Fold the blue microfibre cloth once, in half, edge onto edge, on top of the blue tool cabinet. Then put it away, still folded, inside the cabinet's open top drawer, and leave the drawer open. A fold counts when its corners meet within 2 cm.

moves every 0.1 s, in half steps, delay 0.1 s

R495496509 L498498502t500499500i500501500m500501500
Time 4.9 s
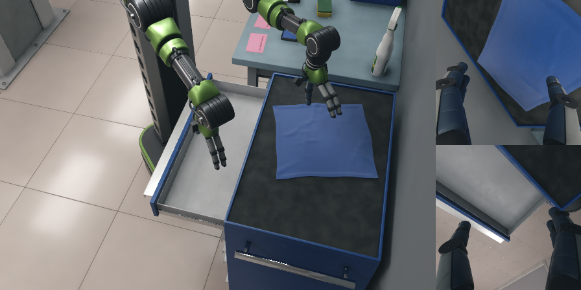C552 R480768457500600500547500412126t500425646i512574647m488574647e444680510 L570768495523588458458548577126t500575645i512426647m488426647e523719581

R488494501498502498500e501478488 L496496500500504498500t500491500i500509500m500509500
R477494491496504498500 L496494497498508498500t500488500i500512500m500512500
R457490475496510497500 L493488491496518497500t500489500i500511500m500511500
R435488460494514497500 L488484485495528495500t500489500i500511500m500511500
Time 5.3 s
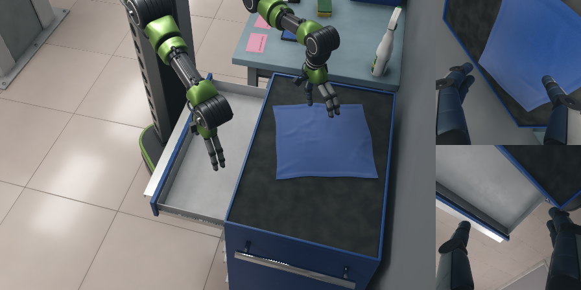C552 R477768454501600499545498411126t500425646i512574647m488574647e443675507 L569767494521587456462549579109t500564646i512438647m488438647e523720581

R419486445494518497500 L483480480495536491500t500489500i500511500m500511500
R408484441494520497500 L481476478497542490500t500489500i500511500m500511500
R400486442496520497500 L479476478497546488500t500497500i500502500m500502500
R399486446496520498500 L479476480497546488500t500485500i500512500m500512500
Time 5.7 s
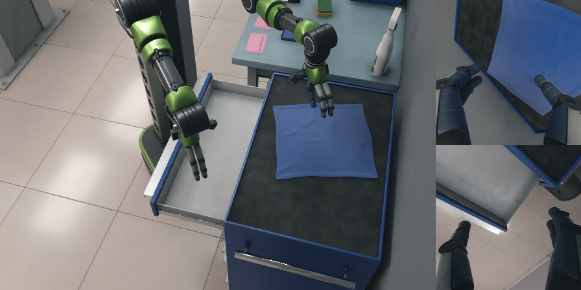C552 R466766445502600495537494407126t500425646i512574647m488574647e437672503 L567764490516585451481552583087t500553646i512449647m488449647e522720580

R397486450494520499500 L478476483499546488500t500498500i500501500m500501500
R399480448492522499500 L478476485499546490500t500485499i500512500m500512500
R395482452492522499500 L478476489501548490500t500503500i500499500m500499500
R394484456494520499500 L481478490503548488500
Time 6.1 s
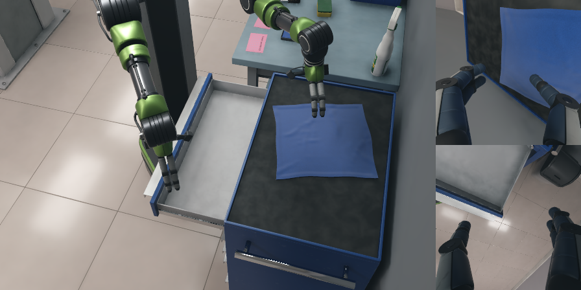C552 R447763433503600491523491403126t500425646i512574647m488574647e424670497 L563760486506584446511553584069t500542646i512456647m488456647e521719579

R391488465496520498500 L479478492503546488500t500507500
R391486465494520499500 L479478494505546487500
R391480463492520499500 L480478498505546487500
R391482467492520499500 L482480500506546487500
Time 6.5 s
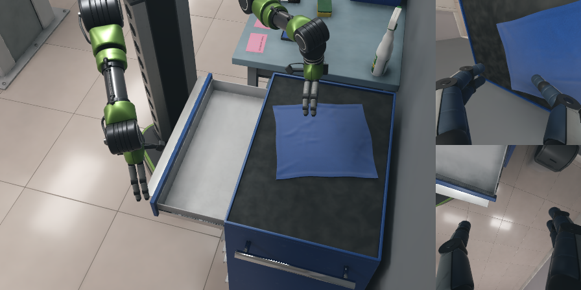C552 R428761426502599487512487401126t500425646i512574647m488574647e413669494 L559756485497585448537549579079t500549646i512453647m488453647e519719578

R388484475494520499500 L482482502508546487500
R389486479494520501500 L482482504508546487500
R387484483494520501500 L485480506508546487500
R387484485494520501500 L485482510510544487500
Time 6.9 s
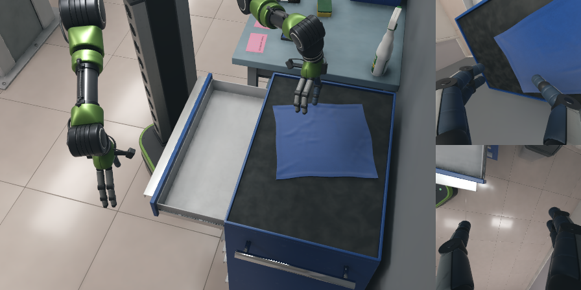C552 R412760421501599485501485401126t500425646i512574647m488574647e405668493 L556754485491588453558543569079t500549646i512453647m488453647e518718577

R388480487494520501500 L487482512512544486500
R388484493494520501500 L490482513512544486500
R388482493494520501500 L492480515514544484500
R391482497494520501500 L494480517514542484500
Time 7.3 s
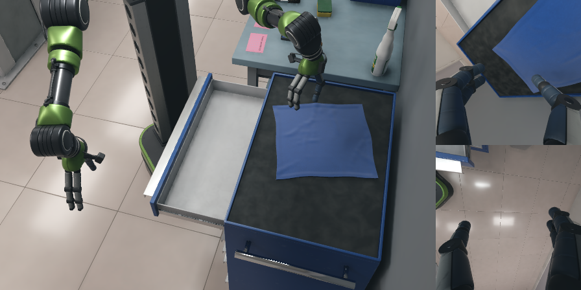C552 R392757417499598481490481402126t500425646i512574647m488574647e394666492 L554751487487592462577533554079t500549646i512453647m488453647e517718576

R405484499494516501500 L494480519516542484500
R428484501494512501500 L496480519516542484500
R454488504496508500500 L498480518518542486500
L502478520520540485500
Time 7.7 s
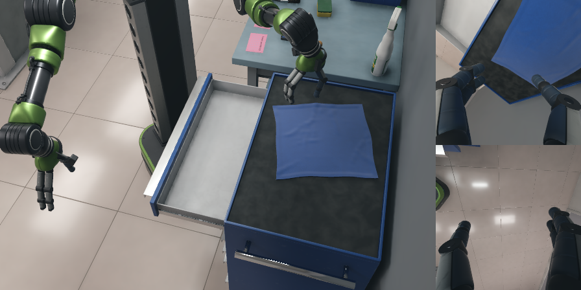C552 R377756416498598479481479404126t500425646i512574647m488574647e385666492 L553748489488596474591521535079t500549646i512453647m488453647e515718576

R493494507 L505478522520540483500
L505476524520540483500
L505476524520538483500
L507476523520534483500
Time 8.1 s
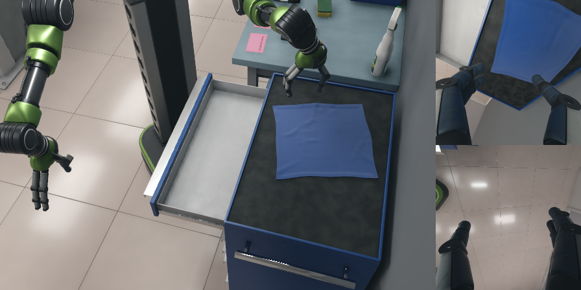C552 R375755416497598479480478404126t500425646i512574647m488574647e383666493 L553744493493599488599509514079t500549646i512453647m488453647e514717574

L506478519518528486500
L506482515515522490500
L503488512
L503494508504506498500
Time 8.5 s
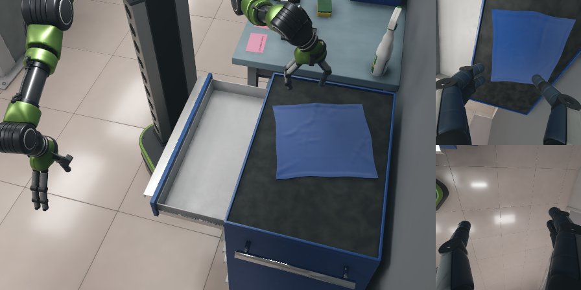C552 R375755416497598478480478405126t500425646i512574647m488574647e383666493 L554741496499600499600501499079t500549646i512453647m488453647e513717574

hold
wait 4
L500498504
L501498506
hold
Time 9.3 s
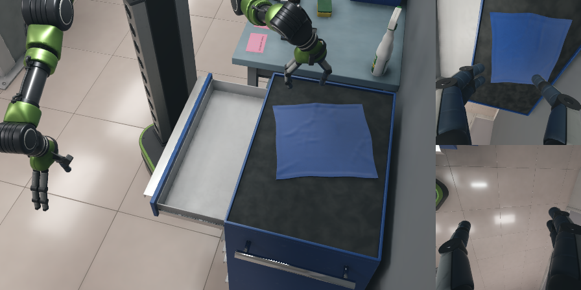C552 R375755416497598478480478405126t500425646i512574647m488574647e383666493 L555741496500600500600500497079t500549646i512453647m488453647e513717574

L501498506
L501498506
hold
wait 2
R501500508 L500502504
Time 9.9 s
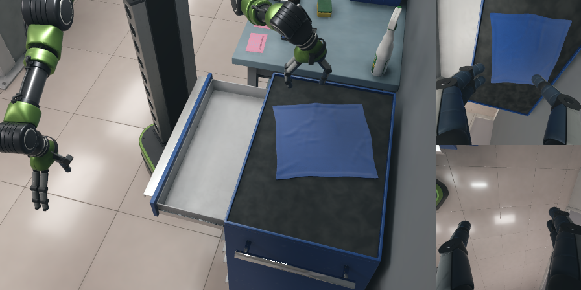C552 R375755416497598478480478405126t500425646i512574647m488574647e383666493 L555741496500600500600500497079t500549646i512453647m488453647e513717574

R501508508e502522502 L500512504e502508496
R501522510e502534502 L500524504e502522496
R501536508e502548502 L500540504e502536496
R503550508e502570504 L502552504e502546496
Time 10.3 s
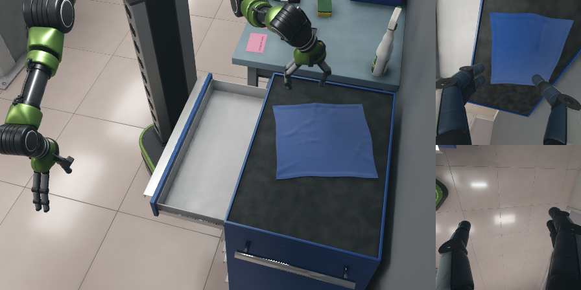C552 R375758416497598478480478405126t500425646i512574647m488574647e383668493 L555743497500600500600500497079t500549646i512453647m488453647e513719574

R503562508e503592508 L502564502e500552498
R503560508e503586506 L502560502e500552498
R501554508e502572504 L500556504e500552498
R501550508e502568504 L500554504e500552498
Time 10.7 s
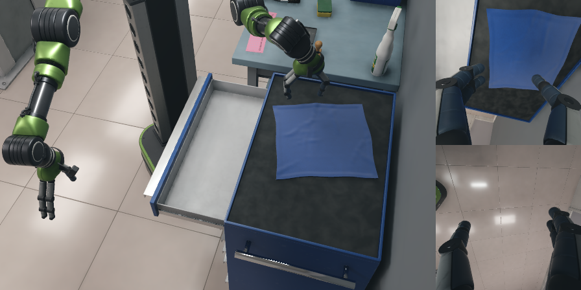C552 R375770416497598478480478405126t500425646i512574647m488574647e384682493 L555755496500600500600500497079t500549646i512453647m488453647e513730574

R501548510e502560502 L501552506e502550496
R501550510e502562502 L500552504e502550496
R501548508e502558500 L500552504e502550496
R501550508e502562502 L500552504e502550496
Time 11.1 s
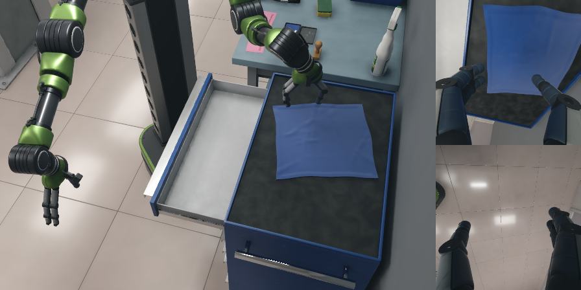C552 R375778416497598478480478405126t500425646i512574647m488574647e384689493 L555763497500600500600500497079t500549646i512453647m488453647e513737574

R501550508e502562502 L500552502e502550496
R501552508e502568502 L500554504e502550496
R501550510e502560502 L500552504e502550496
R501548510e502560502 L500552504e502550496
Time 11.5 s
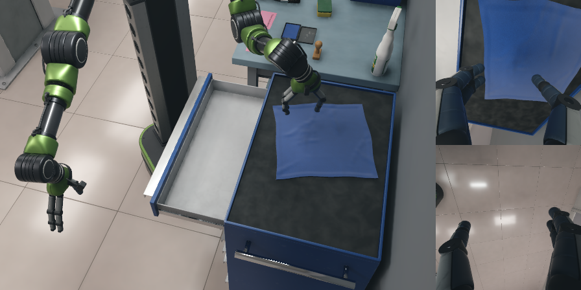C552 R375788416497598478480478404126t500425646i512574647m488574647e384701493 L555773496500600500600500497079t500549646i512453647m488453647e513749574

R501548508e502560502 L500552504e502548496
R503550508e502562502 L500552504e502550496
R503548508e502554500 L500550504e502550496
R503538508e502536496 L500542502e501548494
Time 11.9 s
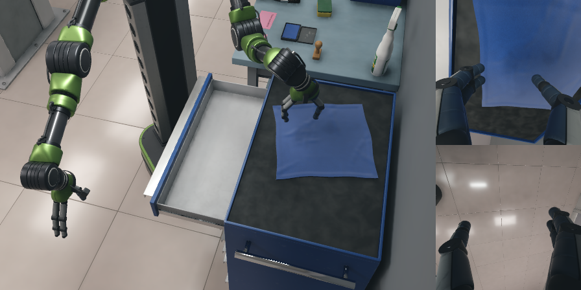C552 R375796416497598478480478405126t500425646i512574647m488574647e384708493 L555781497500600500600500497079t500549646i512453647m488453647e513756574

R501526508e502522496 L500528502e503536492
L500514502
hold
hold
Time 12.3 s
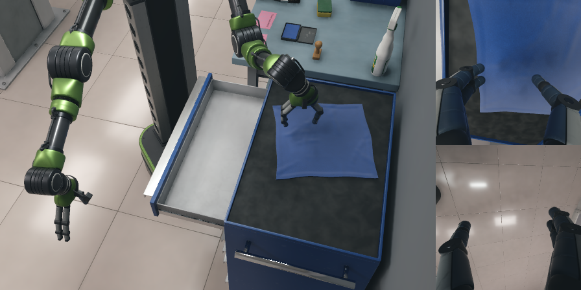C552 R375801416497598478480478405126t500425646i512574647m488574647e383711492 L555786496500600500600500497079t500549646i512453647m488453647e513763574

hold
L500514504
L500528504
L499548506
L497560506
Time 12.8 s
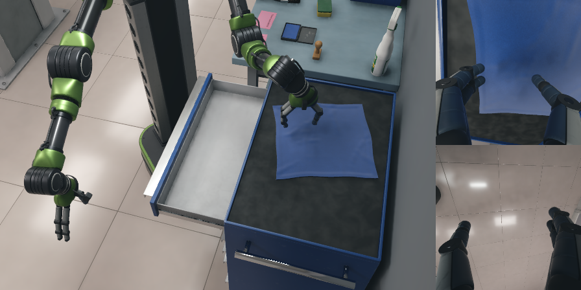C552 R375801416497598478480478405126t500425646i512574647m488574647e383711492 L555788496500600500600500497079t500549646i512453647m488453647e513763574

L497564506
L497556506
L498540504
L498526504
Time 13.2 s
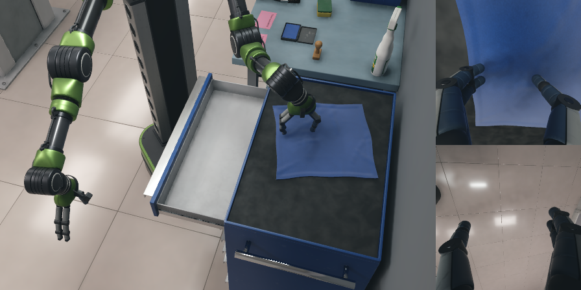C552 R375801416497598478480478405126t500425646i512574647m488574647e383711492 L554798497500600500600500497079t500549646i512453647m488453647e512766577

L500514502
L498510504500502500500i500499500m500499500
L495510507500504500500
L489510511500508498500
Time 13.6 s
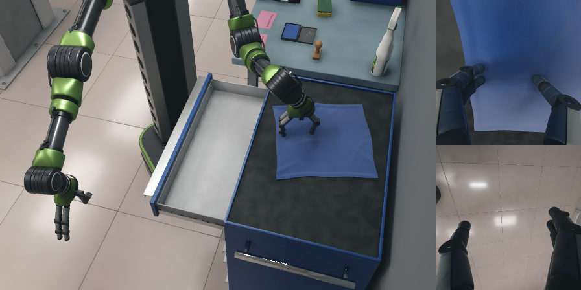C552 R375801417497598478480478405126t500425646i512574647m488574647e384711493 L554800497500600500600500497079t500549646i512453647m488453647e511767578

L480510521502512498500i500498500m500498500
L473510527502518500500
L466510534502522500500m500497500
L462510535502524500500
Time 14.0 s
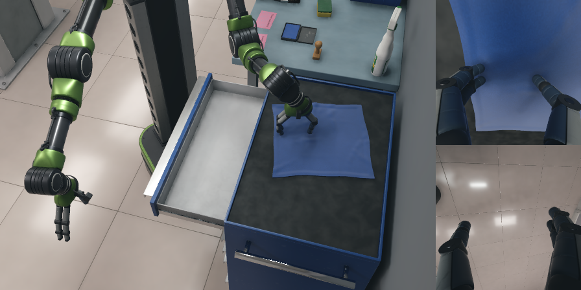C552 R375801416497598478480478405126t500425646i512574647m488574647e384711492 L551800499500600500599500489080t500550646i512453646m488453647e509771582

L462510535502524500500t500499500i500497500
L466510532500522500500m500497500
L473510525500518500500t500498500
L480510521502514500500m500497500
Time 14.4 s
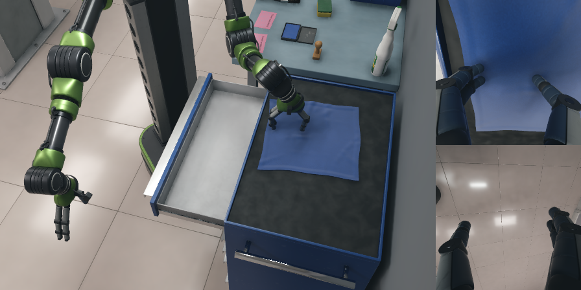C552 R375801417497598478480478405126t500425646i512574647m488574647e384711493 L545800504500600499597500477080t500550646i512452646m488453646e506775588

L488510514m500497500
hold
hold
hold
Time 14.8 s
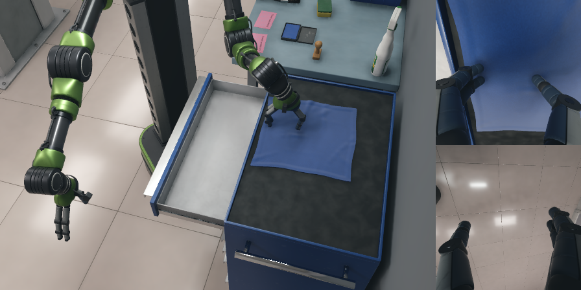C552 R375801417497598478480478405126t500425646i512574647m488574647e384712493 L543800506500600500596500472080t500549645i512452646m488452646e506776589

L499494506t500499500
L503478508
L528464513
L559454519t500495500i500504500m500504500
L590462527t500488500i500512500m500512500
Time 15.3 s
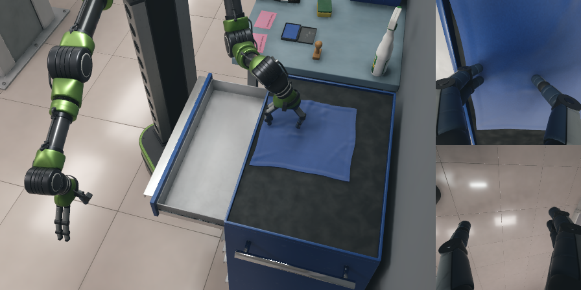C552 R375801416497598479480478404126t500425646i512574647m488574647e384711492 L545797506500600501596500472081t500548645i512450646m488450646e507775588

L611476533498498500500t500488500i500512500m500512500
L623486535t500488500i500512500m500512500
L629490537500496498500t500488500i500512500m500512500
L629492537t500488500i500512500m500512500
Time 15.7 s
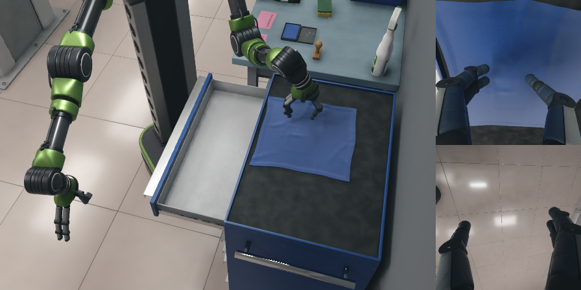C552 R375801416497598478480478405126t500425646i512574647m488574647e383711493 L563793511499600500596501473054t500534646i512464647m488463646e516773588

L630492539t500495500i500512500m500512500
L627490537500498500500t500495500i500505500m500505500
L627490537t500497500i500505500m500505500
L619490536498498498500t500493498i500504499m500504499
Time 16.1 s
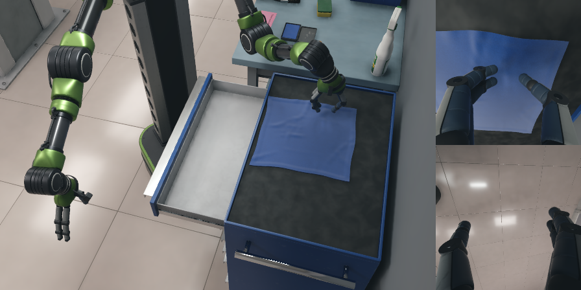C552 R375801416497598478480478405126t500425646i512574647m488574647e383711493 L582792516500600501597500474034t500526646i512475647m488475646e524770588

L609492533498498498500t500481493i500515496m500514496
L584494526t500496499i500503499m500503499
L561494519t500505502i500498501m500498501
L534496512
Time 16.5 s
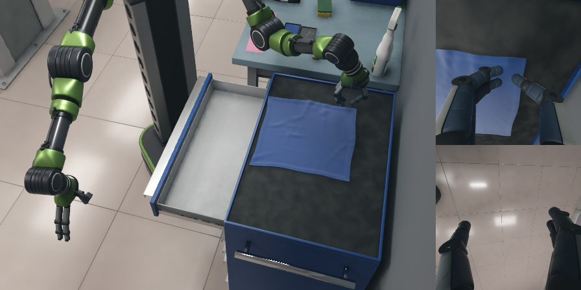C552 R375801416497598478480478405126t500425646i512574647m488574647e383711493 L603791521500600500597500475015t500514642i512483645m488483645e534765588

L517498508
hold
L500500504500498500500
hold
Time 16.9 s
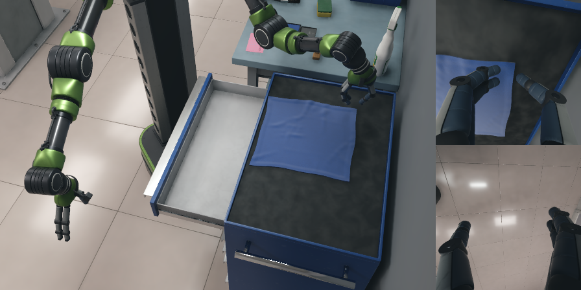C552 R375801416497598478480478405126t500425646i512574647m488574647e383711493 L606790522500600500597500475027t500522645i512478646m488478646e535765588

hold
L500498502
L500508502
L500524502
L498542504500502500500
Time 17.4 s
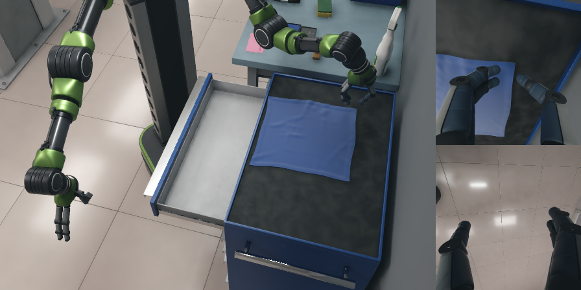C552 R375801416497598478480478405126t500425646i512574647m488574647e383711493 L606791522500600500597500476028t500523645i512478646m488478646e535764588

L498554504
L498550504
L498538504
L500522504
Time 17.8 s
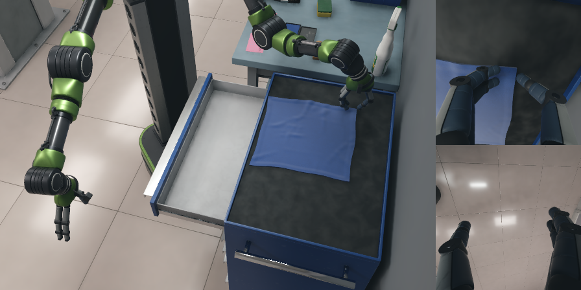C552 R375801416497598478480478405126t500425646i512574647m488574647e383711493 L605798522500600500597500475028t500523645i512478646m488478646e534766590

L500510504
L500508504
hold
Lm500499501
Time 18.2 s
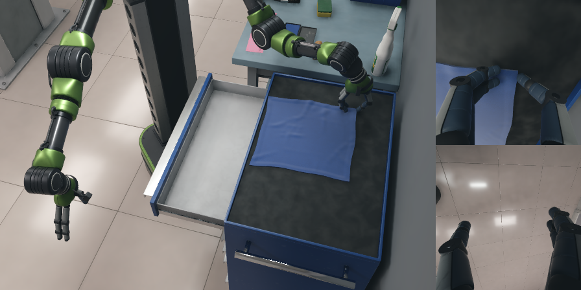C552 R375801417497598478480478405126t500425646i512574647m488574647e383712493 L605800522500600500597500475027t500523645i512479646m488479646e534767590

Lt500495500i500503501m500503501
hold
Li500504501
Lt500495500i500504500m500504500
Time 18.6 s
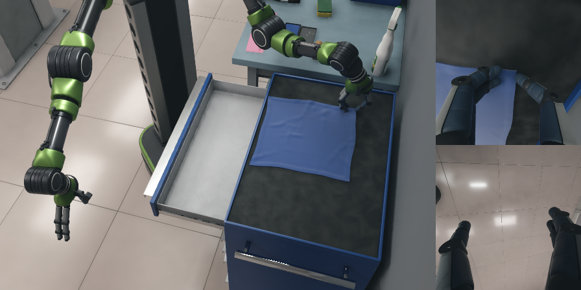C552 R375801417497598478480478405126t500425646i512574647m488574647e383712493 L605800522500600500597500475020t500518645i512481646m488481646e534767590

Lt500495500i500505500m500504500
Lt500495500
Lt500495500i500504500m500504500
Lt500495500i500504501m500503501
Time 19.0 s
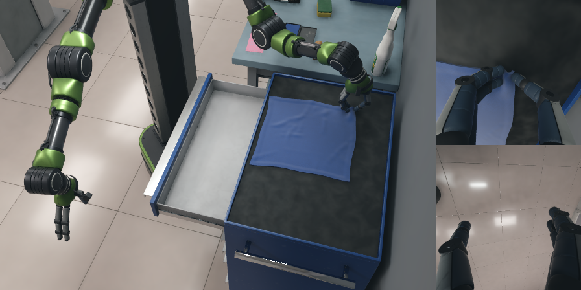C552 R375801417497598478480478405126t500425646i512574647m488574647e384712493 L605800522500600500597500475012t500513645i512486646m488484646e534767590

Lt500495500m500503501
Lt500495500i500504501m500503501
Lt500494500i500505500m500504501
Lt500493499i500501500m500505500
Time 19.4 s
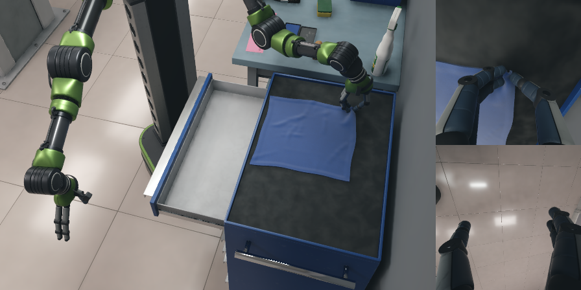C552 R375801417497598478480478405126t500425646i512574647m488574647e384712493 L605800522500600500597500475006t500510646i512487647m488487647e534767590

Lt500498499i500500499m500505500
Lm500506500
hold
Lt500490496i500506498m500505498
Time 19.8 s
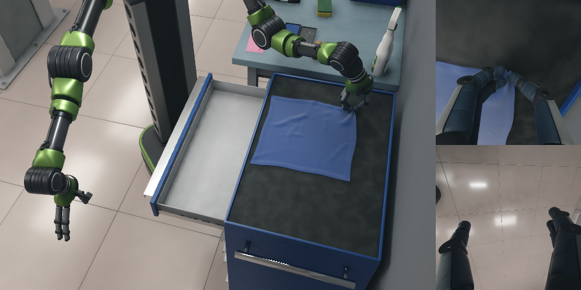C552 R375801417497598478480478405126t500425646i512574647m488574647e384712493 L605800522500600500597500475004t500509646i512486647m488491647e534767590

Lt500478489i500515494m500513493
Lt500469480i500524489m500521488
Lt500469478i500524488m500523487
Lt500470479
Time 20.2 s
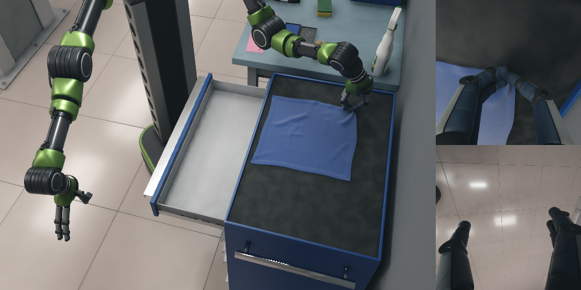C552 R375801417497598478480478405126t500425646i512574647m488574647e384712493 L605801522500600500597500475000t500505644i512492645m488492645e534767590

Li500521489
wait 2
L497492504
L491476505
L477450509
L461428513
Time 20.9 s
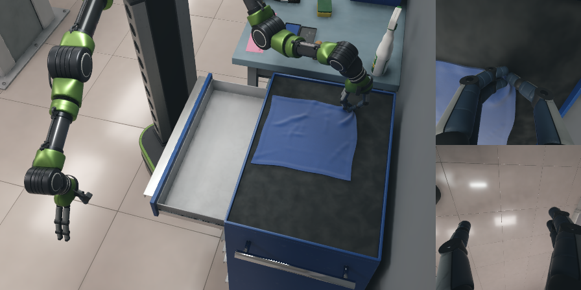C552 R375801416497598478480478405126t500425646i512574647m488574647e383712493 L605800522500600500597500475000t500505644i512492645m488492645e533767590

L438418520
L417422526
L399434530
L391446531
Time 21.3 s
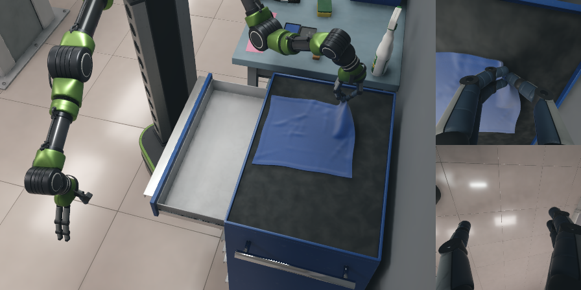C552 R375801416497598478480478405126t500425646i512574647m488574647e383711493 L594786525501600500597499475000t500505644i512492645m488492645e528770591

L383460532
L381470535
L377482535
L377494535
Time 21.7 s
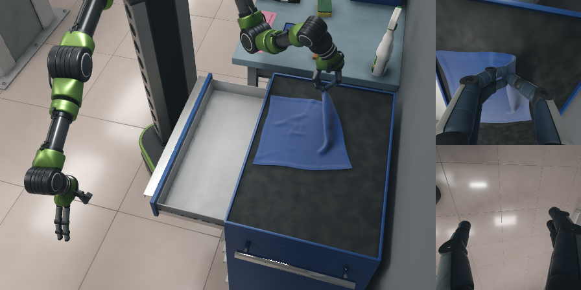C552 R375801416497598478480478405126t500425646i512574647m488574647e383712493 L574779531501600500597499475000t500505644i512492645m488492645e519776595

L377510535
L381522535
L391534531
L407538527
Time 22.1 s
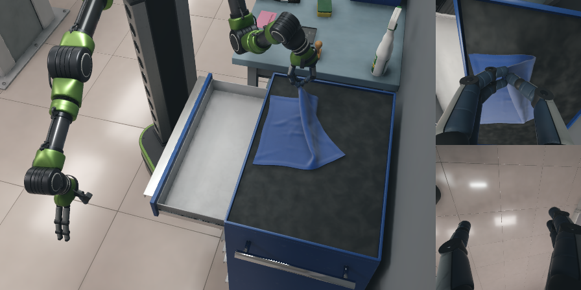C552 R375801417497598478480478405126t500425646i512574647m488574647e383712493 L554781536501600500597499475000t500505644i512492645m488492645e508782602

L430536521
L452528516
L473518511
hold
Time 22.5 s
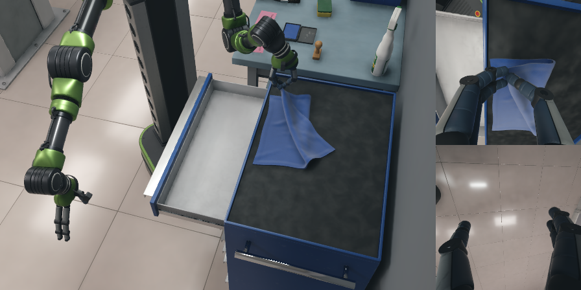C552 R375801417497598478480478405126t500425646i512574647m488574647e384712493 L543786539501600500597499475000t500505644i512492645m488492645e503785607

hold
hold
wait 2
L498500504
L493508509
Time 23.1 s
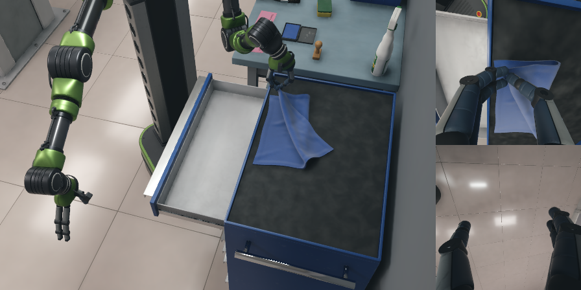C552 R375801417497598478480478405126t500425646i512574647m488574647e383712493 L541787540500600500597500475000t500505644i512492645m488492645e503785608

L484518514
L472534521
L467542526
L472546521
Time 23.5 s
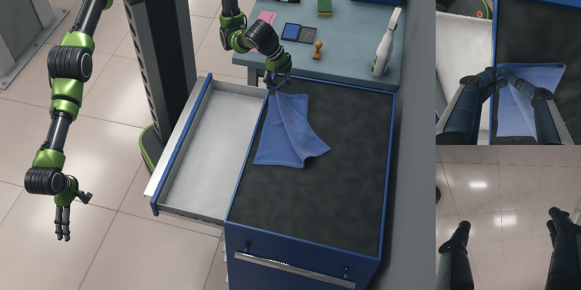C552 R375801416497598478480478405126t500425646i512574647m488574647e383712493 L537792542500600500597500475000t500505644i512492645m488492645e500787614

L484540514t500471480m500522488
L491526507t500480487i500513493m500515492
Lt500499497i500500499m500501499
Lt500513501i500491502m500490502
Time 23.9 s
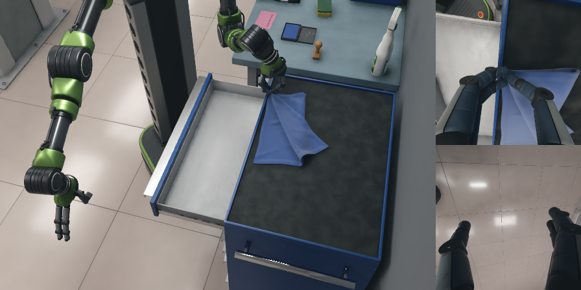C552 R375801417497598478480478405126t500425646i512574647m488574647e384712493 L535797544500600500597500475000t500505644i512491645m488492645e498788618

Lt500516501i500489502m500488502
Lt500516502i500490502m500488502
Lt500507501i500495501m500495501
L502500504t500501500i500499500m500499500
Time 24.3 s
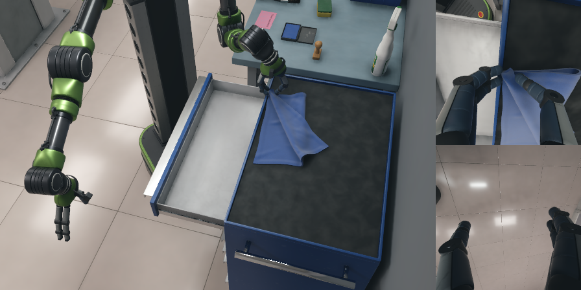C552 R375801417497598478480478405126t500425646i512574647m488574647e384712493 L535797544500600500597500475025t500522646i512481647m488480647e498788618

L502498504t500501500i500497500m500498500
L502482502
L504464498
L518448480i500499500
L535442455
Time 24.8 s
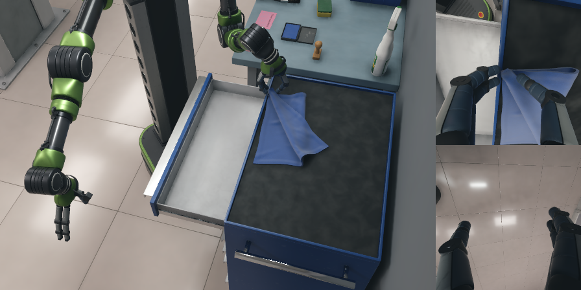C552 R375801417497598478480478405126t500425646i512574647m488574647e384712493 L535795544500600500597500475027t500523646i512478647m488478647e499788617

L554448427
L569462407500498500500
L576480394500490500500
L577492388498482500500
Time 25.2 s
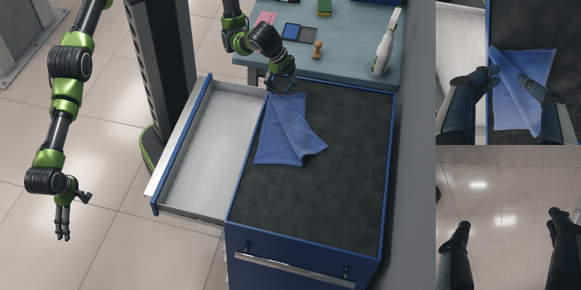C552 R375801417497598478480478405126t500425646i512574647m488574647e384712493 L544786531500600501597500476028t500523646i512478647m488478647e506781598

L575502384498472498500
L573510384498466498500
L570514383498462498500
L571516385498462498500
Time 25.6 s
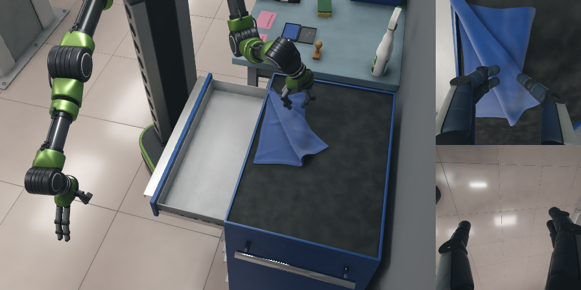C552 R375801416497598478480478405126t500425646i512574647m488574647e383711493 L556787510500600501600501492028t500523646i512478647m488478647e513769581

L569514391498464498500
L562514400498468498500
L549510422498474498500
L534506446498480498500
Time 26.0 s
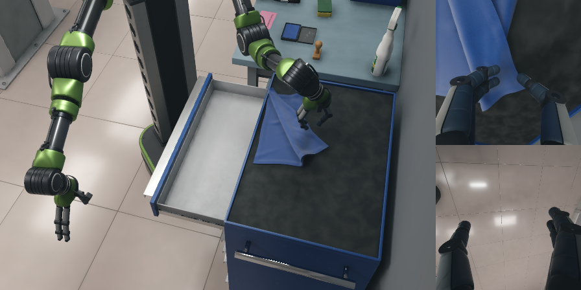C552 R375801416497598478480478405126t500425646i512574647m488574647e383711492 L566789493500600501600500510028t500523646i512478647m488478647e519756569

L519502472
L509500489
hold
hold
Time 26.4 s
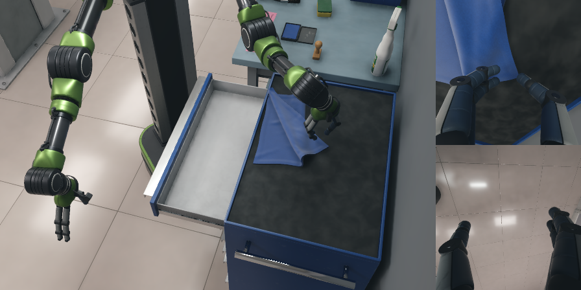C552 R375801416497598478480478405126t500425646i512574647m488574647e383711492 L571790486500600501598500519028t500523646i512478647m488478647e522746563

hold
hold
L500508504500496500500
L502518504500490500500
L504532503500484500500
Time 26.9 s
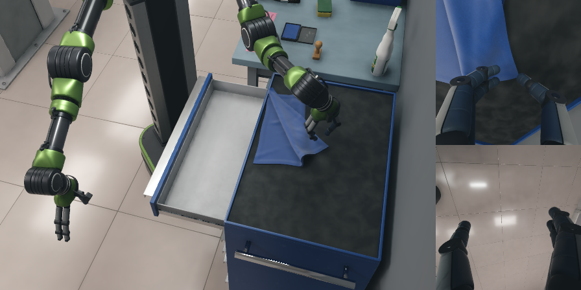C552 R375801416497598478480478405126t500425646i512574647m488574647e383711493 L571791486500600501598500520028t500523646i512478647m488478647e522746563

L504542503498480500500
L504544503498480500500
L505538505500482500500
L503526506500488500500
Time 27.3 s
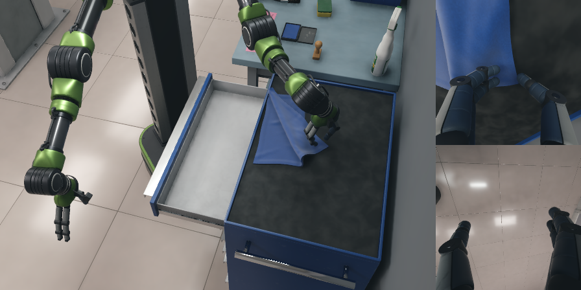C552 R375801416497598478480478405126t500425646i512574647m488574647e383711492 L572799486500600500595500532028t500523646i512478647m488478647e523743561

L501518506
L500510504
L501510506
Lm500499500
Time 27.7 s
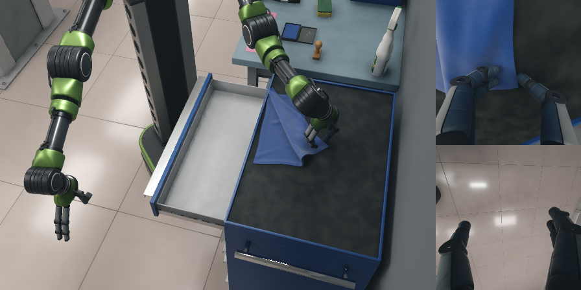C552 R375801417497598478480478405126t500425646i512574647m488574647e383711492 L572800486500600500594500534027t500523646i512479646m488479647e523742560

hold
Lt500495500i500504500m500504500
hold
Lt500495500
Lt500495500i500503501m500504501
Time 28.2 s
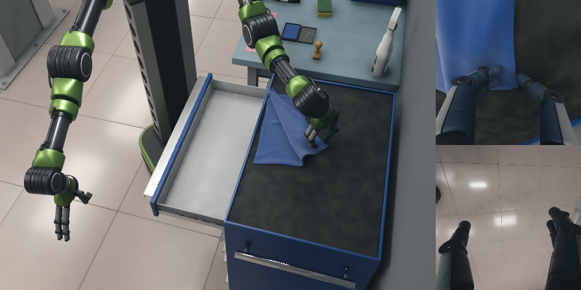C552 R375801417497598478480478405126t500425646i512574647m488574647e384711493 L572800485500600500594500534022t500520646i512481646m488481646e523742560

Lt500495500i500503501
Lt500495500i500503501m500503501
Lt500495500i500504501m500504501
Lt500495500i500504500m500504500
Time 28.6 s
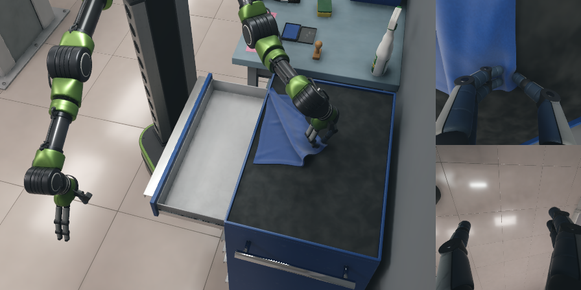C552 R375801417497598478480478405126t500425646i512574647m488574647e384711492 L572800485500600500594500534013t500514646i512484646m488484646e523742560

Lt500495500i500504500m500505500
Lt500494500i500504500m500505500
Lt500494500i500504501
L501508506t500494500i500504501m500504501
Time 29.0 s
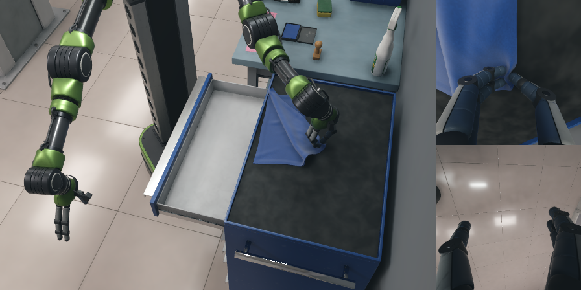C552 R375801416497598478480478405126t500425646i512574647m488574647e384711492 L572800485500600500594500534003t500509646i512489646m488489646e523742560

Lt500497499i500505500m500499500
Lt500490496i500506498m500506498
Lt500477487i500516493m500516493
Lt500468479i500524488m500525488
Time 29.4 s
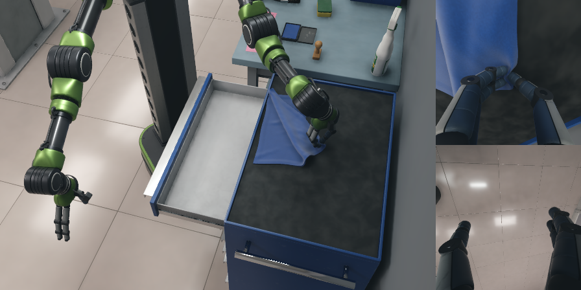C552 R375801417497598478480478405126t500425646i512574647m488574647e384711492 L572800485500600500594500534000t500507647i512490647m488489647e523741560

Lt500467476i500526486m500526486
Lt500468477
hold
Lm500525487
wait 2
L497492508
L493472509500502500500
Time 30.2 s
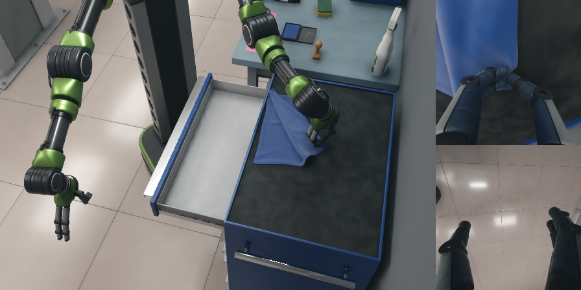C552 R375801417497598478480478405126t500425646i512574647m488574647e384711492 L572800485500600500594500534000t500505645i512491646m488491646e523741560

L480440504500504500500
L464412500500508500500
L439400495500512500500
L420402488500516500500
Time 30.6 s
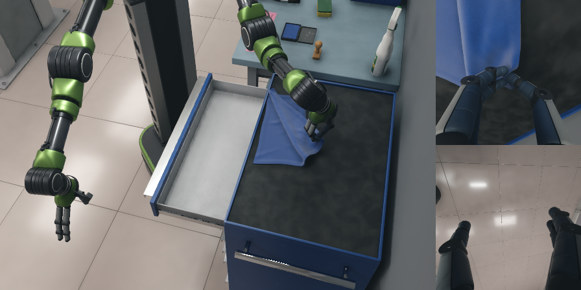C552 R375801416497598479480478404126t500425646i512574647m488574647e383711492 L568791485500600500595500531000t500505645i512491646m488491646e522744561

L399416482500520500500
L386436477500522500500
L376468477500524500500
L374496477500526500500
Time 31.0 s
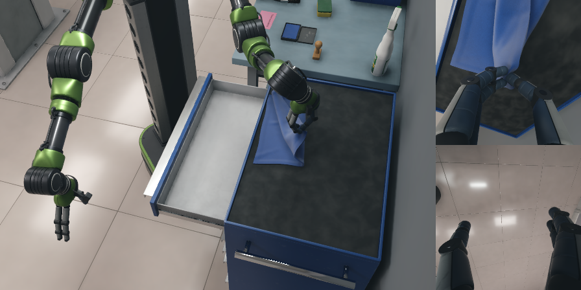C552 R375801416497598478480478405126t500425646i512574647m488574647e383711492 L551777482501600500598500520000t500505645i512491646m488491646e514745560

L382524478502524502500
L400542476500520502500
L427546481500516502500
L450540486
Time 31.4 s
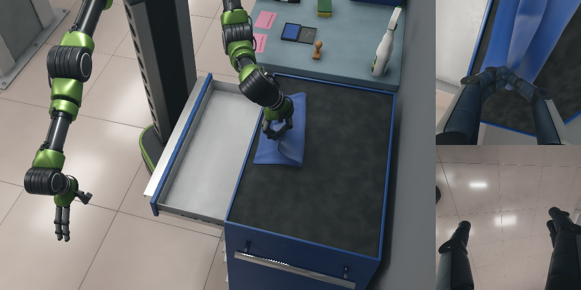C552 R375801416497598478480478405126t500425646i512574647m488574647e383711492 L532781477500600500600500507000t500504645i512491646m488491646e504748559

L473524493
hold
L498502502498502500500
hold
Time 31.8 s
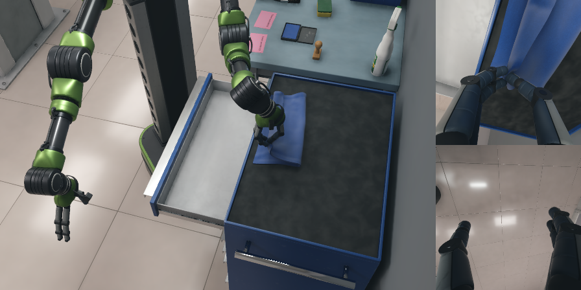C552 R375801416497598478480478405126t500425646i512574647m488574647e384711492 L527786476500600500600500504000t500504645i512491646m488491646e501749559

hold
hold
L484502504
L468508504
L456522501500502500500
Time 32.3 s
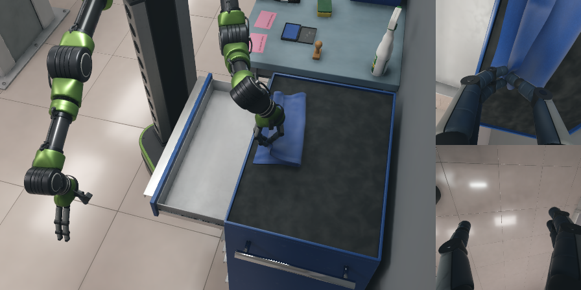C552 R375801416497598478480478405126t500425646i512574647m488574647e383711492 L526786476500600500600500504000t500504645i512491646m488491646e500749560

L453536498
L466544498
L478542499
L490530501
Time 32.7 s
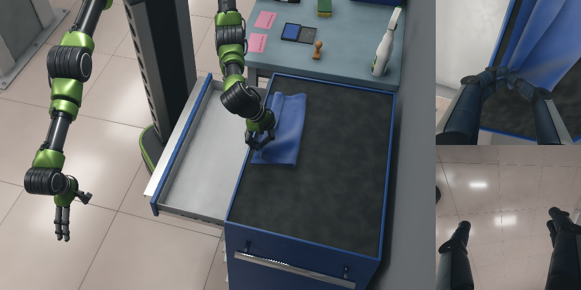C552 R375801416497598478480478405126t500425646i512574647m488574647e383711492 L519791475500600500600500503000t500504645i512491646m488491646e497750560

hold
hold
hold
hold
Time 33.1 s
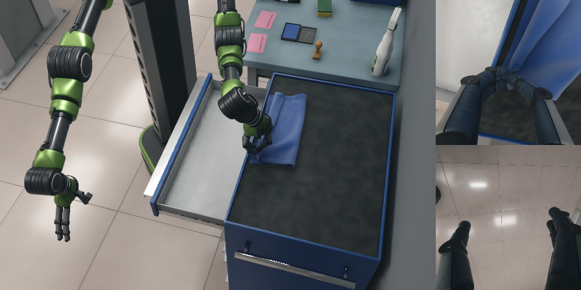C552 R375801416497598478480478404126t500425646i512574647m488574647e384711492 L518795475500600500600500503000t500504645i512491646m488491646e496751560

hold
hold
hold
hold
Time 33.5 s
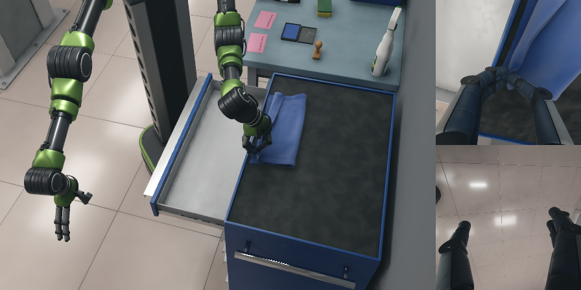C552 R375801416497598478480478405126t500425646i512574647m488574647e384711492 L518795475500600500600500503000t500504645i512491646m488491646e496751560

hold
hold
hold
hold
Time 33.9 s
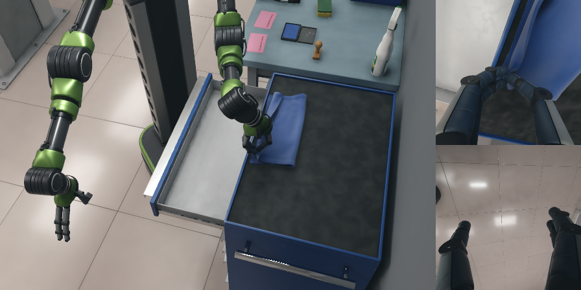C552 R375801416497598478480478405126t500425646i512574647m488574647e384711492 L518795475500600500600500503000t500504645i512491646m488491646e496751560

hold
hold
hold
hold
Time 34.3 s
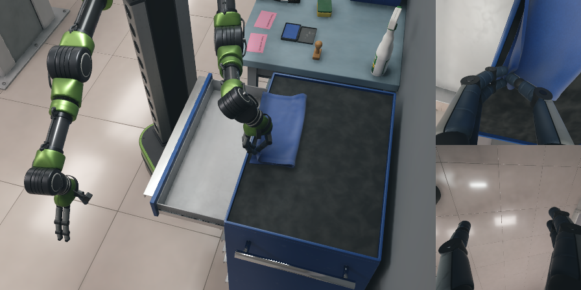C552 R375801416497598478480478405126t500425646i512574647m488574647e384711492 L518795475500600500600500503000t500504645i512491646m488491646e496751560

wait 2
L497506504
L493514505t500469478i500525487m500524487
L493514505t500479486i500517491m500517492
Lt500499496i500502498m500502498
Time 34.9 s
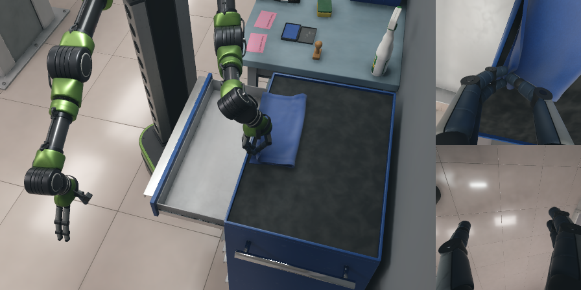C552 R375801416497598478480478405126t500425646i512574647m488574647e384711492 L517796475500600500600500503000t500504645i512491646m488491646e496751561

Lt500514500i500491500m500491500
Lt500515501i500489501m500489501
Lt500516501i500488501m500488501
L500498504t500507501i500495501m500495501
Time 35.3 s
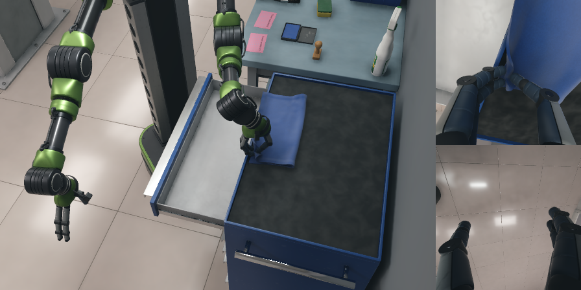C552 R375801416497598478480478405126t500425646i512574647m488574647e384711492 L517797475500600500600500503012t500515645i512485646m488485646e496751561

Lt500501500i500499500
L498498502t500504500i500495500m500495500
L490498497
L476498489
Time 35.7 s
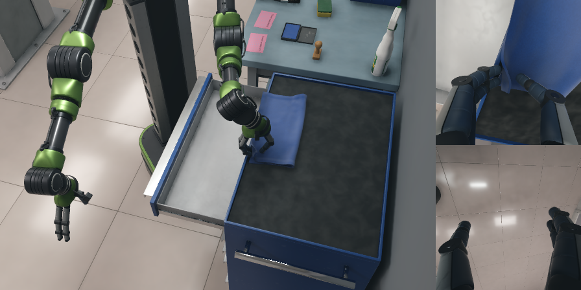C552 R375801416497598478480478405126t500425646i512574647m488574647e384711492 L516797475500600500600500503028t500523645i512478647m488478647e496751561

L463500480
L457502475
L463510480
L477520493
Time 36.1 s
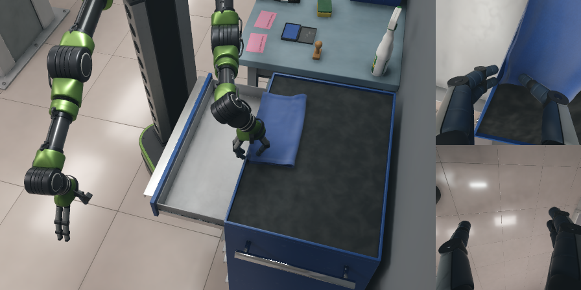C552 R375801416497598478480478405126t500425646i512574647m488574647e384711492 L511797472500600500600500503034t500526645i512475647m488475646e493747558

L488518501
hold
hold
hold
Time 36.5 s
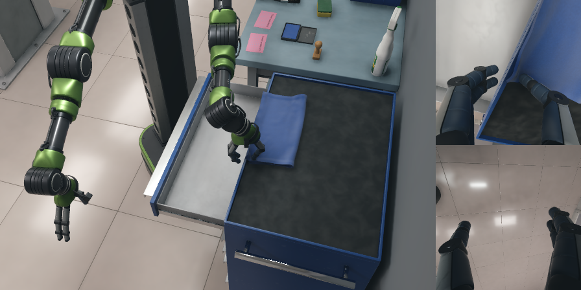C552 R375801416497598478480478405126t500425646i512574647m488574647e384711492 L508800470500600500600500503035t500527645i512475647m488475646e492745557

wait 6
Lt500499501
hold
hold
hold
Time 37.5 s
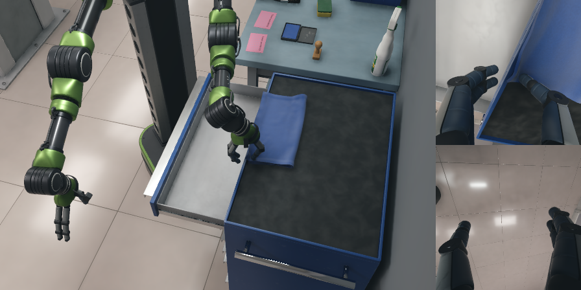C552 R375801416497598478480478405126t500425646i512574647m488574647e384711492 L508800470501600500600499503034t500526646i512475647m488475646e492745557

Lt500498500
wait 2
R501494508 L500502504
R501486508e502500502 L500492504e501480494
R501472506e502488502 L500480504t500499499e501466494
R501458506e502474502 L500462504e502452496
R501444508e502456500 L501446506e502444496
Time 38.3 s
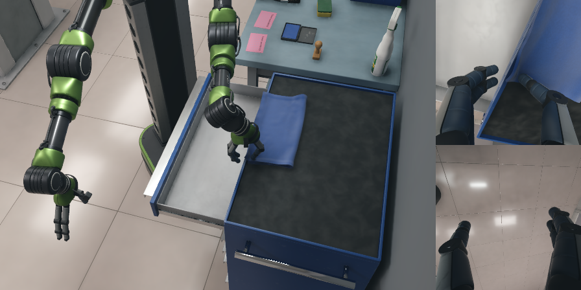C552 R375799416497598479480478404126t500425646i512574647m488574647e384709492 L508799470500600500600500503033t500525646i512475647m488475646e492744557

R501430510e502446500 L501432506t500501500e502438496
R501428510e502448500 L503432506e501434494
R504438518e502454502 L503434506e501432494
R504446518e502458502 L502440504e501432494
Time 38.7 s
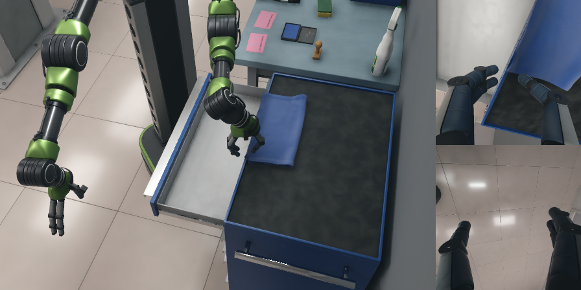C552 R375788415497597477480477405126t500425646i512574647m488574647e383699492 L508789470500600500600500503033t500525645i512475647m488475646e492735557

R504444516e502456502 L500438504e499432494
R502446516e502456502 L500440504e499432494
R502446516e502456502 L500442504e499432494
R502444516e502456502 L501442506e499432494
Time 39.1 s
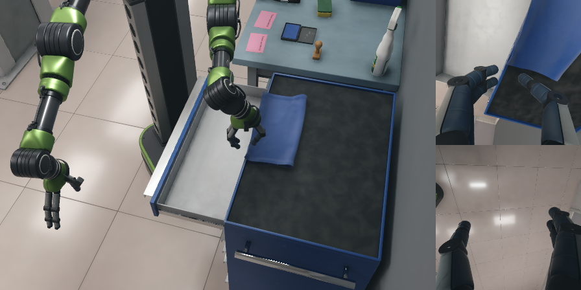C552 R375778415497597478480478405126t500425646i512574647m488574647e384689492 L508778470500600500600500503034t500526645i512475647m488475646e492725557

R502444518e502456502 L501440506e501432494
R502444518e502456502 L501440506e501432494
R502444518e502456502 L500438504e501432494
R502446518e502456502 L500440504e501432494
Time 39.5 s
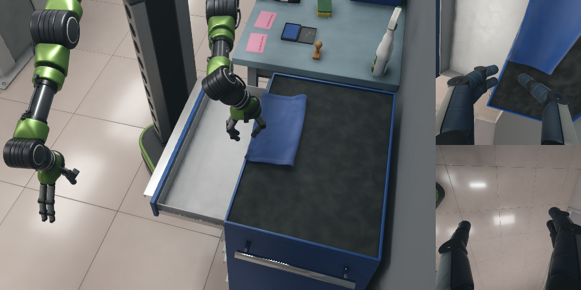C552 R375767415497597478480477405126t500425646i512574647m488574647e383677492 L508768470500600500600500503034t500526645i512475647m488475646e492713557

R502448518e502458502 L500442504e501432494
R502456518e502468504 L501452506e501432494
R502470518e502482504 L501464506e501446492
R504482514
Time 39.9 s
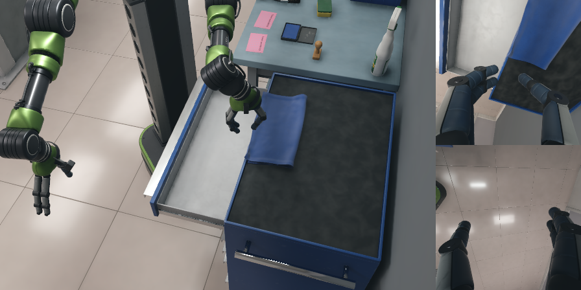C552 R375759415497597478480478405126t500425646i512574647m488574647e383670492 L508759470500600500600500503034t500526645i512475647m488475646e492705557

hold
R502488504
hold
hold
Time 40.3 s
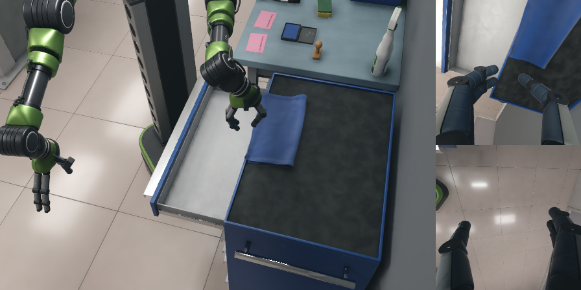C552 R375758416497598479480479404126t500425646i512574647m488574647e384668492 L508757470500600500600500503034t500526645i512475647m488475646e492702557

hold
hold
L508498515498494502500t500498500i500502500m500502500
L518502528497490504500t500491497i500507498m500507498
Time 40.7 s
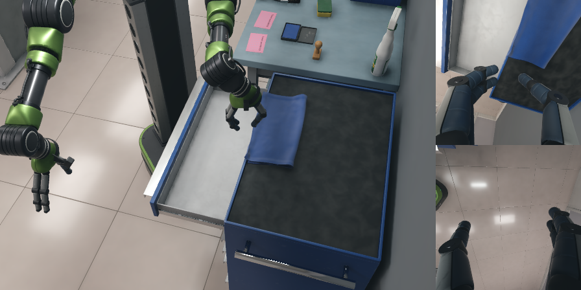C552 R375757416497598478480478405126t500425646i512574647m488574647e384667492 L508757470500600500600500503034t500526645i512475647m488475646e492703557

L532508547493480509500t500496499i500503499m500503499
L544514563490474513500t500490497i500509498m500508498
L552518576486468518500t500504502i500498501m500498501
L559522586484464518500
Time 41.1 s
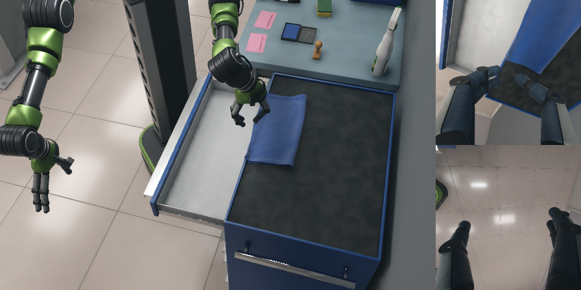C552 R375758416497598478480478405126t500425646i512574647m488574647e384667492 L512759476496600496599505512022t500519643i512480645m488480645e495711563

L559522590484462520500
L559522590486460520500
L559522590486460520500
L561524589486462520500
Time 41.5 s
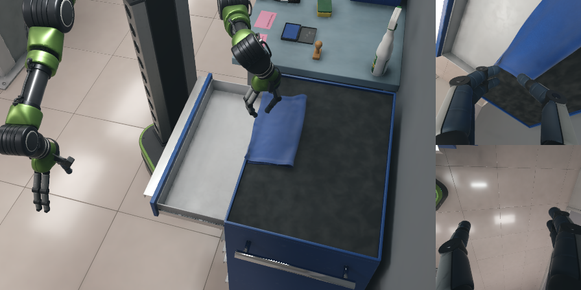C552 R375757416497598478480478405126t500425646i512574647m488574647e384667492 L522762489487598485593517532029t500524645i512478646m488478646e501724576

L561524589484462520500
L561524589484462520500
L559524590484460518500
L559524590486460518500
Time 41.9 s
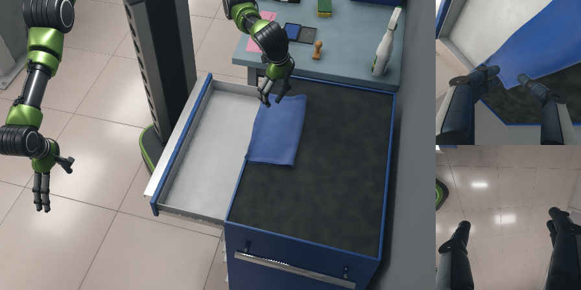C552 R375758417497598479480479404126t500425646i512574647m488574647e383668492 L532767504480594473581531550029t500524646i512478646m488478646e506733590

L559524590486460520500
L559524590486462520500
L559524590484462520500
R501496506 L559524590484462518500
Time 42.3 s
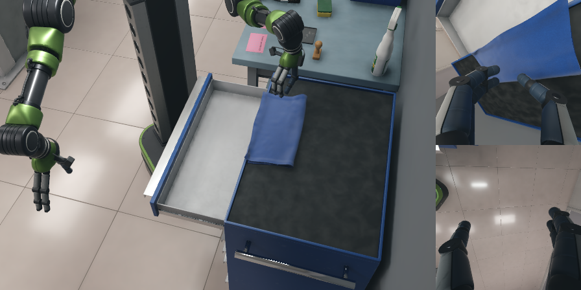C552 R375758417497598479480478404126t500425646i512574647m488574647e383668492 L542771518478589460563545564029t500524646i512478646m488478646e508740604

L559524590484460518500
L559524590484460518500
L559524590484460520500
L557526586484462520500
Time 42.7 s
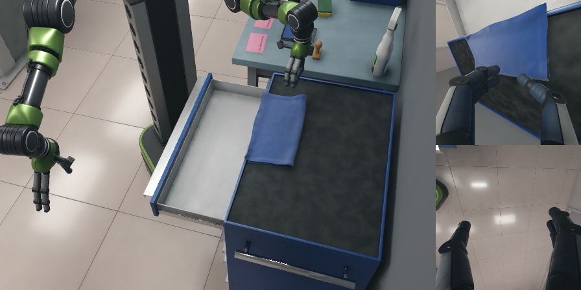C552 R375758417497598478480478404126t500425646i512574647m488574647e383668493 L552775532479582447542557571029t500524646i512478646m488478646e508744617

L547540575488468516500
L537552558491474511500
L523556538495484507500
L512550519
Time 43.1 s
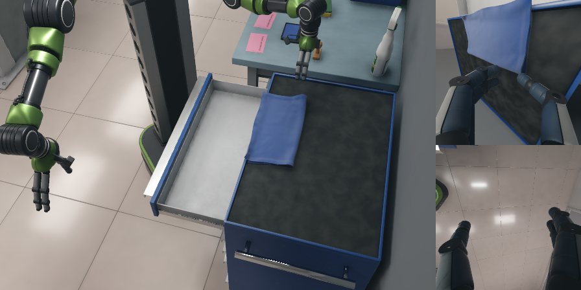C552 R375757417497598478480478405126t500425646i512574647m488574647e383668493 L561781544483576437521565573029t500524646i512478646m488478646e505745625

L505534509
hold
hold
hold
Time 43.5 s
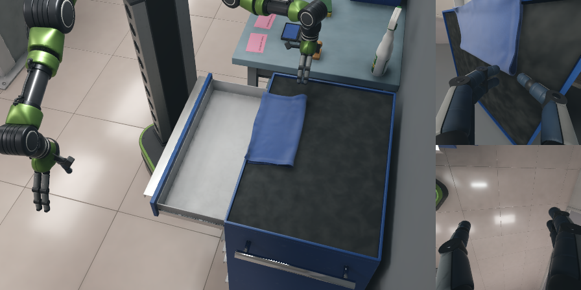C552 R375758417497598478480478405126t500425646i512574647m488574647e384668493 L562788546484575435518567572029t500524646i512478646m488478646e504746627

hold
L489496493502498496500t500504500i500495500m500495500
L478492483505496491500t500513500i500487500m500487500
L462490470510494485500t500520500i500479500m500479500
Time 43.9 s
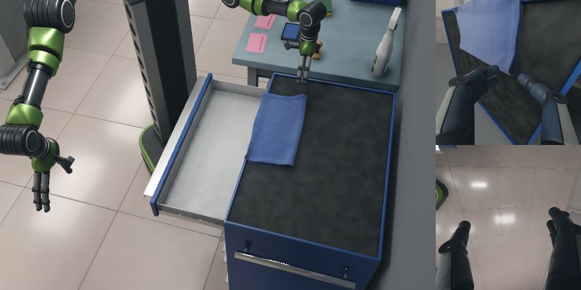C552 R375758417497598478480478405126t500425646i512574647m488574647e383668493 L562788546485575436518566573034t500526646i512475646m488475646e504746627

L451486462514492480500t500525500i500475500m500475500
L445486458515490478500t500524500i500475500m500475500
L442486455515490476500
L442486455513490476500
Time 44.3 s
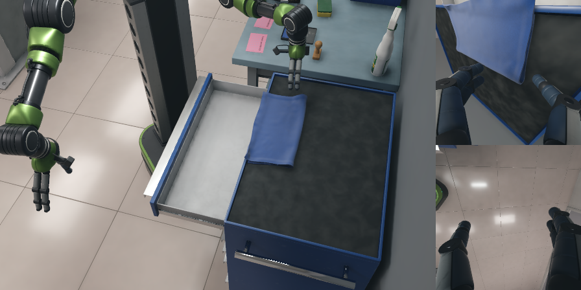C552 R375758417497598478480478405126t500425646i512574647m488574647e383668493 L552786538499582443522556580094t500556646i512445647m488445647e500746626

L442486455513490474500
L442486455511490474500
L442488455509490475500
L444492452507490473500
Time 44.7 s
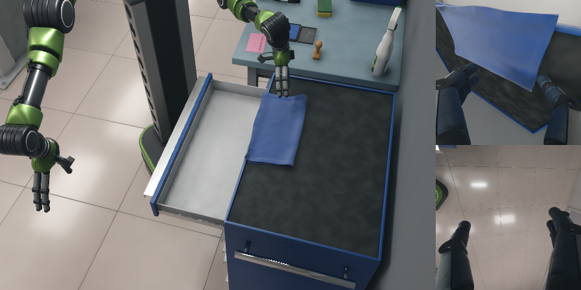C552 R375758416497598478480478405126t500425646i512574647m488574647e384668493 L543784530515585449525547585100t500559646i512442647m488442647e499746623

L444498452505490473500
L446506450503488473500
L447512448503488473500
L447520448503488473500
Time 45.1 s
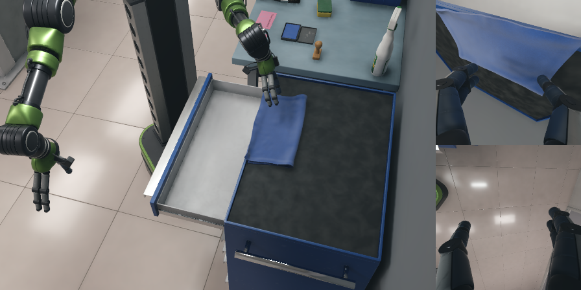C552 R375758416497598478480478405126t500425646i512574647m488574647e384668492 L535784523530583452526541588100t500559646i512442647m488442647e497745619

L447522446505486473500
L447524446505486475500
L447524444507486475500
L449524444509486477500
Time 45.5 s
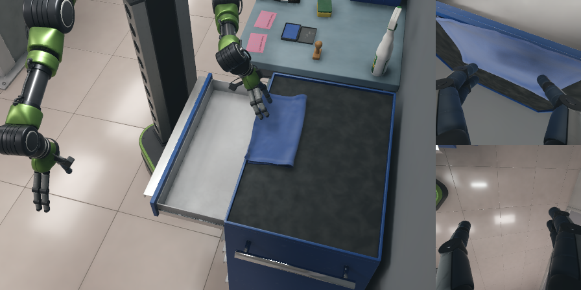C552 R375758416497598478480478405126t500425646i512574647m488574647e384668492 L526788513547578458524534591100t500559646i512442647m488442647e494743609

L451522445511486478500
L458518455512488482500
L468512468510490487500
L482506482
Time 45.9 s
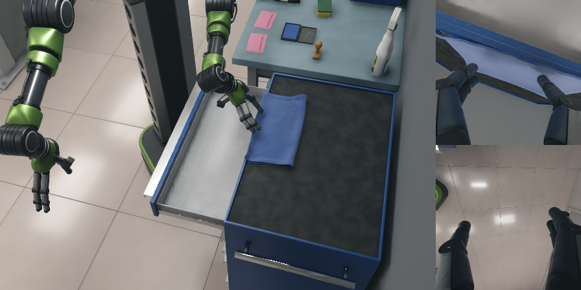C552 R375758416497598478480478405126t500425646i512574647m488574647e384668492 L519792504559573467521525595100t500559646i512442647m488442647e490736594

L491502495
hold
hold
hold
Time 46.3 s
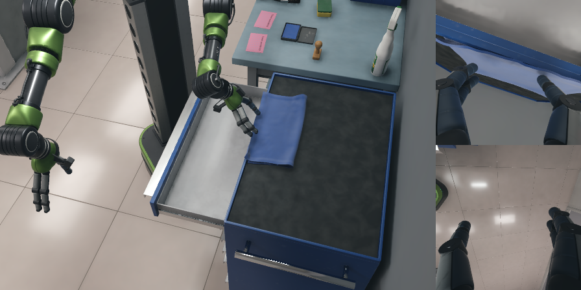C552 R375758416497598478480478405126t500425646i512574647m488574647e384668492 L517792503562573470520523595100t500559646i512442647m488442647e488733588

hold
hold
hold
L502498500
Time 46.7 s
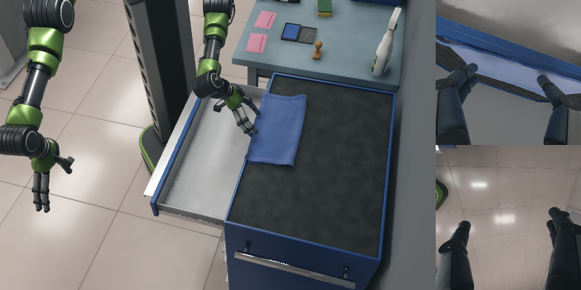C552 R375758416497598478480478405126t500425646i512574647m488574647e384668492 L517792503561573470520523595100t500559646i512442647m488442647e488733588

hold
hold
hold
L502504502504500502500
L502510502510500503500
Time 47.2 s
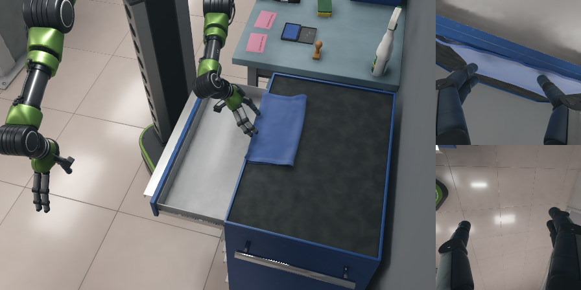C552 R375758416497598478480478405126t500425646i512574647m488574647e384668492 L517792502561573470520523595100t500559646i512442647m488442647e488733588

L502514502516500502500
L502516502519502504500
L502514502521502504500
L502512502521502504500
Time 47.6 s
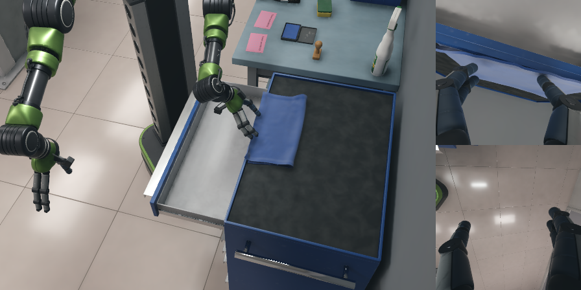C552 R375758416497598478480478405126t500425646i512574647m488574647e384668492 L517795502560576476520514597100t500559646i512442647m488442647e488729582

L502510502
L502510504
L502508504502500502500
L502506504
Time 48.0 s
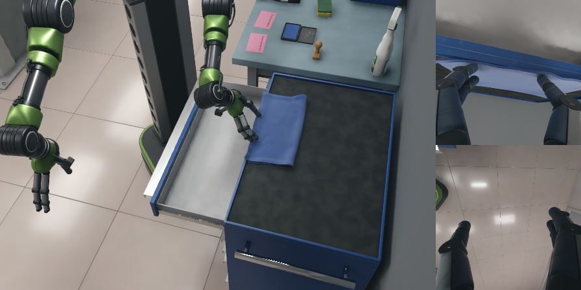C552 R375758416497598478480478405126t500425646i512574647m488574647e384668492 L517797502559578482520507598100t500558646i512442647m488442647e488726578

L504506503t500501500
L508506503
L512506503
L514506502498502500500
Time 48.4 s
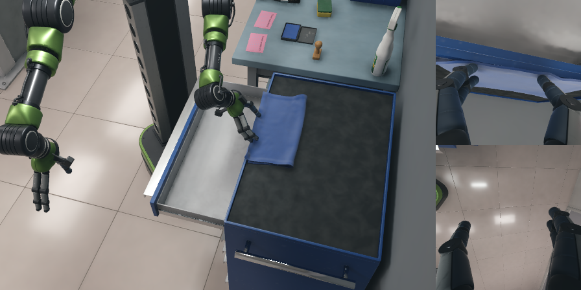C552 R375758416497598478480478405126t500425646i512574647m488574647e384668492 L518797502559579483520506598100t500559646i512442647m488442647e488725576

L516506500
L516508500
L518510500
L516512502498502502500t500499500
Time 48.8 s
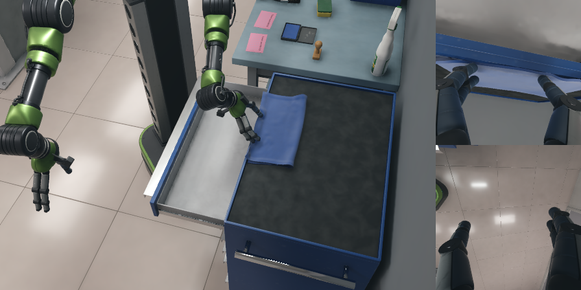C552 R375758416497598478480478405126t500425646i512574647m488574647e384668492 L519798501559579482521506598101t500560645i512442647m488442647e489724576

L514510500
L510504501
L508500501
hold
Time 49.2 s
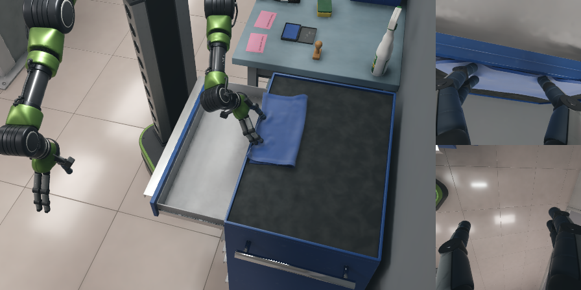C552 R375758416497598478480478405126t500425646i512574647m488574647e384668492 L522799500558579482522506597101t500559645i512442647m488442647e490724575

L506500503
hold
hold
Li500501500
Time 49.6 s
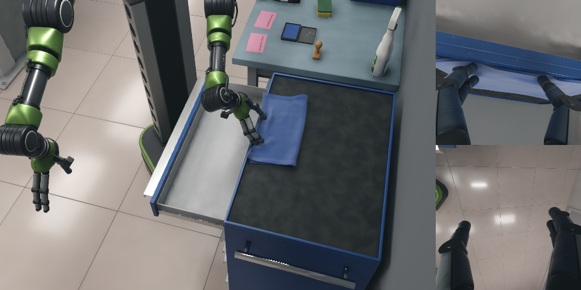C552 R375758416497598478480478405126t500425646i512574647m488574647e384668492 L522799500558579482522507597100t500559645i512442647m488442647e490724575

hold
hold
L502488504496502502500
L500476504493506505500
L498460498487510512500
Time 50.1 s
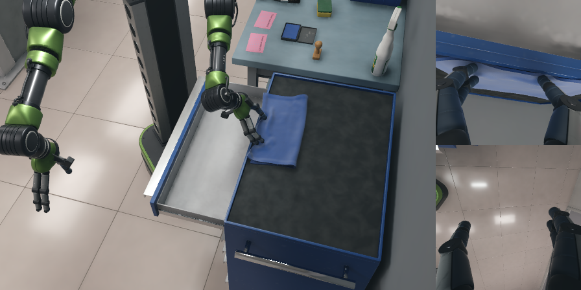C552 R375758416497598478480478405126t500425646i512574647m488574647e384668492 L522799500558579481522507597100t500559645i512442647m488442647e490724576

L491450491484514516500
L482448470480518521500
L474454449477522523500
L468462433475522523500
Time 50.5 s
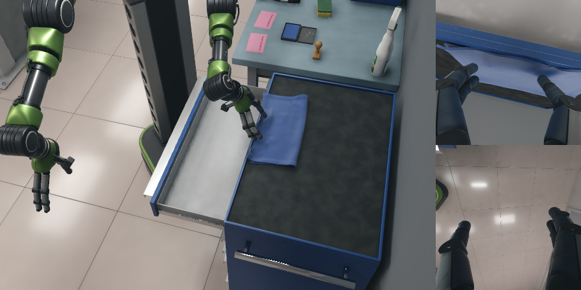C552 R375758416497598478480478405126t500425646i512574647m488574647e384668492 L521792498549582471528517595100t500559645i512442647m488442647e491730584

L467466427475522523500
L469472427475522525500
L471476429475524525500
L471482431475524525500
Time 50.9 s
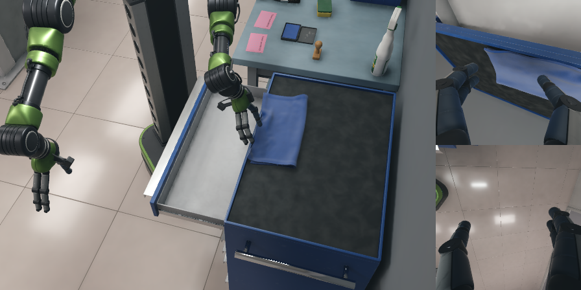C552 R375758416497598479480478404126t500425646i512574647m488574647e384668492 L515786485533582454536534587100t500559645i512442647m488442647e492730583

L471482431475522525500
L471488429479520523500
L473496431482516518500
L479500440488512514500
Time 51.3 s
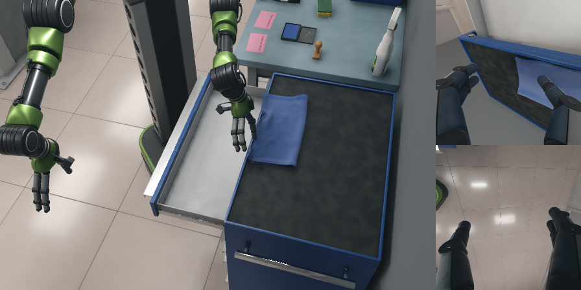C552 R375758416497598478480478405126t500425646i512574647m488574647e384668492 L509784473514579440540551576100t500559645i512442647m488442647e493728580

L485502458491508509500
L491500477
L497500492
hold
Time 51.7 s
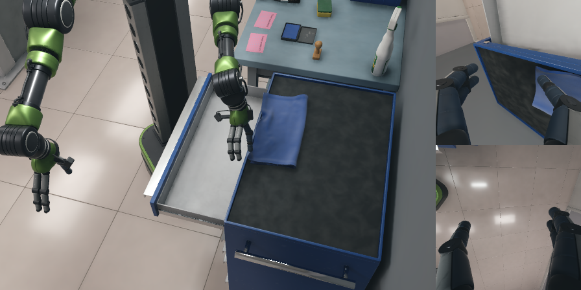C552 R375758416497598479480478404126t500425646i512574647m488574647e384668492 L506784463506576435541558571100t500559645i512442647m488442647e494723574

L500498504
hold
hold
hold
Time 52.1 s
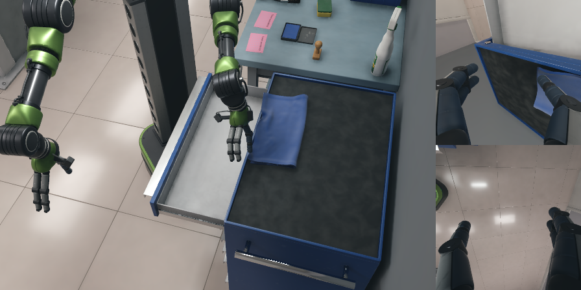C552 R375758416497598478480478405126t500425646i512574647m488574647e384667492 L506784463505575434541558570100t500559645i512442647m488442647e494723574

hold
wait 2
L500504504
L498512502
L496518500
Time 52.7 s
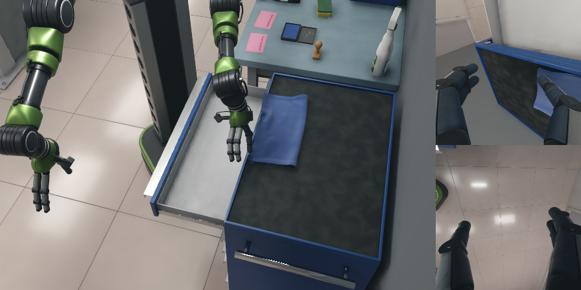C552 R375758416497598478480478405126t500425646i512574647m488574647e384668492 L506785463505575434541558570100t500559645i512442647m488442647e494723574

L494520499
L492518501
L490516503
L491514505
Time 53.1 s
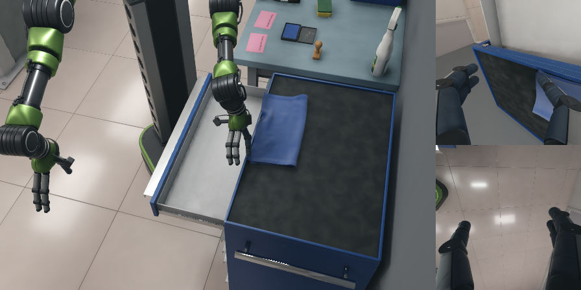C552 R375758416497598478480478404126t500425646i512574647m488574647e384668492 L504789462506575434541558570100t500559645i512442647m488442647e493721573

L495510505
L498506502
L504506502t500501500
L508508499
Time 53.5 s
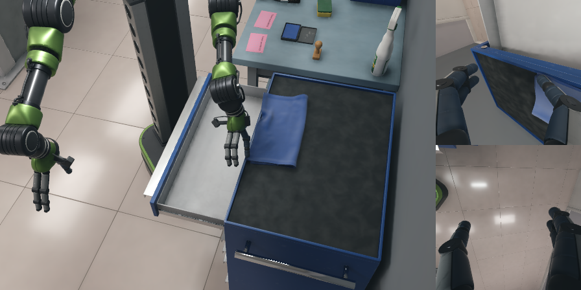C552 R375757416497598478480478405126t500425646i512574647m488574647e384668492 L504790462506575435541558570099t500558645i512442647m488442647e493721572

L510510499
L512512499t500503500
L512514499
L510508499
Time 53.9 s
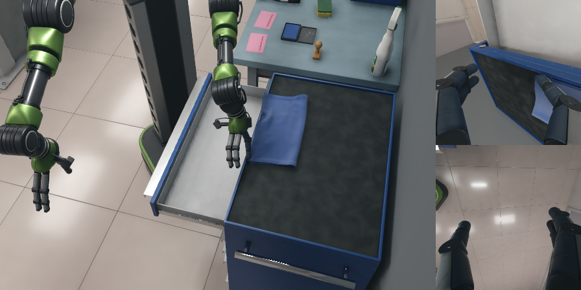C552 R375758416497598478480478404126t500425646i512574647m488574647e384668492 L505792461506576435541558571100t500559646i512442647m488442647e494719570

L510502499t500502500
L508502503
L508502503
Lt500502499
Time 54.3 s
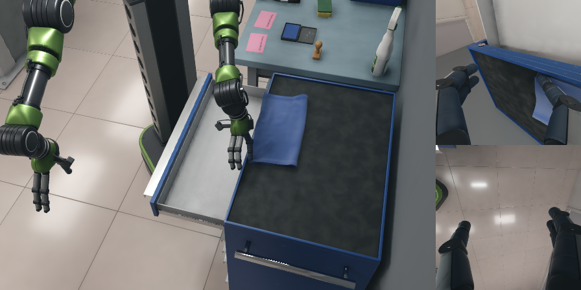C552 R375758416497598478480478405126t500425646i512574647m488574647e384668492 L506792461506575435541558570100t500559646i512442647m488442647e494718569

hold
hold
L502500504
hold
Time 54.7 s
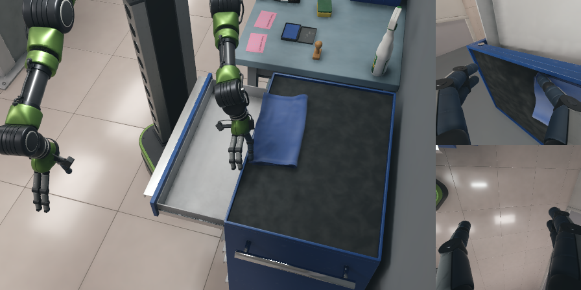C552 R375758416497598478480478405126t500425646i512574647m488574647e384668492 L507792461506576435541558571099t500559645i512442647m488442647e494718569

hold
Lt500503500
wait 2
L500494504
L501486506
L503474506t500503499
L503466508
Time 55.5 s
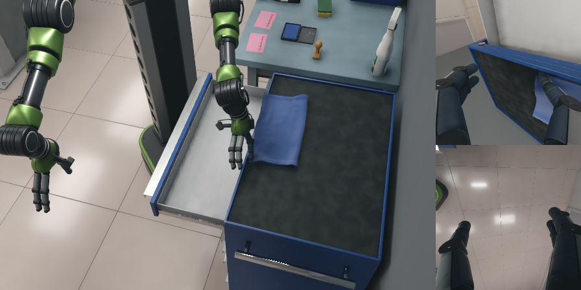C552 R375758416497598478480478404126t500425646i512574647m488574647e384668492 L507791461506575435541558570102t500561645i512442647m488442647e494718569

L503460512t500499500
L504460516t500498501
L502470514
hold
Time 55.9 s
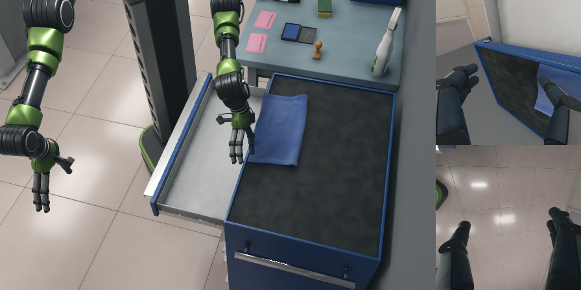C552 R375758416497598478480478405126t500425646i512574647m488574647e384667492 L507784462506575434541558570101t500560646i512442647m488442647e495722573

L500492504t500499500
hold
hold
L518498502498500500500
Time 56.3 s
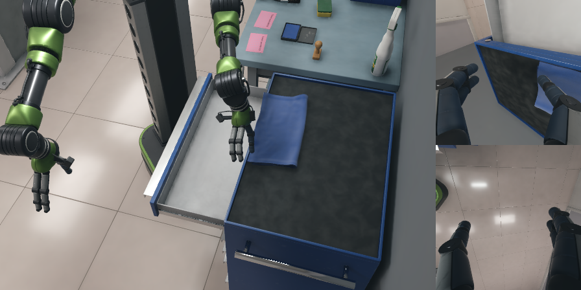C552 R375758416497598478480478404126t500425646i512574647m488574647e384668492 L507784462505575434541558570100t500559646i512442647m488442647e495722573

L538498499496500498500
L568498496494502499500
L594498491494502499500
L609502489494502497500
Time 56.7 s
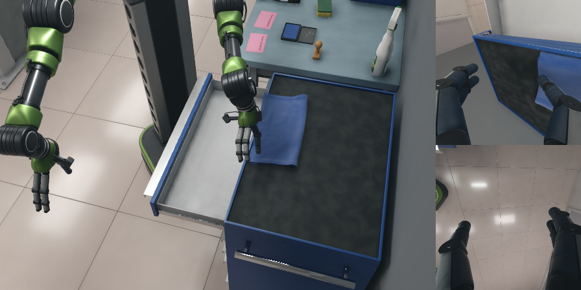C552 R375758416497598478480478405126t500425646i512574647m488574647e384668492 L514784461506574433542559569100t500559646i512442647m488442647e497722573

L611508489492502497500
L582526494
L546538500
L517538504
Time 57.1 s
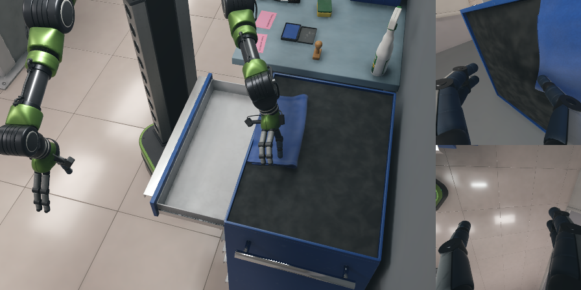C552 R375758416497598478480478405126t500425646i512574647m488574647e383668492 L531788459505571430543562566100t500559646i512442647m488442647e505718570

L505528505
L498514504
L497508506
L493504507
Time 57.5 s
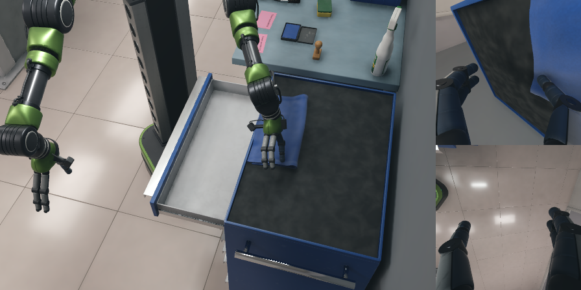C552 R375758416497598478480478405126t500425646i512574647m488574647e383668492 L532791459506571430543561566099t500558646i512442647m488442647e506716568

L489504507
L485502506
L483502506t500503499
L483502506
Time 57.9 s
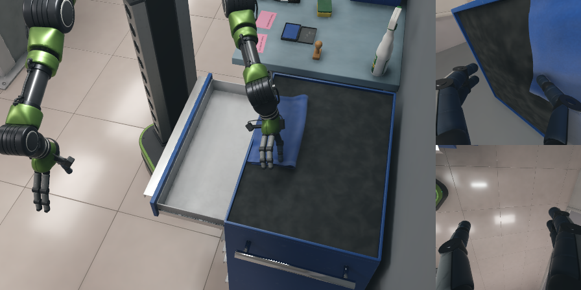C552 R375758416497598478480478405126t500425646i512574647m488574647e384668492 L530791459506571430544561566098t500557646i512442647m488442647e505717569

L485502508
Lt500503500
hold
hold
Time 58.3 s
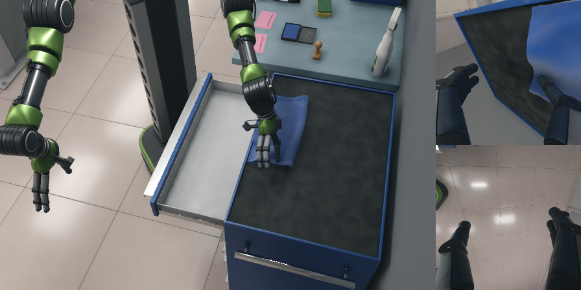C552 R375758416497598478480478405126t500425646i512574647m488574647e383668492 L528791459506571430544561566099t500558645i512442647m488442647e504717569

Lt500503500
Lt500504499
hold
L498498504
L499490506
L497480506
L493472507t500503500
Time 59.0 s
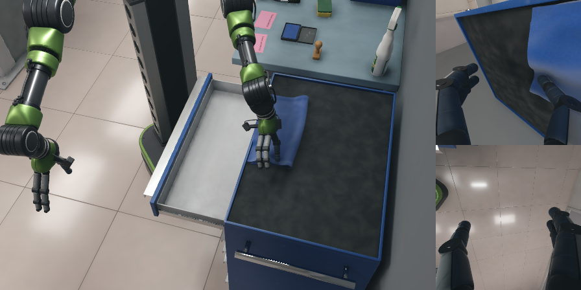C552 R375758416497598478480478405126t500425646i512574647m488574647e383668492 L528791459506571430544561566100t500559645i512442647m488442647e504718570

L487470506
L481476506t500498501
L476486505
L478502505
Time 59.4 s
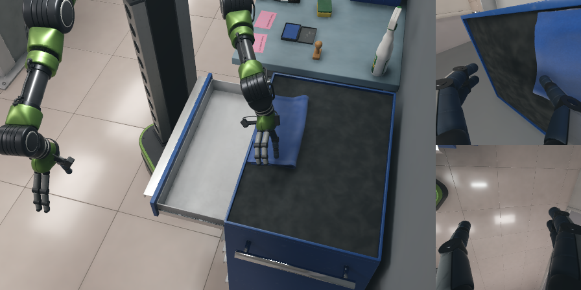C552 R375758416497598478480478405126t500425646i512574647m488574647e383668492 L526786460506571430543562566102t500561645i512442647m488442647e502720572

L483514506
L485520506t500499500
L487520506
L487518506
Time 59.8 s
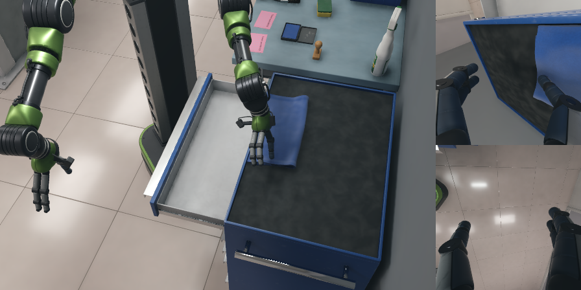C552 R375758416497598478480478405126t500425646i512574647m488574647e383668492 L523788460506571430543562566101t500560646i512442647m488442647e501721572

L491514505
L493510505
hold
L497504504
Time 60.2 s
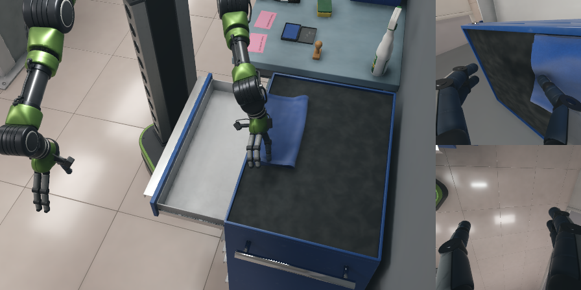C552 R375758416497598478480478405126t500425646i512574647m488574647e384668492 L521791460506571430543562566099t500559646i512442647m488442647e500720572

hold
Lt500502499
hold
hold
L497502504t500503500
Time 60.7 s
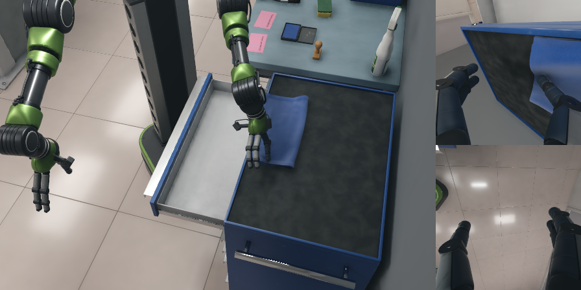C552 R375758416497598478480478405126t500425646i512574647m488574647e384668492 L520791460506571430544561566099t500558645i512442647m488442647e500720571

L493502505t500503500
L491502505t500503500
L491502507
L493496507t500503500
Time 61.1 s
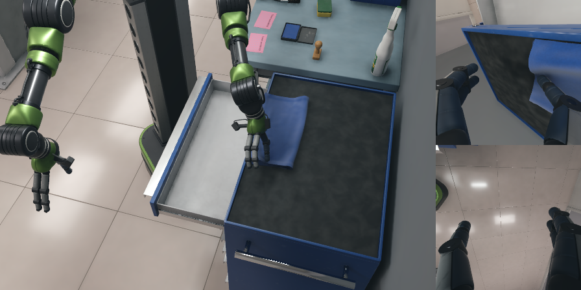C552 R375758416497598478480478405126t500425646i512574647m488574647e383668492 L519791460506571430544561566099t500559645i512442647m488442647e500720572

L497488506
L501476510
L506462517t500497500i500504500m500504500
L519452538500500504500t500489500i500512500m500512500
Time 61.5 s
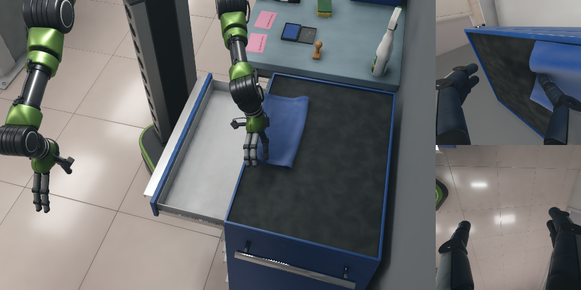C552 R375758416497598479480478404126t500425646i512574647m488574647e383668492 L519789461506571430543561566101t500561646i512442647m488442647e499721573

L531450559501500506500t500488500i500512500m500512500
L544462581501498508500t500488500i500512500m500512500
L551476592501498510500t500488500i500512500m500512500
L556488600501498512500t500488500i500512500m500512500
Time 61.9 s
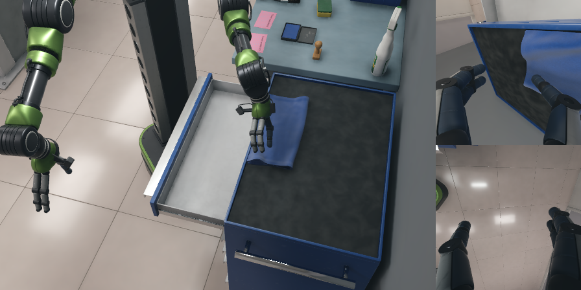C552 R375758416497598478480478404126t500425646i512574647m488574647e384667492 L524782470504572431541562567075t500547646i512456647m488455647e501729582

L558492600501498512500t500488500i500512500m500512500
L558494600504498514500t500488500i500512500m500512500
L558494600503498512500t500488500i500512500m500512500
L557492602503500512500t500494500i500503500m500503500
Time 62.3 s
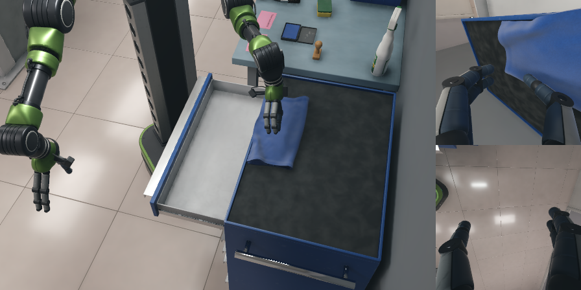C552 R375758416497598478480478404126t500425646i512574647m488574647e383668492 L534781487499573432535564568046t500532646i512470647m488470647e504736595

L557492602501500512500t500490498i500507499m500507499
L557494602501498512500t500496500i500503500m500503500
L557496602502498514500t500491498i500507499m500507499
L555500602504498514500t500481492i500516495m500516495
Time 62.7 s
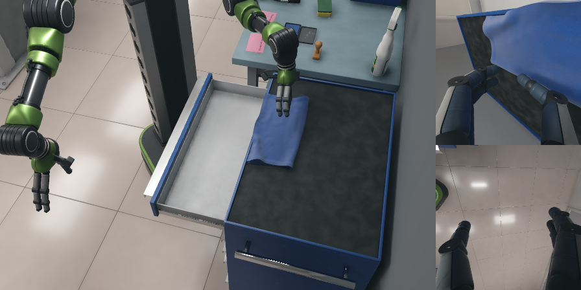C552 R375758416497598478480478404126t500425646i512574647m488574647e383668492 L545780506494574433530566569029t500523645i512477646m488477646e506741609

L555502602504498514500t500497499i500503499m500503499
L553506602503498512500t500506502i500497501m500497501
L551508603501498512500t500511505i500492503
L549510605503498512500
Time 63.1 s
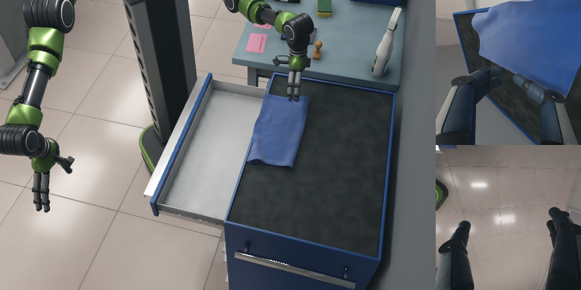C552 R375758416497598478480478405126t500425646i512574647m488574647e383668493 L552780520490574434525566571021t500519644i512481645m488481645e507743615

L549510605504498514500m500498501
L548518601503498512500
L543528591501498510500
L533534571
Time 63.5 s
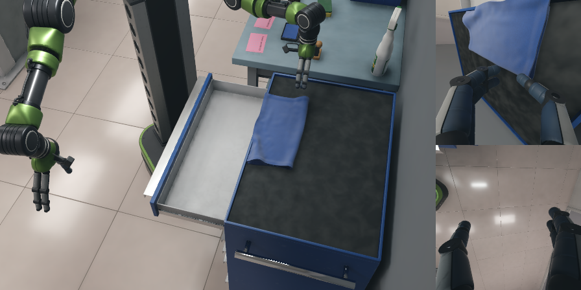C552 R375758417497598478480478405126t500425646i512574647m488574647e383668493 L561783537485574435519567572028t500523646i512478647m488478647e507745622

L522532550
L510522529
hold
hold
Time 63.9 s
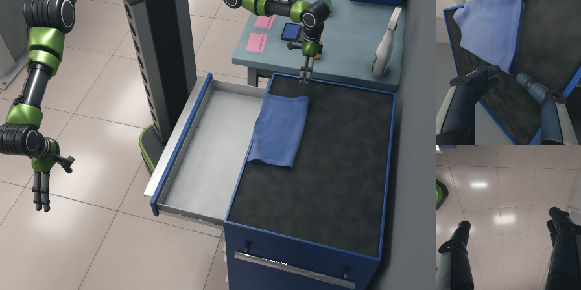C552 R375758417497598478480478405126t500425646i512574647m488574647e383668493 L564788545484574435517567572028t500523646i512478647m488478647e506745626

hold
hold
L500508496
L499516488500498500500
L496528480500496500500
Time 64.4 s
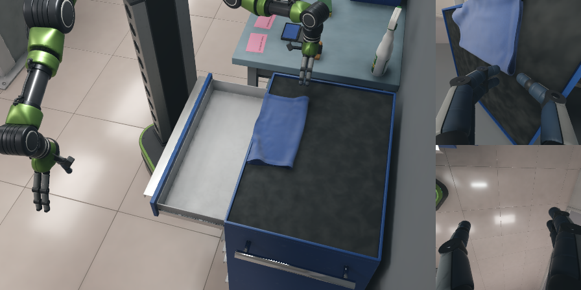C552 R375758417497598478480478405126t500425646i512574647m488574647e383668493 L564788545484574435518567572028t500523646i512478647m488478647e506745626

L495534472
L492534467500496500500
L492528465500496500500
L492520467
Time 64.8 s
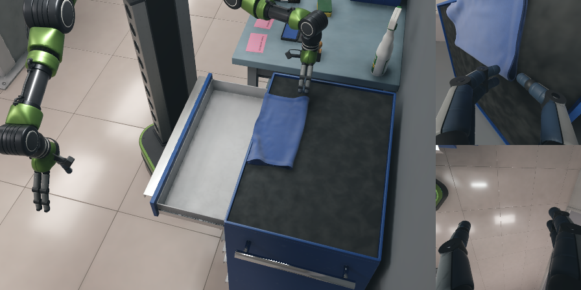C552 R375758417497598478480478405126t500425646i512574647m488574647e383668493 L563794539486574435516567573028t500523646i512478647m488478647e507745623

L493510473
L496504482
hold
hold
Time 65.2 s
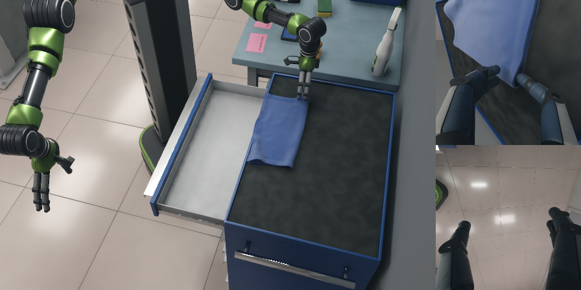C552 R375758416497598478480478405126t500425646i512574647m488574647e383668493 L562796535486574435515567573028t500523646i512478647m488478647e507744622

Lt500495500i500504500m500504500
Li500505500m500505500
Lt500494500i500505500m500505500
Lt500494500i500505500m500505500
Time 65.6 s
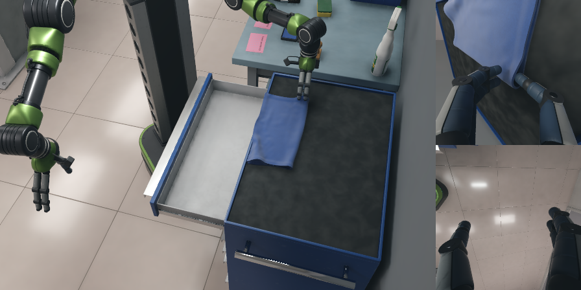C552 R375758417497598478480478405126t500425646i512574647m488574647e383668493 L562796535486574435515567573021t500519646i512482647m488481647e507744622

Lt500494500i500505500m500505500
Lt500494500i500505500m500505500
Lt500494500i500505500m500505500
Lt500494500i500505500m500505500
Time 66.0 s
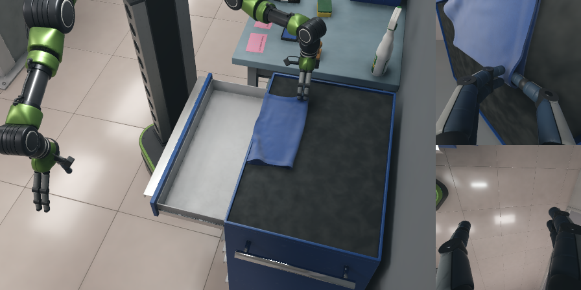C552 R375758416497598478480478405126t500425646i512574647m488574647e383668493 L562796535486574435515567573008t500512646i512487647m488487647e507744622

Lt500494500i500505500m500505500
Lt500494500i500505500m500505500
Lt500494500i500505500m500506500
Li500506499m500507499
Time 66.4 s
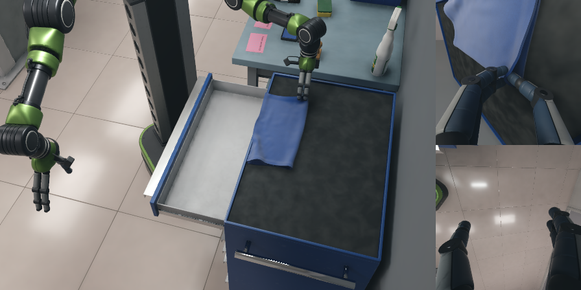C552 R375758417497598478480478405126t500425646i512574647m488574647e383668493 L562796535486574435515567573000t500507647i512491647m488490648e507744622

Lt500497499i500507499m500508499
Li500508499m500504498
Lt500488495i500508497m500509496
Lt500475487i500517491m500518491
Lt500466477i500525485m500527485
Lt500464474i500527483m500529483
hold
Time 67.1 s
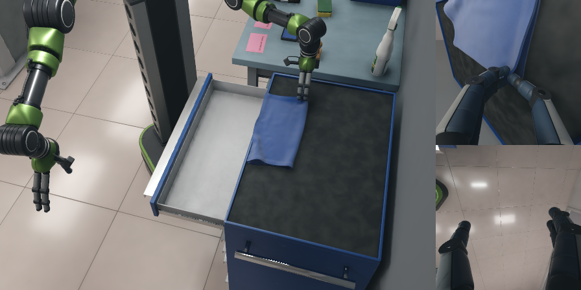C552 R375758417497598478480478405126t500425646i512574647m488574647e383668493 L562796535486574435515567573000t500504646i512494647m488493648e507744622

hold
Lt500466476
hold
L502492502
L502484502
L506476501
L508474501
L510474501
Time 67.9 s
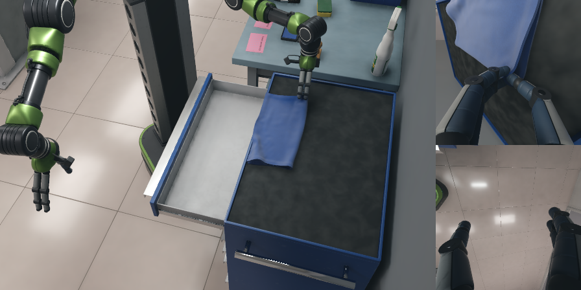C552 R375758417497598478480478405126t500425646i512574647m488574647e383668493 L562794535486574435515567573000t500504646i512494647m488493648e508744621

L512478501
L512484501
hold
hold
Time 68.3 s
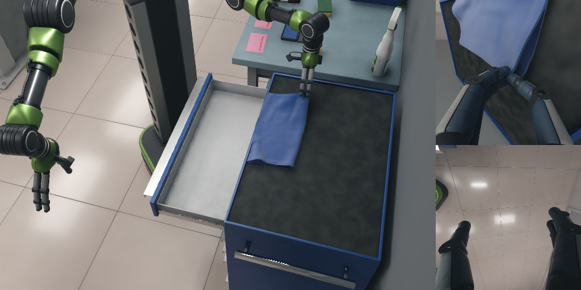C552 R375758417497598478480478405126t500425646i512574647m488574647e383668493 L564790534486574435515567573000t500504646i512494647m488493648e509744620

hold
L500498504
hold
L504504502
L510512499
L514518496
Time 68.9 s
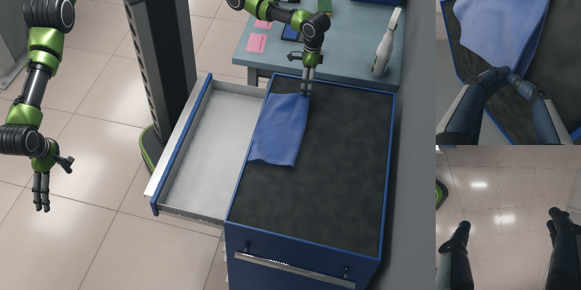C552 R375758417497598478480478405126t500425646i512574647m488574647e383668493 L564790534486574435515567573000t500504646i512494647m488493648e509744620

L514524496
L512526499
L510524499
L506516499t500474482i500520488m500522488
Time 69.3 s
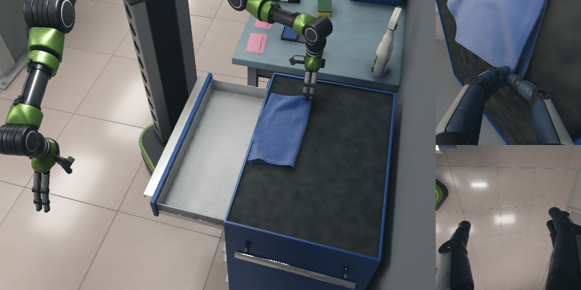C552 R375758416497598478480478405126t500425646i512574647m488574647e383668493 L567795533486574435515567573000t500504646i512494647m488493648e511743619

Lt500493493i500504495m500506495
Lt500511499i500491499m500492499
Lt500515500i500488500m500489500
Lt500516501i500487501m500488500
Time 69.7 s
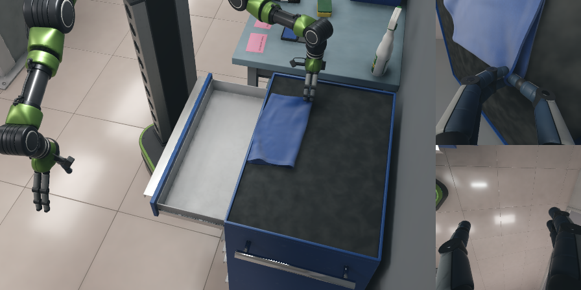C552 R375758417497598478480478405126t500425646i512574647m488574647e383668493 L567796533486574435515567573007t500512645i512488646m488487646e511743618

Lt500508501i500492501m500494501
Lt500502500i500498500m500498500
L500498504t500499500
L504496514i500501500m500501500
L507494525
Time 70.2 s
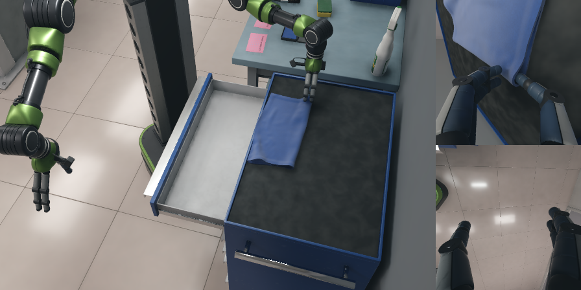C552 R375758416497598478480478405126t500425646i512574647m488574647e383668493 L567796533486574435515567573022t500520646i512481646m488481647e511743618

L507486541
L502474552
L490464552502500500500
L477460543506502499500t500502500i500497500m500497500
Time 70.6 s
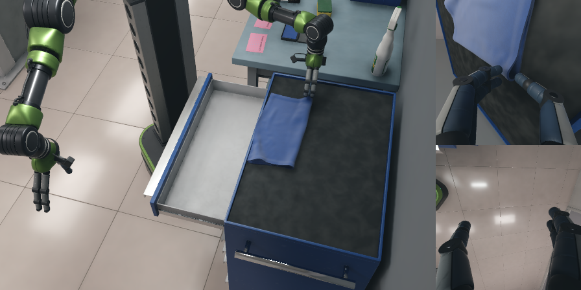C552 R375758416497598478480478405126t500425646i512574647m488574647e383668493 L568793539486574435515567573021t500520646i512482647m488482647e509744623

L465466526512502497500t500511500i500489500m500489500
L455478511518504496500t500510500
L448488502522506495500
L448494500524506495500
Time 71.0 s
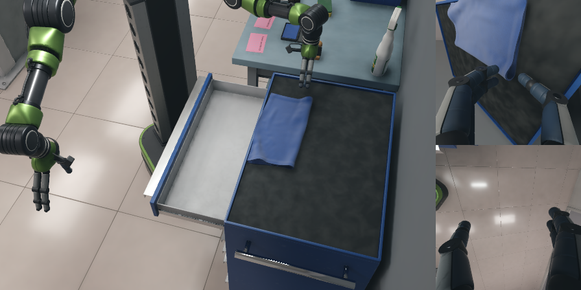C552 R375757417497598478480478405126t500425646i512574647m488574647e383668493 L562788543487579440518561577038t500528646i512473647m488473647e505745624

L454494500522506495500
L464496500516504498500
L478496503510504499500
L490498503
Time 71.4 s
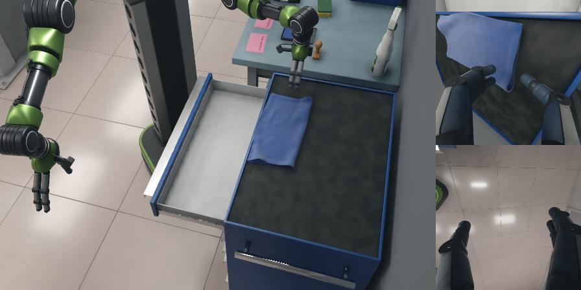C552 R375758416497598478480478404126t500425646i512574647m488574647e383668493 L555788543487586450521552583042t500530646i512471647m488471647e504745623

hold
hold
hold
hold
L498504498504502498500
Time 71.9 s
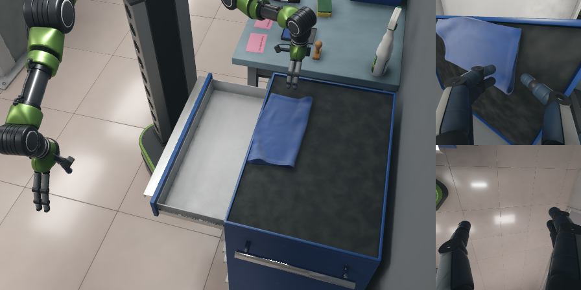C552 R375758417497598478480478405126t500425646i512574647m488574647e383668493 L553788543487587452522550584042t500530646i512471647m488471647e504745623

L497508492510504497500
L492516483517510494500
L491524475525514491500
L488530467531516488500
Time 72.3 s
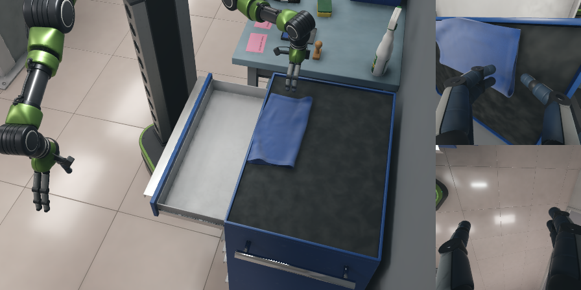C552 R375757417497598478480478405126t500425646i512574647m488574647e383668493 L553790541488590458526544586042t500530646i512471647m488471647e505745621

L488534467535518488500
L488536471535518486500
L491534477533518488500
L494530487527516489500
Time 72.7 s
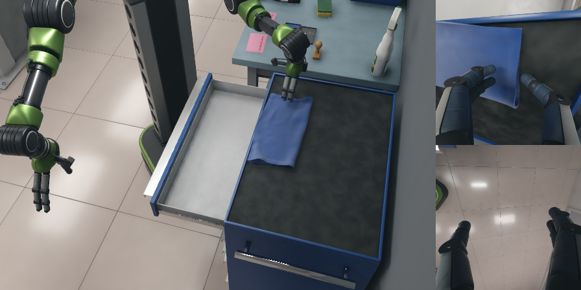C552 R375758416497598478480478405126t500425646i512574647m488574647e384668493 L551796536491597478538524589042t500530646i512471647m488471647e508742611

L497522492521512491500
L498518498513508494500
L500514502508504497500
L500510504
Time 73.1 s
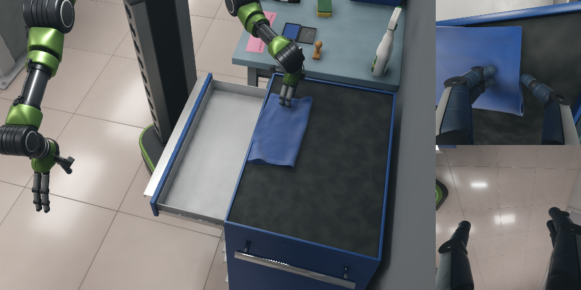C552 R375758416497598478480478405126t500425646i512574647m488574647e383668492 L550800535495599491545511589041t500529645i512471647m488471647e508739603

L500510502t500501500
hold
Lt500496501i500505500m500505500
hold
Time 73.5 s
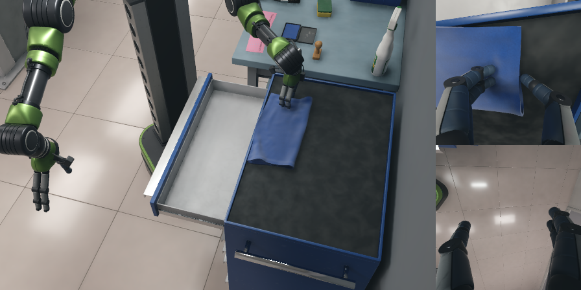C552 R375758417497598478480478405126t500425646i512574647m488574647e384668493 L550800535496600492545509589041t500529645i512471646m488472647e509739603

Li500505500m500505500
Lt500495500i500505500m500505500
L500510502t500494500i500505500m500505500
Li500505500m500505500
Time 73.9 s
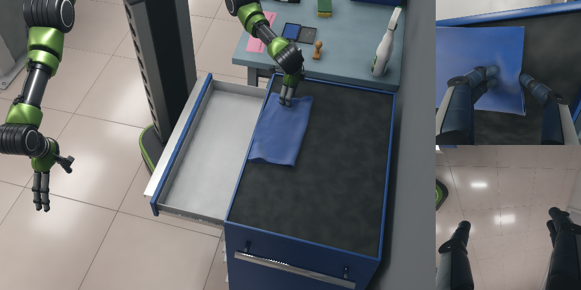C552 R375757417497598478480478405126t500425646i512574647m488574647e384668493 L550800535496600492545509589034t500527646i512476647m488476647e509739602

Lt500494500i500505500m500505500
Lt500495500i500505500m500505500
Lt500495500i500505500m500505500
Lt500495500i500505500m500505500
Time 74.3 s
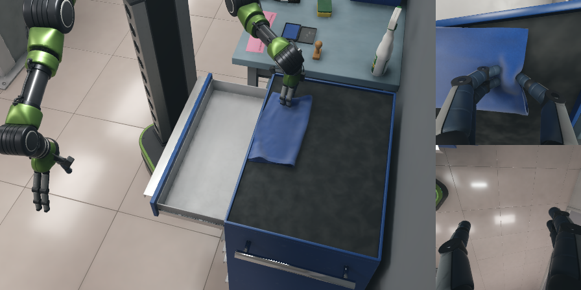C552 R375758417497598478480478405126t500425646i512574647m488574647e384668493 L550800534496600491546510588024t500521646i512480647m488480647e509739602

Lt500495500i500505500m500505500
Lt500495500i500505500m500505500
Lt500495500i500505500m500506500
Lt500494500i500505500
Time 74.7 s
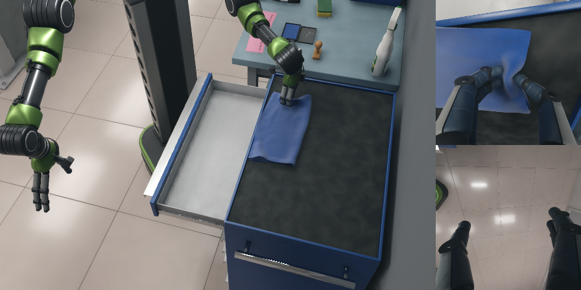C552 R375758417497598478480478405126t500425646i512574647m488574647e383668493 L550800534495599491546510588016t500516646i512484647m488484647e509739603

Lt500494500i500505500m500506500
Lt500494500i500506500m500501500
Lt500493500
Lt500493499i500501499
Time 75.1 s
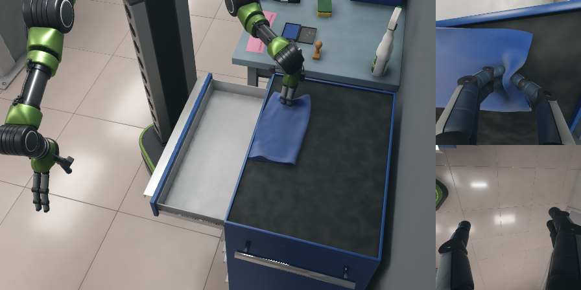C552 R375758416497598478480478405126t500425646i512574647m488574647e384668492 L550800534495599490546511588008t500511646i512487647m488486647e509739603

Lt500492499
Lt500492496i500507498m500506498
Lt500481489i500518494m500516494
Lt500472480i500526488m500525488
Lt500471479i500528486m500527487
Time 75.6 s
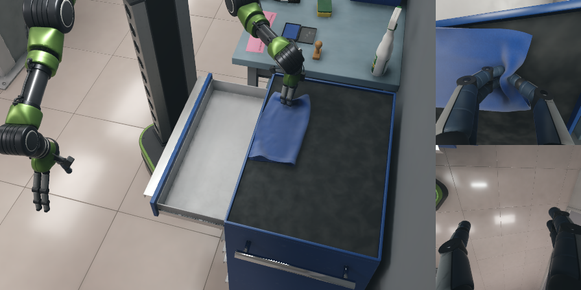C552 R375758417497598478480478405126t500425646i512574647m488574647e384668493 L550800534495599490546511588001t500505645i512487647m488486646e509739603

hold
hold
L501502506496500502500
L500494504491500505500
L498478500483500508500
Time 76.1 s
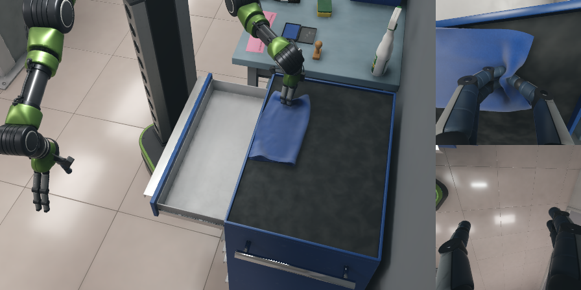C552 R375758416497598478480478405126t500425646i512574647m488574647e384668492 L550800534495599490546511588000t500504644i512488646m488487646e509739603

L498462496477500509500
L497452492473500511500
L497450492471500514500
L497450492473500513500t500473481
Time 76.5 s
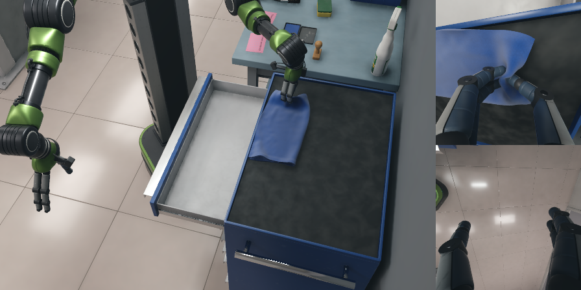C552 R375758416497598478480478404126t500425646i512574647m488574647e384668492 L550795533490597479545524586000t500504644i512488646m488488646e508741607

L499456492477500511500
L499468494
hold
hold
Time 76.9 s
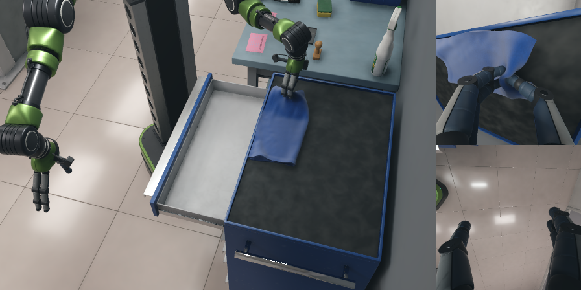C552 R375758417497598478480478405126t500425646i512574647m488574647e383668493 L549787531484593466543538582000t500504644i512488646m488488646e508742610

hold
hold
L500498504498500500500
L500494500496500502500
L499488494494500503500
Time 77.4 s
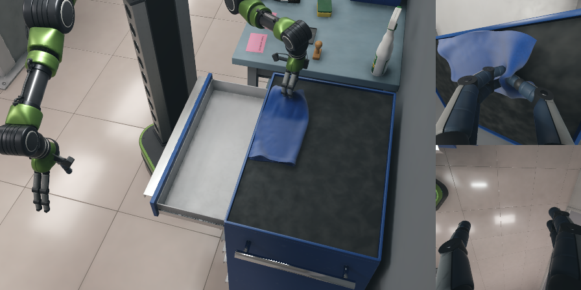C552 R375758416497598478480478405126t500425646i512574647m488574647e383668492 L549787531483592465542539582000t500504644i512488646m488488646e508742610

L496480486491500505500
L496472480487498506500
L493464475481498508500
L490458471479496511500
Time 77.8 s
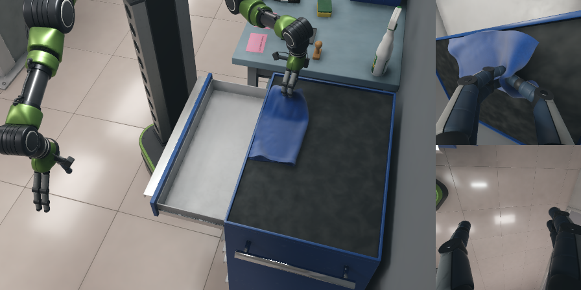C552 R375758416497598478480478405126t500425646i512574647m488574647e383668492 L548784528481590460541544580000t500504643i512488646m488488646e509742610

L490450465475498513500i500527487
L489446463475498513500
L489444459475498513500
L487442457477496513500
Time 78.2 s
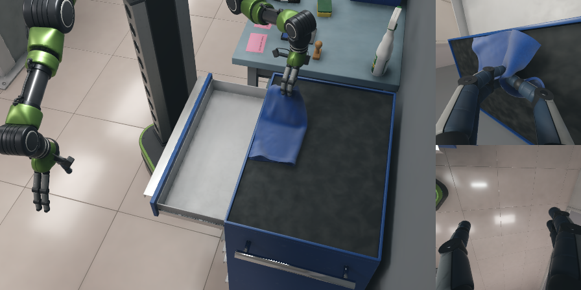C552 R375758416497598478480478405126t500425646i512574647m488574647e383668492 L546775521476582448536557573000t500503643i512487647m488487646e510741609

L487442455479498513500
L487440455479498513500
L487438455479498513500
L486438453480498515500
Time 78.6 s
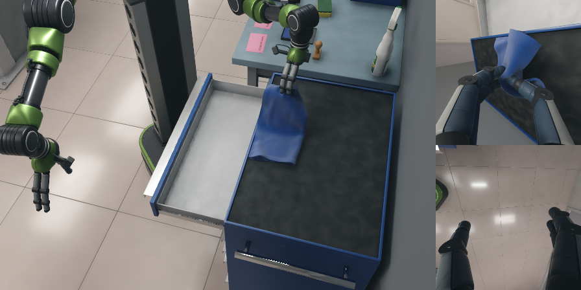C552 R375758416497598478480478405126t500425646i512574647m488574647e383668492 L543765513471573438531568566000t500503643i512488647m488487646e511740607

L486432449478500515500
L483424442474500517500
L482414434468500520500
L479406428464502522500
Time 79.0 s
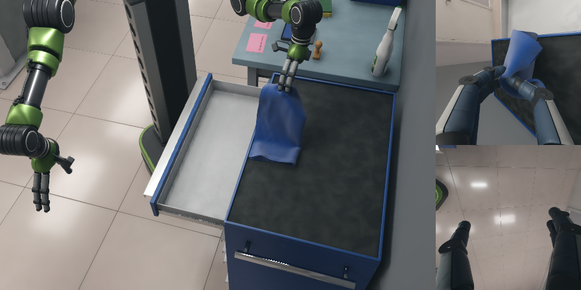C552 R375758416497598478480478405126t500425646i512574647m488574647e383668492 L540752501465559428522581555000t500503643i512488647m488487646e515737601

L479402424470502520500
L476398422478502517500
L476394422489502511500t500475483
L474394423495502509500
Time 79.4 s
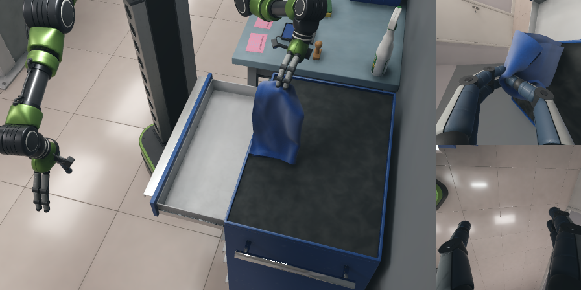C552 R375758416497598478480478405126t500425646i512574647m488574647e383668492 L536735487458545421514589543000t500502642i512488647m488487646e518732592

L465398426
L449408432
L423434445
L396462458
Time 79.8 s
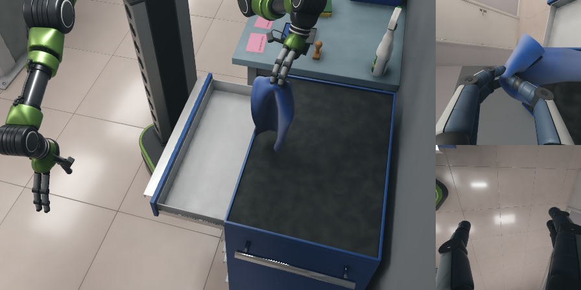C552 R375758416497598478480478404126t500425646i512574647m488574647e383668492 L528719475457544421513590543000t500502642i512488647m488487646e519723580

L377484469
L370494471
L370498473502500500500
L370498473
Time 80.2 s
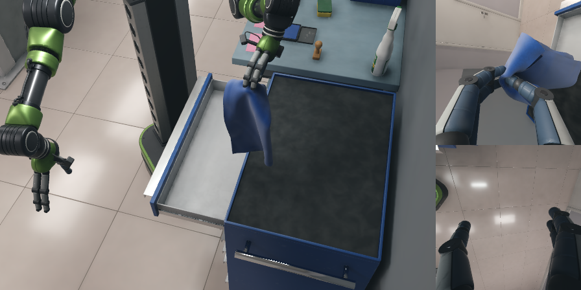C552 R375758416497598478480478405126t500425646i512574647m488574647e383668492 L506718469457544421513589543000t500502642i512488647m488487646e509723577

L370500471504502500500
L372504473506502499500
L384518478512500497500
L401530484518500496500
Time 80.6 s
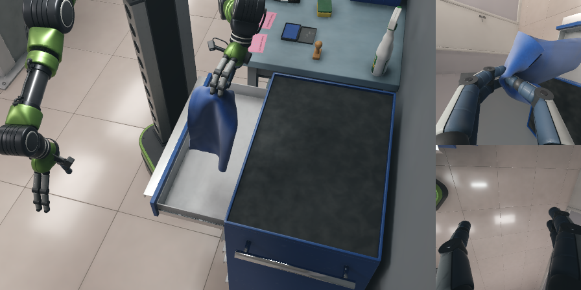C552 R375758416497598478480478404126t500425646i512574647m488574647e383668492 L487718465457547423514588545000t500502642i512488647m488487646e501722574

L424536489519500494500
L447536492519500494500
L467526496517500494500
L482514498514500496500
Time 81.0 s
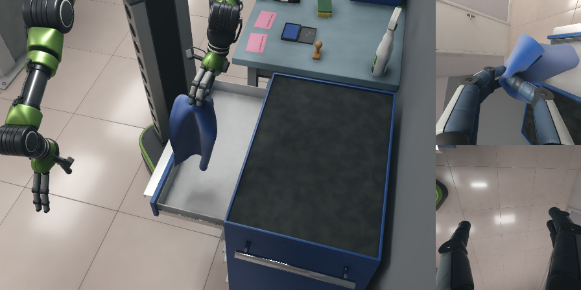C552 R375758416497598478480478405126t500425646i512574647m488574647e384668492 L474725462459556428517582555000t500502642i512488647m488488646e494719570

hold
L497500504504500500500
hold
hold
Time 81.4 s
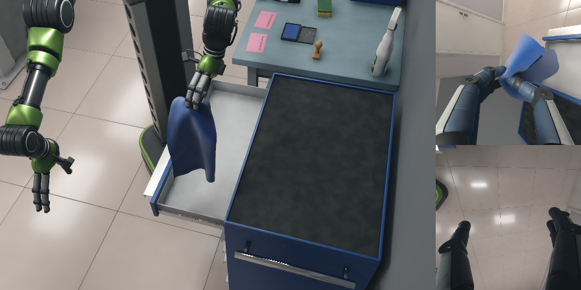C552 R375758416497598478480478405126t500425646i512574647m488574647e384667492 L472726462460560431518579559000t500502643i512488647m488488646e492717568

hold
hold
hold
hold
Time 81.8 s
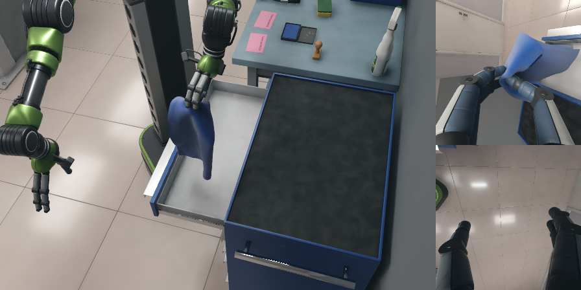C552 R375758416497598478480478405126t500425646i512574647m488574647e384667492 L472726462460561431518579559000t500502643i512488647m488488646e492717568

hold
hold
hold
hold
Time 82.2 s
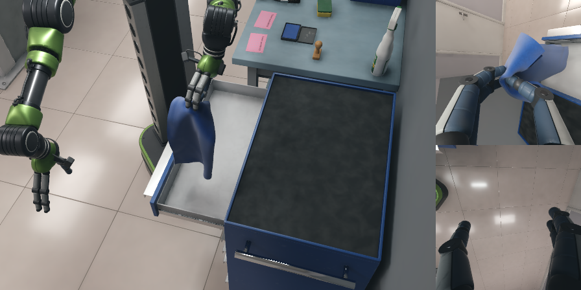C552 R375758416497598478480478404126t500425646i512574647m488574647e384668492 L472726462460561431518579559000t500502643i512488647m488488646e492717568

hold
hold
hold
hold
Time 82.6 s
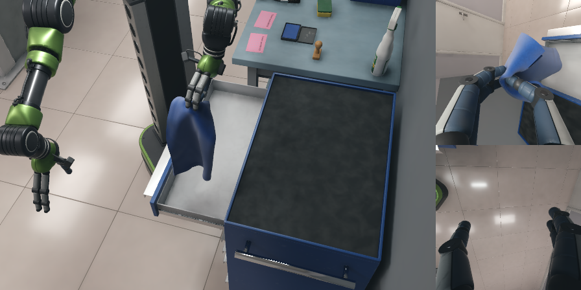C552 R375758416497598478480478405126t500425646i512574647m488574647e384668492 L472726462460561431518579559000t500502643i512488647m488488646e492717568

hold
hold
hold
hold
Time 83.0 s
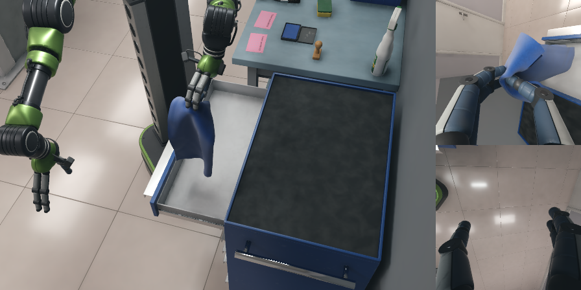C552 R375758416497598478480478405126t500425646i512574647m488574647e384668492 L472726462460561431518579559000t500502643i512488647m488488646e492717568

hold
hold
hold
hold
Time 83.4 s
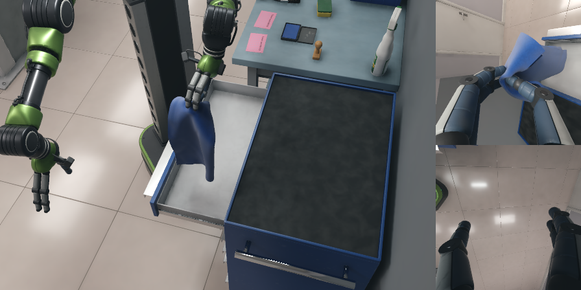C552 R375758416497598478480478405126t500425646i512574647m488574647e384668492 L472726462460561431518579559000t500502643i512488647m488488646e492717568

hold
hold
hold
hold
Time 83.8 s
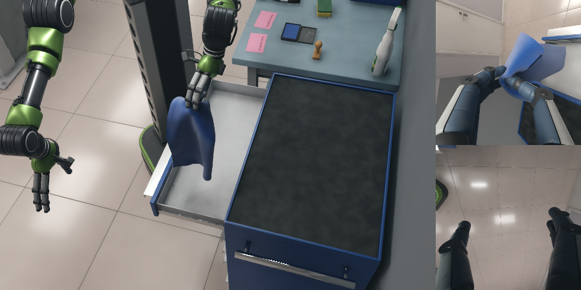C552 R375758416497598478480478405126t500425646i512574647m488574647e384668492 L472726462460561431518579559000t500502643i512488647m488488646e492717568

hold
hold
hold
hold
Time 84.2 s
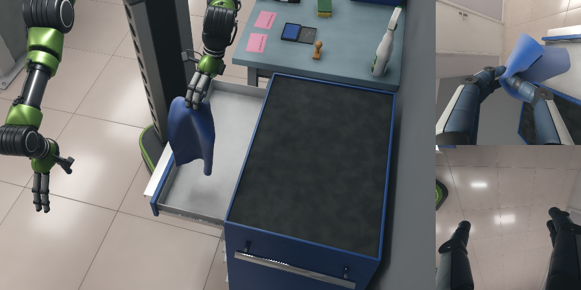C552 R375758416497598478480478405126t500425646i512574647m488574647e384668492 L472726462460561431518579559000t500502643i512488647m488488646e492717568

hold
hold
hold
hold
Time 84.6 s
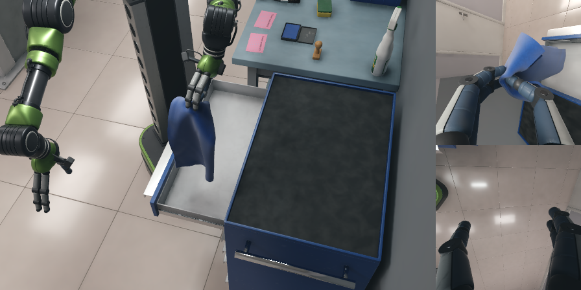C552 R375758416497598478480478405126t500425646i512574647m488574647e384668492 L472726462460561431518579559000t500502643i512488647m488488646e492717568

hold
hold
hold
hold
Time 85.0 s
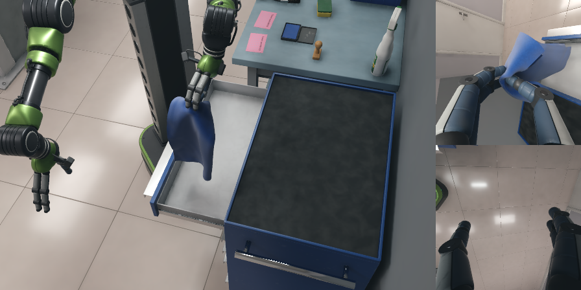C552 R375758416497598478480478405126t500425646i512574647m488574647e384668492 L472726462460561431518579559000t500502643i512488647m488488646e492717568

hold
hold
hold
hold
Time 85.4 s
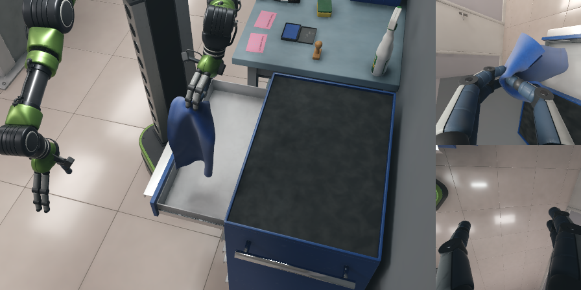C552 R375758416497598478480478405126t500425646i512574647m488574647e384668492 L472726462460561431518579559000t500502643i512488647m488488646e492717568

hold
hold
hold
hold
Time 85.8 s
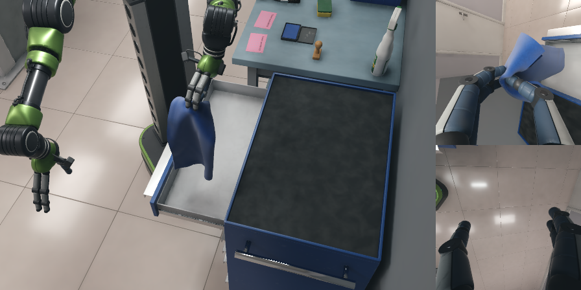C552 R375758416497598478480478405126t500425646i512574647m488574647e384668492 L472726462460561431518579559000t500502643i512488647m488488646e492717568

hold
hold
hold
hold
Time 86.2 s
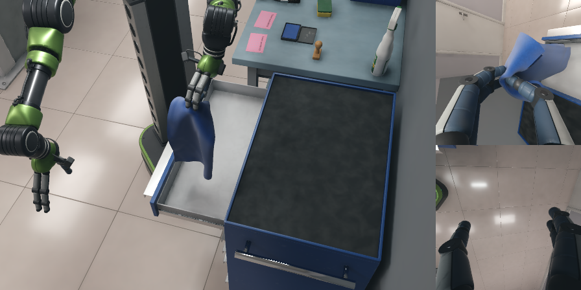C552 R375758416497598478480478405126t500425646i512574647m488574647e384668492 L472726462460561431518579559000t500502643i512488647m488488646e492717568

hold
hold
L502502504
L503510506498500500500
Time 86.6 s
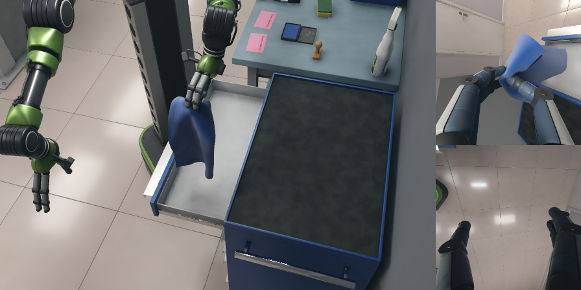C552 R375758416497598478480478405126t500425646i512574647m488574647e384668492 L472726462460561431518579559000t500502643i512488647m488488646e492717568

L507534509492500503500
L512558513488500503500
L516578514500500500500
L516584514514500496500
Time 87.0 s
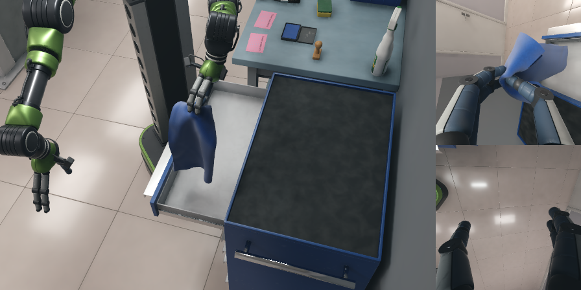C552 R375758416497598478480478404126t500425646i512574647m488574647e384667492 L474735463459558429517581556000t500502643i512488647m488488646e493722573

L514574512529500490500
L512562513535500490500
L513562527531500490500
L517570544523500493500
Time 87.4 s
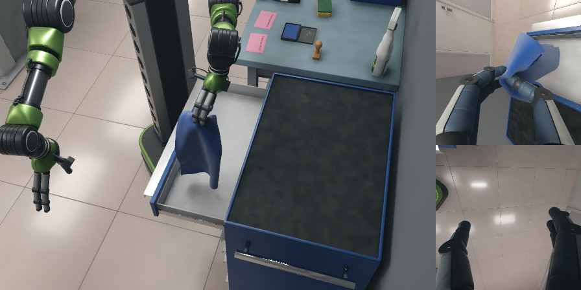C552 R375758416497598478480478404126t500425646i512574647m488574647e384668492 L476747465463571440521569569000t500503643i512489647m488488646e493719570

L522580566515500494500
L526584579509500495500
L525588588505500493500
L525588590503500490500
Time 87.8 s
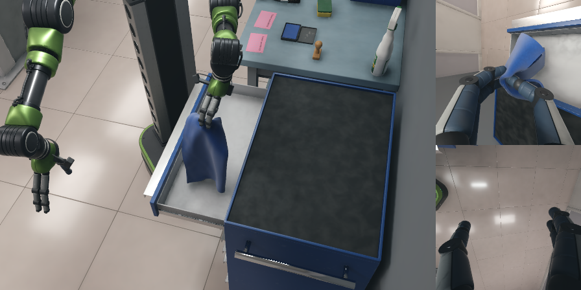C552 R375758416497598478480478405126t500425646i512574647m488574647e384667492 L480762477465576446523563574000t500503643i512489647m488488646e494727579

L523588590503502488500
L523588590505502487500
L521588590505502487500
L521588592506502485500
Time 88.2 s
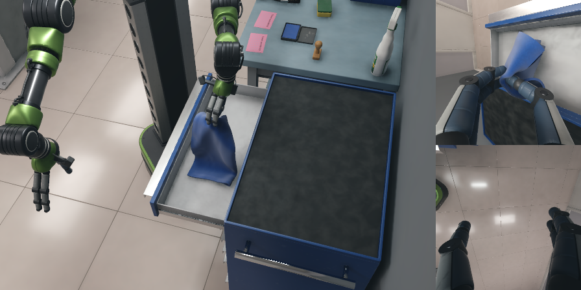C552 R375758416497598479480478404126t500425646i512574647m488574647e384668492 L484775489470579447528560575000t500503643i512489647m488488646e494734590

L523588592508502485500
L523586592510502485500
L523586592514502484500
L523586590516502482500
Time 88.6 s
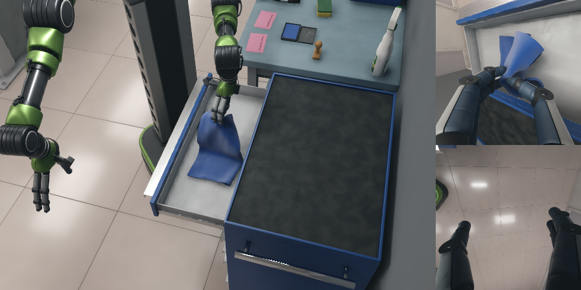C552 R375758416497598478480478405126t500425646i512574647m488574647e384668492 L488792507477585452534553578000t500503643i512489647m488488646e493742606

L521588588516504482500
L521588588518504482500
L521582586524504481500
L520576580532504480500
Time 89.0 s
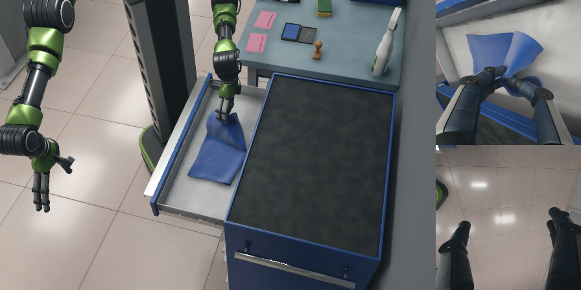C552 R375758416497598478480478405126t500425646i512574647m488574647e384668492 L492807521485591462541540582000t500503643i512489646m488489646e493744615

L519568576536504482500
L519564572536502484500
L518554566535500486500
L515544559529500490500
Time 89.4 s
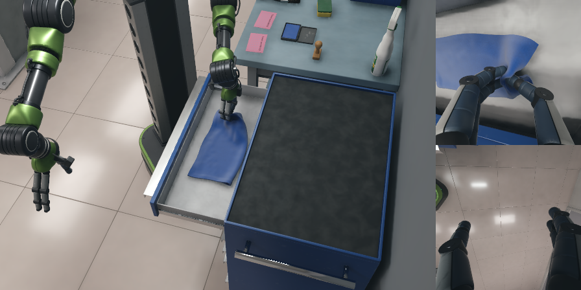C552 R375758416497598478480478405126t500425646i512574647m488574647e384668492 L495818532494598480545521587000t500503643i512489646m488489646e492744614

L512532547523500493500
L508522535518500496500
L507512521510500497500
L503504512
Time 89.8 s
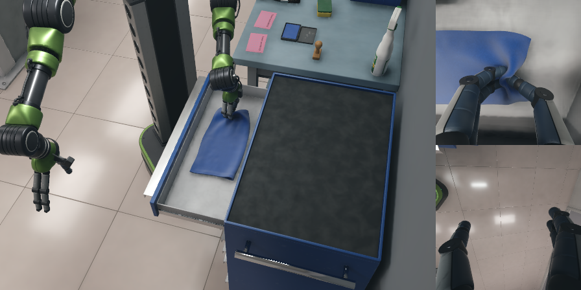C552 R375758416497598478480478405126t500425646i512574647m488574647e384668492 L497823540498600493546508589000t500503643i512489646m488489646e492744612

Lt500474482
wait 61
Lt500480487i500520490m500519491
Lt500498496i500505496m500505497
Lt500516502i500491500m500492501
Lt500520502i500487500m500488501
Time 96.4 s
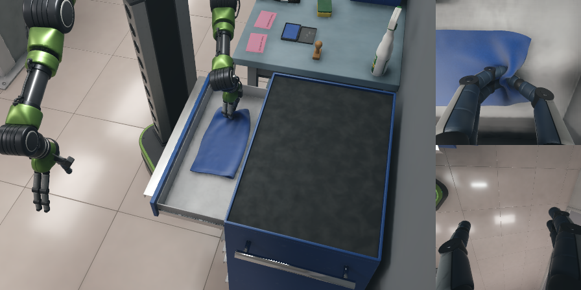C552 R375758416497598478480478405126t500425646i512574647m488574647e384668492 L497824540498600494546506589000t500504643i512490646m488489646e492744612

Lt500521503i500486501m500487501
Lt500511502i500492501m500492501
Lt500503500i500498500m500497500
Lt500502500i500498500m500497500
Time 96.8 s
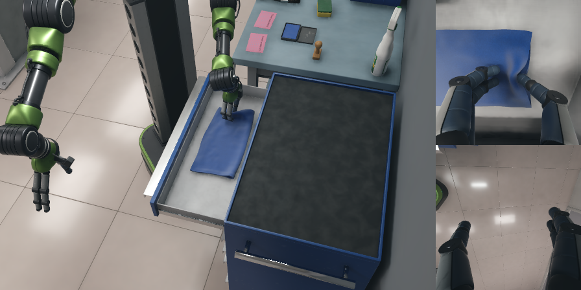C552 R375758416497598478480478405126t500425646i512574647m488574647e384668492 L497824540498600494546506589032t500525645i512477646m488477646e492744612

L500494504496500502500t500510500i500490500m500490500
L500486504492498503500t500514500i500486500m500486500
L503472508485494506500i500488500
L503458512477492509500
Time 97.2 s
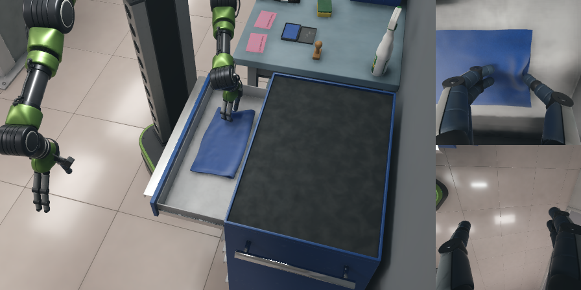C552 R375758416497598478480478404126t500425646i512574647m488574647e384668492 L497822541497599490544510589055t500537645i512465646m488465647e493744615

L504454518471488514500t500502500
L505454524465488514500
L507458527464486516500
L508462529462486517500
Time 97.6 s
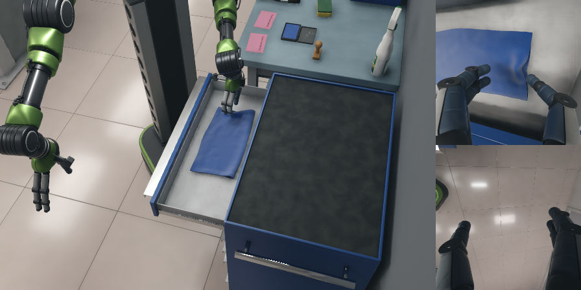C552 R375758416497598478480478405126t500425646i512574647m488574647e384668492 L498814543490595472537530588060t500539645i512462646m488462646e493747630

L507466527465486514500
L505470526467488514500
L505474522473490511500
L504480518479492509500
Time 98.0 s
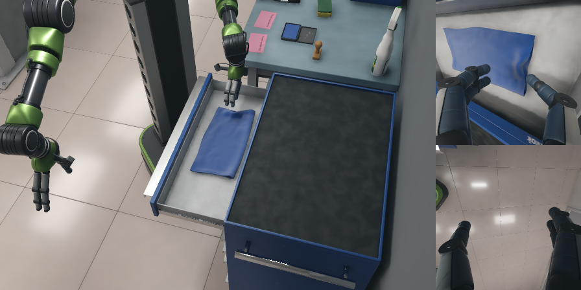C552 R375757417497598478480478405126t500425646i512574647m488574647e384668493 L499809546486588455528547584060t500539645i512462646m488462646e492747641

hold
L501494506
hold
hold
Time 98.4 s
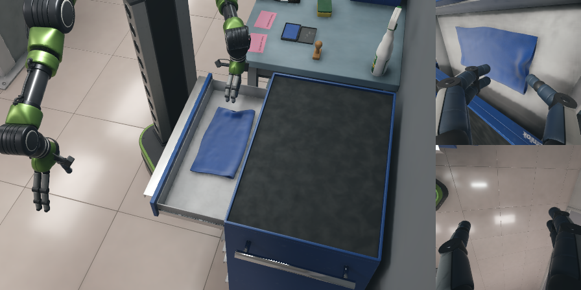C552 R375758417497598478480478404126t500425646i512574647m488574647e384668493 L499807548484584448524554581060t500539645i512462646m488462646e491746648

hold
hold
L500500504
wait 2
L498488502496500500500t500506500i500494500m500494500
L496472500494500503500t500514500i500486500m500486500
L492448497490500503500t500522500i500478500m500478500
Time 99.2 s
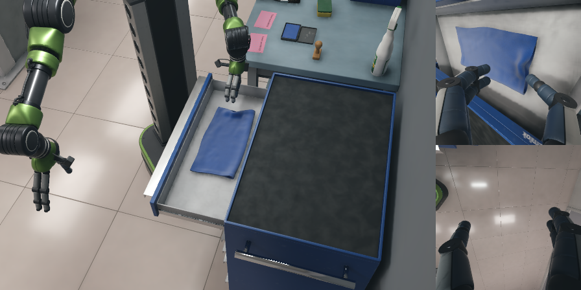C552 R375758417497598478480478405126t500425646i512574647m488574647e384668493 L499806548484584448524555580066t500542645i512460647m488460647e491746649

L489428493486500504500t500523500i500474500m500474500
L485408490482500504500t500523500i500476500m500476500
L483396490481500506500
L480388488481500506500
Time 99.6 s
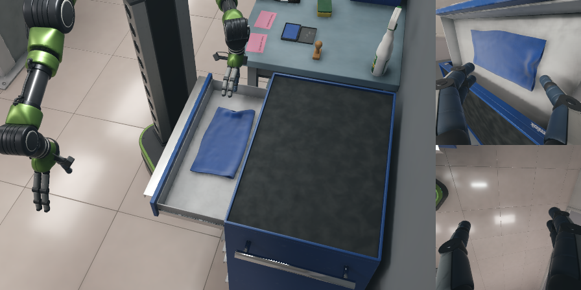C552 R375758417497598478480478405126t500425646i512574647m488574647e384668493 L497796546483580442523560577118t500567646i512433647m488433647e491746651

L480388488479500507500
L480396488481502506500
L485408492483502506500
L489428493486500504500
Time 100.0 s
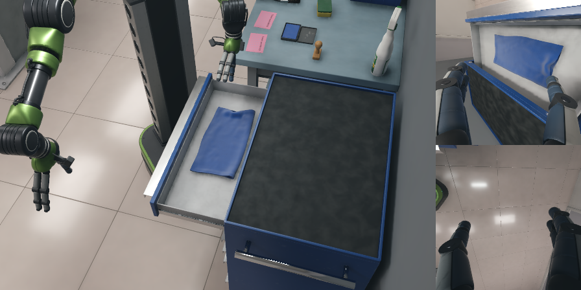C552 R375758417497598478480478405126t500425646i512574647m488574647e384668493 L493778544480572434521569569126t500575646i512426647m488426647e491746652

L492448497490500503500
hold
L498486502
L500496502
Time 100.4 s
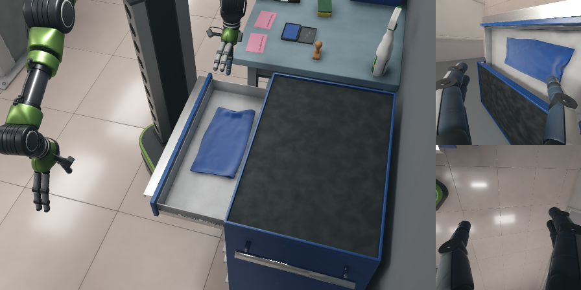C552 R375758417497598478480478405126t500425646i512574647m488574647e384668493 L492768542479568429519574565126t500575646i512426647m488426647e491746652

hold
hold
hold
hold
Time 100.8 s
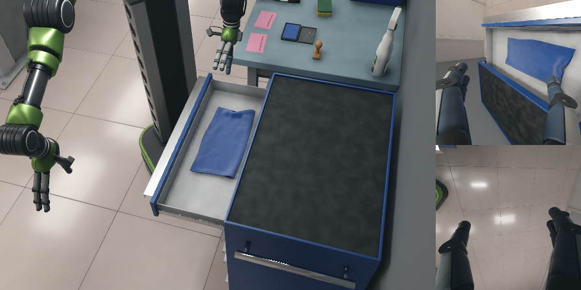C552 R375758417497598478480478405126t500425646i512574647m488574647e384668493 L492767542478567429519574565126t500575646i512426647m488426647e491746651

hold
hold
hold
hold
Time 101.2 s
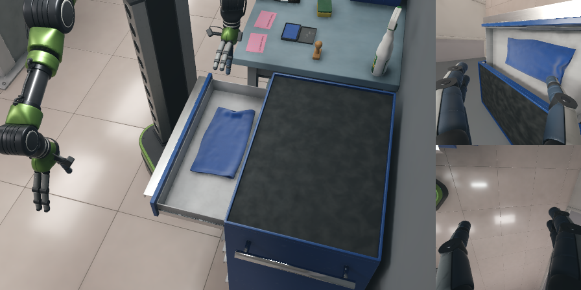C552 R375758417497598478480478405126t500425646i512574647m488574647e384668493 L492767542478567429519574565126t500575646i512426647m488426647e491746651

done
